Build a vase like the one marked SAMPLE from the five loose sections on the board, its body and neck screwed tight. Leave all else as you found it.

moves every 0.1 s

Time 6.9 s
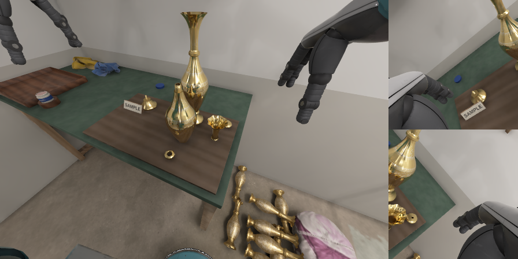C545 R542530303500600500525500597096t515488623i521606624m504606625e600514267 L423518330500600500475500403096t515512623i521394624m504394625e376526287

hold
R500498500 L500498500
R500493499e499494498 L500493499e500494499
R500487498e499489496 L500487498e500487497
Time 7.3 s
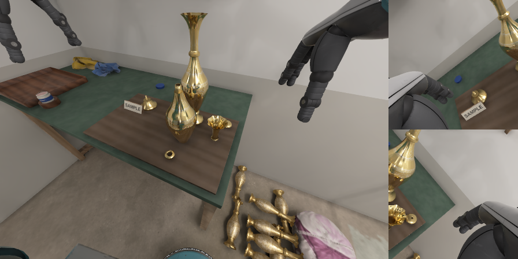C545 R542529304500600500525500597096t515488623i521606624m504606625e600514267 L423517330500600500475500403096t515512623i521394624m504394625e377526288

R499481498501500500500e497485495 L500481497501500500500e501483498
R499477499e496483495 L499477498e503481499
R500476500e496481495 L499476500e503478499
R500479500e497483495 L500479500e502479498
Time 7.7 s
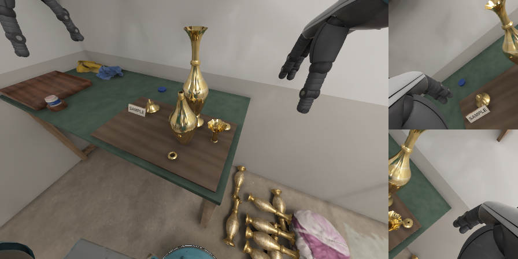C545 R543528307500600501525499597096t515488623i521606624m504606625e599515269 L424515333500600501475501403096t515512623i521394624m504394625e379526291

R500482500e497485496 L500482500e501482498
R500483500e497486496 L500483500e501483498
R500481499e497484495 L500481500e502481498
R500479499e497482495 L500479500e502479498
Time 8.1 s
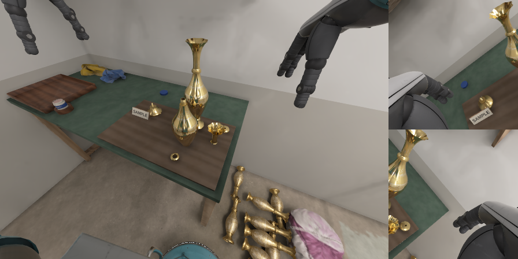C545 R544528311500600501525499597096t515488623i521606624m504606625e599516271 L425515337500600501475501403096t515512623i521394624m504394625e381527294

R500481500e498483495 L500481500e501482498
R500485501e497487495 L500484500e501485498
R500484501e498486496 L500484501e501484499
R500482500e497484496 L500482500e501483498
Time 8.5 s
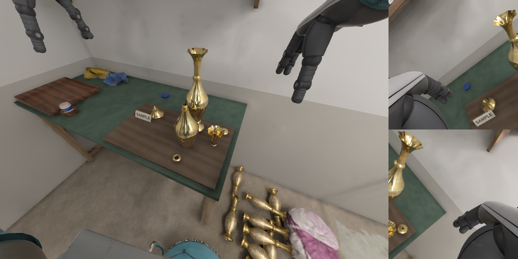C545 R545528314500600501525499597096t515488623i521606624m504606625e599517272 L425516341500600501475501403096t515512623i521394624m504394625e382527296

R500481499e497484496 L500482499e501482498
R500482500e497485496 L500483500e501483498
R500482501e497484497 L500481501e502481498
R500482501e497485497 L501482501e502482499
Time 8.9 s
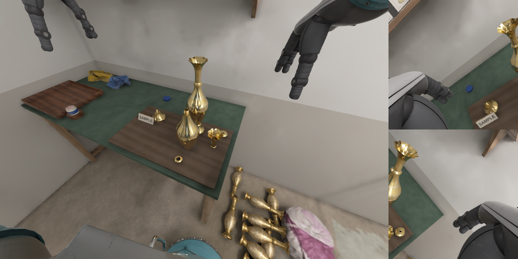C545 R545528318500600501525499597096t515488623i521606624m504606625e599519274 L426516344500600501475501403096t515512623i521394624m504394625e384527299

R500483500e497486497 L501483500e502483499
R500484500e498486497 L500483501e502484499
R500483501e498485497 L500483501e502484499
R500483501e497485497 L500484501e502483499
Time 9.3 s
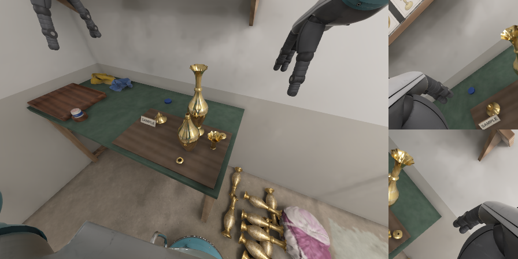C545 R546529321500600501525499597096t515488623i521606624m504606625e598520275 L427516347500600501475501403096t515512623i521394624m504394625e386528301

R500484501e498486498 L500484500e501484499
R501485501e498486497 L500485501e501483498
R501487501e499487497 L500486501e499483497
R500491500499500500500e500490498 L500492501499500500500e499488497
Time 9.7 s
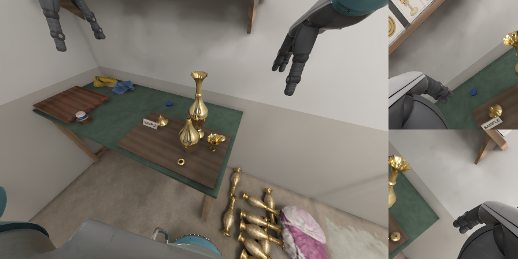C545 R547531324500600500525500597096t515488623i521606624m504606625e598522277 L428518350500600501475501403096t515512623i521394624m504394625e387529302

R500497501 L500497501
R500500501
hold
hold
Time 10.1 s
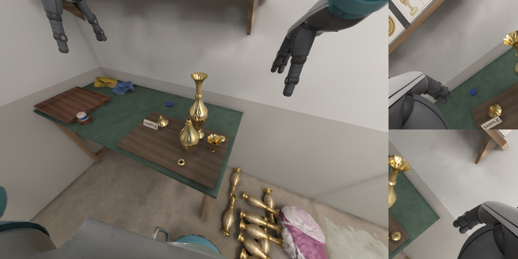C545 R547531324500600500525500597096t515488623i521606624m504606625e598522277 L428519350500600500475500403096t515512623i521394624m504394625e387528302

hold
hold
B501503500
B503510500
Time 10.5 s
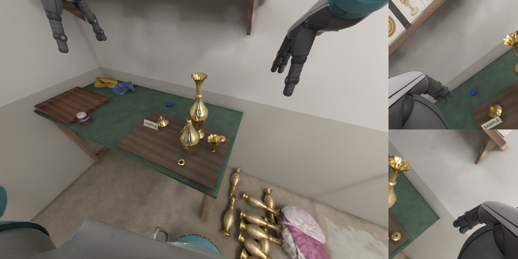C545 R547531324500600500525500597096t515488623i521606624m504606625e598522277 L428518350500600500475500403096t515512623i521394624m504394625e387528302

B507521500
B511531500
B513540500
B516548500
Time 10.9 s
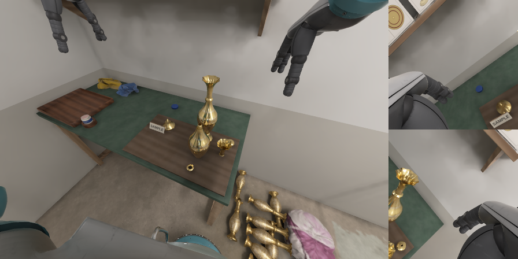C545 R547531324500600500525500597096t515488623i521606624m504606625e600522275 L428519350500600500475500403096t515512623i521394624m504394625e389528301

B518554500
B519558500
B520561499
L500500500 B521562499
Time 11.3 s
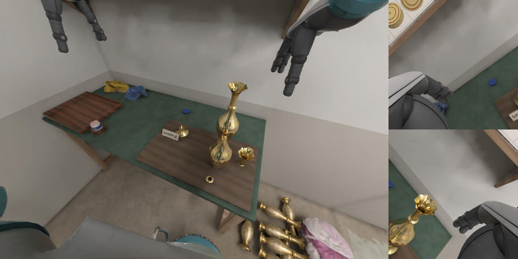C545 R547531324500600500525500597096t515488623i521606624m504606625e601522275 L428519350500600500475500403096t515512623i521394624m504394625e390528300

B520561500
B519559500
B518555500
B516549500
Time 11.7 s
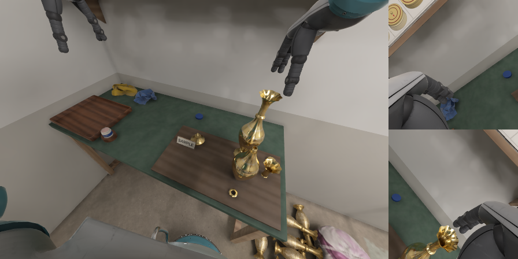C545 R547531324500600500525500597096t515488623i521606624m504606625e601522275 L428519350500600500475500403096t515512623i521394624m504394625e390528301

B514541500
B511532500
B508523500
B504513500
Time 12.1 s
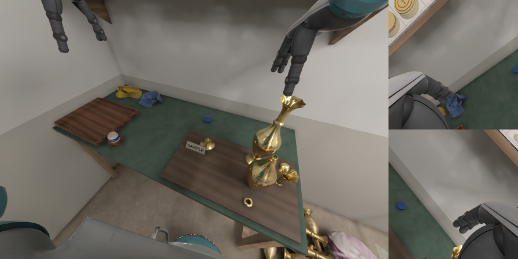C545 R547531324500600500525500597096t515488623i521606624m504606625e599522276 L428519350500600500475500403096t515512623i521394624m504394625e388528302

hold
hold
hold
hold
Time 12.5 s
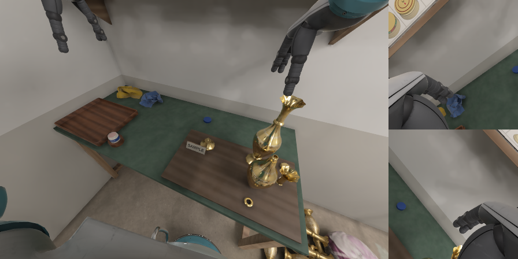C545 R547531324500600500525500597096t515488623i521606624m504606625e598522277 L428518350500600500475500403096t515512623i521394624m504394625e386528302

hold
hold
hold
L507506501500502500500t500499500i500501500m500502500e498502499
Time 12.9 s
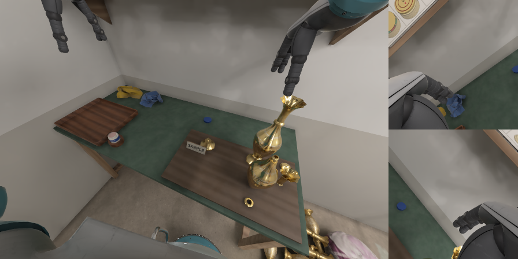C545 R547531324500600500525500597096t515488623i521606624m504606625e598522277 L428519350500600500475500403096t515512623i521394624m504394625e387528302

L514514503500505500500t500493501i500507501m500507500e494502496
L522523504500508500500t500489501i500512501m500512500e492502494
L529530504500510500500t500485501i500514501m500512500e496507497
L536537505500513500500t500487500i500512500m500512500e501514503
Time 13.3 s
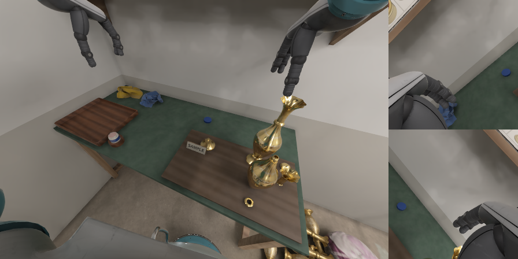C545 R547531324500600500525500597096t515488623i521606624m504606625e598522277 L439529352500600500463500407076t515499625i521409626m504407625e385530301

L541542507500515500500t500496500i500502500m500501500e505517507
L543544508500515499500t500486500i500509500m500506500
L544545507500515499500t500498500i500502500m500504500
L543545507500515499500t500491500i500505500m500504500
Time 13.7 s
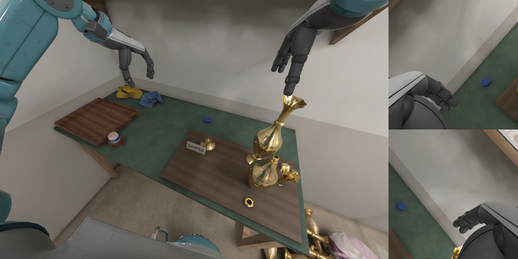C545 R547531324500600500525500597096t515488623i521606624m504606625e598521277 L457548354500600500443500418060t515489625i521415626m504413625e388537305

L543545507500515500500t500504500i500498500
L542544508500515500500
L543545507500515499500
L543545507501515499500
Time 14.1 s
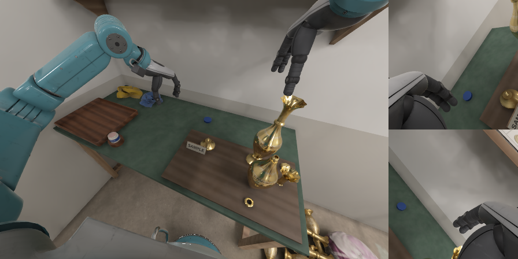C545 R547531324500600500525500597096t515488623i521606624m504606625e598521277 L475567357500600499427500432064t515492625i521414626m504413625e397546311

L543545506501515500500
L543544506500515500500
L543545506500515499500
L542546507501515499500
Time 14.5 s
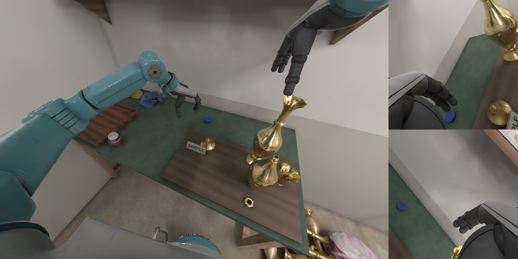C545 R547531324500600500525500597096t515488623i521606624m504606625e598521277 L491583359500600499415500448064t515492625i521414626m504413625e409555315

L540547507501515500500
L539547507501515500500
L537548507500514500500
L533549506500513499500
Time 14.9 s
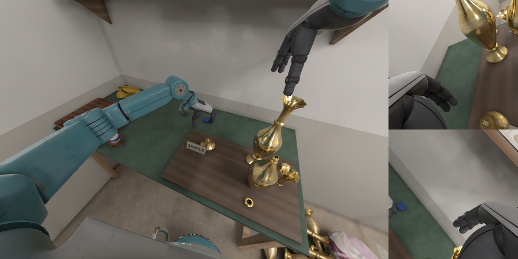C545 R547531324500600500525500597096t515488623i521606624m504606625e598521277 L509606362500600499405499470064t515492625i521414626m504413625e425564317

L528549505501512499500
L519545503501509500500
L510537502501506500500
L503524501
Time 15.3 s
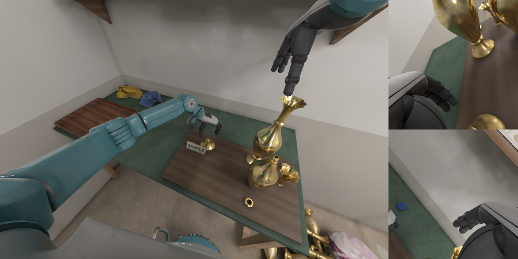C545 R547531324500600500525500597096t515488623i521606624m504606625e598521277 L517624363500600500402500481064t515492625i521414626m504413625e438571316

L500514500
L500506501
L500502500500500500500
L500500500
hold
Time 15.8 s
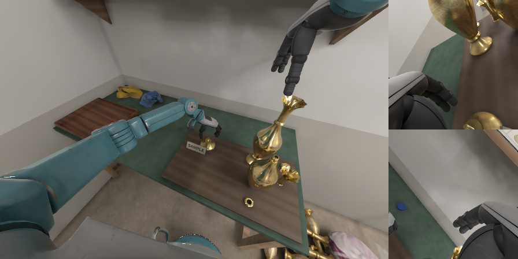C545 R547531324500600500525500597096t515488623i521606624m504606625e598521277 L517626363500600500402500482064t515492625i521414626m504413625e439572315

hold
L501511499t500495500i500504500m500506500
L501521498t500490500i500510500m500511500
L501524498t500489500i500511500m500512500
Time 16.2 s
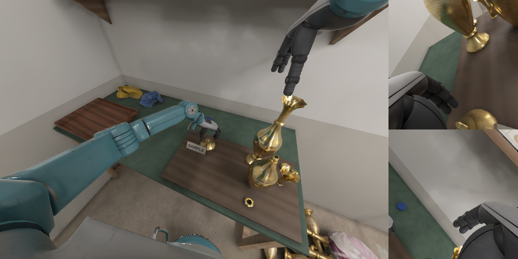C545 R547531324500600500525500597096t515488623i521606624m504606625e598522277 L517632363500600500402500482051t515486625i521420626m504421625e440574314

L501518499t500489500i500511500m500512500
L500512500t500490500i500506500m500507500
L500506500t500492500i500506500m500505500
Lt500500499i500502500m500501500
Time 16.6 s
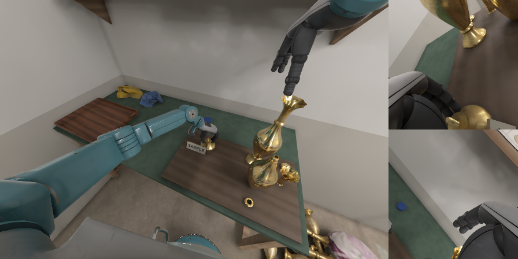C545 R547531324500600500525500597096t515488623i521606624m504606625e598522277 L517636363500600500402500481034t515479625i521429626m504429626e442576313

Lt500496499i500504499m500501499
L501502500t500492498i500506498m500503499
L500502500t501489498i500507498m500503499
Lt501487497i500507498m500504499
Li500506499
Lt501488498
Li499506499
hold
L502502499
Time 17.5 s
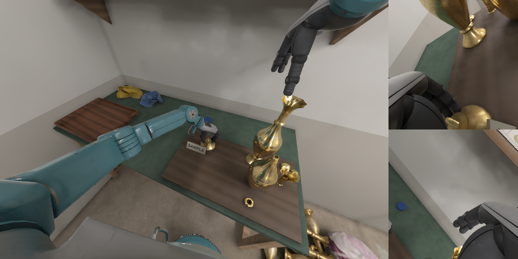C545 R547531324500600500525500597096t515488623i521606624m504606625e598522277 L517636363500600500402500482033t515479624i521431625m504430625e442576313

L504502499
L509502498
L516502497
L522502495
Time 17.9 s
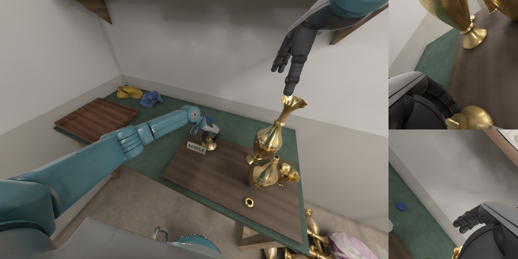C545 R547531324500600500525500597096t515488623i521606624m504606625e598522277 L520636362500600500402500481033t515479624i521432625m504431625e445576313

L527501492
L528501488
L528502483e515499497
L524502478
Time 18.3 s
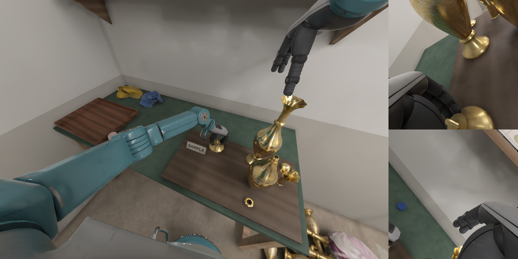C545 R547531324500600500525500597096t515488623i521606624m504606625e598522277 L530636358500600500402500481033t514479624i521432625m504431625e452575312

L518502472
L509502468
L500502466
L493501468i500504500m500505500
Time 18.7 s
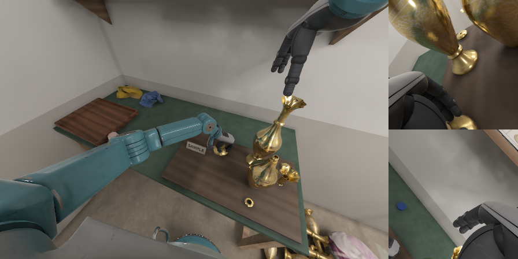C545 R547531324500600500525500597096t515488623i521606624m504606625e598522277 L535636348500600500402500482020t516469623i521437624m504432624e448579310

L489500469t500497500m500503500
L500500501500500500500t499507502i501495501m500499501
Lt499507502
hold
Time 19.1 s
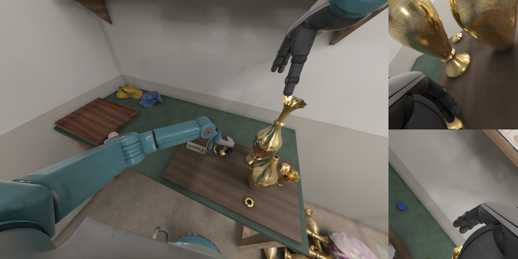C545 R547531324500600500525500597096t515488623i521606624m504606625e598522277 L534636343500600501402500481022t516471624i521435625m504434625e445580310

hold
Lm500499500
Lt500501500
Lt500507500i500494500m500493500
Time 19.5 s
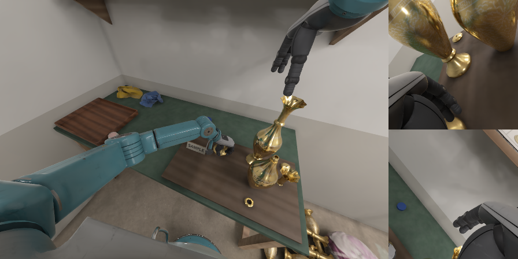C545 R547531324500600500525500597096t515488623i521606624m504606625e598522277 L534636343500600501402500481026t515474624i521433625m504433625e445580310

Lt500512500i500488500m500488500
L500500500t500516500i500484500m500484500
Lt500514500i500486500m500487500
Lm500492500
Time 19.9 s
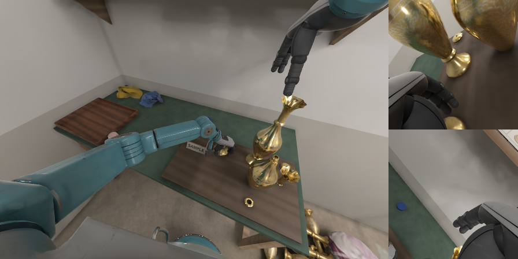C545 R547531324500600500525500597096t515488623i521606624m504606625e598522277 L534636343500600501402500481057t515489624i522417625m504417625e445580310

hold
hold
hold
L500499500
L500498500
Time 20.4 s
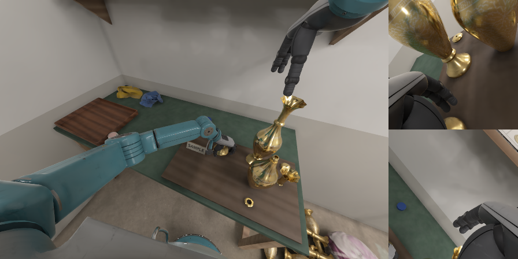C545 R547531324500600500525500597096t515488623i521606624m504606625e598522277 L534636343500600501402500481064t515493624i522413625m504414625e445580310

L500492500
L500485500
L500476501500497500500
L500469503500492500500
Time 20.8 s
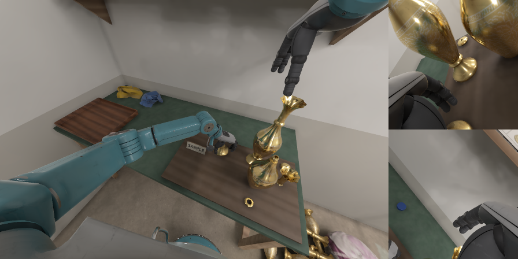C545 R547531324500600500525500597096t515488623i521606624m504606625e598522277 L534629343500600501402500478064t515493624i522413625m504414625e444578311

L500471506500484500500
L500479510500475500500
L501487512499470500500
L502491512499469500500
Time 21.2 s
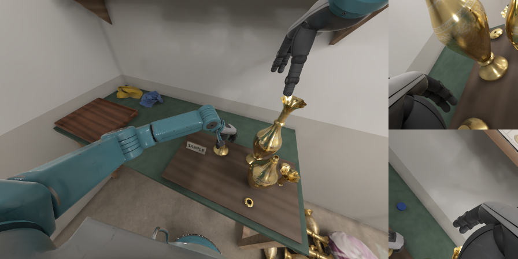C545 R547531324500600500525500597096t515488623i521606624m504606625e598522277 L534620347500600500417500445064t515493624i522413625m504414625e444576312

L501494512500469500500
L501496512501469500500
L501500512500469500500
L501504512500470500500e521500496
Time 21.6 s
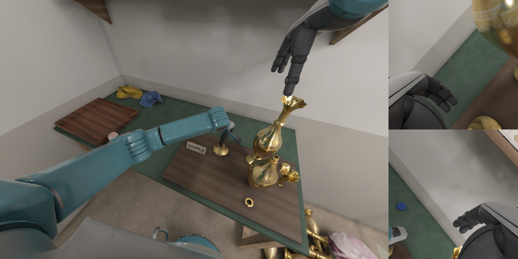C545 R547531324500600500525500597096t515488623i521606624m504606625e598522277 L534619353500600500449500414064t515493624i522413625m504414625e450578311

L500510509500475500500
L500516506501482500500
L500517502500490500500
L500513500500496500500
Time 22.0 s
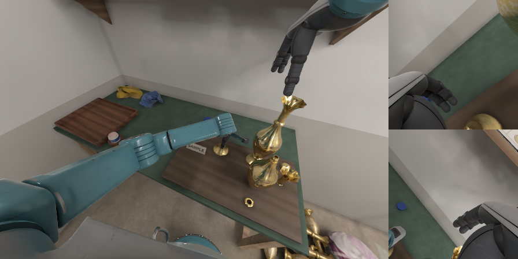C545 R547531324500600500525500597096t515488623i521606624m504606625e598522277 L534625355500600500470500405064t515493624i522413625m504414625e456579308

L500507500
hold
hold
L501511501t500498500i500502500m500501500
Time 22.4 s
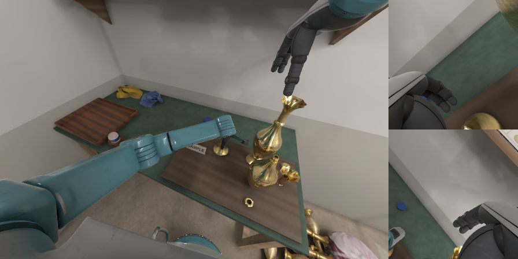C545 R547531324500600500525500597096t515488623i521606624m504606625e598522277 L534627355500600500470500405064t515493624i522413625m504414625e457580308

L501521502t500493500i500508500m500507500
L500523501t500487500i500513500m500512500
L500518500t500488500i500512500m500512500
L500512500t500489500i500512500m500512500
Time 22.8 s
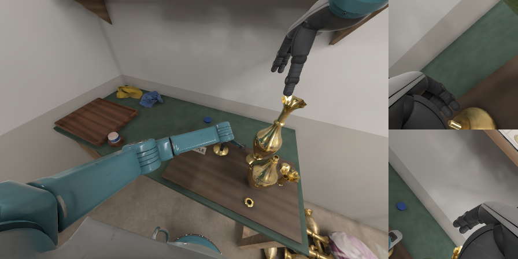C545 R547531324500600500525500597096t515488623i521606624m504606625e598522277 L534635355500600500470500405040t515481624i522426625m504426625e458582305

L500506500t500491500i500505500m500505500
L500502500t500503500i500504500m500505500
Lt500499500i499500500m500500499
L500502501t501494498i499503499m500502499
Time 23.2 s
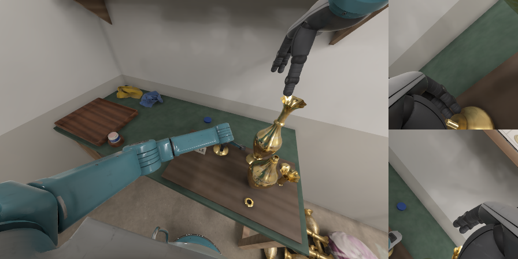C545 R547531324500600500525500597096t515488623i521606624m504606625e598522277 L535636355500600500470500405035t515481625i521431625m504430625e458583305

L500502500t501488498i499505499m500502499
Li500505499
Lt501488498i500506499m500504500
Lt501488498i500507499m500505499
hold
Li500506499
L499501499
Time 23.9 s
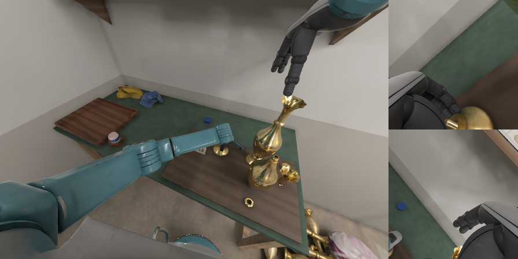C545 R547531324500600500525500597096t515488623i521606624m504606625e598522277 L535636355500600500470500405033t515479624i521432625m504430625e458583305

L498501496
L497502491
L496502485
L494502479
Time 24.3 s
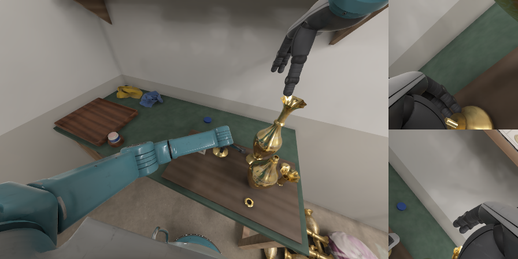C545 R547531324500600500525500597096t515488623i521606624m504606625e598522277 L533636351501600501470501405032t515477624i521431626m504429625e456584304

L493502473e487508497
L492502470e486508497
L492502467
L492502466
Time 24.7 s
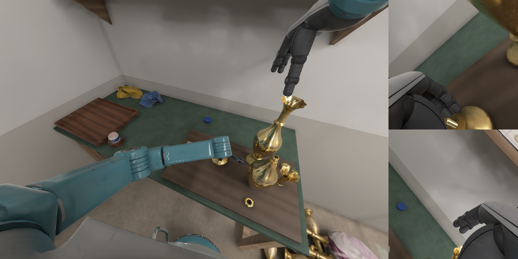C545 R547531324500600500525500597096t515488623i521606624m504606625e598522277 L530636339501600501470501405032t515477624i521431626m504429625e450588303

L492502466499500501500
L492502466
L492502466
L491502466e491509493
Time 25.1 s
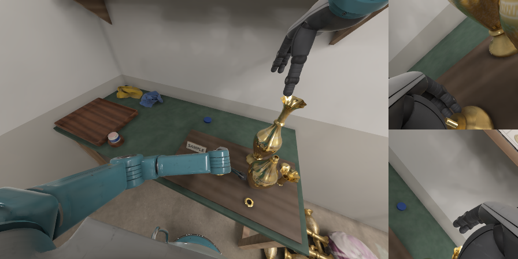C545 R547531324500600500525500597096t515488623i521606624m504606625e598522277 L527636326500600501470501405032t515477624i521431626m504429625e446592299

L491502466e492508493
L492502467e493508491
L492502468e495508490
L493502472t500491498i499508498m501507498e496508491
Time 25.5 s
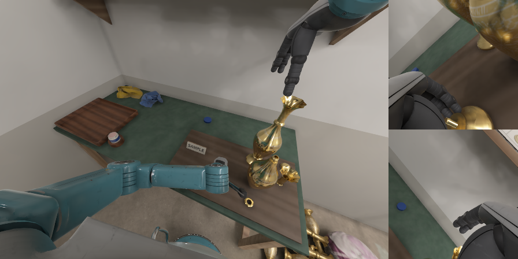C545 R547531324500600500525500597096t515488623i521606624m504606625e598522277 L523636313500600501470501405032t515477624i521431626m504429625e443596296

L494502477e497507493
L496502482e498505495
L497502487
L498502491
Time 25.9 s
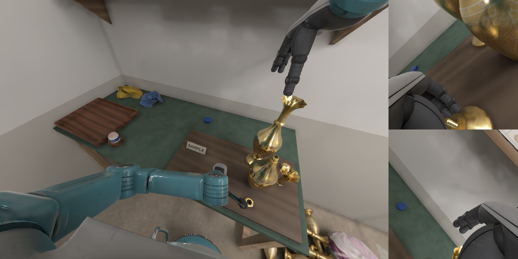C545 R547531324500600500525500597096t515488623i521606624m504606625e598522277 L522636308500600501470501405032t515477624i521432625m504429625e442597294

hold
hold
hold
L500500500500500500500
hold
hold
hold
L500500500
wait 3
R506504495500499500500t500503501i500497501m500497500e509500491 L499501499t501493499i500505499m500504499
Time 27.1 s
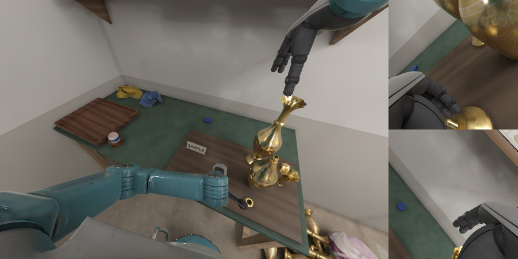C545 R547531324500600500525500597096t515488623i521606624m504606625e598522277 L522636307500600501470501405032t514478624i521432625m504430625e442598294

R513509488501497500500t500508501i500492501m500491500e521499483 L499502497499500500500t500498500i500501500m500501500
R521516481501495501500t500511501i500489501m500488500e534500470 Lt500501500i500499500m500499500
R527522476501494501500t500512500i500488500m500488500e542503459 L499499498t500502500i500499500m500499500
R534528474501492502500t500511500i500489500m500488500e544513452 L499492498t500503500i500499500m500499500
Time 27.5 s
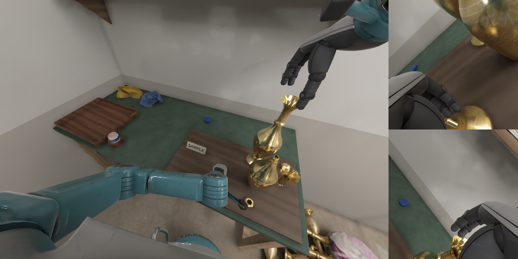C545 R555537317500600502519499598080t515499624i521594626m504594625e610522265 L522635307500600500470500405035t515479624i522429626m504427626e442598294

R539532474501491502500t500512500i500489500m500488500 L499483499t500503500i500499500m500498500
R541537478501491501500t500503500i500499500m500499500 L499473502498503497500t500506500i499492500m500494500
R541541483501491500500t500510500i500495500m500498500 L497468505494506494500t500511500i500487500m500489500
R540543489500490500500t500502500i500498500m500498500 L491477510489510488500t500515500i500484499m500486499
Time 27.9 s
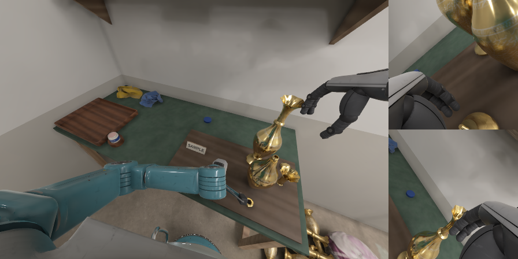C545 R571552308498600503506497600063t515509624i521586626m504587625e626533242 L521625307504600496466498406048t514485624i521422626m504421626e440596296

R539544494500490500500t500504500i500496500m500495500 L486489515485514482500t501517500i500483499m500484499
R538545499500491500500t500501500i500497500m500495500 L484497517484516478500t501515501i500484500m500483500
R536546503500492500500t500509499i500494499m500498499 L484501517485516476500t501517499i500483499m500482500e441486495
R535548508500492500500t500501500i500498500m500498500 L484505516486515475500
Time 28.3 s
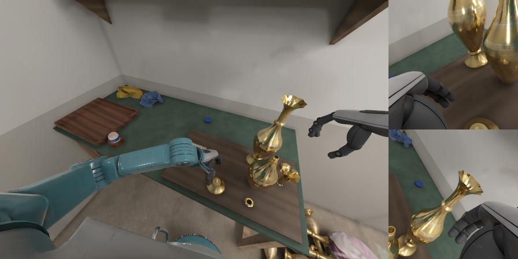C545 R587572306497600503492497600052t515514624i521580625m504581625e630540221 L516623312528592471444491417090t515506625i521400625m504400626e418592297

R533549512500492499500t500506500i500496500m500497500 L484507516487514474500i500494499
R530549515500492499500t500497500i500501500m500499500 L486509516489513474500e472494490
R527549517500493499500i500501500 L489510515490510474500e490509483
R524550520500493499500m500501500 L494513510492508478500e504521478
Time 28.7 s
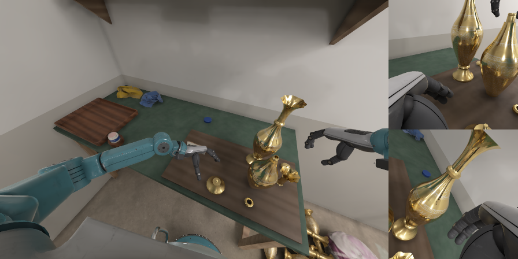C545 R600592312498600502480497598049t515515624i521579625m504580625e630544219 L512625318550570449428501431096t516512623i521394624m504394625e406590292

R521552522500493499500 L498515503494506482500
R517553524499494499500 L502514498497503489500
R513553525499494498500 L504510497499501495500
R508553523500494498500 L503505497
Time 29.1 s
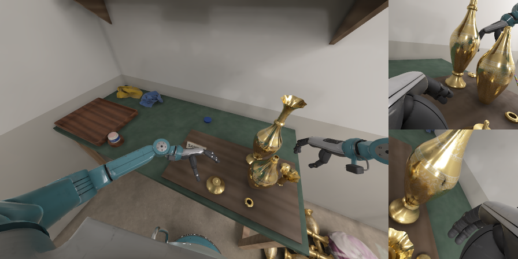C545 R608614322499600500471499596051t515514624i521580625m504580625e627553229 L512630318559558443425511434096t516512623i521394624m504394625e410597286

R505552520500495499500
R502546514500496499500
R500537508
R499525503500499500500
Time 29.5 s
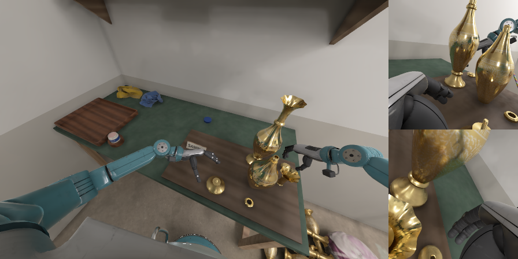C545 R610634328500600500465500594051t515514624i521580625m504580625e623563238 L512630317559557443425511434096t516512623i521394624m504394625e410597286

R499514501
R500506501
hold
hold
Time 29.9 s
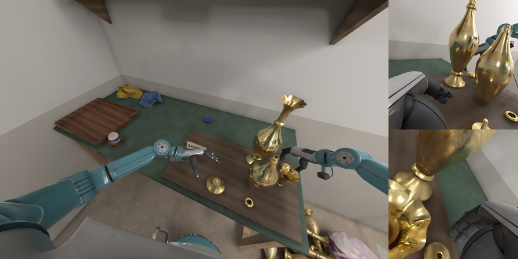C545 R610638328499600500465500594051t515514624i521580625m504580625e621565239 L512630317558557443425511434096t516512623i521394624m504394625e410597286

hold
Rt500499500i500501500
Rt500494501i499507501m500490496
Rt500486501i497516501m500474483
Rt500479500i495518500m501467464
Rt500481498i495515498m502475459
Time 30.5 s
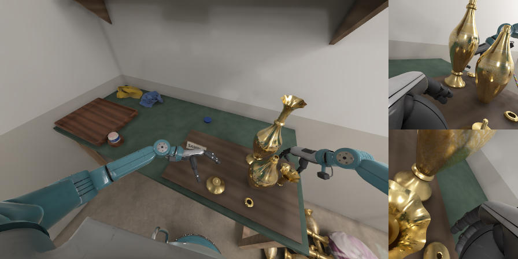C545 R610638328500600500465500594060t515500625i518595627m504554607e621565239 L512630318558557443425511434096t516512623i521394624m504394625e410597286

Rt500488498i497510497m502489469
Rm501497485
Rm500499494
Rt500499500m500500497
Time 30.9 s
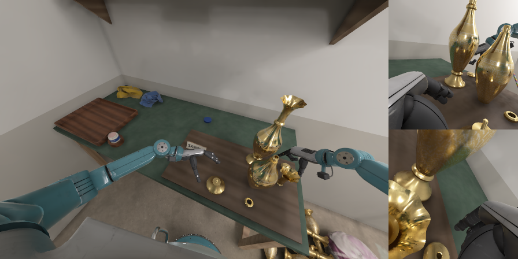C545 R610638328500600500465500594069t515488623i515602625m506543576e621565239 L512630317558557443425511434096t516512623i521394624m504394625e410597286

R499501499t500504501i500495500
R498503499t500510501i500490500
R498506499t500513501i500490500
R498508499t500512501i500494498
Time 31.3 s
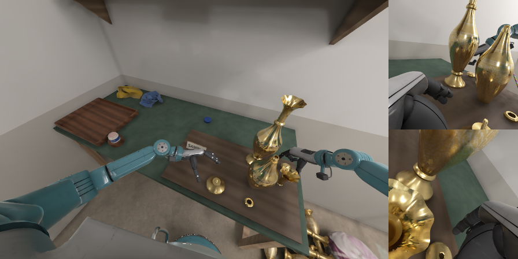C545 R609639328500600500465500594056t515496625i515591626m506544574e621566239 L512630318558557443425511434096t516512623i521394624m504394625e410597286

R499510500t500507499i500493490e498501503
R500513500t500503497i500495492
R501514501t501505493i500496492
R500514500t500505493i500498494
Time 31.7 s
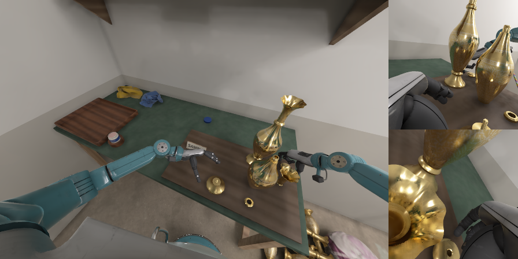C545 R609644328500600500465500594046t516503622i515584617m506544574e620567241 L512630318558557443425511434096t516512623i521394624m504394625e410597286

R500512499t500506494
R499510500t500507492
Rt500506499i500497500
Rt500508499i500494499m500500497
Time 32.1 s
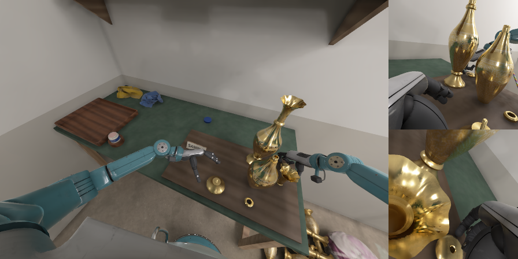C545 R609646328500600499465501594038t515510614i516582613m506544574e619568242 L512630318558557443425511434096t516512623i521394624m504394625e410597286

Rt500502498i499500500m500500501
Rt500503496i500500497m500500501
R499505500t501508492i501496495
R498504500t502512494i502490495
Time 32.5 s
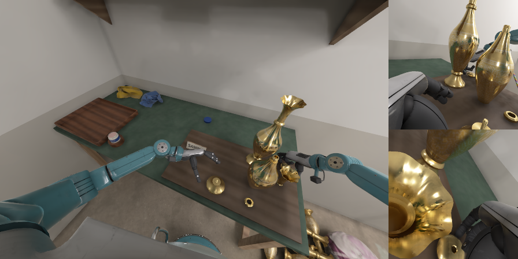C545 R609647328500600499465501594032t515513610i516578610m506544574e619568241 L512630318558557443425510434096t516512623i521394624m504394625e410597286

Rt502511497i502490498
R500501500t501505500i500497500
Rt500503499i500496499m500500499
R500501499t500507497i501492496m500500497
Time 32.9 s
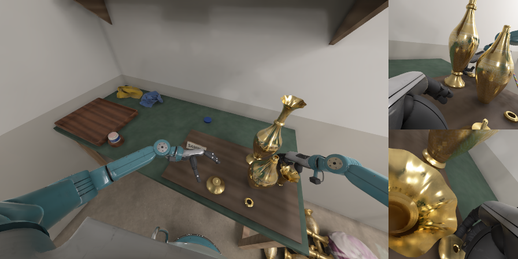C545 R609647328500600500465500594025t516519608i516573608m506544574e619569241 L512630318558557443425511434096t516512623i521394624m504394625e410597286

R500496499t500511496i502488495
R500490499m500500497
R500477500501499500500t501512497i502488496m500500497
R500466499501498500500m500500497
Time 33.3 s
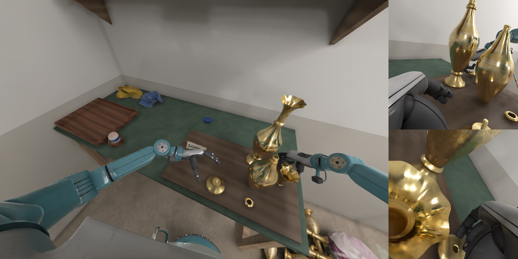C545 R609643327500600500465499594023t516520607i517572607m506544570e620567240 L512630318558557443425510434096t516512623i521394624m504394625e410597286

R498452496501497500500m500500497
R495442493502496501500m500500497
R492438490502495501500
R488438489502494501500m500500497
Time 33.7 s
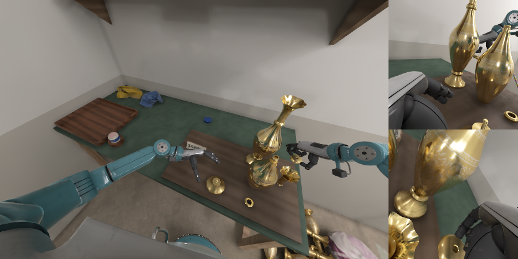C545 R607620325499600503460497591023t516520607i517572608m506544567e626557233 L512630318558557443425511434096t516512623i521394624m504394625e410597286

R483440488502494501500e509475484
R479442486502493501500
R472446484502493501500m500501498
R466449483502492501500
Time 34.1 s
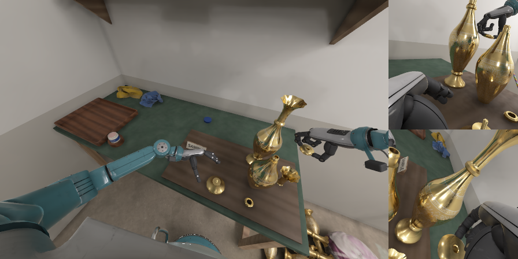C545 R598596319498600507451493587023t516520607i517572608m506544564e629548226 L512630317558557443425511434096t516512623i521394624m504394625e410597286

R458456482501492501500
R452463483501492501500
R446474483501491500500
R441485484500491500500
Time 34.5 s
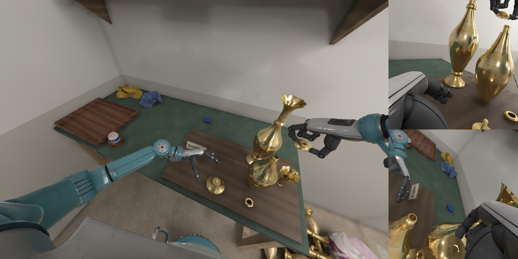C545 R578581312497600509441491581023t516520607i517572608m506545563e629545227 L512630317558557443425511434096t516512623i521394624m504394625e410597286

R439498486499491500500e495503526
R439510488499492500500
R442522491499493499500
R446530493498493499500
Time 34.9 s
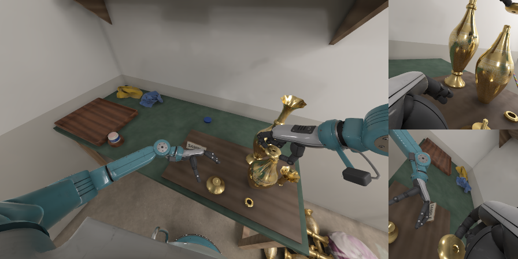C545 R553584307498600507432493573023t516520607i517572608m506545563e625549241 L512630318558557443425511434096t516512623i521394624m504394625e410597286

R451536496498494499500
R455541498498495499500
R459546501498495500500
R463550502498496500500
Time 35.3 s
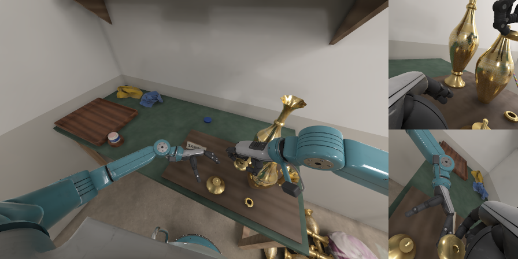C545 R534601307499600503427497568023t516520607i517572608m506545563e616560255 L512630318558558443425510434096t516512623i521394624m504394625e410597286

R469552503498496499500e475529518
R474551504498497499500e477526513
R483544504499498499500e482522506
R490536502499498500500e488517501
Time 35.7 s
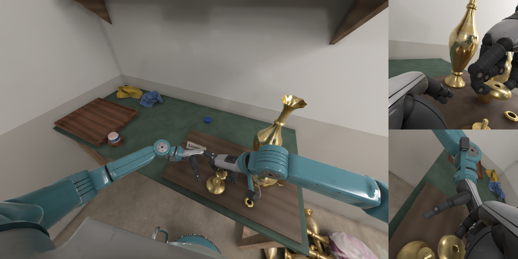C545 R523622308500600500424500565023t516520607i517572608m506545563e606572260 L512630317558558443425511434096t516512623i521394624m504394625e410597286

R497524501
R500513501
R500505500
hold
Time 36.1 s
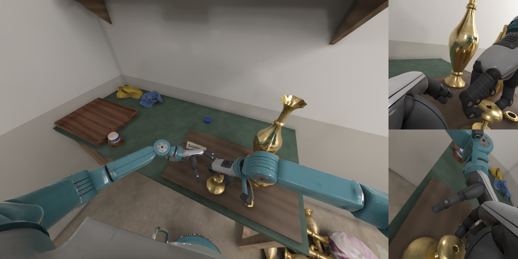C545 R521629308500600500423500564023t516520607i517572608m506545563e605575260 L512630317558557443425511434096t516512623i521394624m504394625e410597286

hold
hold
R500501500
R499502499
R498503499
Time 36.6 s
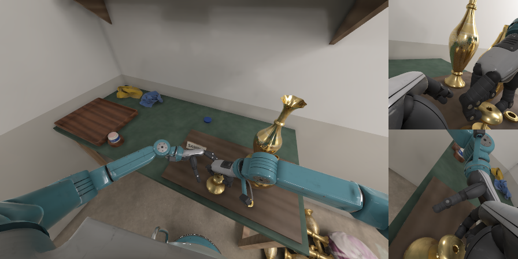C545 R521630308500600500423500564023t516520607i517572608m506545563e604575260 L512630317558557443425511434096t516512623i521394624m504394625e410597286

R498504499
R499505500
R500505500
R500505500
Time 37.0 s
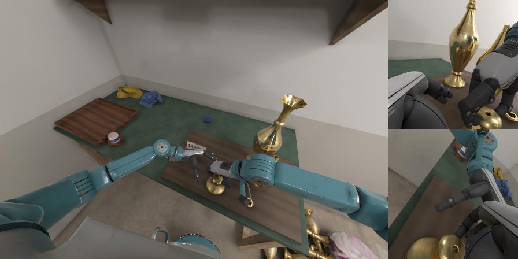C545 R521632308500600500423500564023t517520607i517572608m506545563e604576260 L512630317558557443425511434096t516512623i521394624m504394625e410597286

R500505500
R500505500
R500505500
R500505500
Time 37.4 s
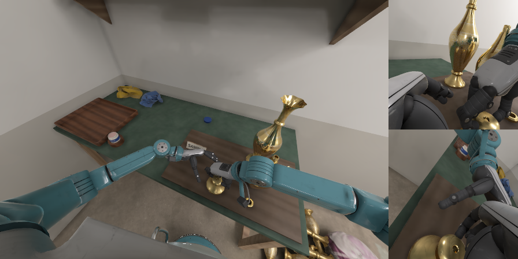C545 R521634308500600500423500564023t517520607i517572608m506545563e603577259 L512630317558557443425511434096t516512623i521394624m504394625e410597286

R500504500
R500505500
R500505500
R500504500
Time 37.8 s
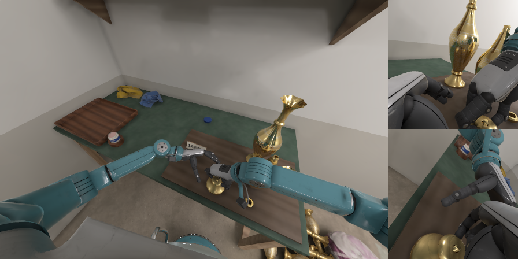C545 R521637308500600500423500564023t517520607i517572608m506545563e603578259 L512630317558557443425511434096t516512623i521394624m504394625e410597286

R500502500
R500501500
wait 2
R500501500t500508498i501492497
Rt500502499i500497499
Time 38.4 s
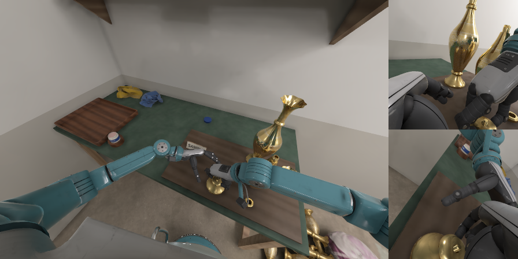C545 R521637308500600500423500564024t517520607i517573608m506545563e603578259 L512630318558557443425511434096t516512623i521394624m504394625e410597286

Rt500499500i500501500
Rt500498500i500501500
Rt499497500i500502500
Rt498497500i500502500
Rt499494504i499507503m500499502
Rt500493507i499509507m500499506
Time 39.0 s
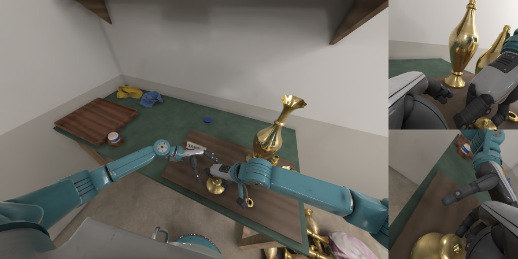C545 R521637308500600500423500564030t515516608i516577608m506545563e603579259 L512630317558557443425511434096t516512623i521394624m504394625e410597286

Rt500495506i499507506m500498507
R500499500m500499507
Ri500500501m500500505
Ri500499500m500501504
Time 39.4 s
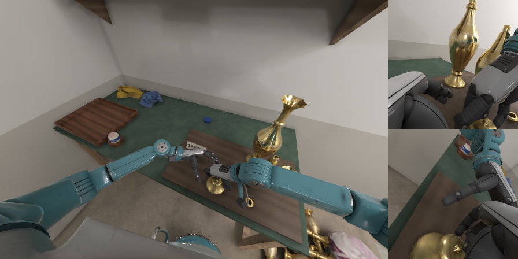C545 R521637308500600500423500564038t515510614i515584614m506543572e603579259 L512630317558557443425511434096t516512623i521394624m504394625e410597286

R500496500
R500488500
R501479500500499500500
R504469499500497500500
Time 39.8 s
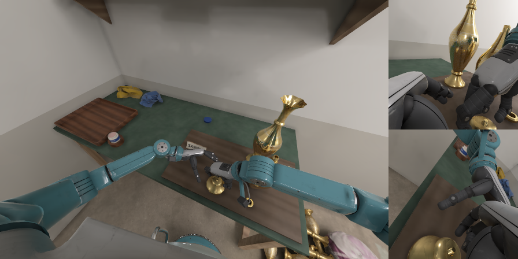C545 R521632308500600500423500563038t515511614i515583614m506544574e604577259 L512630317558557443425511434096t516512623i521394624m504394625e410597286

R509460498500494500500 L501501499
R516452495501490499500 L503503495
R523447493501487499500 L506508491
R528447493500486499500 L510514488
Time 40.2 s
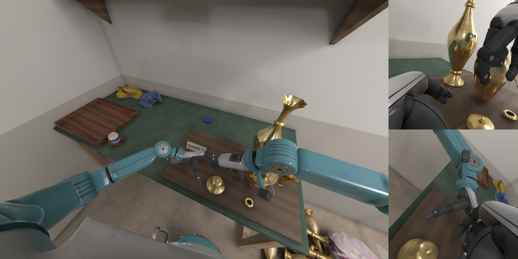C545 R527613306501600501415500553038t515511614i515583614m506544574e611565259 L513632316558557443425510434096t516512623i521394624m504394625e410598285

R532448494499485500500 L513520487
R535450496499484500500 L512521487
R537451499499483499500 L511517489
R539453502499483499500 L507512493
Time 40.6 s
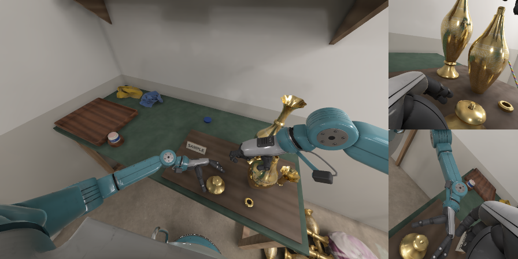C545 R541592304501600502405501532038t515511614i515583614m506544574e619551253 L518640311558557443425511434096t516512623i521394624m504394625e415601282

R541457504499482500500e508478491 L504507496
R544464507499481501500
R543474509499482501500 L501501499
R532497508498487500500
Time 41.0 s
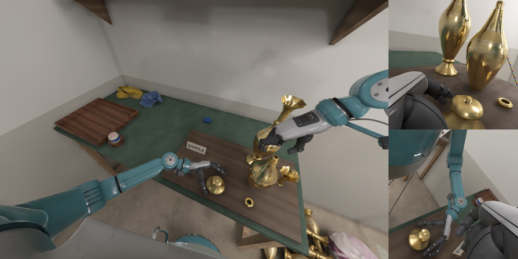C545 R559577306500600501400500507038t515511614i515583614m506544574e622545250 L519642309558557443425511434096t516512623i521394624m504394625e416602281

R518516506499492500500 L500500500
R507520503499496500500
R502513501
R500506501
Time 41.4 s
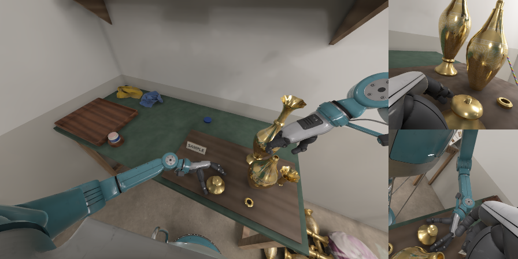C545 R563583307499600500400499499038t515511614i515583614m506544574e621548251 L519642309558557443425510434096t516512623i521394624m504394625e416602281

hold
R500501500
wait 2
Rt500499501i500501502m500500502
Rt501495506i501507507m499501514
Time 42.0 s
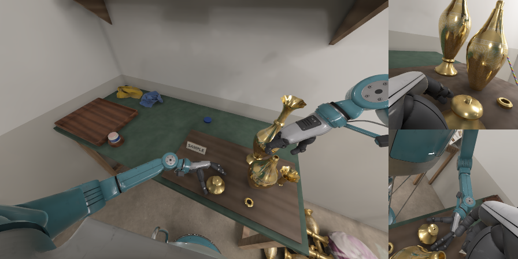C545 R563583308500600500400500499038t515510614i515583615m506544575e621548251 L519642309558557443425511434096t516512623i521394624m504394625e416602281

Rt502488509i503515510m498515536
Rt500482508i504516508m498547546
Rt497484504i505512504m499558535
Rt499490500m500546514
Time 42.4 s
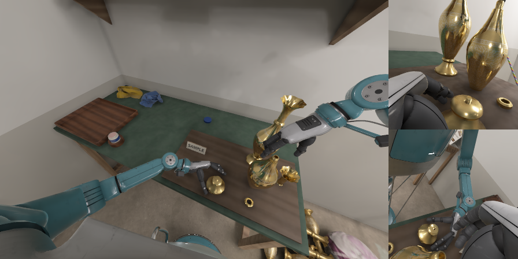C545 R563583308500600500400500499085t515492624i519602625m504583624e621548251 L519642309558557443425511434096t516512623i521394624m504394625e416602281

Ri502504499m500523501
Rt501498499
Rt501499500
Rt500499500i500501500
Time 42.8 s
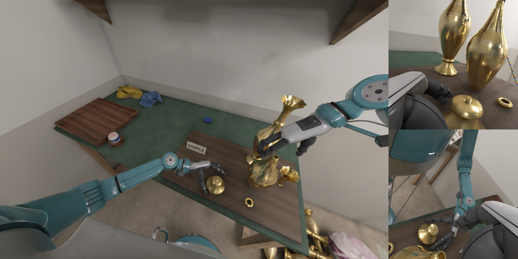C545 R563583308500600500400500499096t515488623i521606624m504605625e621548251 L519642309558557443425511434096t516512623i521394624m504394625e416602281

Rm500501500
hold
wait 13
R498509500t500509501i500492501m500496500 L500501501t499497501i500503501m500504500
R497519500t500514501i500487501m500490500 Lt499493502i500502501m500501500
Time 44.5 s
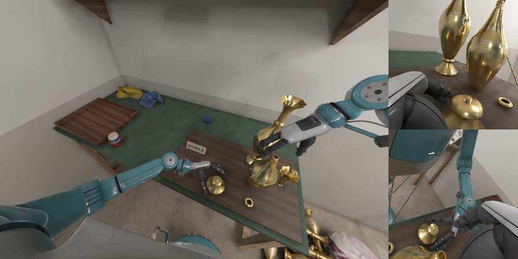C545 R563585308500600500400500499096t515490623i521604625m504606625e621548251 L519642309558557443425510434096t516512623i521395624m504395625e416602281

R497524500t500515501i500486501m500487500 L500503501t500497501m500502500
R499523501t500513500i500488500m500488500 L500505500i500502500m500502500
R500518500t500513500i500488500m500488500 L500505499t500501500m500502500
R500512500t500514500i500489500m500488500 L500505499
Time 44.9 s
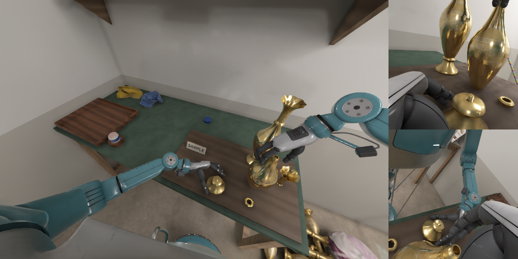C545 R563593308500600500400500499069t515506624i521588626m504592625e621552250 L519643310559557443425510434095t518508624i521399626m504397625e417603281

R500506500t500513500i500488500m500488500 L500505499t496500500
Rt500511500i500488500m500488500
Rt500509500i500488500m500488500 Lt494500500
Rt500509500i500487500m500488500 Lt493499500
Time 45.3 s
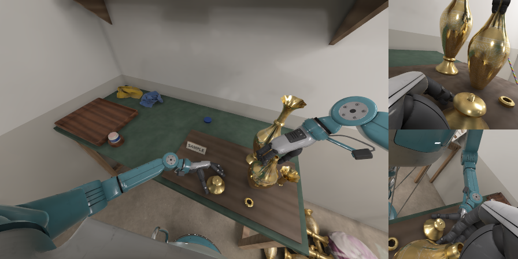C545 R562595308500600500400500499036t515522624i521571626m504575625e621553250 L520643310559557443425510434094t519509624i521402627m505398625e417603281

Rt500506500i500488500m500488500
Rt500499500i500498500 Lt492499500
Rt501509497i500494497m500500499 Lt491499500m498500501
Rt502521493i499489495m500500498
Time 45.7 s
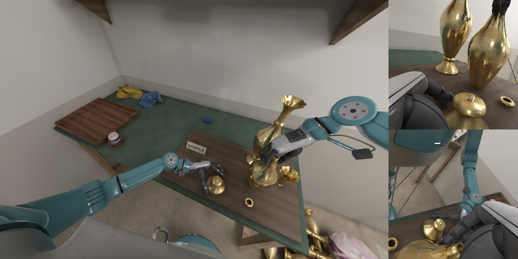C545 R562595308500600500400500499027t515523625i521565626m504565625e621553250 L520643310559557442425510434094t518509624i521402627m505398625e417603281

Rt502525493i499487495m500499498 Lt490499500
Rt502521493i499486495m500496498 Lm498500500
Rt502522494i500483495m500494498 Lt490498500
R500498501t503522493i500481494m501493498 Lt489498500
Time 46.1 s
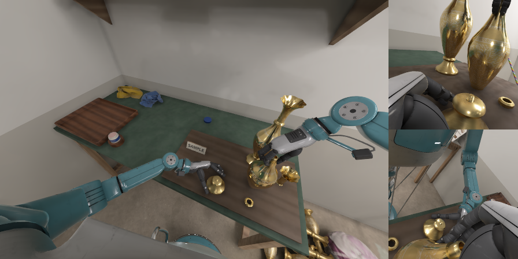C545 R563595308500600500400500499024t515527624i522566625m504566624e621553250 L520643310559557442425510434094t517509624i521402627m504398626e417603281

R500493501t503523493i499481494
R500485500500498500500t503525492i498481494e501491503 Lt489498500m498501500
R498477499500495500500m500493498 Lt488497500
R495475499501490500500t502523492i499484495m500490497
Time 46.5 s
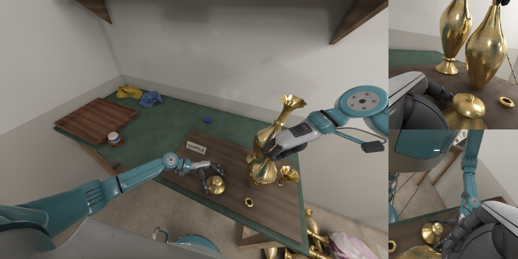C545 R562588307500600500400500494000t516543620i520553622m505560623e621550251 L520642310559557442426510434094t517509624i521402627m504398625e417602281

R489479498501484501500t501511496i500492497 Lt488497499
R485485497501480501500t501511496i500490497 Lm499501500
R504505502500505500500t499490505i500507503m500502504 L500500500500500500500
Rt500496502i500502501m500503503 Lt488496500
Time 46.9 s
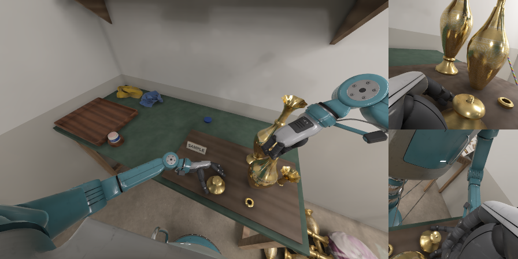C545 R561586307499600501401500488001t516541622i521555624m504558624e619549255 L520642310558557442425509434093t514509624i521402627m503398625e417602281

Rt501508497i499495497m500498500
Rt502520491i499487494m500492496 Lm501500500
Rm500493497 Lt493496500
R500500500t500489504i500506503m500504503 Lt493497500
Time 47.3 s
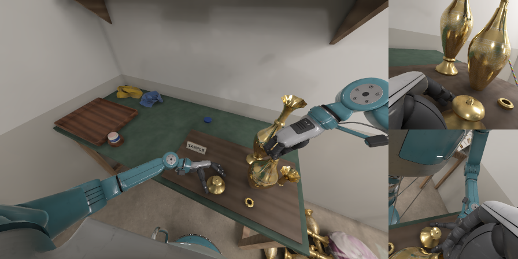C545 R561586307499600501401499490000t515546620i521554623m504553622e620549253 L520642310558556442425509434093t512509624i521402627m504398625e417602282

Rt500488504 Lt494497500
Rt500488504i500506502m500506503
Rt500486502i500509500m500509500 Lt495497500
Rt500481501i500513500m500513500 Lt495497500
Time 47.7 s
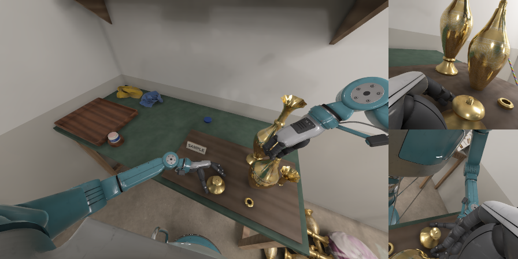C545 R561585307499600501401499490015t515532624i521563625m504563625e620549253 L520642310558557442425509434093t513508624i521402627m504398625e417602282

Rt500474500i500516500m500516500 L500503500t495497500
Rt501470498i500518500m500517500 Lt496497500
Rt501469496i500518500m500517500
R500501500t501477496m500513500 Lt496497500
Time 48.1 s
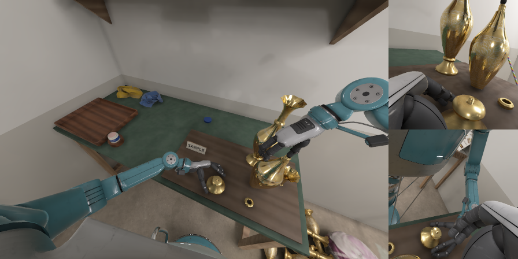C545 R561586307499600501401499490072t516497622i521585626m504584626e620549253 L520642310558557442425509434094t514509624i521402627m504398625e417602282

Rt500494499
Rt500508503 Lt496496501
Rt499513503 Lt497496501
R501498501 Lt497496500
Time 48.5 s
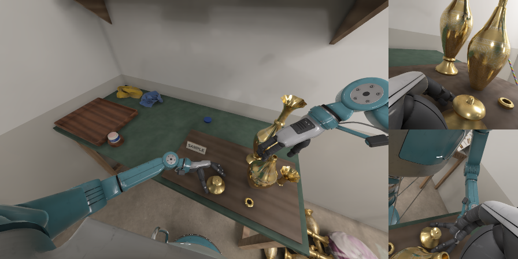C545 R561585307499600501401499490072t516502624i521588626m504589626e620549253 L520642310558557442425509434093t514509624i521402627m504398625e417602282

R501495500
R500492500
R500494500 Lt497497500
hold
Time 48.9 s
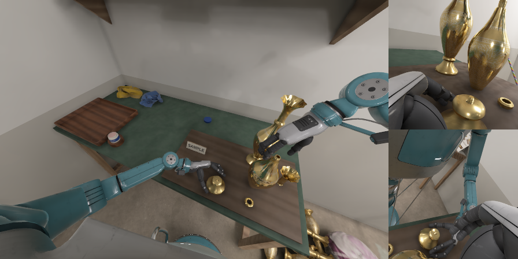C545 R561583307499600501401499490069t515505624i521588626m504589626e620548253 L520642310558557442425509434093t514508623i521402627m504398625e417602282

Lt498496500
R500500500
Lt498495501
hold
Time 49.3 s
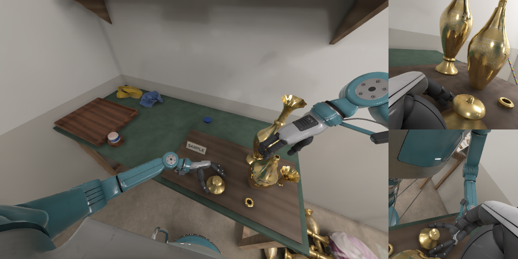C545 R561583307499600501401499490069t515505624i521588626m504589626e620548253 L520642310558557442425509434090t515506624i521402627m504398625e417602282

hold
hold
hold
hold
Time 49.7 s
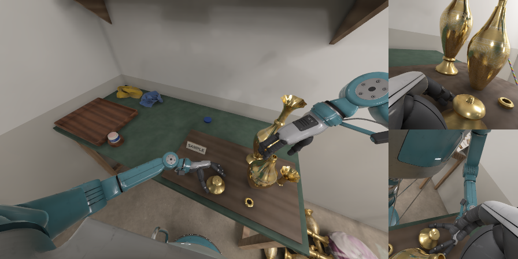C545 R561583307499600501401499490069t515505624i521588626m504589626e620548253 L520642310558557442425509434090t515505624i521402627m504398625e417602282

hold
R503500501499500499500
R507500501
R507500501499501499500 Lt498498500
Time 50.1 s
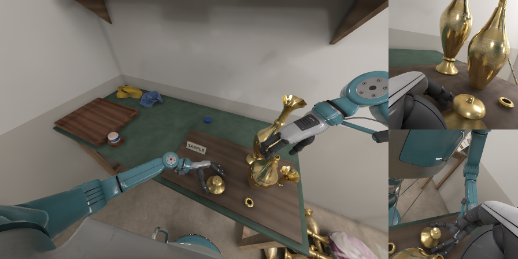C545 R563583307500600500401500490069t515505624i521588626m504589626e620548253 L520642310558557442425509434090t515505624i521402627m504398625e417602282

R506500501
hold
R501500500
hold
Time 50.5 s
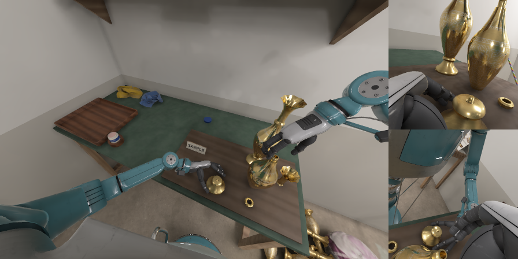C545 R564583307500600500400500490069t515505624i521588626m504589626e620548253 L520642310558557442425509434090t516505624i521402627m504398625e417602282

hold
hold
hold
hold
R498510501t500505500i500496500m500496500
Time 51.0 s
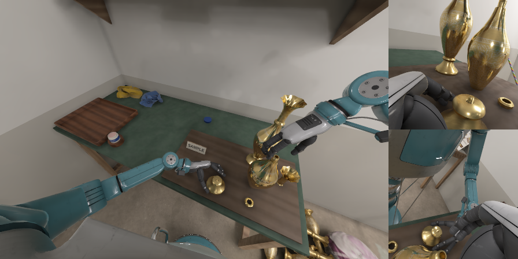C545 R564583307501600500400500490069t515505624i521588626m504589626e620548253 L520642310558557442425509434090t516505624i521402626m504398625e417602282

R495519501t500510500i500491500m500490500
R496524500t500512500i500489500m500488500
R498523500t500511500i500489500m500488500e500506498
R500518500t500510500i500488500m500487500
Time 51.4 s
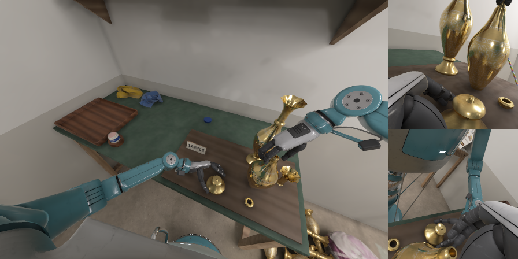C545 R562592308501600499400500490046t516516624i521577626m504577626e620551252 L520642310558557442425509434090t516505624i521402626m504398625e417602282

R500512500t500509500i500487500m500487500
R500506500t500509500i500487500m500487500
Rt500510500i500494500m500494500
Rt500500499m500499499
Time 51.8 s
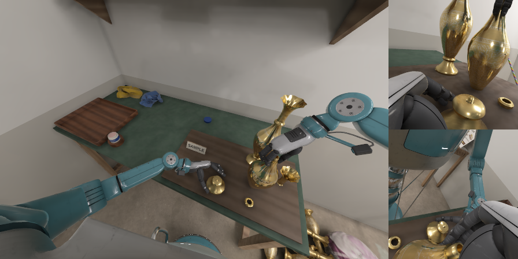C545 R562595308500600500400500490026t515523625i521565626m504564626e620552252 L520642310558557442425509434090t516505624i521402626m504398625e417602282

R501501500t500510497i500493497m500496497
Rt501520494i499486495m500492496
Rt502528491i499482493m500491496 L500501500
Ri499483494
Ri499482494m501490497
hold
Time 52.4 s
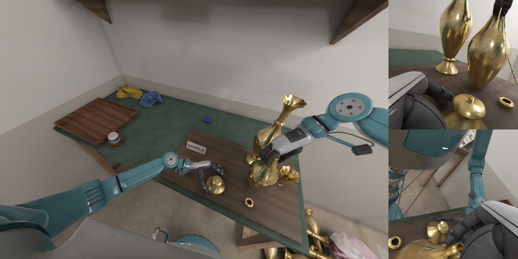C545 R563595308500600500400500490024t515525624i521564625m504564625e620552252 L520642310558557442425509434090t516505624i521401626m504398625e417602282

R500498501
R500494501
R499487500500498500500
R497478499500496500500 Lt498499500
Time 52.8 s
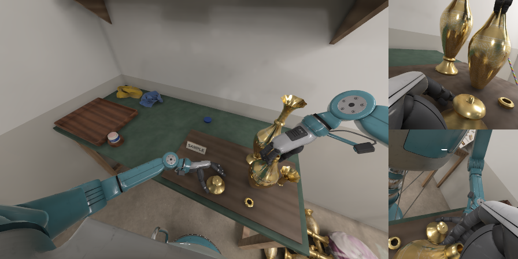C545 R562593308500600500401500490023t515525624i521563626m504564626e620551252 L520642310558557442425509434090t516505624i521401626m504398625e417602281

R494473497500491501500
R488476494500485501500
R483482492500481501500
R481487491500479501500
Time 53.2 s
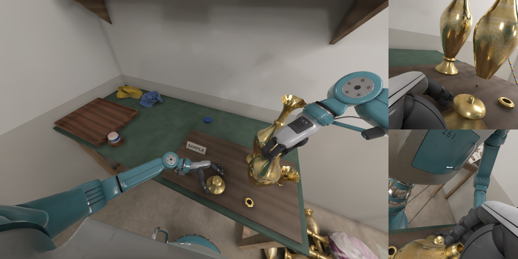C545 R558583305499600500404499471023t515525624i521563626m504564626e617549258 L520642310558557442425509434090t516505624i521401626m504398625e417602282

R480491492501478501500
R480493493501478502500e486496519
R480493495501478501500
R481493496501479501500
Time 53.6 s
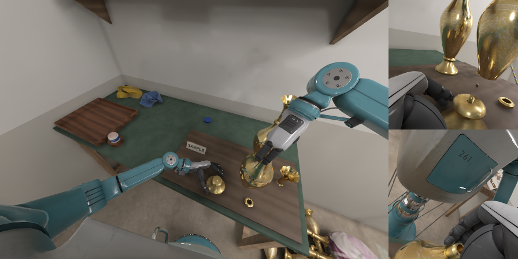C545 R549580303497600501419498442023t515525624i521563626m504564626e611548266 L520642310558557442425509434090t516505624i521401626m504398625e417602282

R481494497501479501500
R481494498501478500500
R481494499501478500500
R481493500501478500500t504527491m500490495e477487520
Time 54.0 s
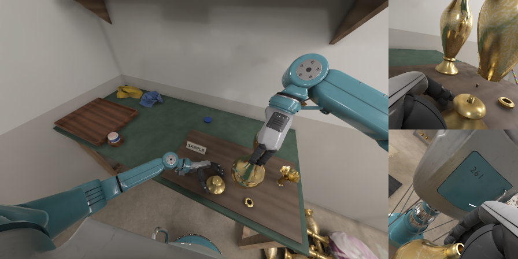C545 R541578302496600501441499419023t515525624i521563626m504563626e602547275 L520642310558557442425509434090t516505624i521401626m504398625e417602281

R481492501501478500500e477478519
R482492502502478499500e477472517
R482492503502479499500e475472516
R483492504501479499500e472472515
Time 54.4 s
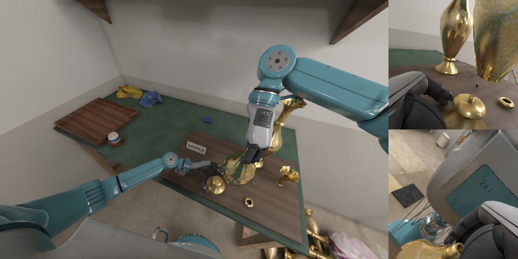C545 R533575303497600502470501405023t516525624i521563626m504563625e592537283 L520642310558557442425509434090t516505624i521401626m504398625e417602282

R483491504501479499500e471472513
R483491505501478499500e469473511
R484492506500478499500e467473509
R485493506500478498500e467478507
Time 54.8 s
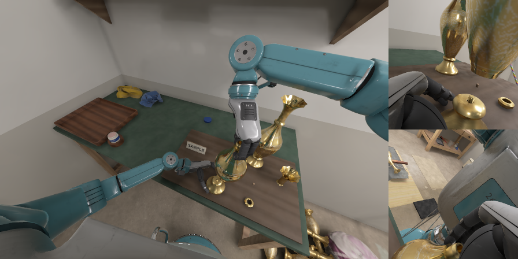C545 R526572305498600501502501400023t516525624i521563626m504563625e579525288 L520642310558557442425509434090t516505624i521401626m504398625e417602281

R486497506500480498500t501527491m501491496e468484506
R487501506500481498500e470487505
R490506506500484498500e474491503
R494513504500488499500e484497502
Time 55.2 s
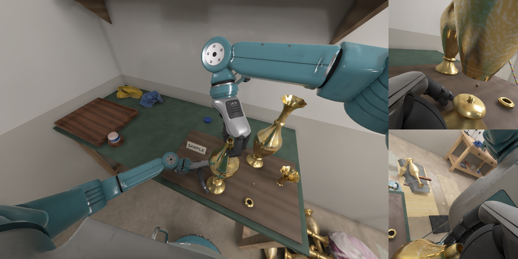C545 R521573307500600500529500404023t516525624i521563626m504563625e567520290 L520642310558557442425509434090t516505624i521400626m504398625e417602282

R498514502501493500500e492502502
R499511500e498502501
R500506500
hold
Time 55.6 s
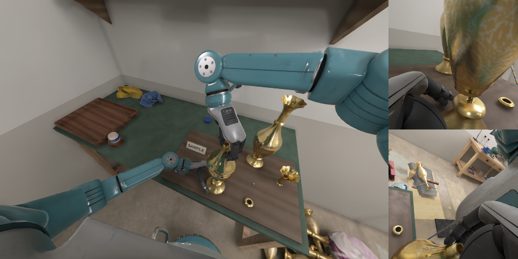C545 R520578308500600501535501406023t516525624i521563626m504563625e565521290 L520642310558557442425509434090t516505624i521400626m504398625e417602282

R500499500500500500500
hold
R500499500
Lt498493502i500498499m500503500
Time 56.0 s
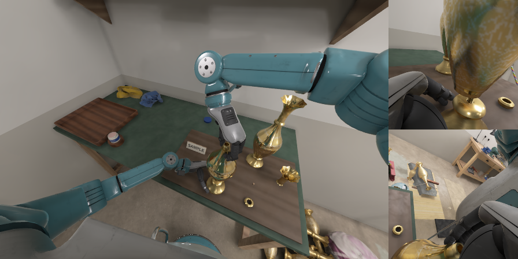C545 R520578308500600501535501406023t516525624i521563626m504563625e565521290 L520642310558557442425509434090t516505624i521400626m504398625e417602282

L500503500t499488501i500504499m500508500
L500505499t499486500i500507499m500512500
L500506499t498501500i500507499m500512500
L500506500i500509499m499513500
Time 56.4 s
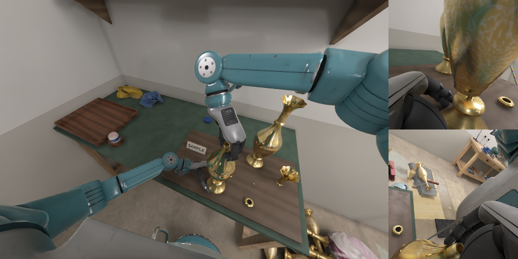C545 R521578308500600501535501406023t516525624i521563626m504563625e565521290 L520643310559557442425510434079t519500624i521407625m506404625e417603281

L500507500i500511500m498512500
Li500510500m498512500
L499508497i500505500m498512500
Lt496495501m498502500
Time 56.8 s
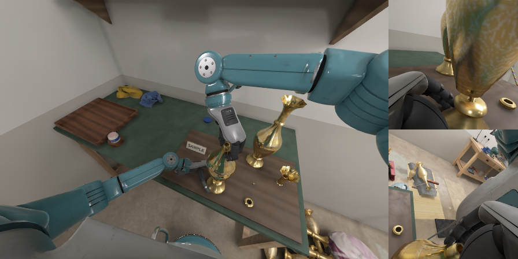C545 R521578308500600501535501406023t516525624i521563626m504563625e565521290 L520643311559556443426511434075t520504625i521418625m507410625e418603281

Lt496482501i500508499m498504499
L498509497t496470500i500516498m497508499
L499508497t496468499i499518497m497511499
Lt496469498i499519497m497513499
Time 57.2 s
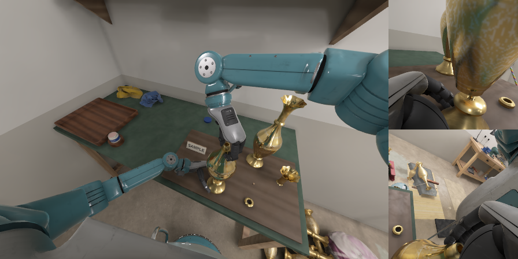C545 R521578308500600501535501406023t516525624i521563626m504563625e565521291 L520643310559556442425511434071t521500625i522418625m507409625e418603281

Lt496469498
hold
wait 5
R501499500499500500500
R502500500
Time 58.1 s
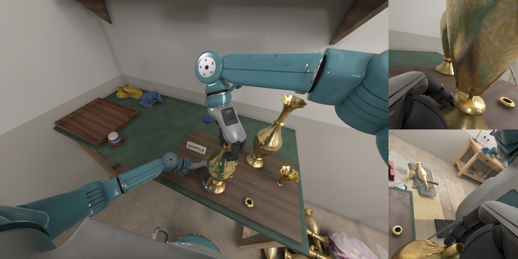C545 R521578308500600500535500406023t516525624i521563626m504563625e565521291 L520643310559556442426511434070t521499625i522418625m507410624e418603281

R502501500498500501500
R502501500
hold
hold
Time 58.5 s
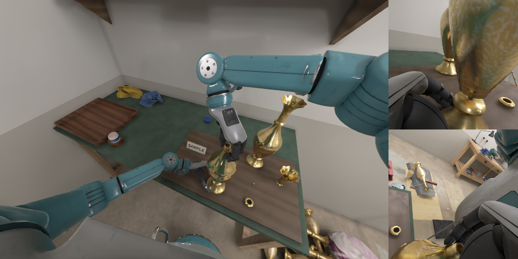C545 R521578307499600499535499406023t516525624i521563626m504563625e565522291 L520643310559556442426511434070t521499625i522418625m507410624e418603281

R501499500
hold
hold
hold
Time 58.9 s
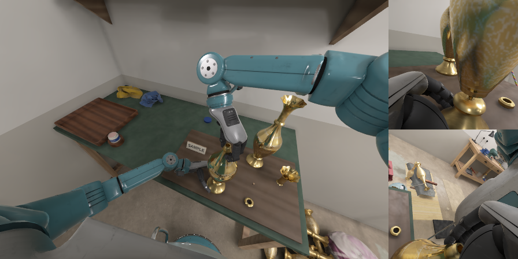C545 R521578307500600499535499406023t516525624i521563626m504563625e566522291 L520643310559556442426511434070t521499625i522418625m507410624e418603281

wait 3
R501500501
hold
hold
R500499501
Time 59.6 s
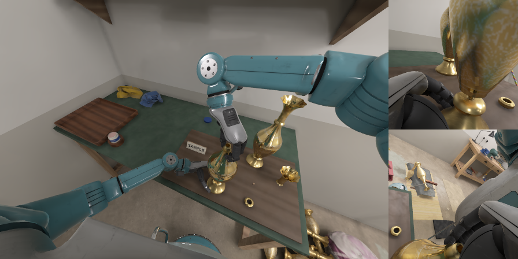C545 R521578307500600499535499406023t516525624i521563626m504563625e566522291 L520643310559556442426511434070t521499625i522418625m507410624e418603281

hold
hold
hold
R500500501
R500501501
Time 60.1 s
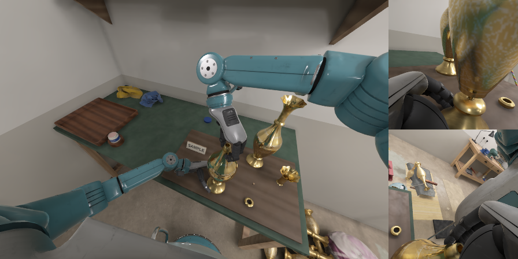C545 R521578307500600499535499406023t516525624i521563626m504563625e565522291 L520643310559556442426511434070t521499625i522418625m507410624e418603281

R500502501
hold
R500501500
R500502500
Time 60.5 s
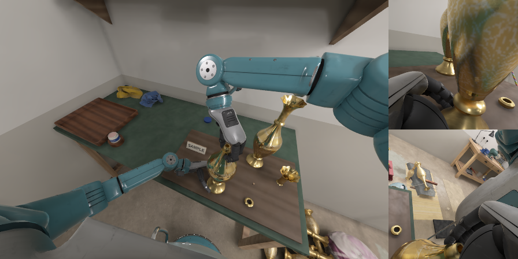C545 R521579307500600499535499406023t516525624i521563626m504563625e565523291 L520643310559556442426511434070t521499625i522418625m507410624e418603281

R501502501
R501502501
R500501501499500501500
hold
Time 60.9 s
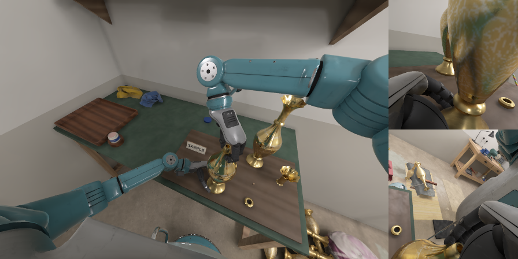C545 R521580308499600498535498406023t516525624i521563626m505563625e565524291 L520643310559556443426511434069t521499625i522418625m507411624e418603281

hold
Rt501528491i499481493
Re500504501
Re501510502
R499501500500502500500e505515501
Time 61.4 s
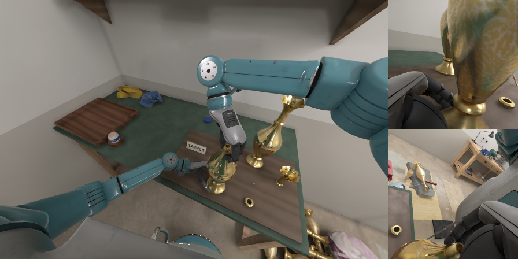C545 R521580308499600498535498406023t516525624i521563626m505563625e566525291 L520643310560556442426511434069t521499625i522418625m506411624e418603281

R499501500500515500500
R499501500500530500500
R499501499500544500500
R499501499500553501500e541502489
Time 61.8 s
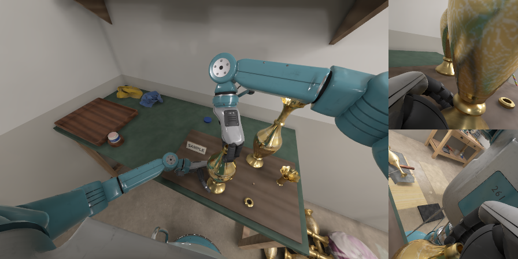C545 R521580307499600499497499400023t515525624i521563626m505563625e573529290 L520643310559556442426511434069t521499625i522418625m506411624e418603281

R499501499500557501500t503529490i500481492m500490496
R499501499500558500500e549497479
R499501499500558500500e547491475
R499501499500558501500
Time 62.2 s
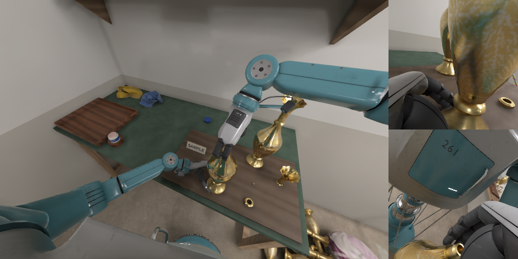C545 R521580307499600501424500435023t513525624i523562625m504563625e593527282 L520643310559556442426511434069t521499625i522419625m506411624e418603281

R499501500500558501500e537483471
R499501500499557501500t506529490i497484493e527472471
R499501500500549501500
R499501500500540501500t508529490i498484494
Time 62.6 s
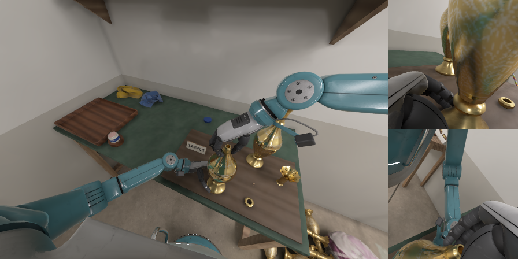C545 R521580307500600502400500502022t511525624i522561625m504563625e604516270 L520643310559556442426511434069t521499625i522419625m506411624e418603281

R499501500500536501500e490454485
R499501500500532500500t509530490
R500501499500528500500e477459491
R500502500500525500500t510529490e487482497
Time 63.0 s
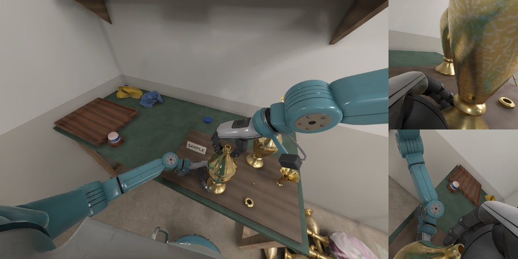C545 R520580307500600502416499554022t512525624i522561625m504564625e598499265 L520643310560556442426512434069t520499625i522418625m506411624e418603281

R500502500500524500500e499503503 L500509499
R500502501500526499500e505519510
R500502502500536499500e499526518
R500502502500548499500t510528491
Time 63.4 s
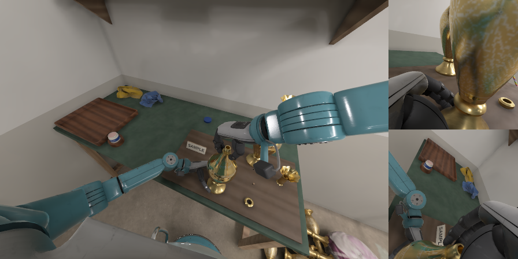C545 R520580307501600501444499583022t513525624i522562625m504564625e599503268 L520643310559556442425512434069t520499625i523419625m506411624e418603281

R499502502500555500500 L499508499
R499502502500557500500e448491526
R500502502500558499500
R500502502500558498500e441495521
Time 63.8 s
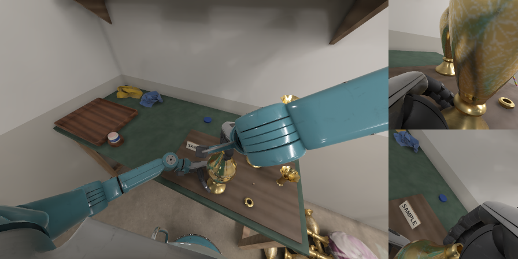C545 R520580308500600501522499598022t515526624i522562625m504564625e581501278 L520643310559556442425512434069t520499625i523419625m506411624e418603281

R499502501500552499500
R499502501500544499500t506526491
R499502500500528499500
R499502500500512499500
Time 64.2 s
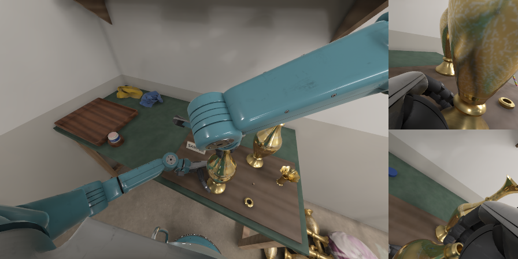C545 R520580308501600500574499567022t516526624i522563625m504564625e566502283 L520643310559556442425512434069t520499625i523419625m506411624e418603281

hold
hold
hold
R500499501500500500500
hold
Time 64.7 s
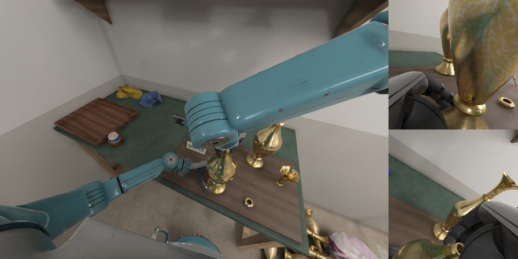C545 R521580308501600501576499564022t517526624i522563625m504564626e566502283 L520643310559556442425512434069t520499625i523419625m506411624e418603281

hold
hold
R500499501500500500500
hold
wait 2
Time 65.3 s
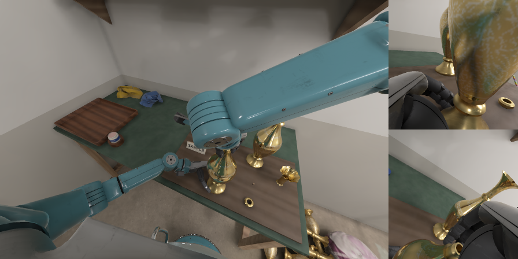C545 R521580308501600501577499564022t517526624i522563625m504564625e567502283 L520643310559556442425512434069t520499625i522419625m506411624e418603281

R498501501499496499500t503521494i498485495m500491497
R497503501499491499500t501508498i499494498m500497499
R497503500499479499500t500499500i500501500m500501500
R498503500499466499500
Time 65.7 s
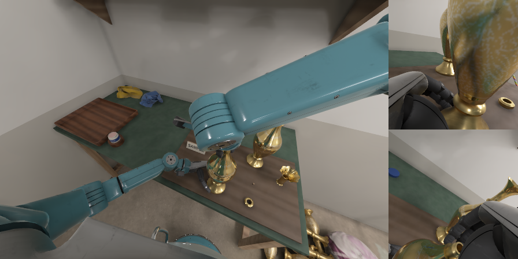C545 R521580308502600500567499574024t518526624i522565626m503565626e569502283 L520643310559556442426512434069t520499625i522419625m506411624e418603281

R499503500500454500500t499498500i501500500m501502500e537499489
R500502499500446500500t499497500i500500499m501502500
R500501499500442500500t499495500i500504500m501505500e555507479
R500500499500443500500t499496500i499506499m500505499
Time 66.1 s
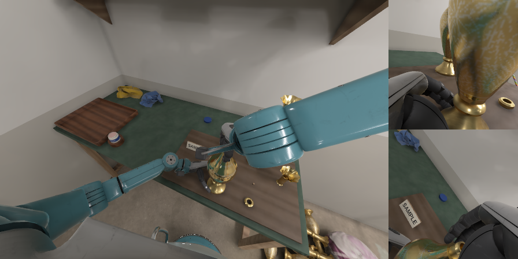C545 R520581307501600501500499600031t517523624i523568625m504570626e587503276 L520643310560556442426512434069t520499625i522419625m506411624e418603281

R501500500500447500500i499506500m500504499
R502500501500451500500t499500500i499503500m500502499e532504478
R502501502500456500500t499501500i499500500m500499500
R501499502500462500500
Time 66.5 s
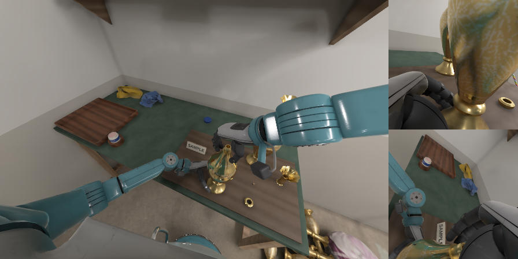C545 R520581307501600501435500576037t516521624i521573625m504573625e601506268 L520643310559556442426511434069t520499625i522419625m506411624e418603281

R501500503500467501500
R501500503500469501500e512524502
R501500502500465500500e515547509
R502500501500461500500e510557513
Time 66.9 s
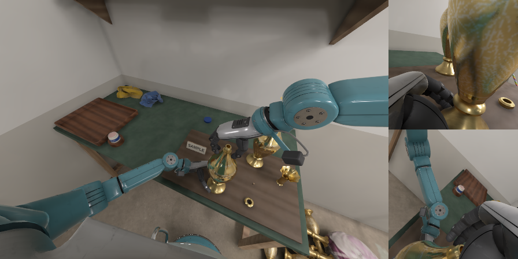C545 R520580307500600501407500537035t516522624i521572625m504572625e606516268 L520643310559556442426512434069t520499625i522419625m506411624e418603281

R502501501500457500500t499500500e498550517
R502501501500452500500
R501501501500446499500
R501501501500443499500
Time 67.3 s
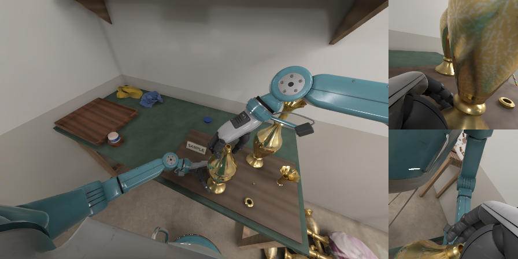C545 R521580307500600501405500469035t515522624i521572625m504572625e601532277 L520643310559556442426511434069t520499625i522419625m506411624e418603281

R500501501500442499500e454507530
R500501502500442499500e452499526
R501501502500442499500e451494522
R501501502501443498500e450492519
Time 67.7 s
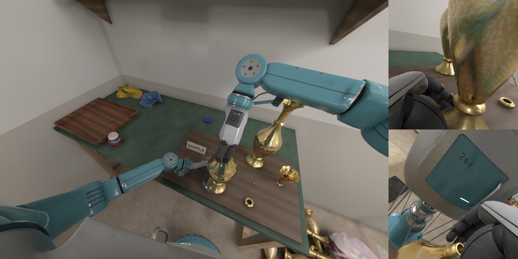C545 R521581307498600500459499409036t515521624i521572625m504572625e583534288 L520643310559556442426512434069t520499625i522419625m506411624e418603281

R500500502501444498500e456481511
R500500502501450498500e462473506
R501500503501460498500e471474502
R501501502501478498500
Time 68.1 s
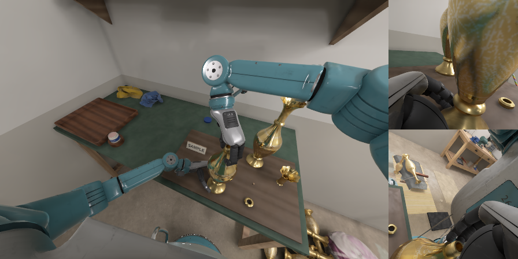C545 R521581308500600499529500404036t515521624i521572625m504572625e567526291 L520643310559556442426512434069t520499625i522419625m506411624e418603281

R501501501501492499500
hold
hold
hold
Re500504501
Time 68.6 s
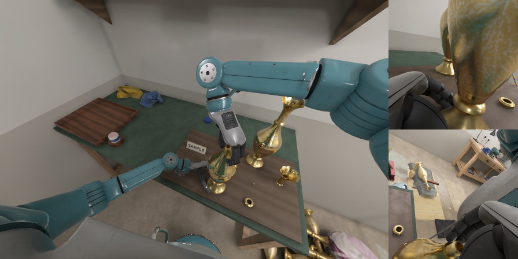C545 R521581308500600500535500406036t515521624i521572625m504572625e566525291 L520643310559556442426512434069t520499625i522419625m506411624e418603281

Re502509501
Re504515501
R500500502500502500500t500505500i500495500m500494500
R500500503500504500500t500510500i500489500m500489500
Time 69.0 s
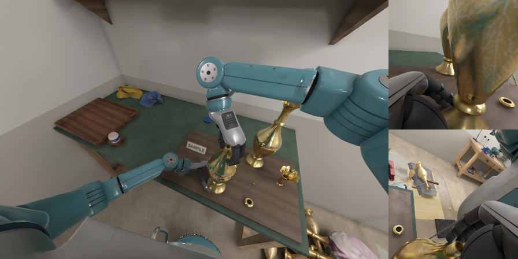C545 R521581308500600500534500406034t515522624i521571625m504571625e567529292 L520643310559556442426512434069t520499625i522419625m506411624e418603281

R500500503500513500500t500506500i500494500m500495500
R501501502500526500500t501507499i500496499m500499499
R501501501500539500500t503518494i499490496m500497497
R500501500500549500500t504528490i499483494m500492496
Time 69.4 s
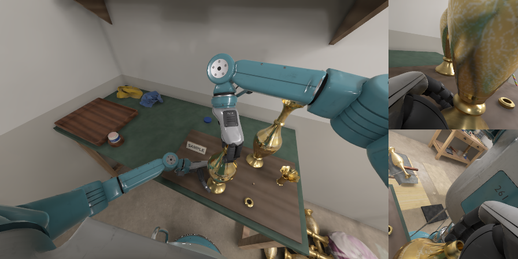C545 R521581308501600501500501400025t514527624i521567625m504567625e572531291 L520643310559556442426511434069t520499625i522419625m506411624e418603281

R500501500500555501500i499482494e543501487
R500501500500557501500t504527490i499481494m501490497
R500501499500557500500e548496477
R499501500500557500500
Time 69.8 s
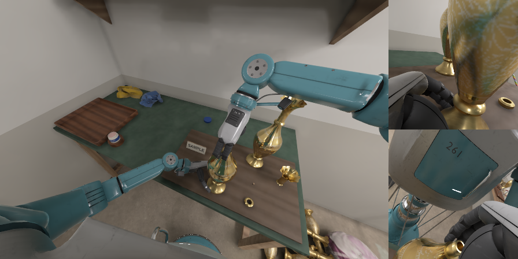C545 R521580308501600501428501431023t514528624i522566625m504566625e591530283 L520643310559556442425512434069t520499625i522419625m506411624e418603281

R499501500500558501500t505528490e542488471
R499501500500558501500e534479471
R499501500499553501500
R498502500500544501500e512468480
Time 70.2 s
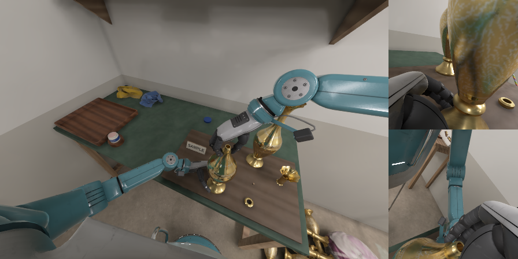C545 R521580308501600500400501506023t513527624i522565625m504566625e604522272 L520643310559556442425512434069t520499625i522419625m506411624e418603281

R498502501500539501500t507529489
R499502501500536500500
R499502500499534500500
R499502500499532500500e492485499
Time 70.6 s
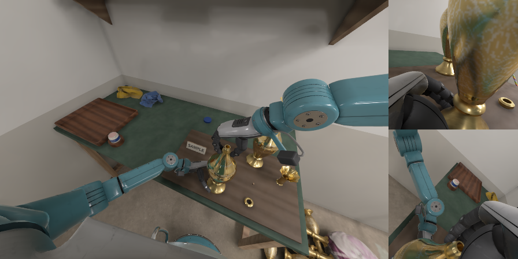C545 R521581308500600499417501556023t513528624i522565625m504566625e603508267 L520643310559556442425511434069t520499625i522419625m506411624e418603281

R499503501500533500500e497506506
R499503502500540499500t508528490e493513514
R498502502500548499500
R498502502500553500500
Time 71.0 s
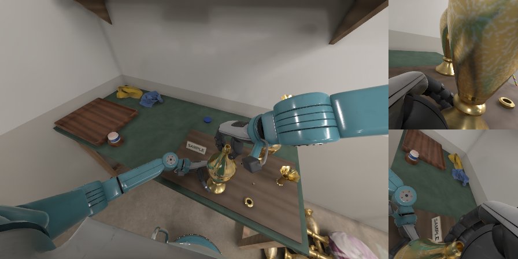C545 R521580308500600499461501592023t513528624i522565625m504566625e599509271 L520643310559556442425512434069t520499625i522419625m506411624e417603281

R498502502501556500500e452490527
R499502503500557499500t509528490
R499502503500557499500e443494523
R499502502500553499500
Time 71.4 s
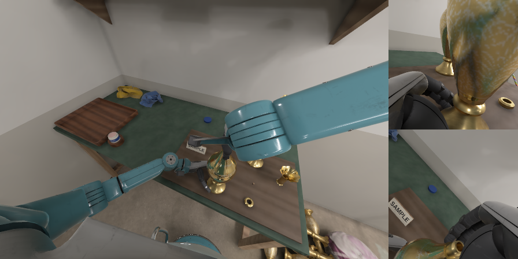C545 R521580308498600500540501592023t514528624i522565625m504566625e580506281 L520643310559556442425511434069t520499625i522419625m506411624e418603281

R499502502500545499500
R499502502500530499500
R498502502500513499500
hold
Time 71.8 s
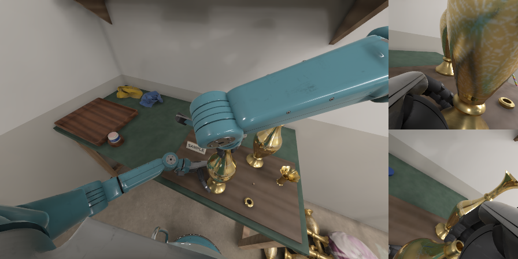C545 R521580308499600500576500565023t514528624i522566625m504566625e570507285 L520643310559556442425511434069t520499625i522419625m506411624e418603281

R499502502
hold
R500500501500500500500
hold
hold
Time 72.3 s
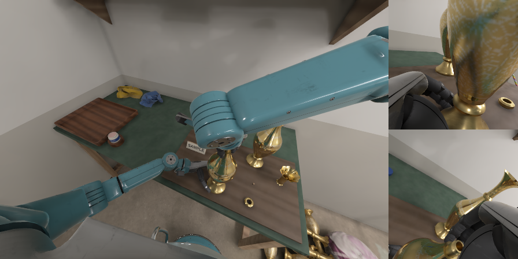C545 R521580308499600501576501565023t515528624i522566625m504566625e570507285 L520643310559556442425511434069t520499625i522419625m506411624e418603281

hold
R500500501500500500500
hold
hold
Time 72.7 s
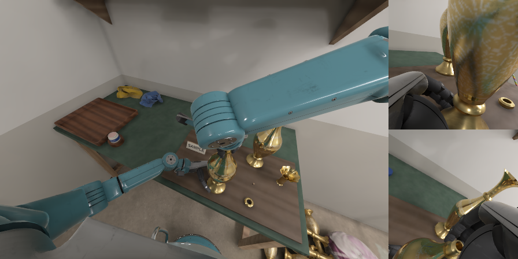C545 R521580308498600501576501565023t516528624i522566625m504566625e570507285 L520643310559556442425511434068t520499625i522419625m506411624e418603281

hold
R498501503500497499500t506523492i498484495m500492497
R497502503499492499500t503510497i499493498m500497499
R497502503499479499500t500499500i501500500m500501500
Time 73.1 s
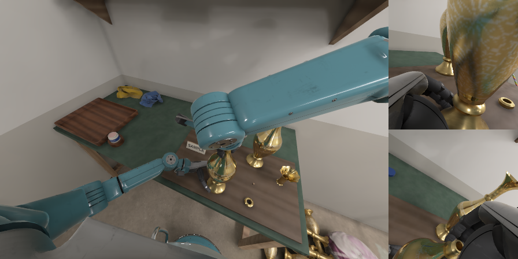C545 R521580308499600500573500568023t516528624i521567625m504566625e570507285 L520643310559556442425511434069t520498625i522419625m506411624e418603281

R498502502500466500500i501501500m501502500
R499502501500454500500t499498500i500501500m501502500e536501488
R500501500500447500500t500498500i500502500m500501500
R500500500500443500500t499495500i500504500m500503500e552507477
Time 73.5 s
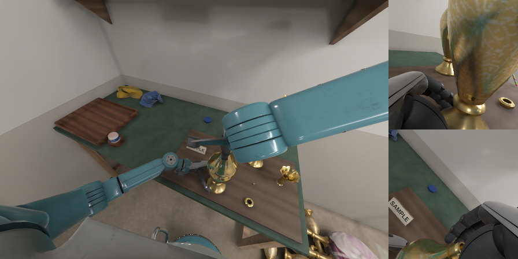C545 R521581308499600499521501598028t516526624i522569626m504569625e585508280 L520643310560556442426512434068t520498625i522419625m506411624e418603281

R501501500500443500500t499495500i500503500m500504500
R501500500500447500500i499502500m500504500
R502500500500452500500t500499500m500501500e530503478
R502500501500456500500
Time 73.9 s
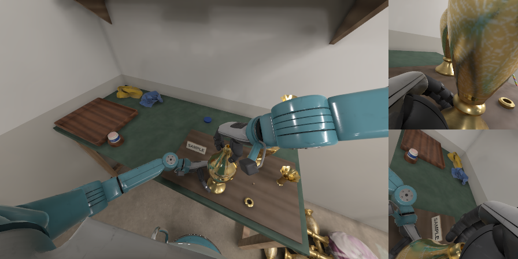C545 R521581307501600499447501585036t515521624i521572625m504573626e602511270 L520643310559556442426512434068t520498625i522419625m506411624e418603281

R501500502500461501500
R501500503500464501500
R501500503500464500500e508526504
R500500502500461500500e507545510
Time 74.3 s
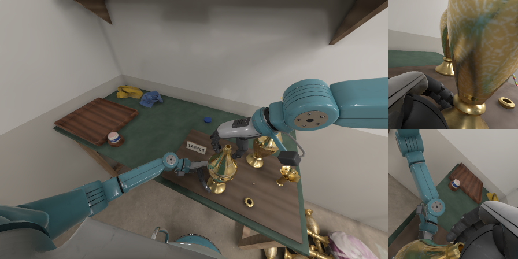C545 R521580308501600500410501544035t516521624i521572625m504572626e606516268 L520643310560556443426512434068t520498625i522419625m506411624e418603281

R501501501500458500500e502553514
R502501501500453500500
R502501500500448500500
R501501501500444500500
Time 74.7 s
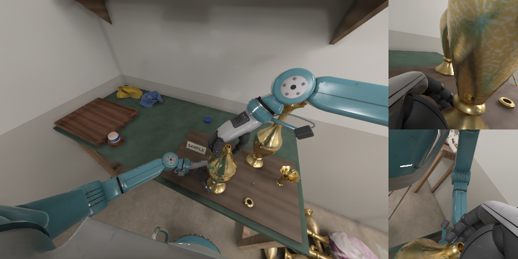C545 R521580308500600500402500479035t516522624i521572625m504572626e602533276 L520643310559556443426512434068t520498625i522419625m506411624e418603281

R501501501500442500500e458509529
R501501501500442499500
R501500502500442499500
R500501502500443499500e451494520
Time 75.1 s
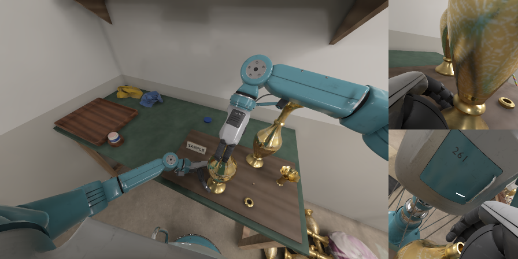C545 R522581308499600500450499413035t516522624i521572625m504572626e585537287 L520643310559556442426512434068t520498625i522419625m506411624e418603281

R500501502501443498500e454478514
R501500502502447498500e460465508
R501500502501454498500e467467503
R501500502501469499500
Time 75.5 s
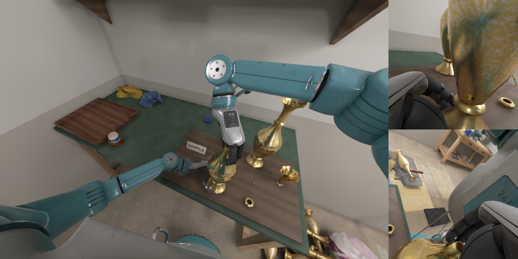C545 R522581308500600500523500403035t516522624i521572625m504572626e568527291 L520643310560556442426512434068t520498625i522419625m506411624e418603281

R501500502501486499500
hold
hold
R500501501500500500500
hold
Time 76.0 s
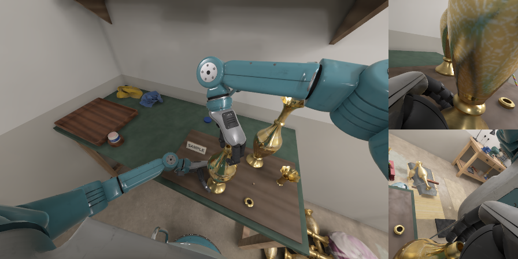C545 R522581308500600501535500406035t516522624i521572625m504572626e566525291 L520643310560556442426512434068t520498625i522419625m506411624e418603281

Re502505500
Re502510501
R501500501t500502500i500497500m500497500e502515502
R501500501500502500500t500508500i500491500m500491500
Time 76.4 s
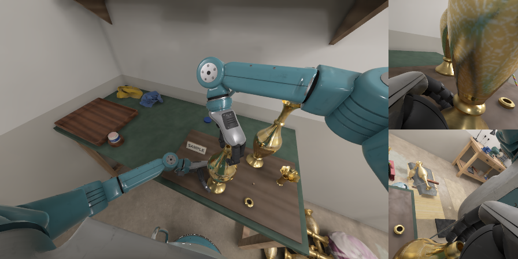C545 R522581308500600501535500406035t516522624i521571626m504572626e567529292 L520643310560556442426512434068t520498625i522419625m506411624e418603281

R501501502500507500500t500504500i500496500m500497500
R501500501500519500500t500508499i500495499m500498499
R501501501500533500500t501516496i499490497m500497498
R500501500500545500500t503525492i499484495m500493497e529501493
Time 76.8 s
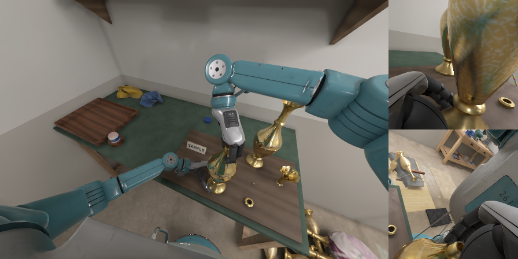C545 R522581308501600501509501400025t514527624i521567625m504568625e571531291 L520643310560556442426512434068t520498625i522419625m506411624e418603281

R500501499500553500500i499485495
R500501499500557501500t505526491i499483494m500492497e546501484
R500501500499557501500t504519494i499488496m500495498
R499501500499557501500t504520493i499487495e545493476
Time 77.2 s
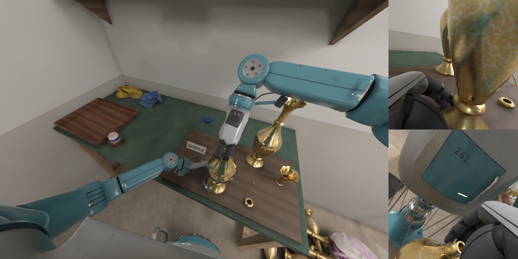C545 R522581308501600500435501424024t514528624i521566625m504567624e588531285 L520643310560556442426512434068t520498625i522419625m506411624e418603281

R499501500500557501500t505523492i499485495m501494498
R499501500500557501500t505526490i499483494m501493497
R499501501500556501500m501493498e529476473
R499501501500549501500
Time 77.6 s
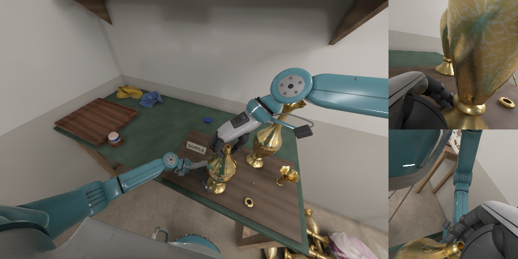C545 R521581308501600500400501497023t514528623i522566625m504567624e604524273 L520643310559556442426512434068t520498625i522419625m506411624e418603281

R499501501500542501500t505526491
R499501501499538501500e496461487
R499501501499535500500
R499501500499533500500e490476496
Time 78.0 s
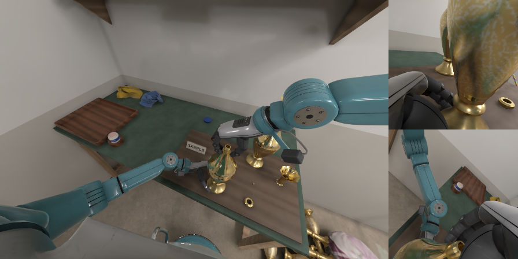C545 R521581308500600499414501551023t514528623i522566625m504567625e603508267 L520643310559556442426512434068t520498625i522419625m506411624e418603281

R499501500500533500500e496500503
R499502501500537500500e497515511
R499501502500544500500
R499501503500550500500t507526491m500492497
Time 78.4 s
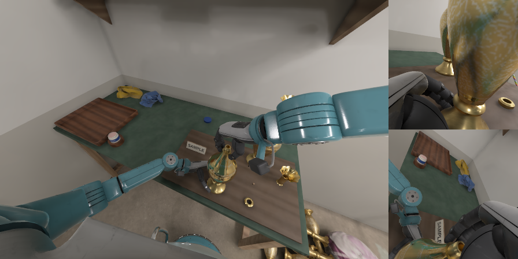C545 R521581308500600499452501588023t513528623i522566625m504567625e601510270 L520643310559556442426512434068t520498625i522419625m506411624e418603281

R499501503500555500500
R499501503500557500500e448491527
R499501503500558499500
R500501503500556499500
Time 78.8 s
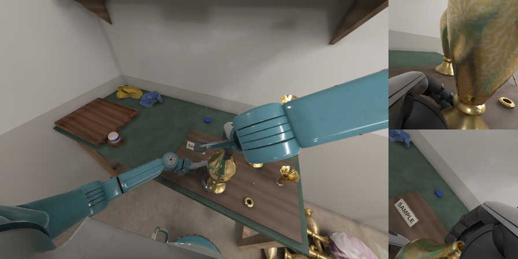C545 R521581308498600500530501595023t514528623i522566625m504567624e583506280 L520643310559556443426512434068t520498625i522419625m506411624e418603281

R500501502500550499500e455499515
R500501502500539499500
R500501502500521499500
Rt507526490
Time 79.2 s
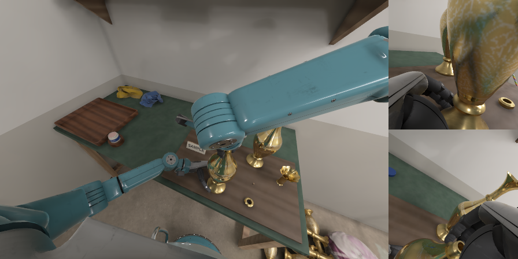C545 R521581308499600501575500566023t514528623i522566625m504567624e570507285 L520643310560556442426512434068t520498625i522419625m506411624e418603281

hold
R499501501499501499500
hold
hold
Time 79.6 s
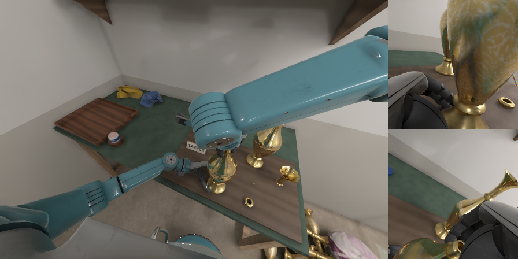C545 R521581308500600500576500565023t515528623i522566625m504567624e569507285 L520643310559556442426512434068t520498625i522419625m506411624e418603281

R500500501500500500500
hold
hold
hold
hold
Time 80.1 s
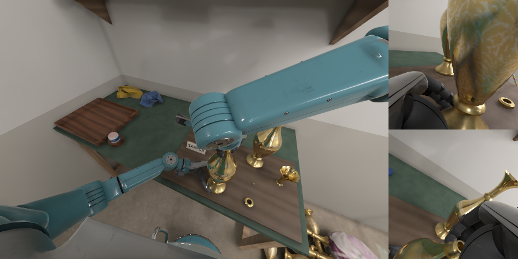C545 R521581308500600501576500565023t516529623i522566625m504567624e569507285 L520643310559556442426512434068t520498625i522419625m506411624e418603281

hold
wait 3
R500501502500497500500t504516496i499489497m500496499
R500501502500492500500t501503500i500498500m500499500
R500501502500480500500t500499500i500501500m500501500
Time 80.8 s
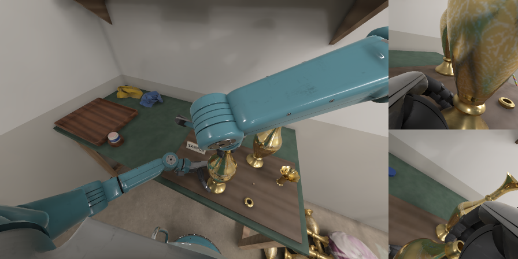C545 R521581308500600501573500569024t516528624i522567625m504567625e570507285 L520643310559556443426512434068t520498625i522419625m506411624e418603281

R499501501499467500500t500499500i500501500m500502500
R500502500499455500500t500499500i500502500m500503500e538498487
R501501499500447501500t499498500i500503500m500503500
R501500499500443501500t499497500m500503500
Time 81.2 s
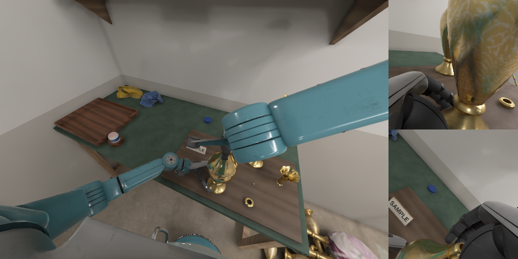C545 R521581308499600500521500598029t516526624i522569625m503570625e585507279 L520643310560556442426512434068t520498625i522419625m506411624e418603281

R502501499500444500500t499497499i500501500m500501500e551513475
R501501500500448500500t500497500i500501500
R501501500500451500500t500498500e529502478
R502500500499455501500i499501500m501500500
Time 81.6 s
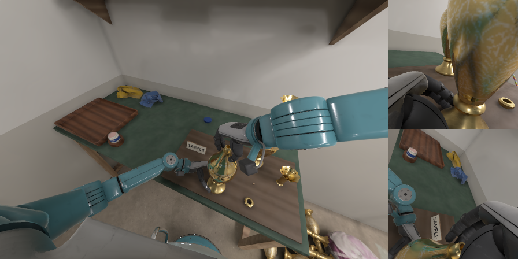C545 R521581308501600499447501585034t516522624i522571625m503571625e601510270 L520643310560556443426512434068t520498625i522419625m506411624e418603281

R502499501499460501500i499501500
R501500502500464501500m500501500
R501501502500464501500e509528504
R501500501500461501500e508549510
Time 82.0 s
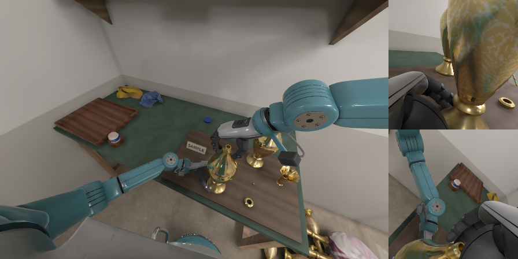C545 R521581308501600499410501544035t516522624i521571625m504572625e606515268 L520643310560556443426512434068t520498625i522419625m506411624e418603281

R501500500500458500500e502556515
R502501501500454500500
R502501501500448500500
R501501501500444500500e467515527
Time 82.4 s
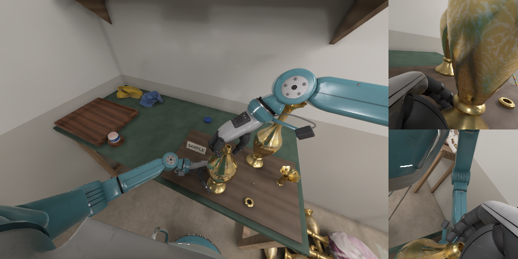C545 R522581308500600500402500479035t516522624i521571625m504572625e603533275 L520643310560556443426512434068t520498625i522419625m506411624e418603281

R501501501500442500500
R501501502500442499500
R500501502501442499500e451499524
R500501502501443499500e453492519
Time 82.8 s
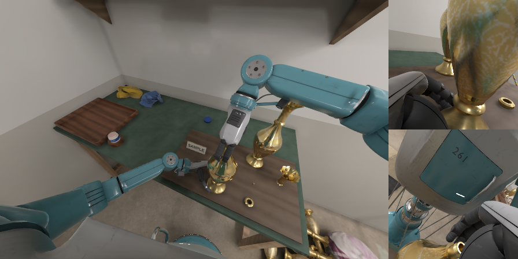C545 R522581308499600500450499414035t516522624i521572625m504572625e585537287 L520643310559556442426512434068t520498625i522419625m506411624e418603281

R500500502501443498500e454479514
R501501502501447498500e459470509
R501500502501454498500e466468504
R501500502501469499500
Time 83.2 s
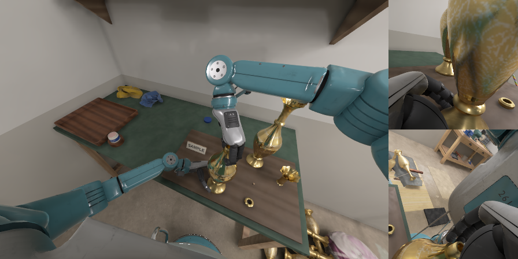C545 R522581308500600500523500403035t516522624i521572625m504572625e569527291 L520643310560556442426512434068t520498625i522419625m506411624e418603281

R501500502501486499500
hold
hold
hold
R501500501500500500500
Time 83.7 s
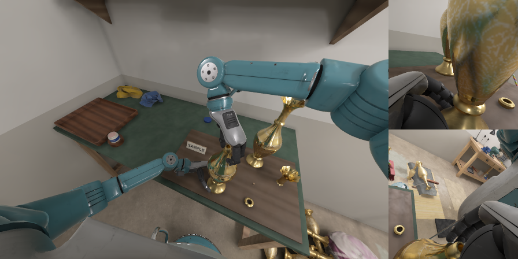C545 R522581308500600501535500406035t516522624i521572625m504572625e566525291 L520642310560556443426512434068t520498625i522419625m506411624e418603281

hold
Re502510501
R500501501t499501500i500498500m500498500e502516502
R500501501500502500500t499507500i500492500m500492500e502511501
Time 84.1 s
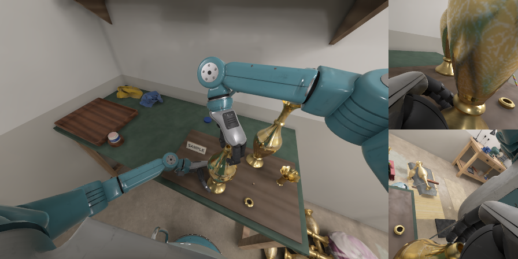C545 R522581308500600500535500406033t515522624i521570625m504571625e567529292 L520643310560556443426512434068t520498625i522419625m506411624e418603281

R500501502500507500500t500511500i500489500m500489500
R500500501500520500500t500502500i500498500m500499500
R500501500500533500500t501508498i500496498m501501499
R500501500500545500500t503520494i499489496m501497498e528502494
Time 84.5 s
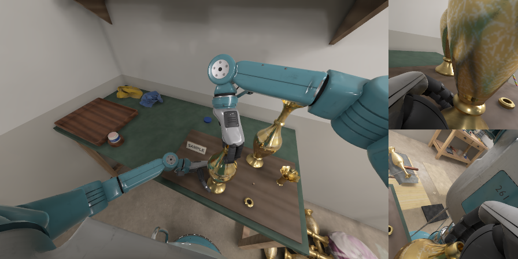C545 R522581308501600501500501400026t514526624i521566625m504567625e571531291 L520643310560556442426512434068t520498625i522419625m506411624e418603281

R500501500500553500500t504527491i499484494m501493497
R500501500500556501500t505525491e545499484
R500501499500557501500t505527491i499481494m500490497
R500500499499557501500t505527490e546494476
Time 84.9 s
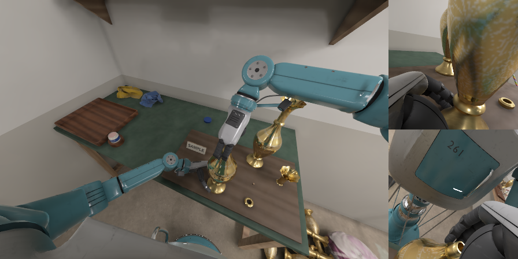C545 R522581308501600501435501424023t514528624i521566625m504567624e589531285 L520643310560556442426512434068t520498625i522419625m506411624e418603281

R500501500499557501500m500491497
R500501500500557501500t506528490e537482471
R499501500500556500500
R499501501500549500500
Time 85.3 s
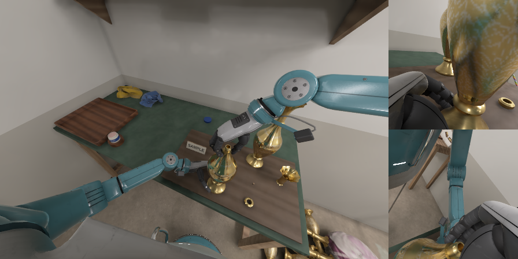C545 R521581308501600499400501506023t514527624i521565625m504566625e604523273 L520643310560556443426512434068t520498625i522419625m506411624e418603281

R499501501500542501500e506465482
R499501501500537500500
R499501501500535500500
R500502500500533500500e490475495
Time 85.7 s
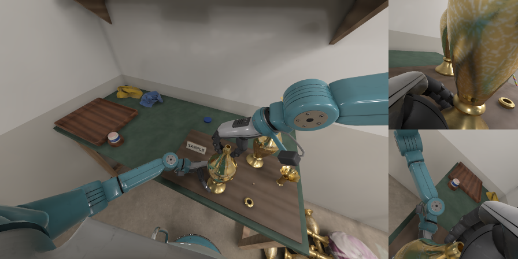C545 R521581308500600499417501556023t514527624i521565625m504566625e603508267 L520643310560556442426512434068t520498625i522419625m506411624e418603281

R500502500500532500500e498497501
R500502501500537500500e498514510
R500501502500545500500
R499501502500551500500
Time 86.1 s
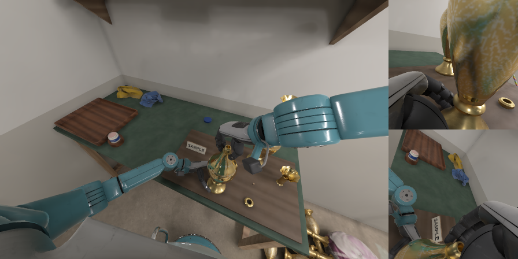C545 R521581308499600499461501592023t513528624i521565625m504566625e601509270 L520643310559556442426512434068t520498625i522419625m506411624e418603281

R499501502500555499500t508527490
R500501502500557499500e449489526
R500501502500557499500
R500501502500555499500
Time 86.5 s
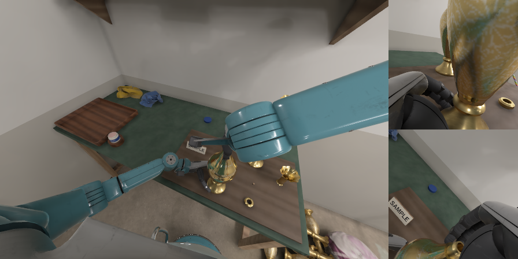C545 R521581308498600499540501592023t515528624i521565625m504566625e582505280 L520643310560556443426512434068t520498625i522419625m506411624e418603281

R500501502500549499500e455500515
R500501501500539499500
R500501501500522499500
hold
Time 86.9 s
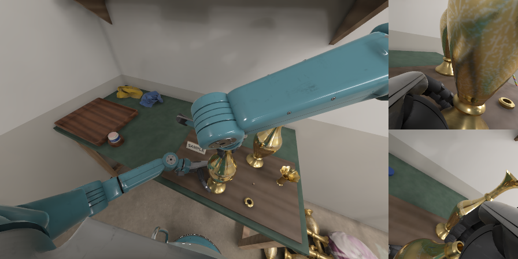C545 R521581308499600501576501565023t515528624i521566625m504566625e569505284 L520643310560556442426512434068t520498625i522419625m506411624e418603281

hold
R499501501500497499500t505525491i499483494m500492497
R499501501500492499500t502511497i499492498m500497499
R500501501500480500500t500499500i500501500m500501500
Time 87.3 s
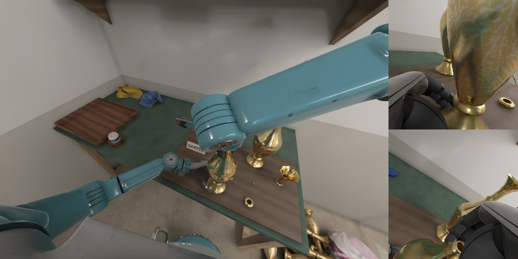C545 R521581308500600501570500571023t516528624i521567625m503566625e569505284 L520643310560556442426512434068t520498625i522419625m506411624e418603281

R500501501499467500500
R500502501499455500500t499498500i500501500m500502500
R500502500500447500500t499498500i500502500m500502500e548505483
R501501500500443501500t499496500i500504500m500504500
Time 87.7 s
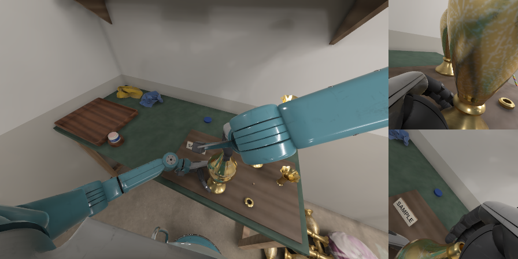C545 R521581308500600500510500599029t515525624i521569625m503569625e584506279 L520643310560556442426512434068t520498625i522419625m506411624e418603281

R501500500500443500500t499495500m501505500e551509474
R501500500500448500500t500497500m501503500
R501500500500452501500m500501500e528502478
R502500500499456501500
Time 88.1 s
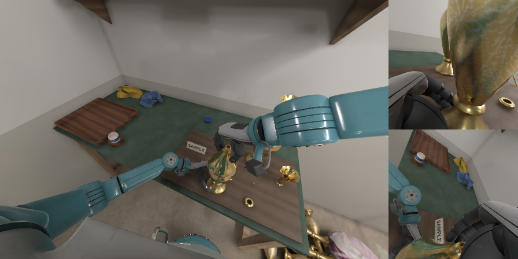C545 R521581307501600499440501580036t515521624i521572625m504573625e601509270 L520643310560556443426512434068t520498625i522419625m506411624e418603281

R502499501500461501500
R501499502500465501500
R501500502500465500500e511533505
R501500502500462500500e511551511
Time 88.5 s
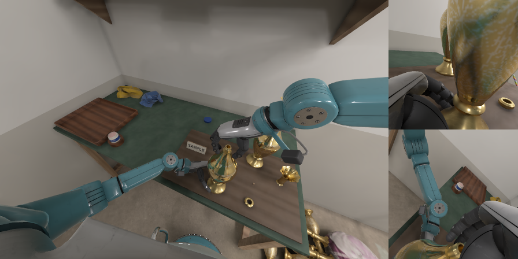C545 R521581308501600499408501539036t515521624i521572625m504572625e606514268 L520643310560556443426512434068t520498625i522419625m506411624e418603281

R502501501500458500500e503558515
R502501501500454500500
R501501501500448500500
R500501501500444500500
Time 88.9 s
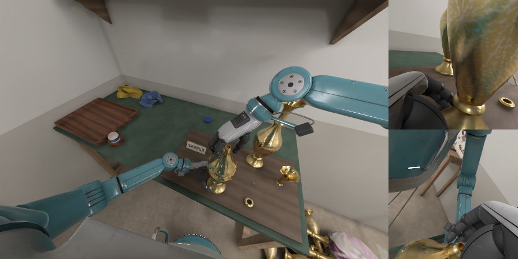C545 R522581308500600500404500471036t515521624i521572625m504572625e603533275 L520643310560556443426512434068t520498625i522419625m506411624e418603281

R501501501500443500500e459509529
R501501502500443500500
R501501502500442499500e450494525
R500501502501442499500
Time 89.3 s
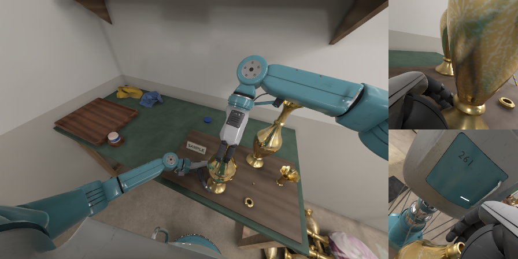C545 R522581308499600499457499410036t515521624i521572625m504572625e585536286 L520643310560556442426512434068t520498625i522419625m506411624e418603281

R500500502501443499500e454484515
R500501502501447498500e458475510
R501500503502453498500e466467504
R501500502501467499500e477472500
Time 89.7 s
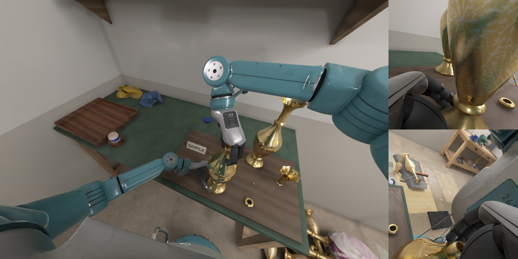C545 R522581308500600500528500404036t515521624i521572625m504572625e569527291 L520643310560556442426512434068t520498625i522419625m506411624e418603281

R501500501500484499500
hold
hold
hold
hold
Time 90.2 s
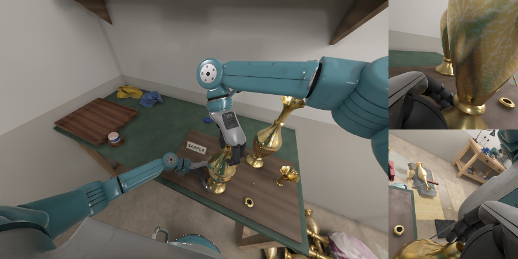C545 R522581308500600500535500406036t515521624i521572625m504572625e566524291 L520643310560556443426512434068t520498625i522419625m506411624e418603281

Re501505501
Re504512501
Rt500501501i500498500m500499501e503516502
R501501502500502500500t500507501i500492500m500493501
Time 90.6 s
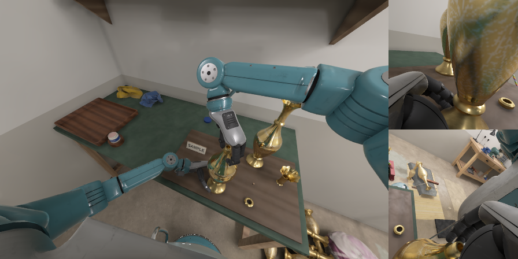C545 R522581308500600500535500406034t515522624i521571625m504572625e567528292 L520643310560556443426512434068t520498625i522419625m506411624e418603281

R501501502500506500500t500512500i500489500m500488500
R500501501500518500500t500507499i500495499m500497499
R500501500500532500500t501515496i499490497m501497498
R501502500500544500500t503525491i499485494m501495496e530502493
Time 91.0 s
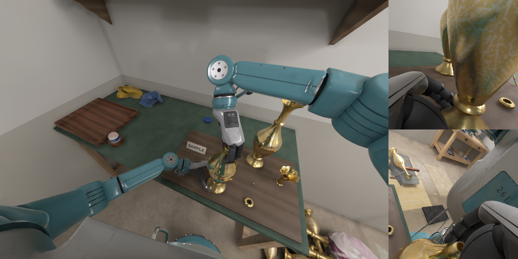C545 R522581308501600500502500400025t514527625i522566625m504567625e571530291 L520643310560556442426512434068t520498625i522419625m506411624e418603281

R500501500500552500500t504528490i499482494m501492497
R500501500500556500500t505530489i499480493m500490497e544499485
R500501500500557501500i498480493
R499501500500557501500e546493476
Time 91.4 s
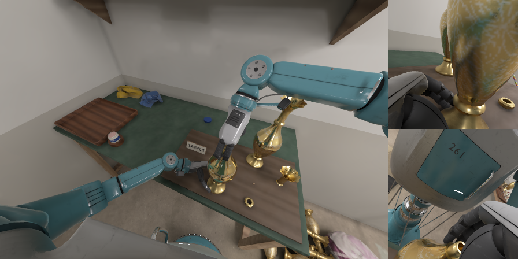C545 R522581308501600500429501430023t514527624i522565625m504566625e588529285 L520643310560556443426512434068t520498625i522419625m506411624e418603281

R499501500500557501500
R499501501500558500500e537481471
R499501501500557501500
R499501501500550501500e516467476
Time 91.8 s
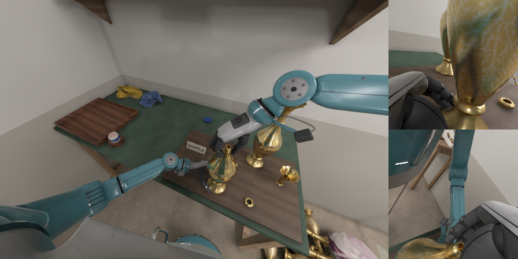C545 R522581308501600500400501504023t514527624i522565625m504566625e603522273 L520643310560556443426512434068t520498625i522419625m506411624e418603281

R499501502500542501500t506529490i498482494
R499501502500538500500
R499501502500534501500e482454489
R500501501499530501500e480461492
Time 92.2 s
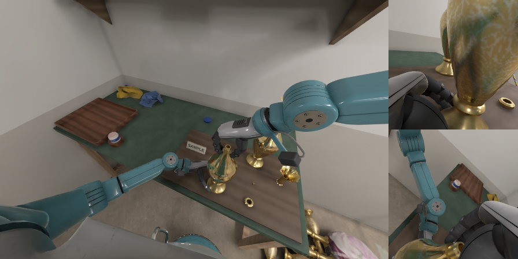C545 R521581308500600500416500554023t515527624i521565625m503566625e601504267 L520643310560556442426512434068t520498625i522419625m506411624e418603281

R500502501499528500500e488483498
R499502501499528500500t505527490m501492497e500504504
R500502501499536500500e503520512
R500502502500547500500
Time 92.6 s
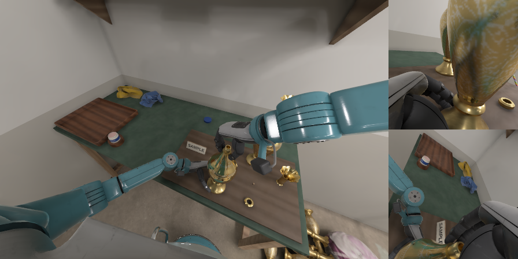C545 R521581308500600499449501586023t515528624i521566625m503566625e599503267 L520643310559556442426512434068t520498625i522419625m506411624e418603281

R499502503500555500500
R499501503500557500500
R500501503500558500500e448492524
R500501502500558500500
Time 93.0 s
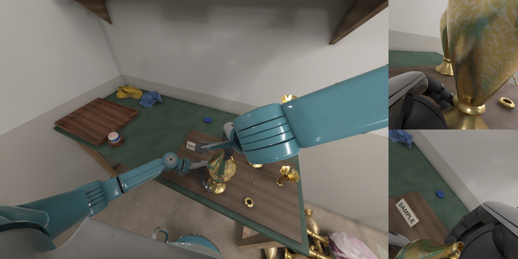C545 R521581308499600500528501596023t515528624i521565625m503566625e583502277 L520643310559556443426512434068t520498625i522419625m506411624e418603281

R500501502500554499500
R500501502500547499500e460502513
R500501501499532499500
R500501501499515500500
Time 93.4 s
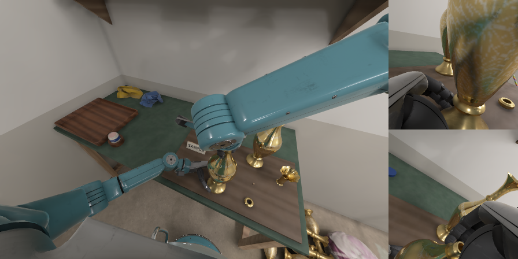C545 R521581309499600501575500566023t515528624i521565625m503566625e568502283 L520643310560556442426512434068t520498625i522419625m506411624e418603281

hold
hold
R500501501500497499500t503519494i500487496m501494498
R500501501500492500500t501506499i500496499m500498500
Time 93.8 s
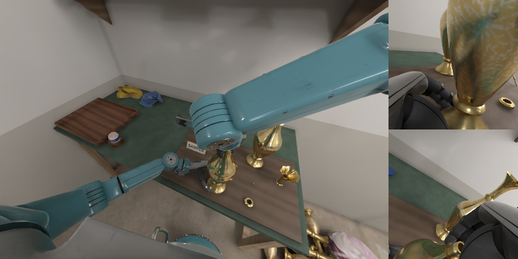C545 R521581308500600501574500567023t515528624i521566626m504566625e567502283 L520643310560556442426512434068t520498625i522419625m506411624e418603281

R500501501500480500500t500499500i500501500m500501500
R500501501499467500500t499499500i499501500m500502500
R500502500499455500500t499498500i500502500m500503500e538499488
R501502500499447500500t499498500i500502500m500503500
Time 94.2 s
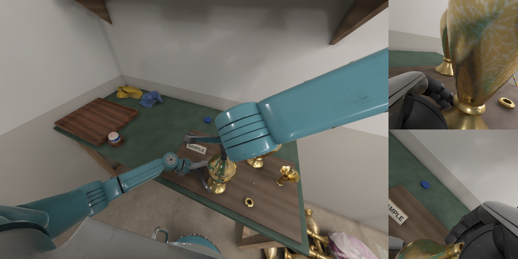C545 R521582308500600500531501595029t516525625i521568626m503569626e577502280 L520643310560556442426512434068t520498625i522419625m506411624e418603281

R501501499500443500500t499495500i500505500m500505500e554507479
R501500499500443501500m500503500
R501500499500448501500e542511477
R502501500500453501500t500500499m501500500e527501479
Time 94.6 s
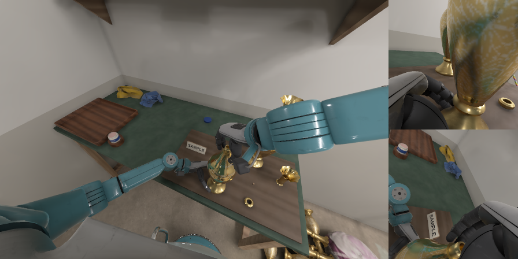C545 R521582308500600499455501589037t515521625i521572626m503572626e597505271 L520643310560556443426512434068t520498625i522419625m506411624e418603281

R501500501500457500500t500501500
R501499501500463501500
R501500502500467501500e512514498
R501500502500467500500e516535505
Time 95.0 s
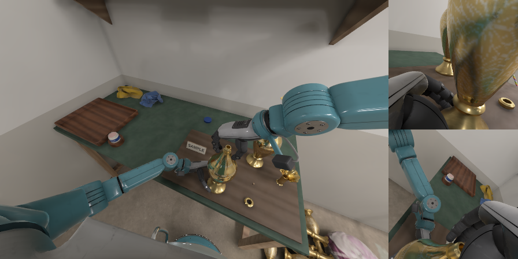C545 R521582308500600500416500554036t515522625i521572626m504572626e602506267 L520643310560556443426512434068t520498625i522419625m506411624e418603281

R501500502500464500500e515553511
R501501501500460500500e511561513
R502501500500456500500e497557518
R502501500500450500500
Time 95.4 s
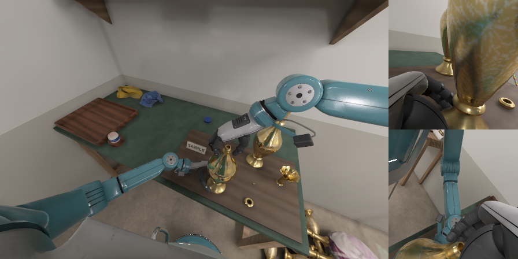C545 R522581308501600500400501497036t515522625i521572626m504572626e606529272 L520643310560556443426512434068t520498625i522419625m506411624e418603281

R501501501499445500500
R500501502500442500500e461511529
R500501502500442500500
R501500501500442499500e452496525
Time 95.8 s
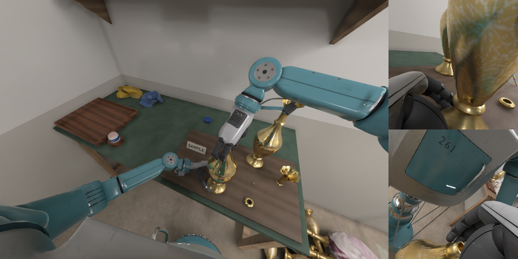C545 R522581308499600499434499424036t515522625i521572626m504572626e592536283 L520643310560556443426512434068t520498625i522419625m506411624e418603281

R501500501501443499500
R500500502502443499500e453488517
R500502502501445498500e455476512
R500501503501451498500e462469506
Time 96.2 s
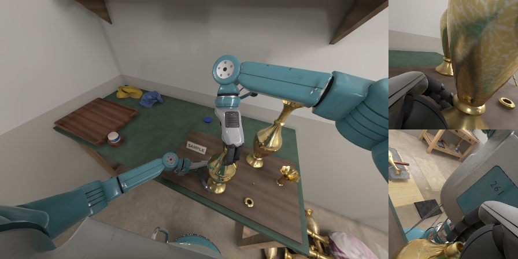C545 R522581308499600499509500400036t515522625i521572626m504572626e573531290 L520643310560556442426512434068t520498625i522419625m506411624e418603281

R501500503501462498500e472474502
R501500502501479499500
hold
hold
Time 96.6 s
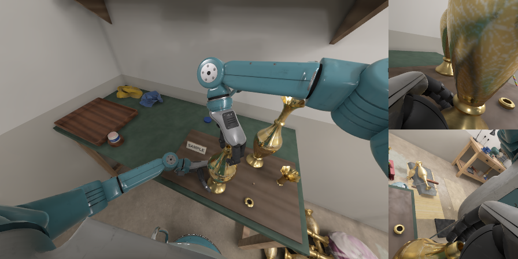C545 R522581308500600500535500406036t515522625i521572626m504572626e566525291 L520642310560556443426512434068t520498625i522419625m506411624e418603281

hold
hold
Re502505500
Re502509501
Rt500501500i501498500m500499500e502515502
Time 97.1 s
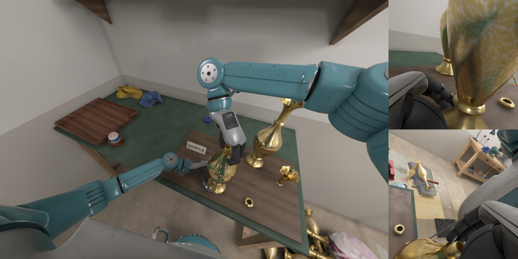C545 R522581308500600500535500406036t515522625i521572626m504572626e566527291 L520643310560556443426512434068t520498625i522419625m506411624e418603281

R500501501500501500500t500507500i501493500m500493500
R500500502500503500500t500511500i500488500m500488500
R500500501500514500500t501509498i500494499m500497499
R501501501500528500500t502518494i499489496m500496497
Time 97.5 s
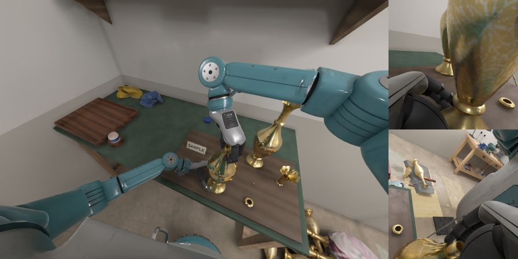C545 R522581308500600501526500404026t514526625i522567626m504567626e568530292 L520643310560556443426512434068t520498625i522419625m506411624e418603281

R501501501500541500500t504528489i499483493m500493496
R500501500500550500500m500492497e535502491
R500501499500555500500t504528490i499480494m500490497
R500501499500557501500e548499481
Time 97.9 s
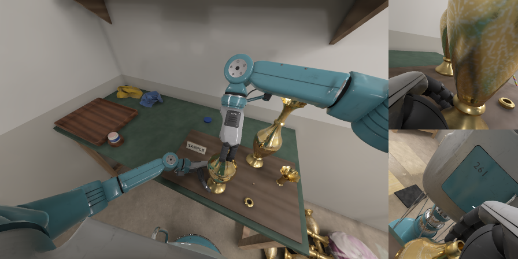C545 R522581308501600501460501409023t514528624i522566625m504567625e581531288 L520643310560556443426512434068t520498625i522419625m506411624e418603281

R500501500500557501500t505528490
R499501500499557501500t505529489i498482493e544491474
R499501501500557500500
R499501501500557500500e533477471
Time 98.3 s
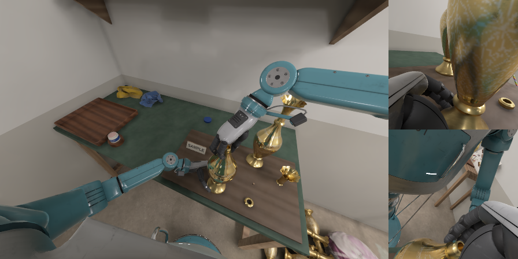C545 R522581308502600500405502468023t514528624i522566625m504566625e599527277 L520643310560556443426512434068t520498625i522419625m506411624e418603281

R499501501500552501500
R499501501500545501500
R498501501500539501500e499463486
R498501501500536501500
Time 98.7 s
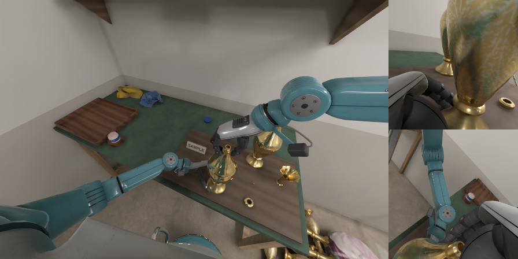C545 R521581308501600500406501535023t513528624i522565625m503566625e605514269 L520643310560556443426512434068t520498625i522419625m506411624e418603281

R499501501499534501500
R499501501499532501500t507529489e492486499
R498502501500532500500e498509507
R499502502500540500500e495516514
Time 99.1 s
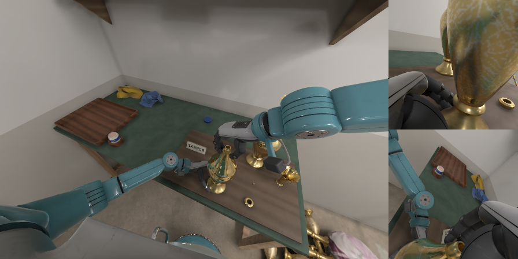C545 R521581308500600499432501574023t513528624i522565625m503566625e602507267 L520643310559556442426512434068t520498625i523419625m506411624e418603281

R499501503500548500500
R498501503500553500500
R498501503500556500500e453491527
R499501503500558500500
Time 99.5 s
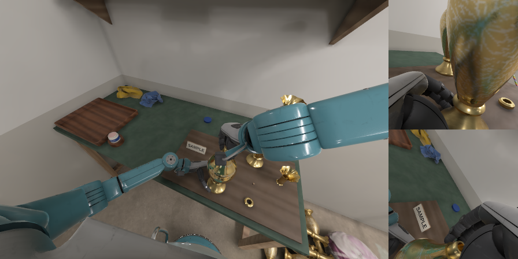C545 R521581308499600499499501600023t513528624i522566625m503566625e590507276 L520643310559556442426512434068t520498625i523419625m506411624e418603281

R499501503500558499500e445495523
R500501503500553499500
R500501503500546499500t508529489
R500501502500530499500
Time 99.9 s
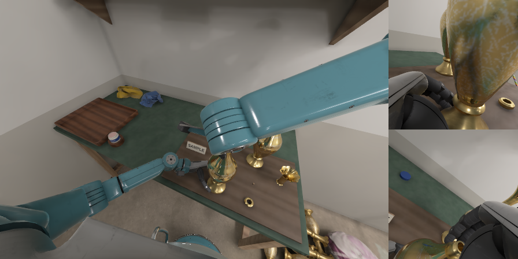C545 R521581309499600500568501573023t513528624i522566625m503566625e572506284 L520643311560556442426511434068t520498625i523419625m506411624e418603281

R499501502500513499500
hold
hold
R500501501500500500500
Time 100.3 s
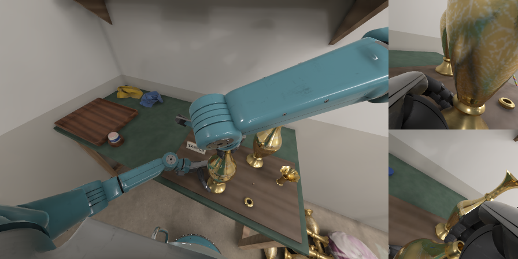C545 R521581309500600501576500565023t514528624i522566625m503566625e569507285 L520643311559556442426511434068t520498625i523419625m506411624e418603281

hold
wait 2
Rt506522493i498486496m501493498
Rt502508498i499495499m500498499
R500501503499501500500t500499500i500501500m500501500
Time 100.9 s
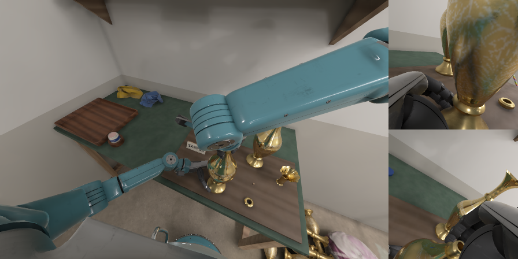C545 R521581308499600501576500566024t514528624i521567625m503567625e569507285 L520643311559556442426512434068t520498625i523419625m506411624e418603281

Rt500499500i501501500
Rt501499500i501502500m500502500
R499501501t501499500i500502500m500503500
Rt501495500i500506500m500506500
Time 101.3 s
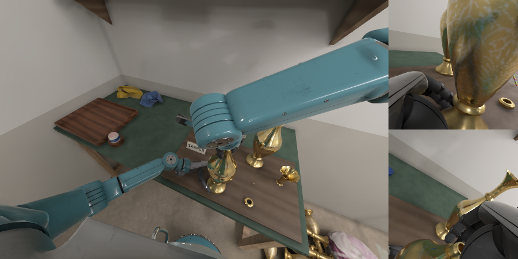C545 R521582309499600500576500565029t514525624i522568625m503569625e569507285 L520643310560556442426512434068t520498625i523419625m506411624e418603281

Rt501488500i499511500m500511500
Rt501488500i499511500m501510500
Rt501492500i499507500
Rt501498500
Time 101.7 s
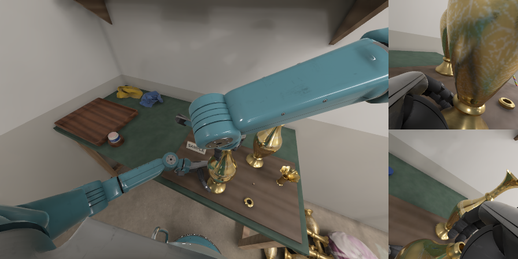C545 R521582309499600500576500565051t515513624i521580625m504580625e569507285 L520643310560556442426512434068t520498625i523419625m506411624e418603281

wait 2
R501499501
R501497501
R501491501
R501483500
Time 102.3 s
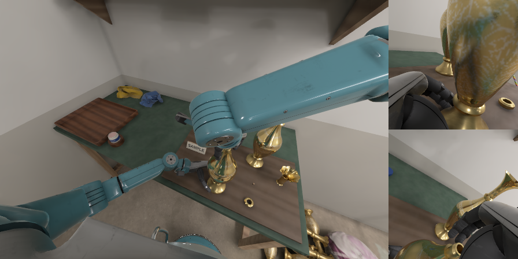C545 R521580309499600500576500565052t515514624i521580625m504580625e569506285 L520643310560556442426512434068t520498625i523419625m506411624e418603281

R504473499498497501500
R510471497496492502500
R524492493493484504500
R534518489491477506500
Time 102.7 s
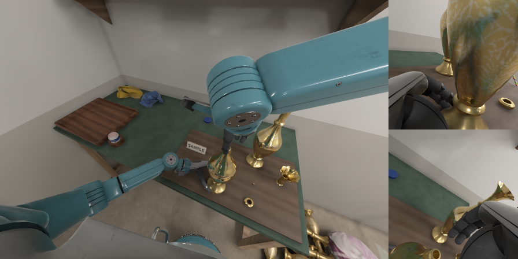C545 R524570307497600497571504571052t515514624i521580625m504580625e580503280 L520643310560556442426512434068t520498625i523419625m506411624e418603281

R538537489491476507500e561527481
R535545491492477506500
R530549493495478506500
R527552494498479505500
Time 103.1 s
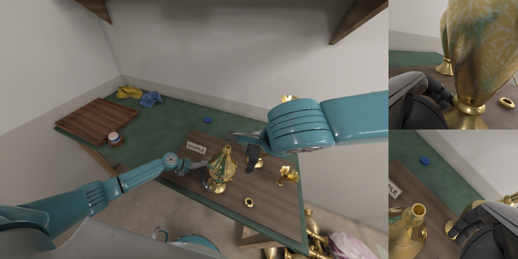C545 R540589302491598482538520590052t515514624i521580625m504580625e603517271 L520643310560556442426512434068t520498625i523419625m506411624e418603281

R524553493501479504500
R522554492503479503500e528536476
R519554489506479501500e523534477
R515554486509480500500e519538477
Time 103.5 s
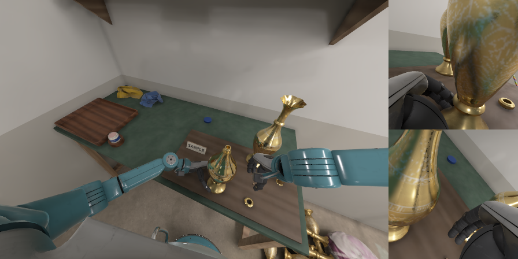C545 R549611298493598483507517598052t515514624i521580625m504580625e616532261 L520643310560556442426512434068t520498625i523419625m506411624e418603281

R510553482512481498500e517548474
R507550480513483497500e513552471
R504543484509489498500e507544476
R502534492505494499500
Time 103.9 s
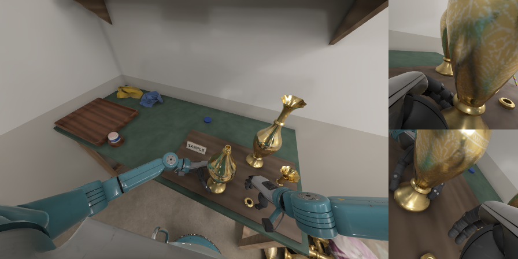C545 R552632291499600497484503599052t515514624i521580625m504580625e621551251 L520643311560556443426512434068t520498625i523419625m506411624e418603281

R500523498503497499500
R500514500
R500506501
R500502501
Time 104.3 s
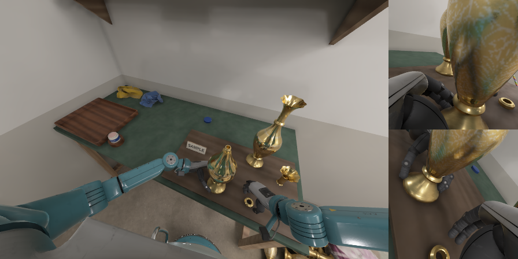C545 R552639290500600500482500598052t515514624i521580625m504580625e620557250 L520643310560556442426512434068t520498625i523419625m506411624e418603281

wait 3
Rt500497501i500504501m500495498
Rt500489501i498512501m500482489
Rt500481500i496516500m501469471
Rt500480498i495520497m502470458
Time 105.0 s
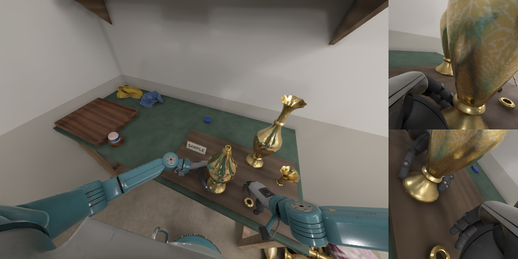C545 R552639290500600500482500598058t515503625i519592627m504561612e620557250 L520643310560556442426512434068t520498625i523419625m506411624e418603281

Rt500484497m502484465
Rt500491498m501494479
Rm500499491
Rt500499500
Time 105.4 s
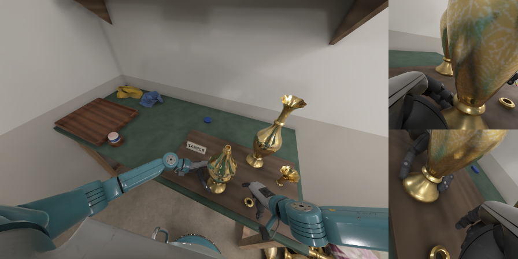C545 R552639290500600500482500598072t515487623i516605624m506544576e620557250 L520643310560556442426512434068t520498625i523419625m506411624e418603281

hold
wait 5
Ri500498501
R500503500t500506502i499488502
R500505499t500511501i499482497
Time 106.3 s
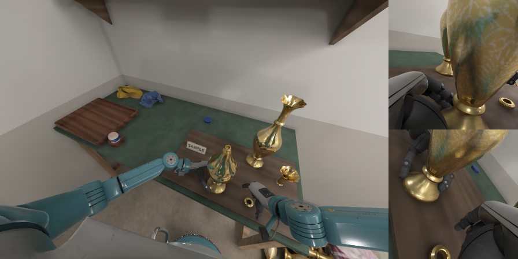C545 R552639290500600500482500598065t515491624i515598625m506544574e620557250 L520643310560556442426512434068t520498625i523419625m506411624e418603281

R501507499t500511501
R501509500t500510499i500490489
R500512500t500509495i501490485
R500514501t500511489i501493489
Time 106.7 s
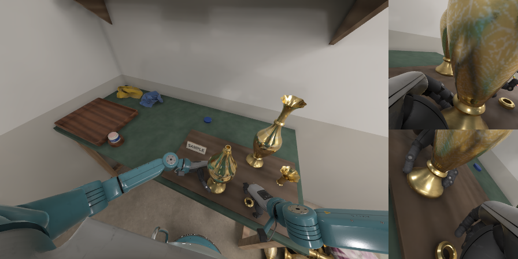C545 R552643290500600500482500598041t515505622i515579611m506544574e620559250 L520643310560556442426512434068t520498625i523419625m506411624e418603281

R501514501t501512483i501497493
R501512500t501510489i500501500
R500508500t500504501i501495498m500500499
Rt499507503i501489497m500500497
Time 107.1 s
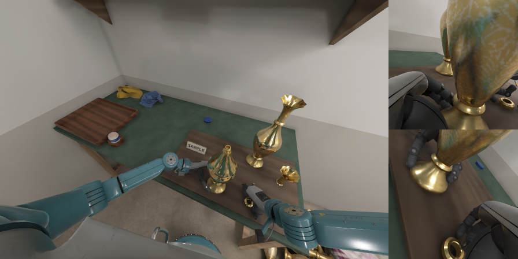C545 R552646290500600500482500598029t515515610i516576607m506544574e619562250 L520643311560556443426512434068t520498625i523419625m505411624e418603281

Rt501511502i502487496
Rt501509497i501493498m500500497
Rt501499494i499508502m500500502
Ri498511503m500500502
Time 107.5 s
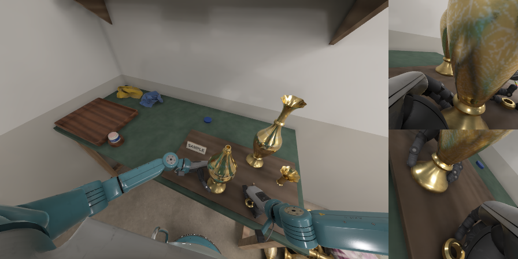C545 R552647289500600500482500598023t516520607i517572606m506544572e619562250 L520643310560556442426512434068t520498625i523419625m506411624e418603281

Rt500494496i498510503m500500503
Rt501504500i501493501
R501501501t501511500i501488500
R502502501t501511500i501488499
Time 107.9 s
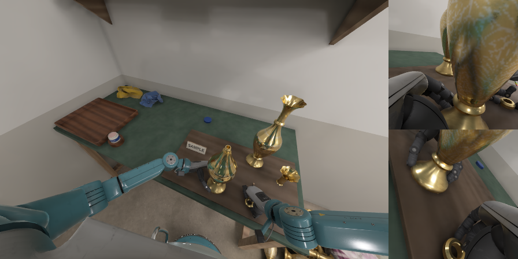C545 R552647290500600500482500598018t517523607i517569608m506544574e619562250 L520643310560556442426512434068t520498625i523419625m506411624e418603281

R501502501t501506500i501495499
Rt500498499i501497498m500500499
Rt500502498i501493497m500500497
R500500501t500506497i502491496
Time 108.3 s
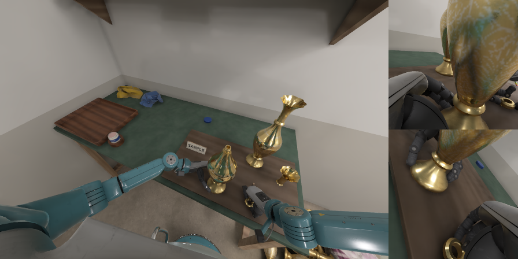C545 R553648290500600500482500598018t517522606i517567607m506544573e619562250 L520643310560556442426512434068t520498625i523419625m506411624e418603281

R500494501i501492497m500500497
R501484502500499501500t500506498i501492498m500500497e504487501
R501472505500497501500t500503499i500495499m500500497
R501459511500494500500m500500497
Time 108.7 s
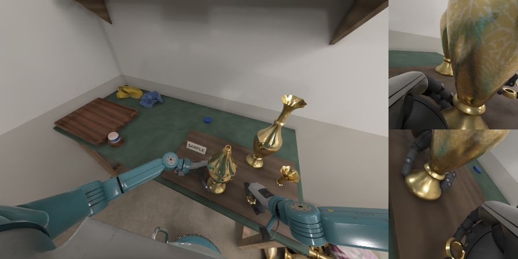C545 R553639291499600500479500598016t517524606i517568608m506544569e620557249 L520643310560556442426512434068t520498625i523419625m506411624e418603281

R500447518500491500500t500502499i501494498m500500497
R498441522500488501500t499503498i501492497m500500497e506450502
R495440523500487501500t500504498m500500497e502451503
R492440523500486500500t500505498i502490496m500500497e499457502
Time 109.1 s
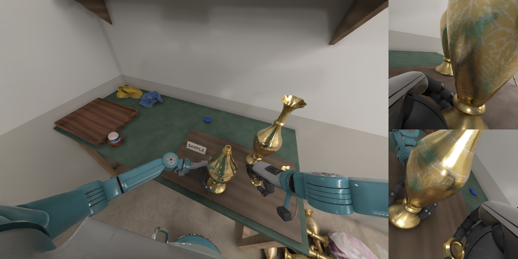C545 R551614300499600500462499593016t517525606i517568608m506544565e623539250 L520643310560556442426512434068t520498625i523419625m506411624e418603281

R487440523499485500500t500506498e495460505
R483440522499484500500t500507497i502489495m500501498e490454508 Le502500499
R479441519500483500500t500508497e485453510
R475442516500482500500e482457510
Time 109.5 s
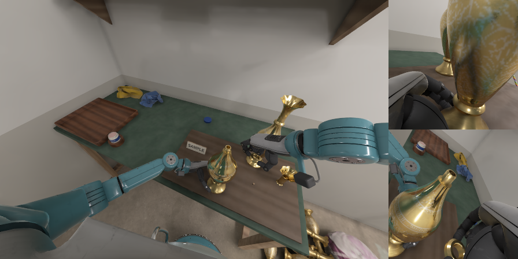C545 R544589308499600500441499581015t517525606i517567608m506545563e619520253 L520643310560556442426512434068t520498625i523419625m506411624e418603281

R469444513500481500500e479462512
R463450508499479500500
R457460502499478500500
R460477498499479500500
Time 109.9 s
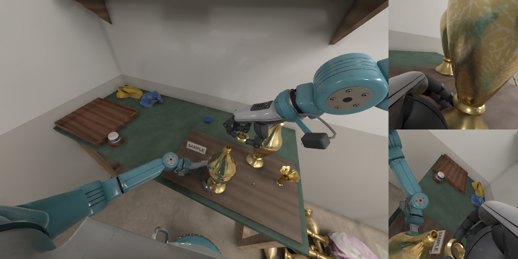C545 R527569311500600500420500560015t517526606i517567608m506545563e610508259 L520643310560556442426512434068t520498625i523419625m506411624e418603281

R471502495499484500500
R483516496500491500500
R493516498500496500500
R499509500
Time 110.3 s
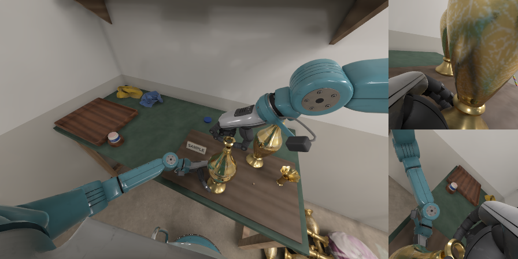C545 R521574309500600499413501549015t517526606i517567608m506545563e605510266 L520643310560556443426512434068t520498625i523419625m505411624e418603281

R501504500
hold
hold
R501501501
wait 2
R500501500
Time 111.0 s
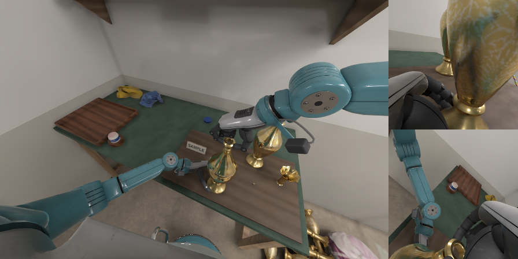C545 R521574309500600499413501549015t517526606i517567608m506545563e605510266 L520643310560556443426512434068t520498625i523419625m505411624e418603281

R500503499
R501504498e500498499
R501505497e501497498
R501505498
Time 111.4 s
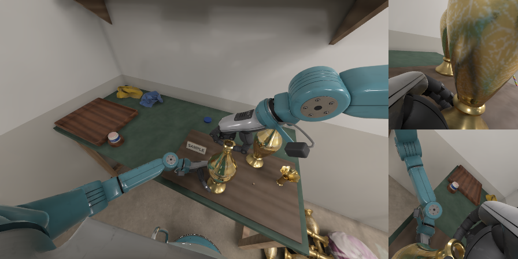C545 R521576308500600499413501549015t517526606i517567608m506545563e605510266 L520643310560556443426512434068t520498625i523419625m505411624e418603281

R500505500
R500505501
R500506501
R501506500
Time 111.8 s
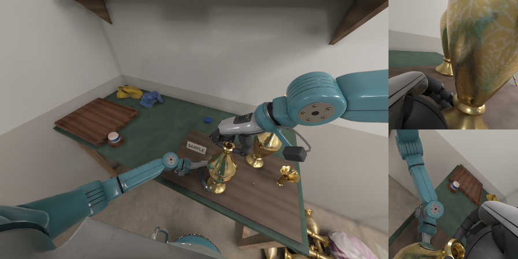C545 R521578308500600499413501549015t517526606i517567608m506545563e605511267 L520643310560556443426512434068t520498625i523419625m505411624e418603281

R501506500
R500506501
R500506501
R500505501
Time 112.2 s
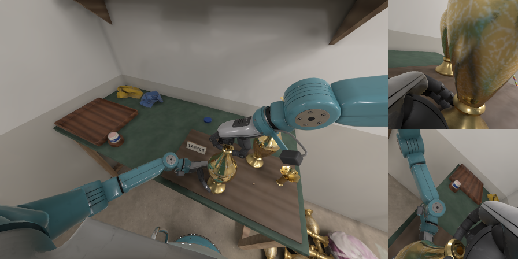C545 R521580307500600499413501549015t517526606i517567608m506545563e605512267 L520643310560556443426512434068t520498625i523419625m505411624e418603281

R501506501
R501505501
hold
hold
R500500501
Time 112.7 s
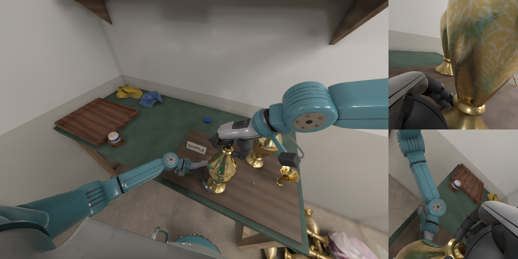C545 R521582308500600500413500549015t517526606i517567607m506545563e605512268 L520643310560556443426512434068t520498625i523419625m505411624e418603281

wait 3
R501501501t500506498i502492497
Rt500502499i501497499
R501502501t500499500i499500500
Ri499501500
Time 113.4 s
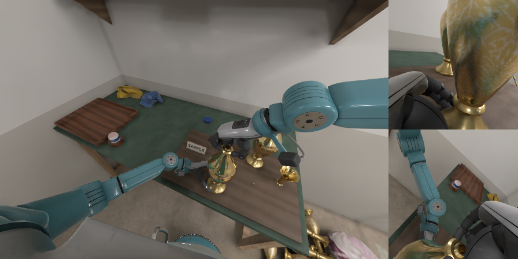C545 R521582308500600499413500549016t517525606i518568608m506545563e605512268 L520643310560556443426512434068t520498625i523419625m505411624e418603281

Rt499498500i499501500
Rt500497500i500502500
Rt499494502i499505500m500500501
Rt498490503i498512501m500499505
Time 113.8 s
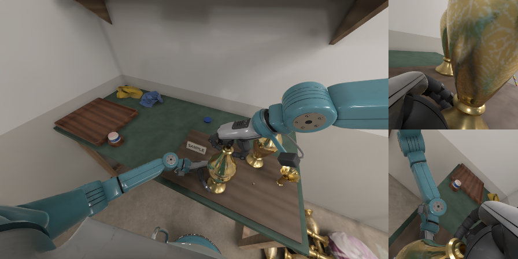C545 R521582308500600499413501549021t517522607i517571608m506545563e605513268 L520643310560556443426512434068t520498625i523419625m505411624e418603281

Rt497490506i498512506m500499506
Rm500500506
Ri500503504m500501505
Rt499498502m500501505
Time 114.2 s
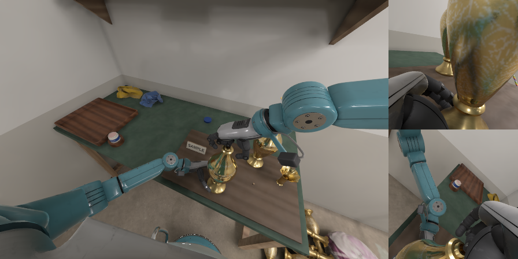C545 R521582308500600499413500549037t514512613i515583614m506544569e605512268 L520643310560556443426512434068t520498625i523419625m505411624e418603281

Rt500499501m500500504
R500501500t501499500m500500505
R500500500t501500500m500500506
R500492500m500500506
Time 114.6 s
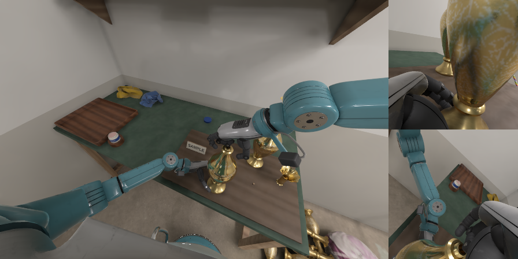C545 R521581308500600500413500549037t515511613i515583614m506544573e605512267 L520643310560556443426512434068t520498625i523419625m505411624e418603281

R502483501500499500500m500500506
R511474503501495501500m500500501
R524471504501491501500m500500498
R541481506500486501500m500500497
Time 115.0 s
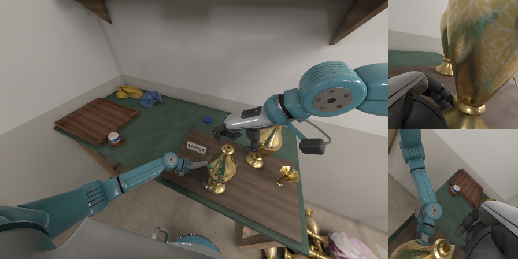C545 R526572308499600501410499543037t515511613i515583614m506544577e610513263 L520643310560556443426512434068t520498625i523419625m505411624e418603281

R555495507500481501500
R561510507500480501500m500500499e524530478
R561521506501480500500e519526481
R559529506500481499500e513525486
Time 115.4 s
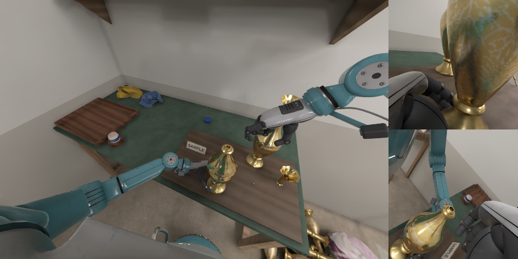C545 R549573310498600502402497517037t515511613i515583614m506544575e620524253 L520643310560556443426512434068t520498625i523419625m505411624e418603281

R558533506500482499500e508524492
R555536505500483499500e504519497
R553538504500483498500
R550541503499483498500
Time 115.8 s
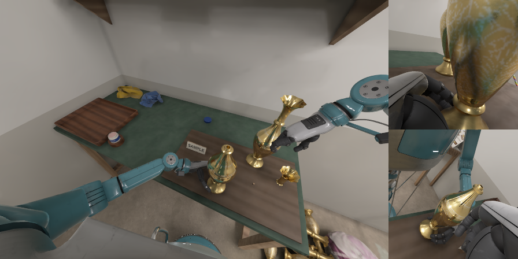C545 R572588312498600502400498492037t515511613i515583614m506544575e622534251 L520643310560556443426512434068t520498625i523419625m505411624e418603281

R548544502499484498500
R544547502499485497500
R538549501499487497500
R527545500499490498500e492516512
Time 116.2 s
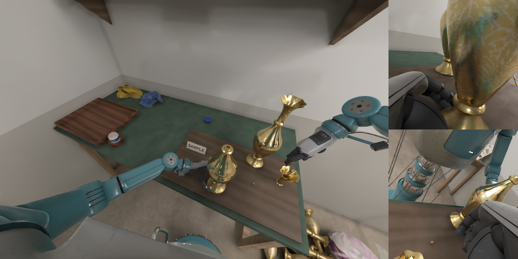C545 R591606312499600500404499471037t515511613i515583614m506544575e620542255 L520643310560556443426512434068t520498625i523419625m505411624e418603281

R516539500500494498500e493513510
R507528500500497498500
R502518500
R500509501
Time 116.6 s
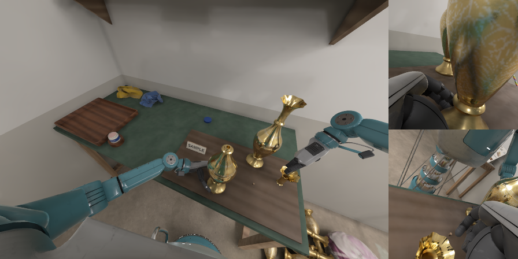C545 R595618311500600500406500465037t515511613i515583614m506544575e618547258 L520643310560556443426512434068t520498625i523419625m505411624e418603281

hold
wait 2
Ri500501501
Rt501496504i500506506m500500509
Rt502489509i502514510m498512532
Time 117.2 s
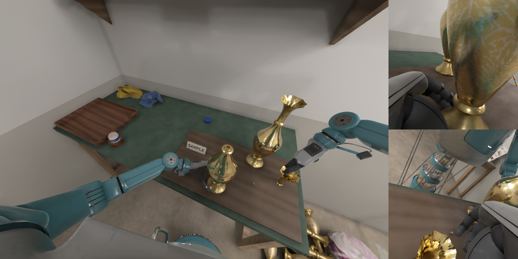C545 R595619311501600500406501465039t515510614i515585616m506543577e618547258 L520643310560556443426512434068t520498625i523419625m505411624e418603281

Rt501482510i504518509m498540547
Rt499482505i505513504m498554538
Rt499489501i504505501m500546518
Rt499495499i502502499m500528503
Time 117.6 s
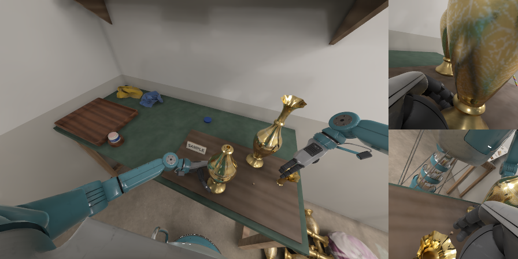C545 R595619311501600500406501465093t515490624i520602625m504593625e618547258 L520643310560556443426512434068t520498625i523419625m505411624e418603281

Ri501504499m500513500
hold
R500507500t500506501i501497500m500493500
R499520500t500511501i500490500m500488500
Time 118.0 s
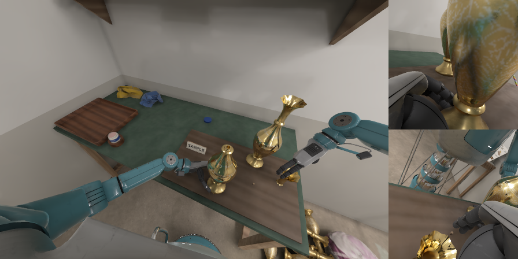C545 R595620311501600500406501465096t515490624i521603625m504604625e617548258 L520643310560556443426512434068t520498625i523419625m505411624e418603281

R499530501t500512501i500489500m500488500
R499530501t500512500i500493499m500488500
R500522501t500512500i500492499m500488500
R501513500t500512500i500489500m500488500
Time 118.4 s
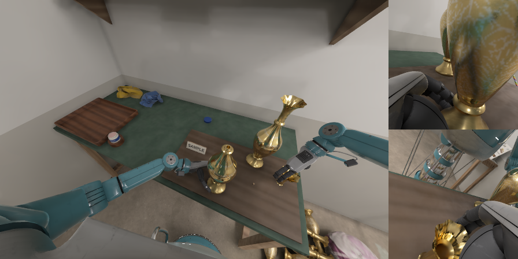C545 R594631311501600499406500465068t515505624i521590625m504587625e615554260 L520643310560556443426512434068t520498625i523419625m505411624e418603281

R501506501t500512500i500488500m500488500
R500503501t500511500i500488500m500488500
Rt500510500i500488500m500488500
Rt500498500i500499500m500495500
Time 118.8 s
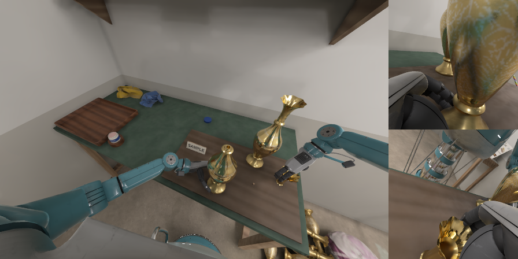C545 R594632311501600500406500465044t515516625i521577625m504572626e614555261 L520643310560556443426512434068t520498625i523419625m505411624e418603281

Rt501503499i500499499m500502499
Rt501510499i500495499m500502499
Rt501515498i500492499m500500499
Rt501512498
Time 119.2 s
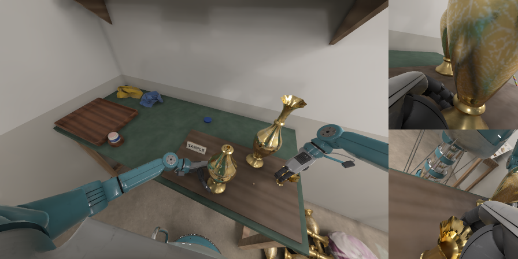C545 R594632311501600500406501465041t515519624i521577625m504572625e614555261 L520643310560556443426512434068t520498625i523419625m505411624e418603281

Rt501512498i499489499m500495499
hold
R500496500
R500489500m500499500e504491498
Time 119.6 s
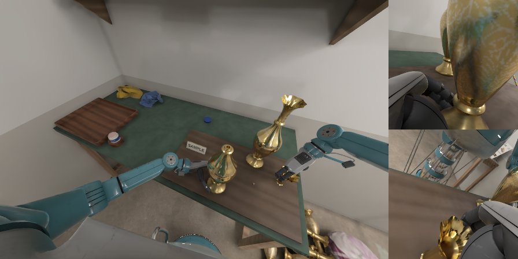C545 R594632311501600500406501465036t515521623i521576625m504567624e615554260 L520643310560556443426512434068t520498625i523419625m505411624e418603281

R498479499501498500500e507485495
R494470498501496501500e508482493
R485460493503492502500
R475454488505489502500
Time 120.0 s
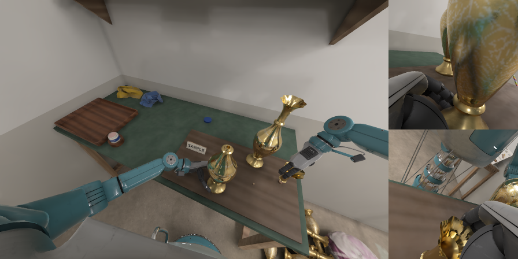C545 R591620310500600502409501460036t515521623i521576625m504567624e618547257 L520643310560556443426512434068t520498625i523419625m505411624e418603281

R467453486505487502500
R463455487505486502500e505479494
R460456490504486501500
R459456491503486500500
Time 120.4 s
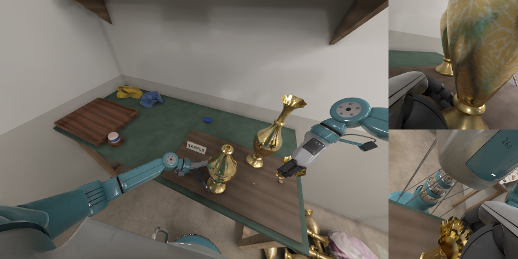C545 R576600305497599510418504443036t515521623i521576625m504567624e621538253 L520643310560556443426512434068t520498625i523419625m505411624e418603281

R458456493503485500500
R458457495502484500500e486479520
R458457497501484499500e480477526
R457457499500484498500e475477529
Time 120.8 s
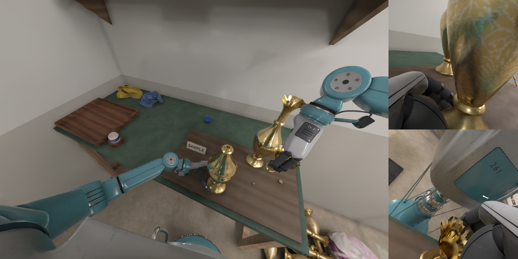C545 R558581302496599513433507426036t515521623i521576625m504567624e616530261 L520643310560556443426512434068t520498625i523419625m505411624e418603281

R457457502499484498500e469476531
R458457504499484498500e463475531
R458457506498483498500e455476533
R457458509496483497500e448478532
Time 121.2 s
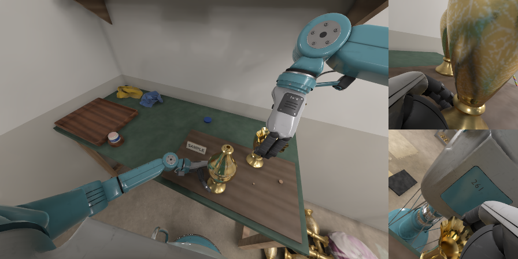C545 R540563303497599511453508412036t515521623i521576625m504567624e600519275 L520643310560556443426512434068t520498625i523419625m505411624e418603281

R457461512495482497500e441478529
R459466513495482497500
R468483512495484497500
R478501510496487498500
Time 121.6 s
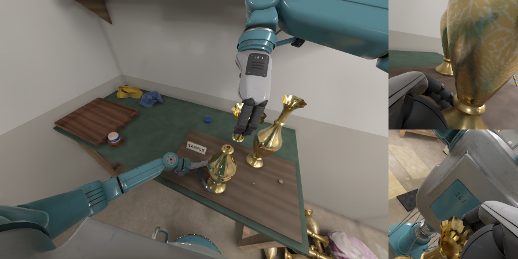C545 R523549308500600502477502403036t515521623i521576625m504567624e576513286 L520643310560556443426512434068t520498625i523419625m505411624e418603281

R489510506497493499500
R497509503
hold
R501502501501500500500
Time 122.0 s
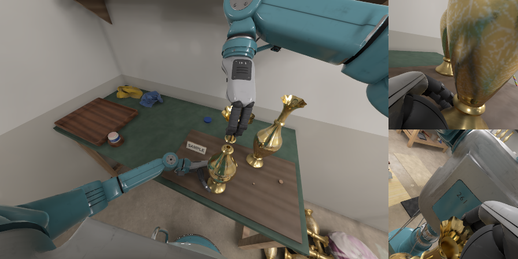C545 R520553309500600500483500401036t515521623i521576625m504567624e571515288 L520643310560556443426512434068t520498625i523419625m505411624e418603281

hold
hold
R501505501499500500500
R501510501497500501500
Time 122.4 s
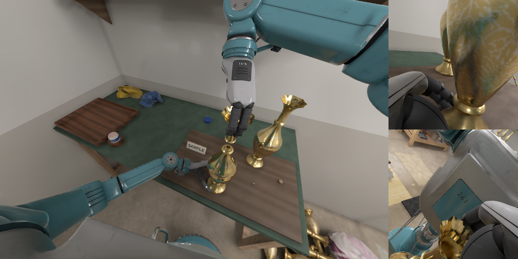C545 R520553309500600500484500401036t515521623i521576625m504567624e571516288 L520643310560556443426512434068t520498625i523419625m505411624e418603281

R501514501497500501500
R501515501498500501500
R501513501e502505501
R501511501e502502500
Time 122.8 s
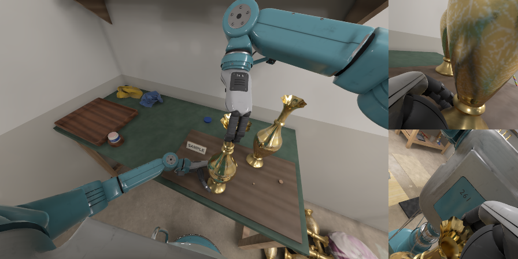C545 R520559309499600497484497401036t515521623i521576625m504567624e572519289 L520643310560556443426512434068t520498625i523419625m505411624e418603281

R500508501
R500506501
R500504501
R501503501
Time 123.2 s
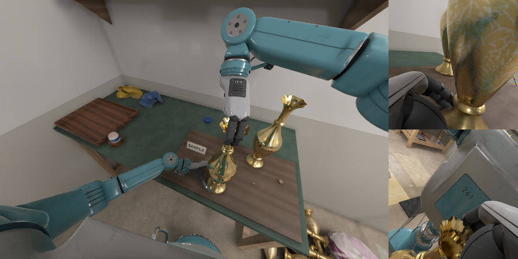C545 R520562309499600497484497401036t515521623i521576625m504567624e572520289 L520643310560556443426512434068t520498625i523419625m505411624e418603281

R501503501
R500503501
hold
R500501502499500500500
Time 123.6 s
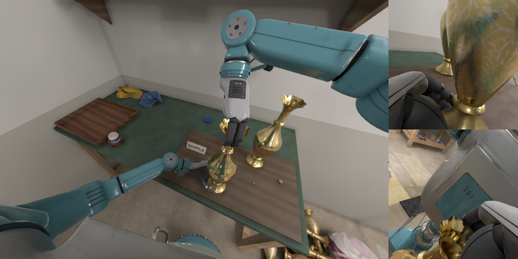C545 R520562309499600498484497401035t515521623i521576625m504567624e572521289 L520643311560556443426512434068t520498625i523419625m505411624e418603281

hold
hold
R500501501499517500500t500511499i500489499
R500501502499535500500t501512499i500488499m500499500e529499492
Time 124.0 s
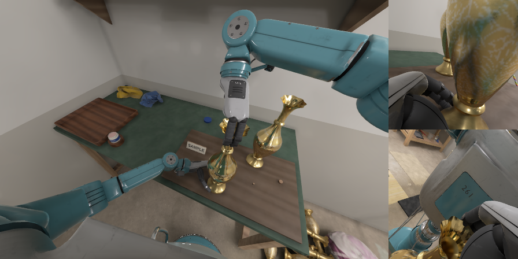C545 R520562309499600497475497403035t515521623i521576625m504567624e574521289 L520643310560556443426512434068t520498625i523419625m505411624e418603281

R501501502499548500500
R501501502500556500500t501513498e549493477
R501501502500559501500e551489470
R501501502499560501500t502514498e546483465
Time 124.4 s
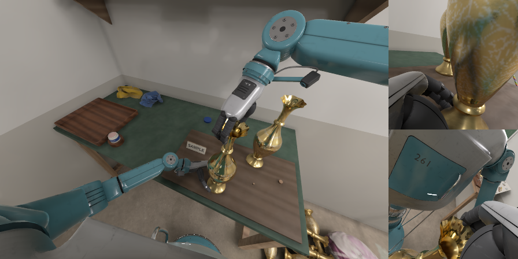C545 R521562310498600499415498448035t515521623i522575625m504566624e593517279 L520643310560556443426512434068t520498625i523419625m505411624e418603281

R501502502499560501500
R501502502500559501500e526466461
R500501501500553501500
R500501501500547501500e493449468
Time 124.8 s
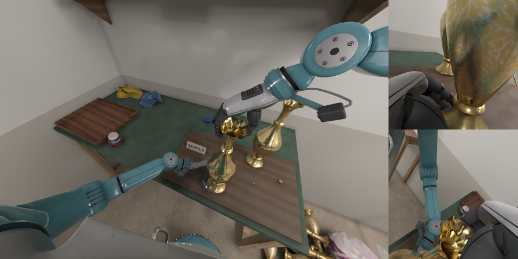C545 R522563310498600501404498528034t515521623i522575625m504566624e604504264 L520643311560556443426512434068t520498625i523419625m505411624e418603281

R499502502500543501500
R499502501500539501500e451431469
R499502501500536500500
R500502501501535499500e399435460
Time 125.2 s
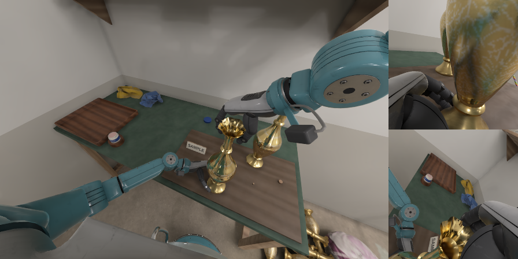C545 R521563309497600502435497576034t514521623i522575625m504566624e585478251 L520643311559556442426511434068t520498625i523419625m505411624e418603281

R501501502501530499500e414459467
R502501502500522499500e452484482
R501501503500517500500e483496496
R500501503501515499500e496500502
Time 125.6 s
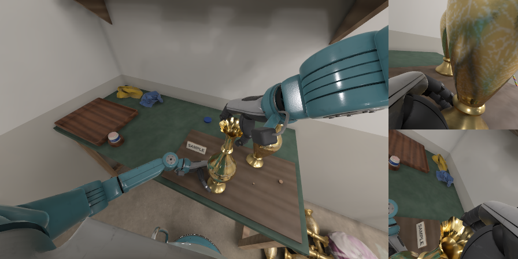C545 R522563309498600503465497594034t514521623i521575625m504566624e564467242 L520643311560556442426512434068t520498625i523419625m505411624e418603281

R499501503501515499500t504513498e499501505
R499501503500516499500e499502506
R499501503500516499500e498503506
R499501503500518499500e496503508
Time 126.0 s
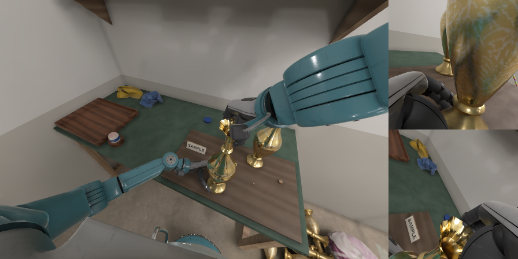C545 R522563309499600503487497599034t515522623i521575625m504566624e564468244 L520643311560556443426512434068t520498625i523419625m505411624e418603281

R499500503500533499500e493506518
R499499503500549499500e489512531
R498498502500551499500e488518537
R498497501500543499500e490520536
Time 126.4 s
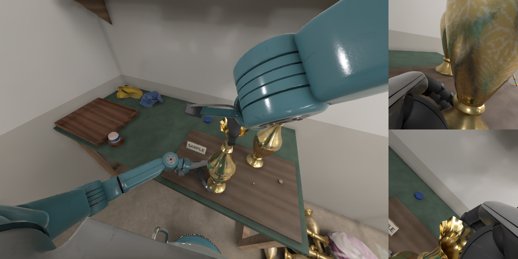C545 R522563309501600503544497590034t516521623i522575625m504566624e561472254 L520643310560556442426511434068t521498625i523419625m505411624e418603281

R499497501500526499500e496515525
R499496502
R499496502e502503505 L499508498
hold
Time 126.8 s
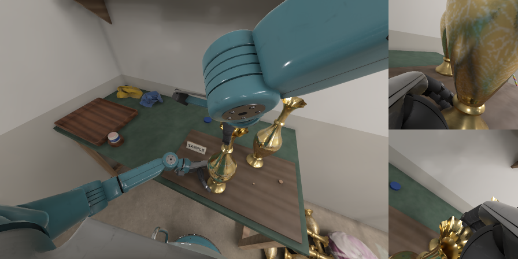C545 R522562308502600503563497577034t516521623i522575625m504566624e561476261 L520643310560556442426511434067t521498625i523419625m505411624e418603281

hold
hold
R500500500
hold
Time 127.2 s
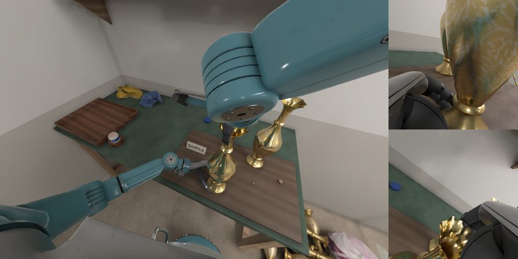C545 R522563308502600503563496577034t516521623i521575625m504566624e561477261 L520643310559556442426511434067t520498625i523419625m505411624e418603281

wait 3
R500500501
hold
Ri499488498
hold
Rt502509499i499491499
R500498501t501503500i500498500
R500496502500499500500t500499500i500502501m500501500e506503504
R500496502500498500500i500502500m500502500e509505506
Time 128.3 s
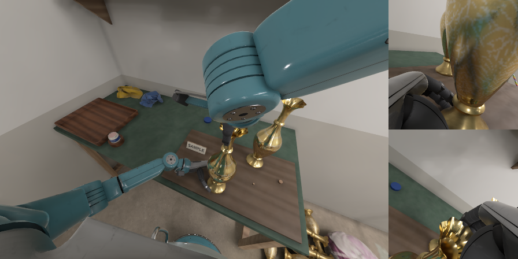C545 R522563309502600503563496578039t515518623i521577625m504567624e562477262 L520643311560556442426511434067t520498625i523419625m505411624e418603281

R500497502500495500500t500499500i500502500m500503500e511507506
R500499500499490499500i500501500m500503500e517508506
R500500501499484500500t500496500i501505500m500508500e525511507
R502500502499475500500t500489501i501511500m500516501
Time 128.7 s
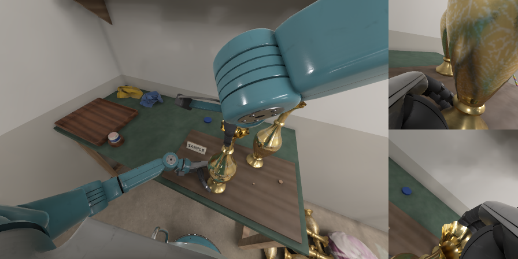C545 R522562309502600503548496588048t516514623i521581625m504573624e569481264 L520643310560556443426512434067t520497625i523419625m505411624e418603281

R502501501499465500500t500487501i500512500m500515501
R502502501499454500500t499489501i500505501m500510501
R502502501499447501500t499493500i499499500m500504500e559526490
R502502501499447501500t500501500m500502500
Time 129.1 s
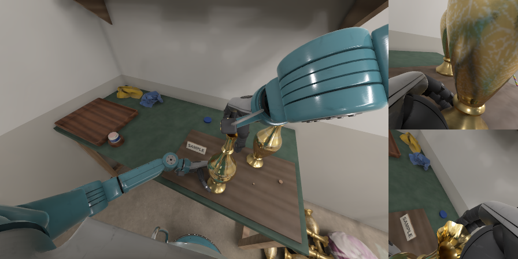C545 R522562309500600503483497598071t515501624i521588625m504586625e589488262 L520643310560556443426512434067t520498625i523419625m505411624e418603281

R501502501499451500500t500505500i500498500
R500502502499455500500
R500502502499457500500
R500501502499458500500e522544511
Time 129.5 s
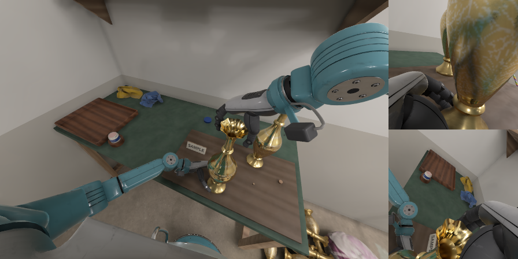C545 R522562310499600501427499568066t515506624i521587625m504587625e604501261 L520643311560556443426512434067t520498625i523419625m505411624e418603281

R499501502499456500500t500501500e515559522
R500502502500453500500e505566528
R500502502500449500500
R499502501500445499500
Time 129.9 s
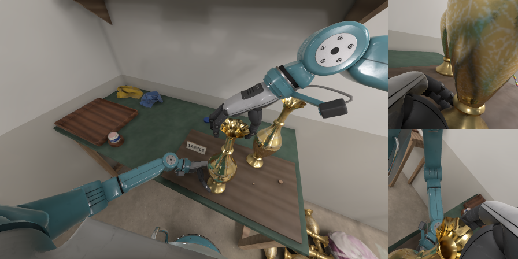C545 R522562310499600500400499505066t515506624i521587625m504587625e606524271 L520643310560556443426512434067t520498625i523419625m505411624e418603281

R498501501500443499500
R497502501500442499500
R498502500500442499500e451502530
R498502499501442498500e451494524
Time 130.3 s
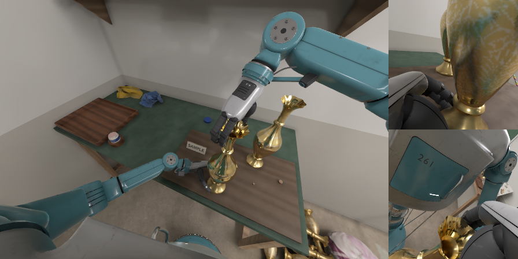C545 R521563310499600499429498429066t515506624i521587625m504587625e590531284 L520643310560556443426512434067t520498625i523419625m505411624e418603281

R498501499501445498500e453490518
R498501500501452498500e457483513
R499500501501465498500e470477505
R500500500501483498500
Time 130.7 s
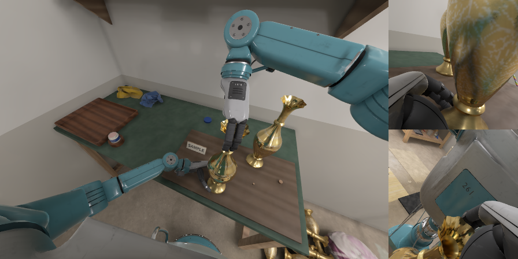C545 R520563309500600500482500402066t515506624i521587625m504587625e574524289 L520643311560556443426512434067t520497625i523419625m505411624e418603281

R501501501501495499500
hold
L499509498
hold
Rt500503500i500498500m500498500
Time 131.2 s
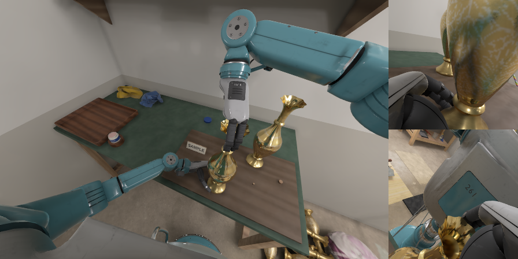C545 R521563309500600500484500401065t515506624i521587625m504587625e573523289 L520643311560556443426512434067t520498625i523419625m505411624e418603281

R500500501500502500500t500508500i500492500m500492500
R500500501500506500500t500512500i500488500m500488500
R501500501500519500500t500512500i500488500m500488500
R501501502500533500500t500510500i500503500m500490500e527497491
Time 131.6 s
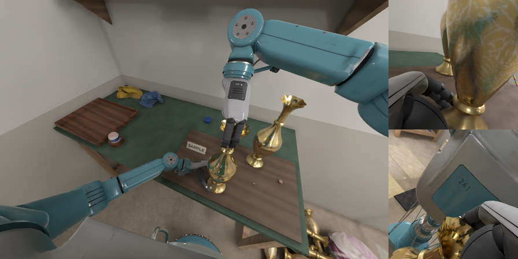C545 R521563309501600501466501406044t515516624i522578626m504574625e576523289 L520643311560556443426512434067t520498625i523419625m505411624e418603281

R502501503500546500500t500502500i499498500m500502500
R502501502500555500500t501508499i499492499m500502500
R502501501500559501500t501513498i499484498m500501499e549493471
R502501501500560501500t501514497i499488498
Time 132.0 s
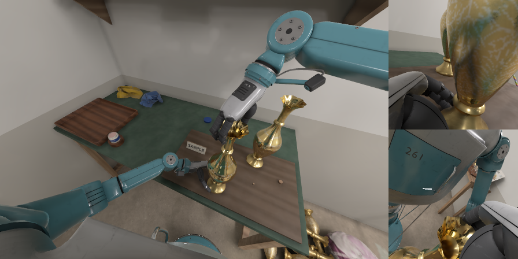C545 R521563310501600500409502459040t515519624i521575625m504574624e593521280 L520643311560556443426512434067t520498625i523419625m505411624e418603281

R502501501500560501500t501517497i499487498m500494499e539478464
R501501500500558501500
R501500500500553501500i500490499e514464469
R500500500500547501500
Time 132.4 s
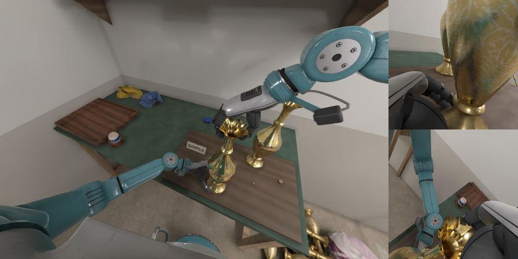C545 R522563310501600500407501537035t515521623i521573624m504569624e605510266 L520643311560556443426512434067t520498625i523419625m505411624e418603281

R500500500500543501500e490455477
R499500500499541501500e476447478
R499500500499540500500
R499501500500541499500e468463490
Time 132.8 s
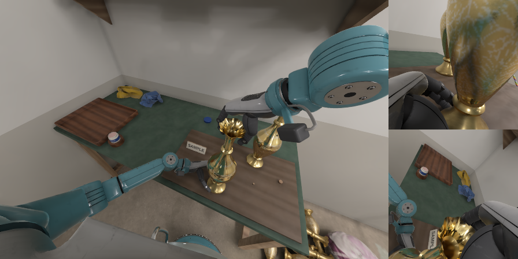C545 R523563309500600499443501582034t514522623i522573624m504569624e597490257 L520643311560556443426512434067t520498625i523419625m505411624e418603281

R499501500500544499500e476485506
R499500501500548500500e472491514
R499500502500553500500
R498500501500557499500e445484515
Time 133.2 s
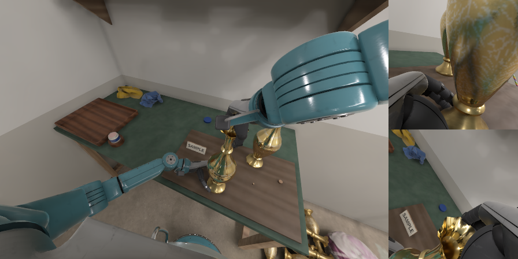C545 R522563308498600500511501599034t514522623i522573624m504569624e585483260 L520643311560556443426512434067t520497625i523419625m505411624e418603281

R497500501500554499500e447492517
R498501501500547499500
R499501501499531499500t504514498
R499500501499514499500
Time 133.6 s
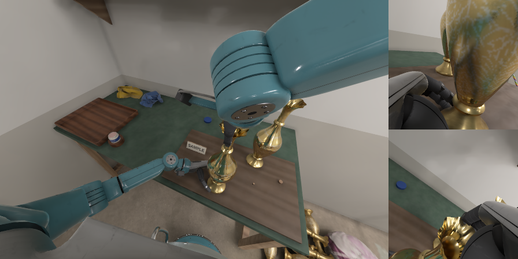C545 R522563308499600501562500578034t514522623i522573624m504569624e568481265 L520643311560556443426512434067t520497625i523419625m505411624e418603281

hold
hold
Rt503512498i499491499
R499500502499499499500t501506499i500496500
R499500502499497499500t500499500i500501500
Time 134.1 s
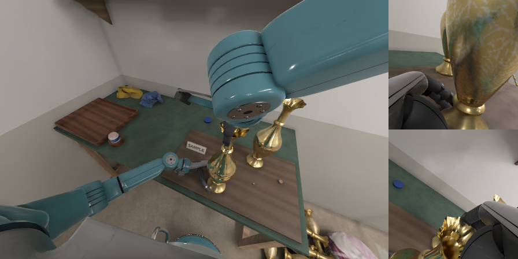C545 R522563308499600501563500578035t515521623i521574624m504569624e567480265 L520643311560556443426511434067t520497625i523419625m505411624e418603281

R499500502499495500500m500501500
R499500502499491500500t500499500i500501500m500502500
R499500501499484500500t500499500i500502500m500503500
R500500502500474500500t500498500i500504500m500505500
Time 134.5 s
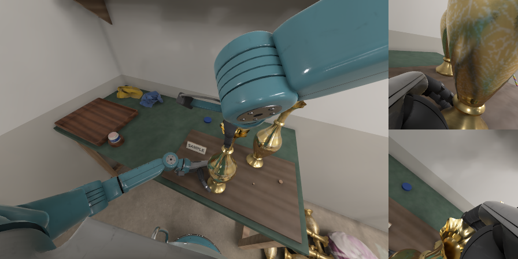C545 R522563308499600500552500586041t515518623i521576624m504571624e570481265 L520643311560556443426512434067t520497625i523419625m505411624e418603281

R501500502500465500500t500490501i500511501m500513501e537508494
R502500502499454500500t500487501i500513501m500514501
R502501502499447500500t500487501i500508501m500511501e555524491
R502501502500448500500i500501500
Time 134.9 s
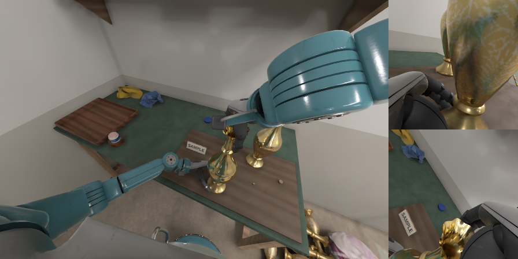C545 R522563308500600500492500600066t515505624i521589625m504585625e589487262 L520643311560556443426512434067t520498625i523419625m505411624e418603281

R501500502500451500500t501500500
R500500503499454500500t500503500
R499500503500456501500t500504500e527539507
R500501503500457501500e521547514 L499508498
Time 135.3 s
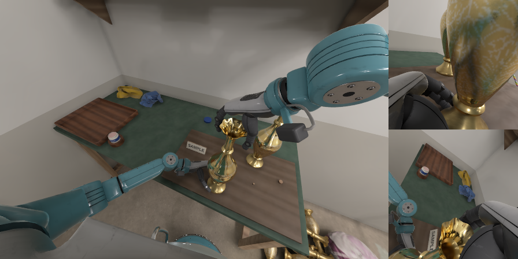C545 R522563309500600499431501572067t515505624i521587625m504587625e604501261 L520643311560556443426512434067t520497625i523419625m505411624e418603281

R501501503500457500500
R500501502500455500500
R499500502500452500500
R499501502500448500500
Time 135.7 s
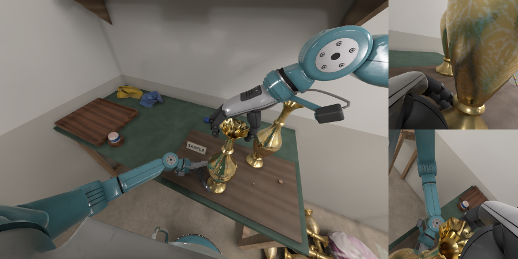C545 R522563310500600499401501516066t515506624i521587625m504587625e605518270 L520643311560556443426512434067t520497625i523419625m505411624e418603281

R499501501500444500500e470523532
R498501501500442500500
R498501501500442499500e454507530
R498501500500442499500
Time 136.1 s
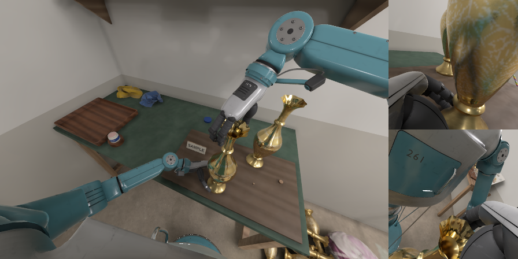C545 R521563310500600500421500439066t515506624i521587625m504587625e591526282 L520643310560556443426512434067t520497625i523419625m505411624e418603281

R498501499501445499500
R499501500501452499500e458496515
R500500501501463498500e470486506 L499509498
R500500500501481498500
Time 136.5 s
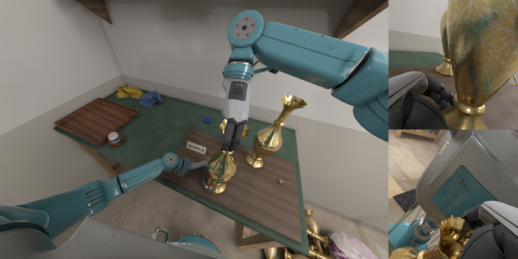C545 R520563309499600500478500402066t515506624i521587625m504587625e574524289 L520643310560556443426512434067t520497625i523419625m505411624e418603281

R501500500500494499500
R501501501
hold
hold
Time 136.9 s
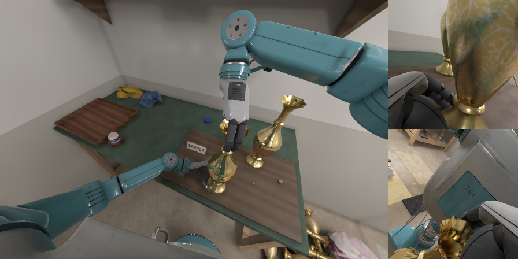C545 R520563309500600500484500401066t515506624i521587625m504587625e573524289 L520643310560556443426512434067t520497625i523419625m505411624e418603281

hold
R501500501501503500500t500504500i500495500m500496500
R501500501500507500500t500510500i500489500m500490500
R502501502500520500500t500512500i500487500m500488500
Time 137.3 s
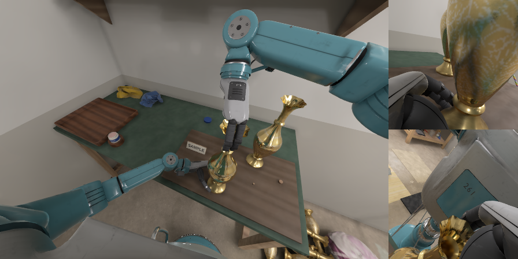C545 R520563309500600500479500402057t515510624i521582625m504583625e574524289 L520643310560556443426512434067t520497625i523419625m505411624e418603281

R502501502500534500500t500511500i500495500m500488500e528498491
R502501502500547500500t500501500m500501500
R502501502500556500500t501507499i499495499m500502499e547494478
R503501501500559500500t502513498i499489499m500501499
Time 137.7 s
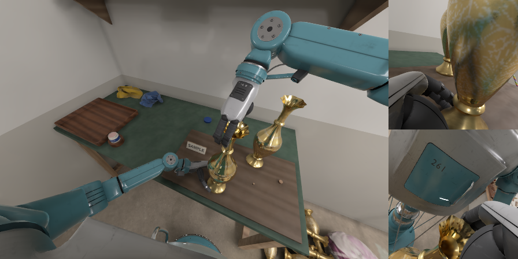C545 R521563310501600500426501433048t514515624i522578625m504576625e589523283 L520643310560556443426512434067t520497625i523419625m505411624e418603281

R503500501500560501500t502516498i499489499m500497499e546484466
R502500500500560501500t502517497i500487498m500494499
R502500499500559501500
R501500499500553501500i499489499e515463468
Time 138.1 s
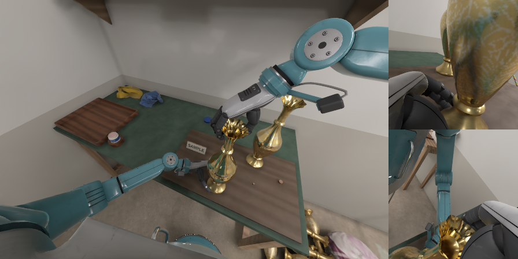C545 R522563310501600499401501513037t515520623i522574624m504571624e604514269 L520643310560556443426512434067t520497625i523419625m505411624e418603281

R500500499501546501500
R500500499501543500500e488451476
R500500499500541500500e476447478
R500500500500540500500
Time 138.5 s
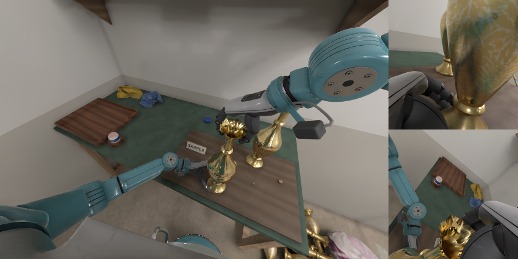C545 R522564309499600499428500569037t514521623i521575624m504570624e601495259 L520643311560556443426512434067t520498625i523419625m505411624e418603281

R500500500500541499500e470466492
R499501499500545499500e476486507
R499500500500549499500
R499500500500553499500t503512499i500489499
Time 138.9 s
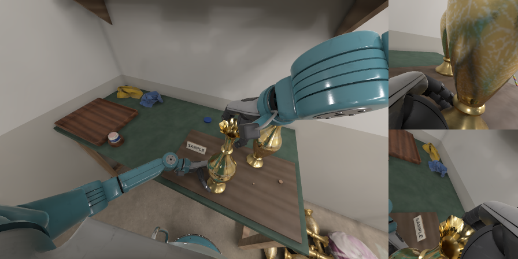C545 R522564308499600499484501599037t514521623i521575624m504570624e589486259 L520643311560556443426512434067t520498625i523419625m505411624e417603281

R498500500500557499500e447486517
R498500500500553499500
R498500501500546499500
R499500501500529499500
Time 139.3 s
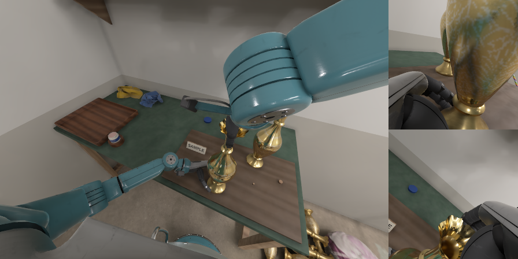C545 R522564308499600500555500584037t514520623i521574624m504570624e570481265 L520643311560556442426511434067t520497625i523419625m505411624e418603281

R499500501500512499500
L500509498
hold
hold
Rt502508499i500494499
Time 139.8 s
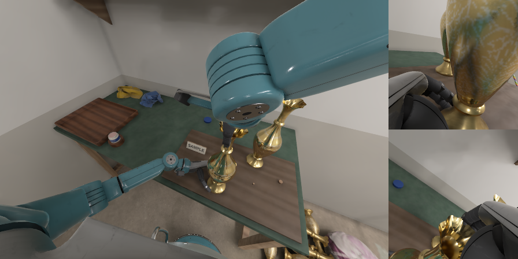C545 R522564308499600501563500577037t514520623i521574624m504570624e567481266 L520643311560556443426511434067t520497625i523419625m505411624e418603281

R500500502499499500500t500501500i500499500
R500500502499497500500t500499500i500501500m500501500
R500500502500495500500t500499500i500501500m500502500
R500500501500490500500t500499500i500502500m500503500
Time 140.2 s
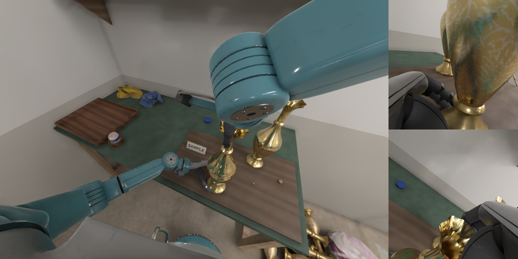C545 R522564308499600501559500580042t514517623i521577624m504572624e568481266 L520643311560556443426512434067t520497625i523419625m505411624e418603281

R500500501500484500500t500499500i500502500m500503500
R501500502499475500500t501493501i500508501m500510501
R502500502499465499500t501488501i500512501m500513501
R502500502500454500500t501488501i500508501m500511501
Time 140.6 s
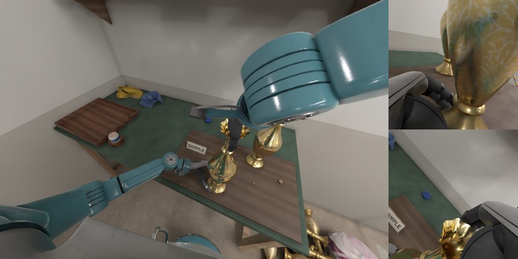C545 R522563308500600500521500598062t515508624i521587625m504583625e578484264 L520643311560556443426512434067t520497625i523419625m505411624e418603281

R502501502500447500500t501495500i500502500e555524490
R502501502500448500500i500499500
R501501502500452500500t500502500
R501500503500455501500 L499508498
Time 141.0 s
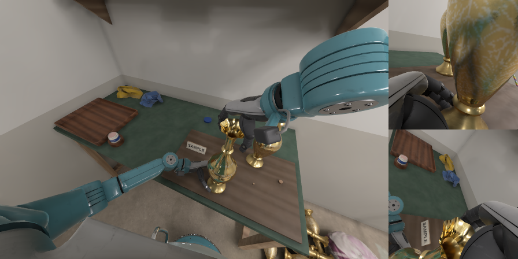C545 R522563308500600500450501587066t515506624i521587625m504586625e598494261 L520643310560556443426512434067t520497625i523419625m505411624e418603281

R501500503500456501500
R500500502500457500500m500501500e519544513
R499501502500455500500e513557522
R500501502500452500500e502564529
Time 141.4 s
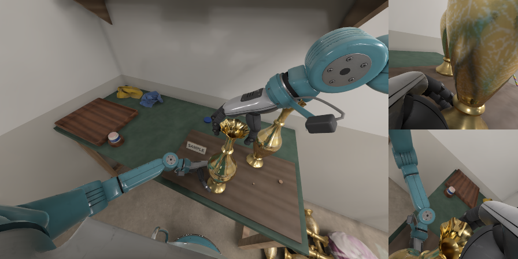C545 R522563309500600499408500540065t515506624i521587625m504587625e607513265 L520643311560556443426512434067t520497625i523419625m505411624e418603281

R501501502500448500500
R500501501500445500500
R498501501500443500500
R498501501500442499500
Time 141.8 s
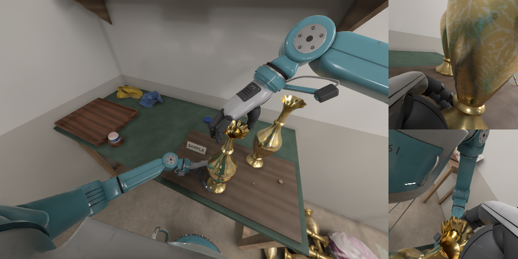C545 R522563309500600500407499462066t515506624i521587625m504587625e599529278 L520643310560556443426512434067t520497625i523419625m505411624e418603281

R498501501500442499500e452501529
R498501500500442499500e449493525
R498501499501446499500e453490519
R499501499501453498500e461482511
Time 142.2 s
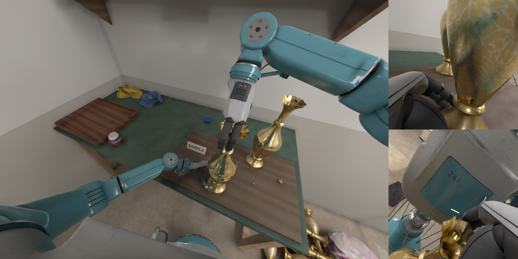C545 R521564309499600499462499407066t515506624i521587625m504587625e581529288 L520643310560556443426512434067t520497625i523419625m505411624e418603281

R500500500501467498500e471478506
R500499501501484499500
hold
R501501501
R501501501500500499500
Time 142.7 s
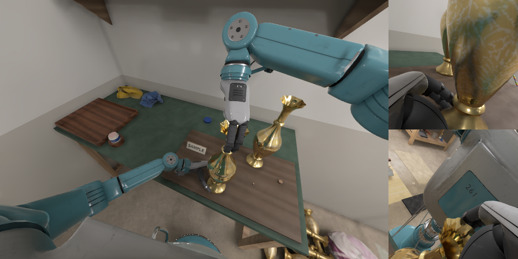C545 R521564309500600500483500401066t515506624i521587625m504587625e574524289 L520643311560556443426511434067t520497625i523419625m505411624e418603281

L499509498
hold
Rt500503500i500496500m500497500
R500500501500502500500t500509500i500491500m500492500
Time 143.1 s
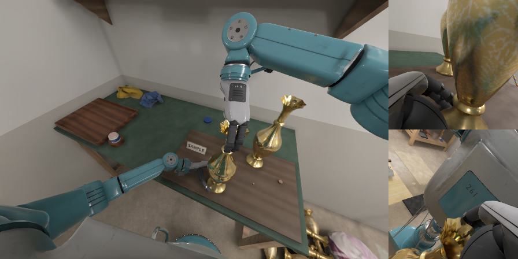C545 R521564309501600500483500401062t515508624i521585625m504586625e573524289 L520643311560556443426512434067t520497625i523419625m505411624e418603281

R500500501500507500500t500512500i500487500m500488500
R500500502500520500500t500512500i500488500m500488500
R501501502500534500500t500506500i500501500m500490500e528499491
R502501502500547500500i500498500m500502500
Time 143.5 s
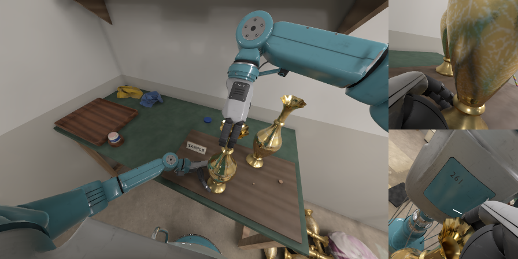C545 R521563309501600500450501414043t515517624i522578625m504572625e579523287 L520642310560556443426512434067t521497625i523419625m505411624e418602281

R502501502500556500500t501510499i499493499m500503500e548494477
R502500501500559501500t502515497i499487498m500501499
R502500501500560501500e545483466 L499508498
R502500501500560501500t501516497i499487498m500494499
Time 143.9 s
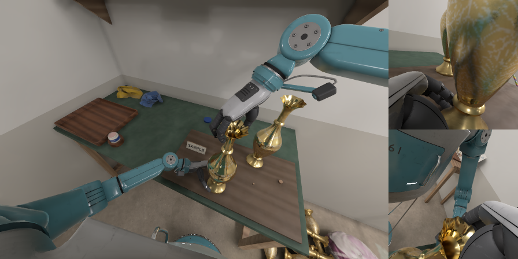C545 R522564310501600499402501481037t516522623i521574624m504574624e598519276 L520643310560556443426512434067t520497625i523419625m505411624e417603281

R502500500500558500500
R501500500500552501500t501513498i500489499e514464469
R501500500500546501500
R501500500500543500500e488451476
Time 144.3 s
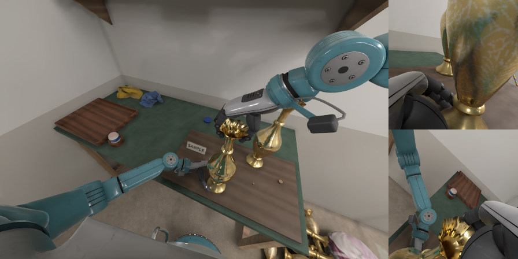C545 R523564309500600500414500552034t515522623i522573624m504569624e605506263 L520643311560556443426511434067t520497625i523419625m505411624e418603281

R500500500500541500500
R500500500500540500500e467450482
R500500500499541500500e470466492
R500501499499545500500e477489508
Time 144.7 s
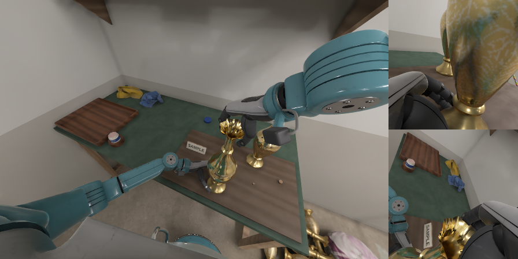C545 R523564308500600499458500591034t515522623i522573624m504569624e595487256 L520643311560556443426512434067t520497625i523419625m505411624e418603281

R500500500500549500500
R499500500500554500500 L500509498
R499500500499557500500e447487517 L499509498
R499500501500553500500e453496519
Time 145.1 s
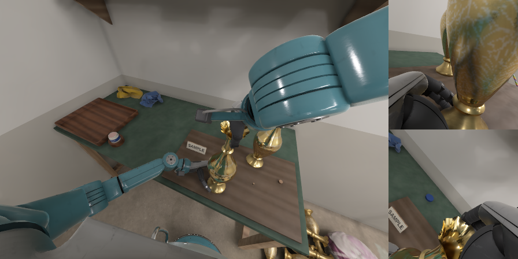C545 R523564308499600500533500594034t515522623i522573624m504569624e579482262 L520643311560556443426512434067t520497625i523419625m505411624e418603281

R499500501500546500500
R499500500499529500500
R499500500499512500500
R501500501499503500500
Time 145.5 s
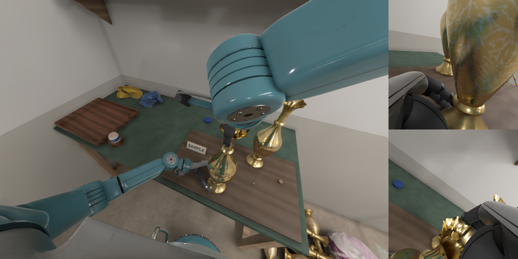C545 R522564308500600501563499577034t514522623i522573624m504569624e567481266 L520643311560556443426512434067t520497625i523419625m505411624e418603281

Rt503513498
hold
Rt502508499i499494499
Rt500501500i500499500
R500500501499498500500t499499500i500501500m500501500
R500500501499497500500t500499500i500501500m500502500
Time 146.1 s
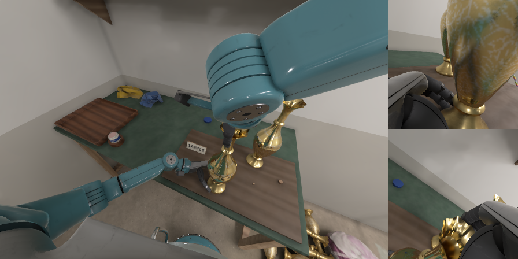C545 R522564307500600500563500578037t515520623i522575624m504569624e567481266 L520643311560556443426512434067t520497625i523419625m505411624e418603281

R500500501500494501500t500499500i500502500m500503500
R500500501500489501500t500499500i500502500m500503500
R501500502500481500500t500493501i500508501m500510501
R501500502500471500500t500487501i500513501m500514501e528505494
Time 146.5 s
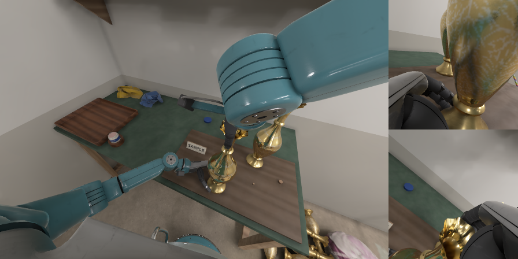C545 R522564308500600500549500587045t515517623i522579624m504574624e572482265 L520643311560556443426512434067t520497625i523419625m505411624e418603281

R502501502499462500500t500486501i499514501m500512501
R502501501499452500500i499505500e551518491
R502501502500447500500t501499500i500498500
R501500502500449501500i500496500m500501500
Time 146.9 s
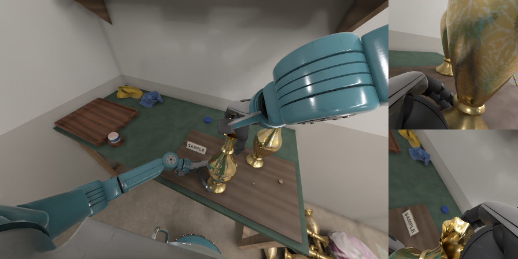C545 R523564308500600499486501599069t515504624i521589625m504586625e591489262 L520643311560556443426512434067t520497625i523419625m505411624e418603281

R501500502500453501500e538529494
R501500503500455500500
R500500503500457500500t500501500e523535506
R499500503500457500500e519547515
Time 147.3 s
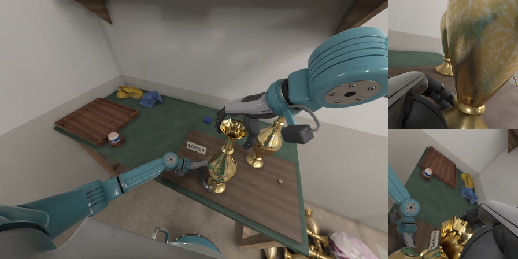C545 R523564309500600499428501570066t515506624i521587625m504587625e604502261 L520643311560556443426512434067t520497625i523419625m505411624e418603281

R500501502500456500500
R500501502500454500500
R499501502500451500500
R499501502500446500500 L499508498
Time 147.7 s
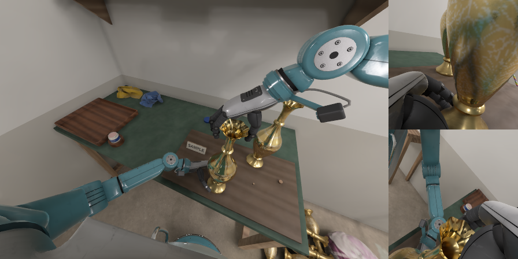C545 R522564309501600500401501511065t515506624i521587625m504587625e605519270 L520643311560556443426512434067t520497625i523419625m505411624e418603281

R498501501500443500500e467519532
R498500501500442500500
R498500500500442499500
R498501500500442499500e449502526
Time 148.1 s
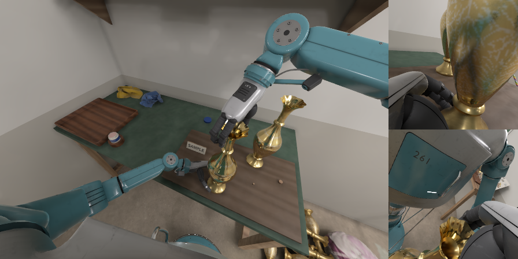C545 R521564309500600500425500434065t515506624i521587625m504587625e590527283 L520643311560556443426512434067t520497625i523419625m505411624e418603281

R498501500500447499500
R499500500501454499500e460492513
R500501500501468499500e474488506
hold
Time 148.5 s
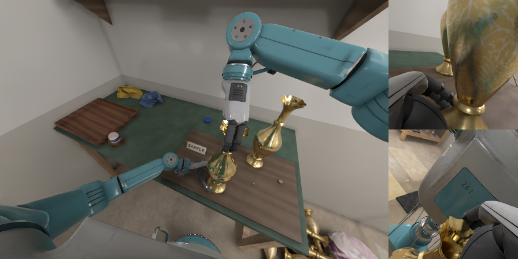C545 R521564309499600499481499402065t515506624i521587625m504587625e574525289 L520643311560556443426512434067t520497625i523419625m505411624e418603281

R501500501501497498500
hold
hold
R500501501500502500500t500504500i500496500m500497500
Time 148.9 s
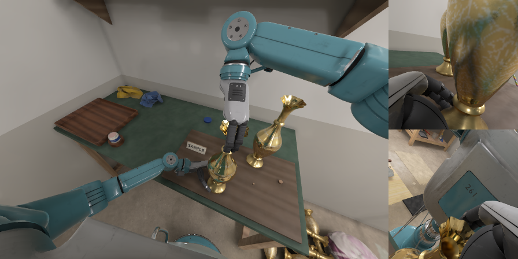C545 R521564309501600500483500401065t515506624i521587625m504587625e573524289 L520643311560556443426512434067t520497625i523419625m505411624e418603281

R501501502500507500500t500510500i500491500m500491500
R501501502500520500500t500512500i500488500m500488500
R501501502500534500500t500512500i500488500m500488500e529499490
R502501502500547500500t500499500i500499500m500497500
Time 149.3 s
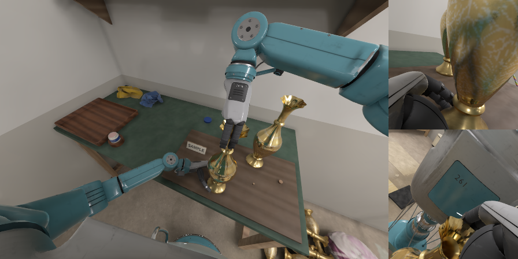C545 R521564309501600500457501410045t515516624i521577625m504575625e579524287 L520643310560556443426512434067t520497625i523419625m505411624e418603281

R502501502500555500500t500505500i500498500m500502500e548495477
R502501501500559501500t501512498i499493499m500501499
R503500501500560501500t501518497i499489498m500498499e545485467
R502500500500560501500
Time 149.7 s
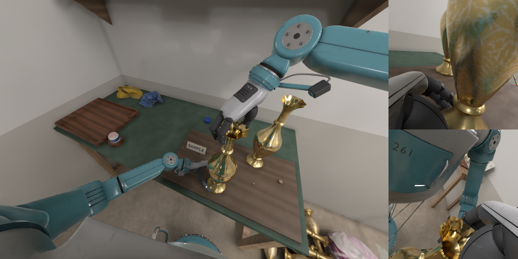C545 R522564310501600500404501471041t515519623i521576625m504575624e598520276 L520643311560556443426511434067t520497625i523419625m505411624e418603281

R502500500500558500500t501516498i500488499m500495500
R501500500500552501500e514464469
R500500500500546501500
R500500500500543500500e488451477
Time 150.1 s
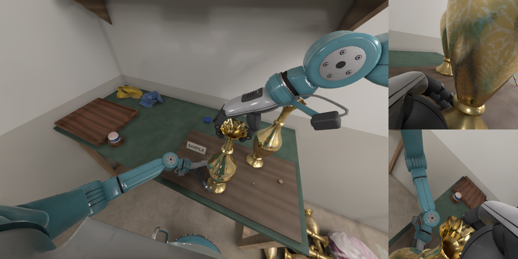C545 R522564309500600500411500545036t515521623i522575625m504570624e605506263 L520643311560556443426512434067t520497625i523419625m505411624e418603281

R500500500500541500500
R500500500500541500500e469451483
R500500500499542500500e471467493
R500501500499545499500t503514498e477488508
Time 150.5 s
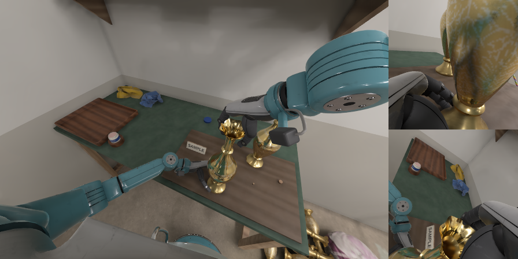C545 R523564309500600499451500587036t514521623i522575625m504570624e595488257 L520643311560556443426512434067t520497625i523419625m505411624e418603281

R499500500500548500500e472493516
R499500500500553500500 L499509498
R498500501500557499500 L499509498
R498500501499554499500e449493518
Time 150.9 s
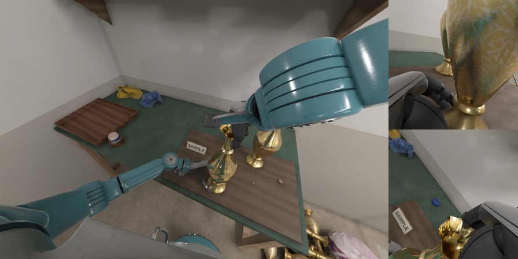C545 R523564308499600500523500597036t515521623i522575625m504570624e579483263 L520643311560556443426512434067t520497625i523419625m505411624e418603281

R499500501499546499500
R500500500499530500500
R499500500
hold
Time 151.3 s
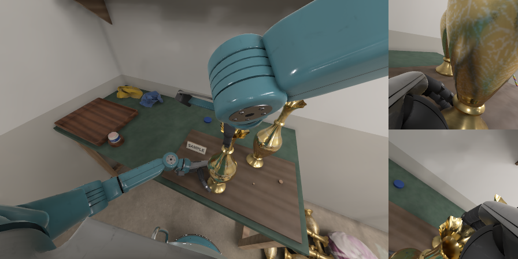C545 R522564308499600501563500577036t515521623i522575625m504570624e568482267 L520643311560556443426512434067t521497625i523419625m505411624e418603281

hold
Rt502509499i499493499
R500500501499499500500t500501500i500499500
R500500501499498500500t500499500i500501500m500501500
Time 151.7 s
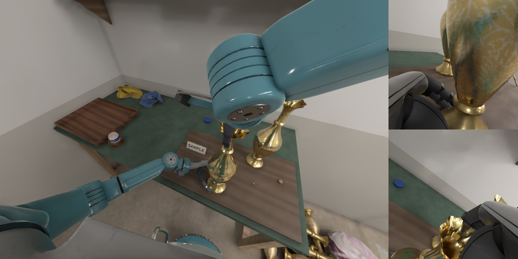C545 R522564307499600500563500578039t515519623i522576624m504570624e568482267 L520643311560556443426512434067t521497625i523419625m505411624e418603281

R500500502500495500500t500499500i500502500m500502500
R500500502500490500500t500499500i500502500m500503500
R501500501499485500500t500499500i500502500m500503500
R502500501499475500500t500493501i500507501m500511501
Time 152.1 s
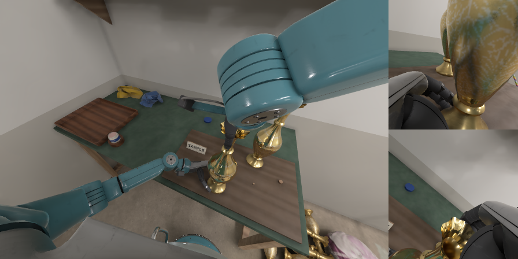C545 R522564308500600500548500588044t515516624i522579625m504573624e572483266 L520643311560556443426512434067t521497625i523419625m505411624e418603281

R502501502499464500500t500487501i500511501m500514501
R502501502500454500500t500487500e548516491
R501500502500448501500t500491500i499503500
R501500501500448501500t500499500e549526489
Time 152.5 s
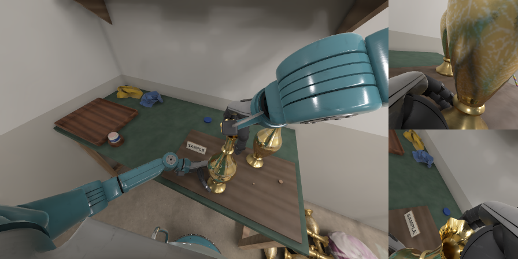C545 R522564308500600500482500598069t515503624i521588625m504586625e590489263 L520643311560556443426512434067t521497625i523419625m505411624e418603281

R501501502500452500500t500503500
R501501502500455500500i500499500m500501500
R500501503499456501500
R500500503500457501500e521547512
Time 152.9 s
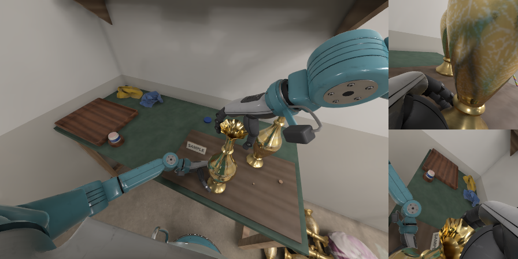C545 R522564309500600499426500567066t515506624i521587625m504587625e604502261 L520643311560556443426512434067t521497625i523419625m505411624e418603281

R500500502500455500500e514559521
R500501502500452499500e504563527
R500501502500448500500
R499501502500445500500
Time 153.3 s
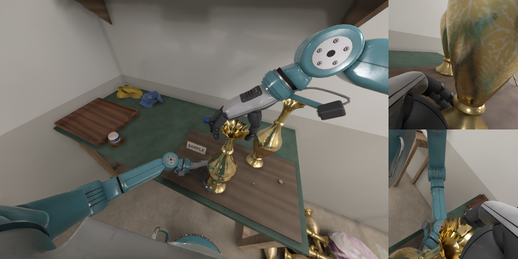C545 R522564309500600499400500503066t515506624i521587625m504587625e606525271 L520643310560556443426512434067t521497625i523419625m505411624e418603281

R499501501500443500500
R498501501500442500500
R498501500500442499500e453503529
R498501500501442499500e450493525
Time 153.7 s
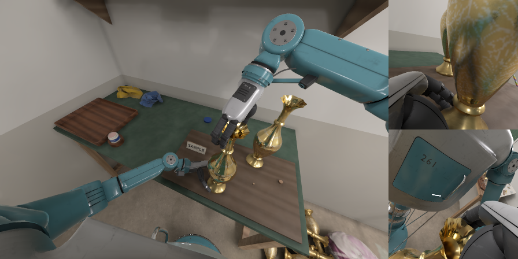C545 R521564309499600500431499428066t515506624i521587625m504587625e590531284 L520643310560556443426512434067t521497625i523419625m505411624e418603281

R498500500501446499500e454489518
R499500500501453498500e459480512
R500501500501467498500e471477506 L499508498
R500500501501484498500
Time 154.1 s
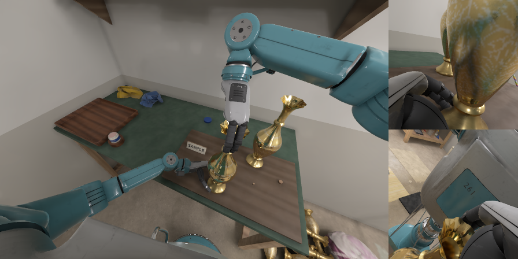C545 R521564309500600500482500402066t515506624i521587625m504587625e575525289 L520643311560556443426512434067t520497625i523419625m505411624e418603281

hold
L499509498
R500500501500500500500
hold
Rt500504500i500497500m500497500
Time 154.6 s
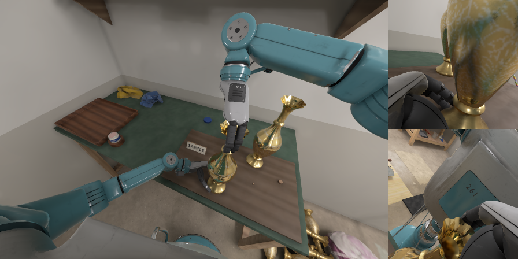C545 R521564309500600500484500401065t515506624i521587625m504587625e573524289 L520643311560556443426512434067t521497625i523419625m505411624e418603281

R501501501500503500500t500509500i500492500m500492500
R501501502500507500500t500512500i500488500m500488500
R501501502500520500500t500512500i500488500m500488500
R501500502500534500500t500501500i500499500m500501500
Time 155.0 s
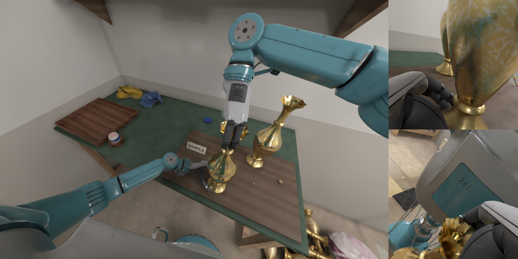C545 R521564309501600500464501407046t515515624i521578626m504575625e577524289 L520643311560556443426512434067t521497625i523419625m505411624e418603281

R502500502500547500500t501506499i500497499m500502499e540496484
R502501502500555500500t502514498i499492499m500501499
R502500501500559500500t502516498i499490499m500497499e549490472
R502500501500560501500t501517497i499487498m500494499
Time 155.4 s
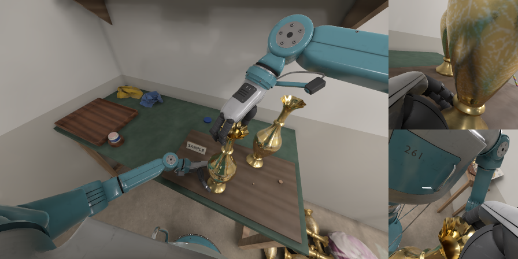C545 R522564310502600500408501461041t516520623i521577625m504576624e594522280 L520643311560556443426512434067t521497625i523419625m505411624e418603281

R502500500500560501500t501515498e537478465
R501500500500558501500i500489499m500496500
R501500500500552501500e512463470
R500500500500546501500
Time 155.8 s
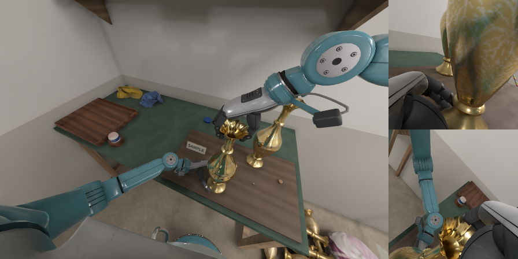C545 R523564309501600500408501538037t515521623i522575624m504571624e605510266 L520643311560556443426512434067t521497625i523419625m505411624e418603281

R500500500500543501500e488452477
R500500500500541500500
R500500500499540500500e469452484
R500501500499542500500e471468494
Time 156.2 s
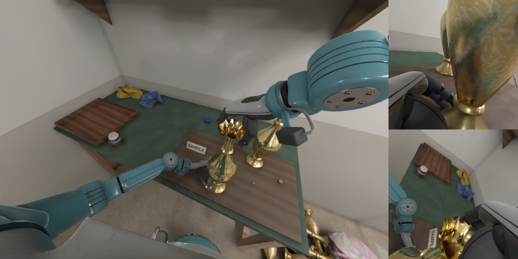C545 R523564309500600499444500583037t514521623i522575624m504571624e598491257 L520643311560556443426512434067t520497625i523419625m505411624e418603281

R500501500500546500500e477489509
R499500501500548500500
R499500502500540500500
R499500501500529499500
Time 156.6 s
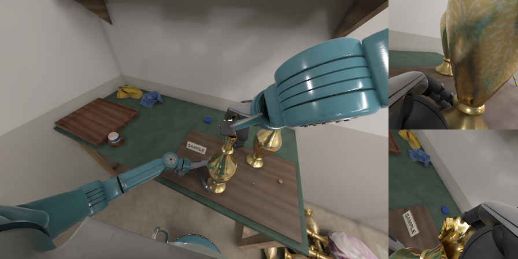C545 R523564308499600500500500600037t514521623i522575624m504571624e587485261 L520643311560556443426512434067t520497625i523419625m505411624e418603281

R500500501500523499500
R500500502500522500500t504514498i498490499
R500500502499521500500
R500500501500499500500
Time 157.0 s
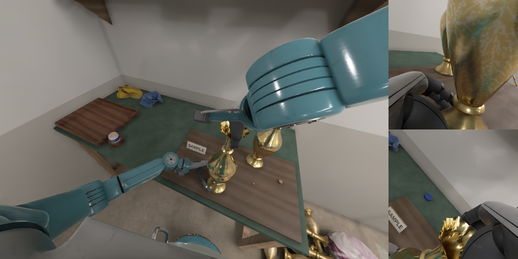C545 R523564308499600500526500597037t514521623i522575624m504571624e578482262 L520643311559556442425511434067t520497625i523419625m505411625e418603281

hold
L500509498
hold
hold
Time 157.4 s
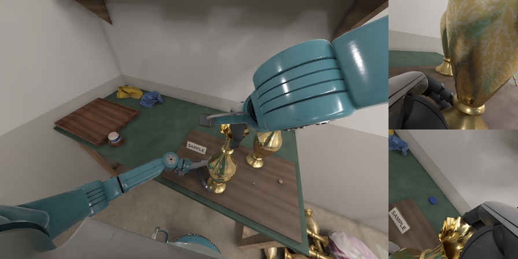C545 R523564308499600501518499598037t516521623i520575624m504571624e581483262 L520643311560556442426511434067t520497625i523419625m505411624e418603281

Rt501512499i500491500
R500500501500499500500t501505500i500496500
R500500501500497500500t501500500i500500499
R501500501500495500500t500500499i500500499m500501500
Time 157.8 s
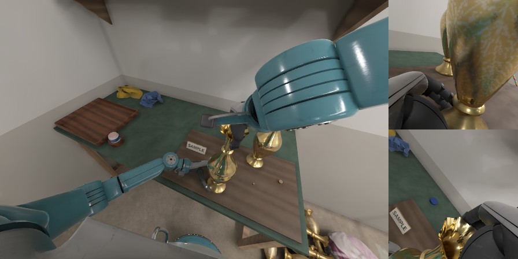C545 R523564308499600501516499599040t516519623i520577624m504571624e581483262 L520643311560556442426511434067t520497625i523419625m505411624e418603281

R501500501500490500500t500499500i500501500m500502500e508502497
R501501502499485500500t500499500i500502501m500503500
R501500502499478500500t500497500i500504501m500505500
R501501502500471500500t499489501i500511501m500513501
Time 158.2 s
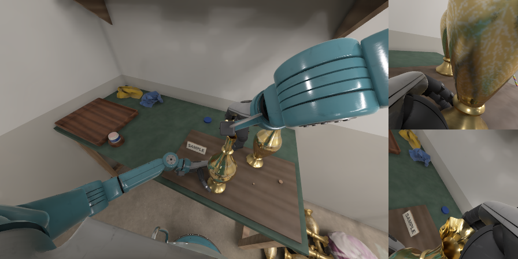C545 R523564308499600500490500599046t516516623i521580625m504575624e587486261 L520643311560556442426511434067t520497625i523419625m505411624e418603281

R502501502500462500500t499487501i500513501m500512501e534521494
R502501502499457500500t499490501i500508501m500509501
R501500502500460500500t500497500i501500500
R500500502500467500500i501496500
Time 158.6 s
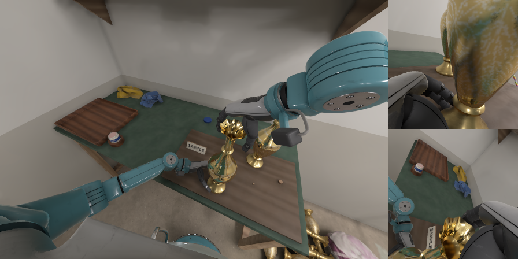C545 R523564309500600500438500578067t515505624i521589626m504586625e601495259 L520643311560556443426511434067t520497625i523419625m505411624e418603281

R500500502500480500500
Rt500501500i500499500 L499508498
hold
hold
Rt500506500i500495500m500494500
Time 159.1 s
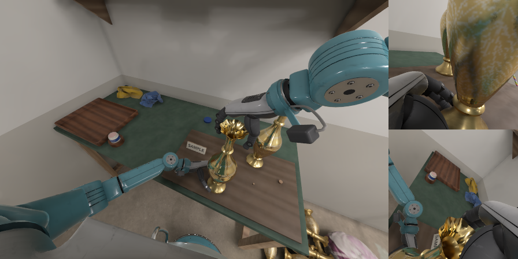C545 R523564309500600499429500571065t515507624i521587626m504586625e603499260 L520643311560556443426511434067t520497625i523419625m505411624e418603281

R500501500500501500500t500512500i500489500m500489500
R500501500500504500500t500512500i500489500m500488500
R501500500500507500500t500511500i500501500m500488500
R501500500500511500500t500497500m500488500e492487496
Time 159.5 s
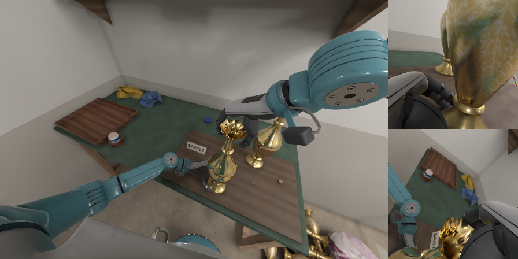C545 R523564309500600499434500575045t515517624i522582626m504572626e603498260 L520643311560556443426511434067t520497625i523419625m505411624e418603281

R501500500500515500500t501508499i499491499m500499499
R500500501500517500500t502518497i499480497m501499498
R501501501500517500500t503528493i499476495m501498497
R501501500500517500500i499483497
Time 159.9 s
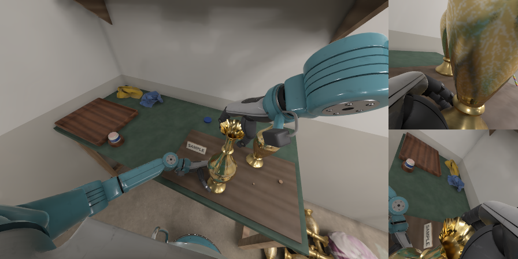C545 R523564308499600500454500589031t514524622i522572623m505568623e598492259 L520643311559556443426511434067t520497625i523419625m505411624e418603281

R501500500500518500500t504525493i499482497m500493498
R500500501500518500500t505522495i498484498e484487501
R500500501499517500500i498483497
R501500500499514499500
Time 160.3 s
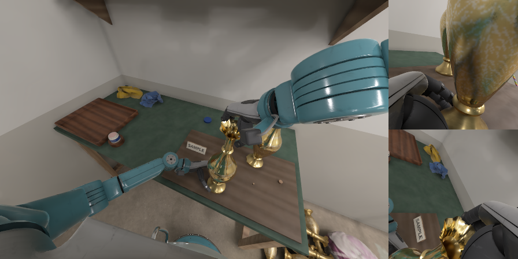C545 R523565308499600501475499597028t513525622i522573623m504564623e593488259 L520643311559556442425511434067t520497625i523419625m505410625e418603281

R501500501499510499500
R501500501499507500500
R501500501499507500500
R501500501499507500500
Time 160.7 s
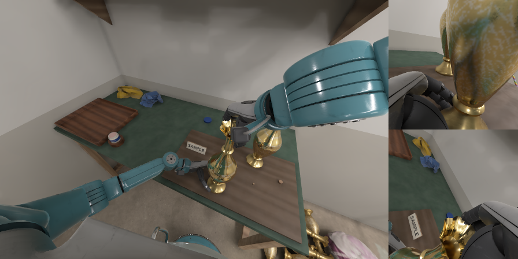C545 R523565308500600501484499599028t513525622i522572623m504564622e590486260 L520643311559556442425511435067t520497625i523419625m505410625e418603282

R501500501499507500500t507522495
R501500500498508500500
R501500500498508500500
R501500501499507500500
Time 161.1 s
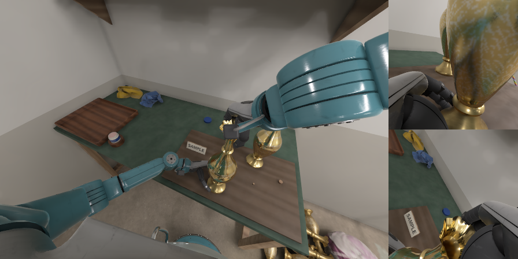C545 R523565308500600501492499600028t513525622i522572623m504564622e588485260 L520643311559556442425511435067t519497625i523419625m505410625e418603282

R501500501499507500500
R501500501499508500500
R501500501499508500500t508522494
R501500501499508500500
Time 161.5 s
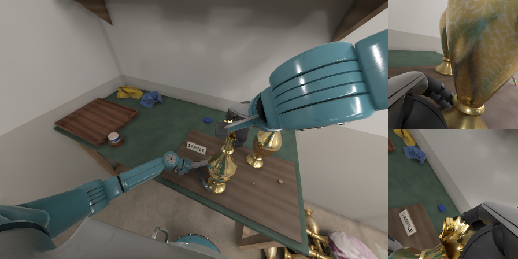C545 R523565308500600501501499600027t514526622i522572623m504564622e585484261 L520643311559556442425511435067t519497625i523419625m505410625e418603282

R501500501499507500500e491495499
R501500500499507501500
R501500500498508501500
R501500501498508500500
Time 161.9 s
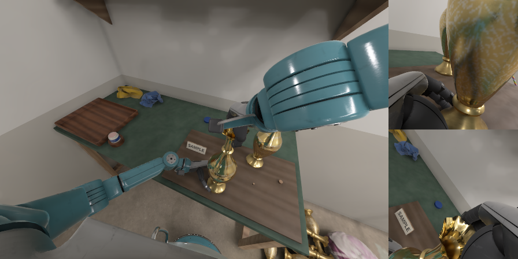C545 R523564308500600501509499600027t515526622i523572623m504564622e583483261 L520643311559556442425511435067t519497625i523419625m505410625e418603282

R501500501499508500500
R501500500499508500500
R501500500499508500500
R501500501498508500500
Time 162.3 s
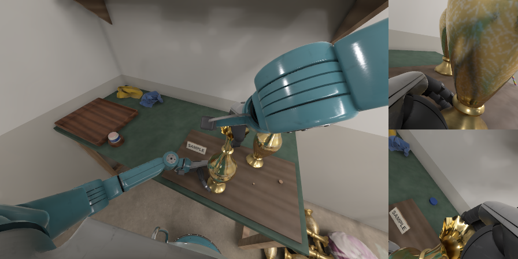C545 R523564308500600501517499599027t514526622i523572623m504563622e580482261 L520643311558556442425511435067t519497625i523419625m505410625e418603282

R501500501498508501500t508520496m500497499
R501500501499508501500
R501500501499508500500
R500500501500499500500
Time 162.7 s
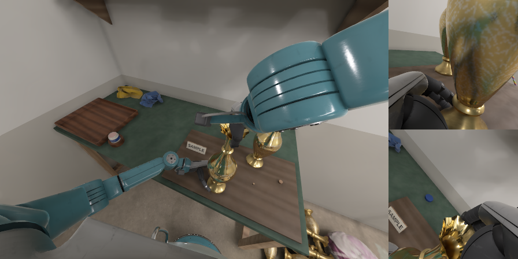C545 R523564308500600501523499597027t515525622i523572623m504563622e578481262 L520643311558556441425511435067t519497625i523419625m505410625e418603282

Rt508522495
hold
hold
hold
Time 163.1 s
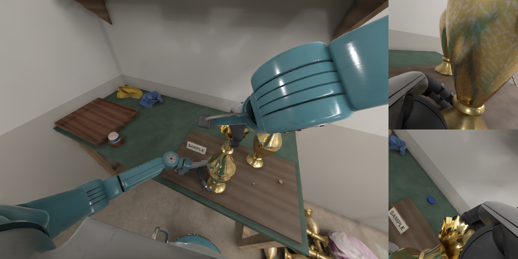C545 R523564308500600501519499598027t516525622i522572623m504562622e579482261 L520643311558556442425511435067t519497625i523419625m505410625e418603282

Rt504514497i498489499m500499499 L500507497t499482500i498512499m500507500
Rt501503500i500498500m500499500 L500505497t500496500i500503500m500502500
Rt500499500i500501500m500501500 L500501498t500501500i500499500m500499500
Rt501499500i500501500m500502500 L499495498t500502500i500499500m500499500
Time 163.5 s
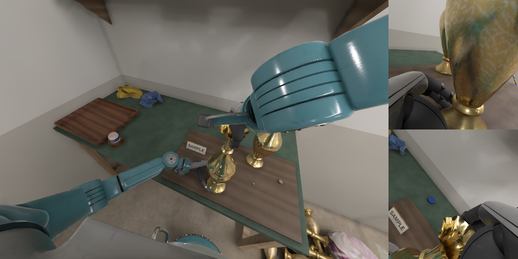C545 R523564308500600501520499598032t515522623i523575623m504563622e579481261 L520642310558557442425510435071t519498625i523417625m505408625e417602282

R501498500t501500500i500501500m500503500 L497491500t500502500i500499500m500499500
R500496500t501499500i500501500m500503500 L495489504t500502500i500498500m500498500
R500491500t500494501i499507501m500511502 L490483511t499507500i499491500m500494500
R500486500t499486501i499515501m500518502 L484477517t498511498i499481500m499489500
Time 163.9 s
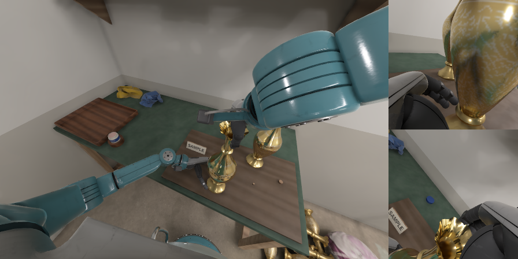C545 R523562308500600501521499598044t516517623i522581624m504571623e579481260 L516636313558557442425510434081t518504625i523411626m505404625e414600283

R500476500t499479501i498521501m500523503 L477472523t498510498i498485500
R502469500t499480500 L472472527t498505499
R513467497t500492500i499504500m500509500e517494479 L473481527t498501500i499497499
R524471494t500501500i500496500e530502479 L477492523
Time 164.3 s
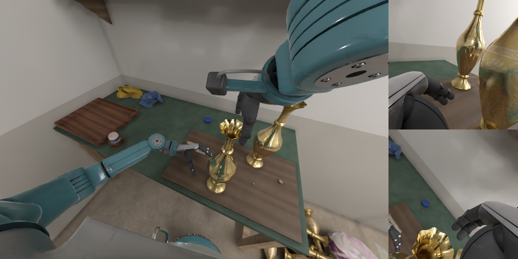C545 R526549307500600501521499598080t515498624i521597625m504590625e584479254 L506627324559557442425510434096t516510624i521398625m504397625e408595287

R530483492i500494501m500502500e536512485 L484498515
R530496493 L491500510i500499500
R521502496i500498500 L496501505
R512502497
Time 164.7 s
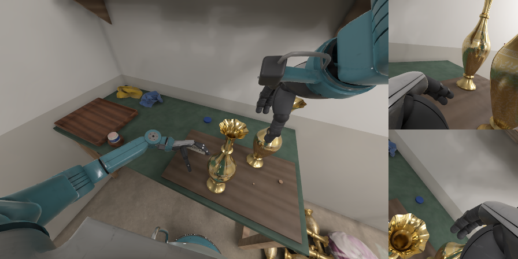C545 R536547304499600501521499598075t515501624i521592626m504592625e596483248 L502627327558557442425510434096t515510624i521396625m504397625e407594288

hold
R502500500 L500500500
hold
R500500500
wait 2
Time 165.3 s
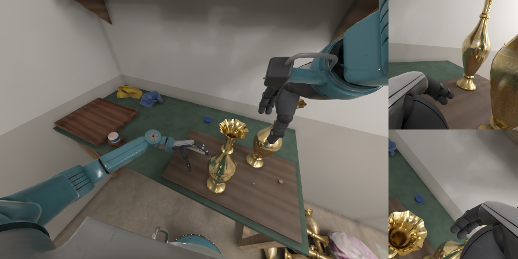C545 R537547304500600501521499598075t515501624i521592625m504592625e597484247 L502627327559557442425510434096t515510624i521397625m504397625e407594288

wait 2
R499500499
hold
R500500500
hold
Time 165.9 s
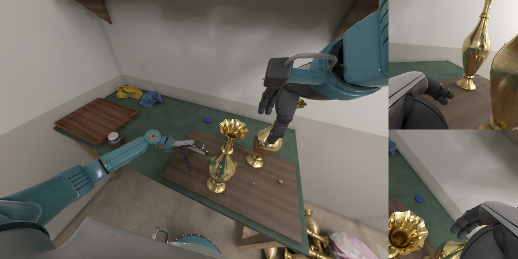C545 R537547304500600501521499598075t515501624i521592625m504592625e597483247 L502627327559557442425510434096t515510624i521397625m504397625e407594288

hold
hold
hold
hold
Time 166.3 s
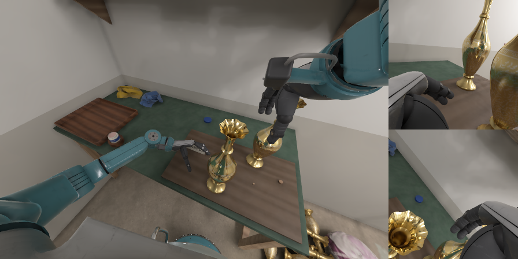C545 R537547304500600501521499598075t515501624i521592625m504592625e597483247 L502627327559557442425510434096t515510624i521397625m504397625e407594288

hold
hold
hold
hold
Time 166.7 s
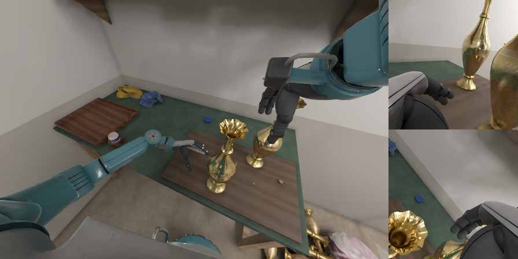C545 R537547304500600501521499598075t515501624i521592625m504592625e597484247 L502627327559557442425510434096t515510624i521397625m504397625e407594288

done
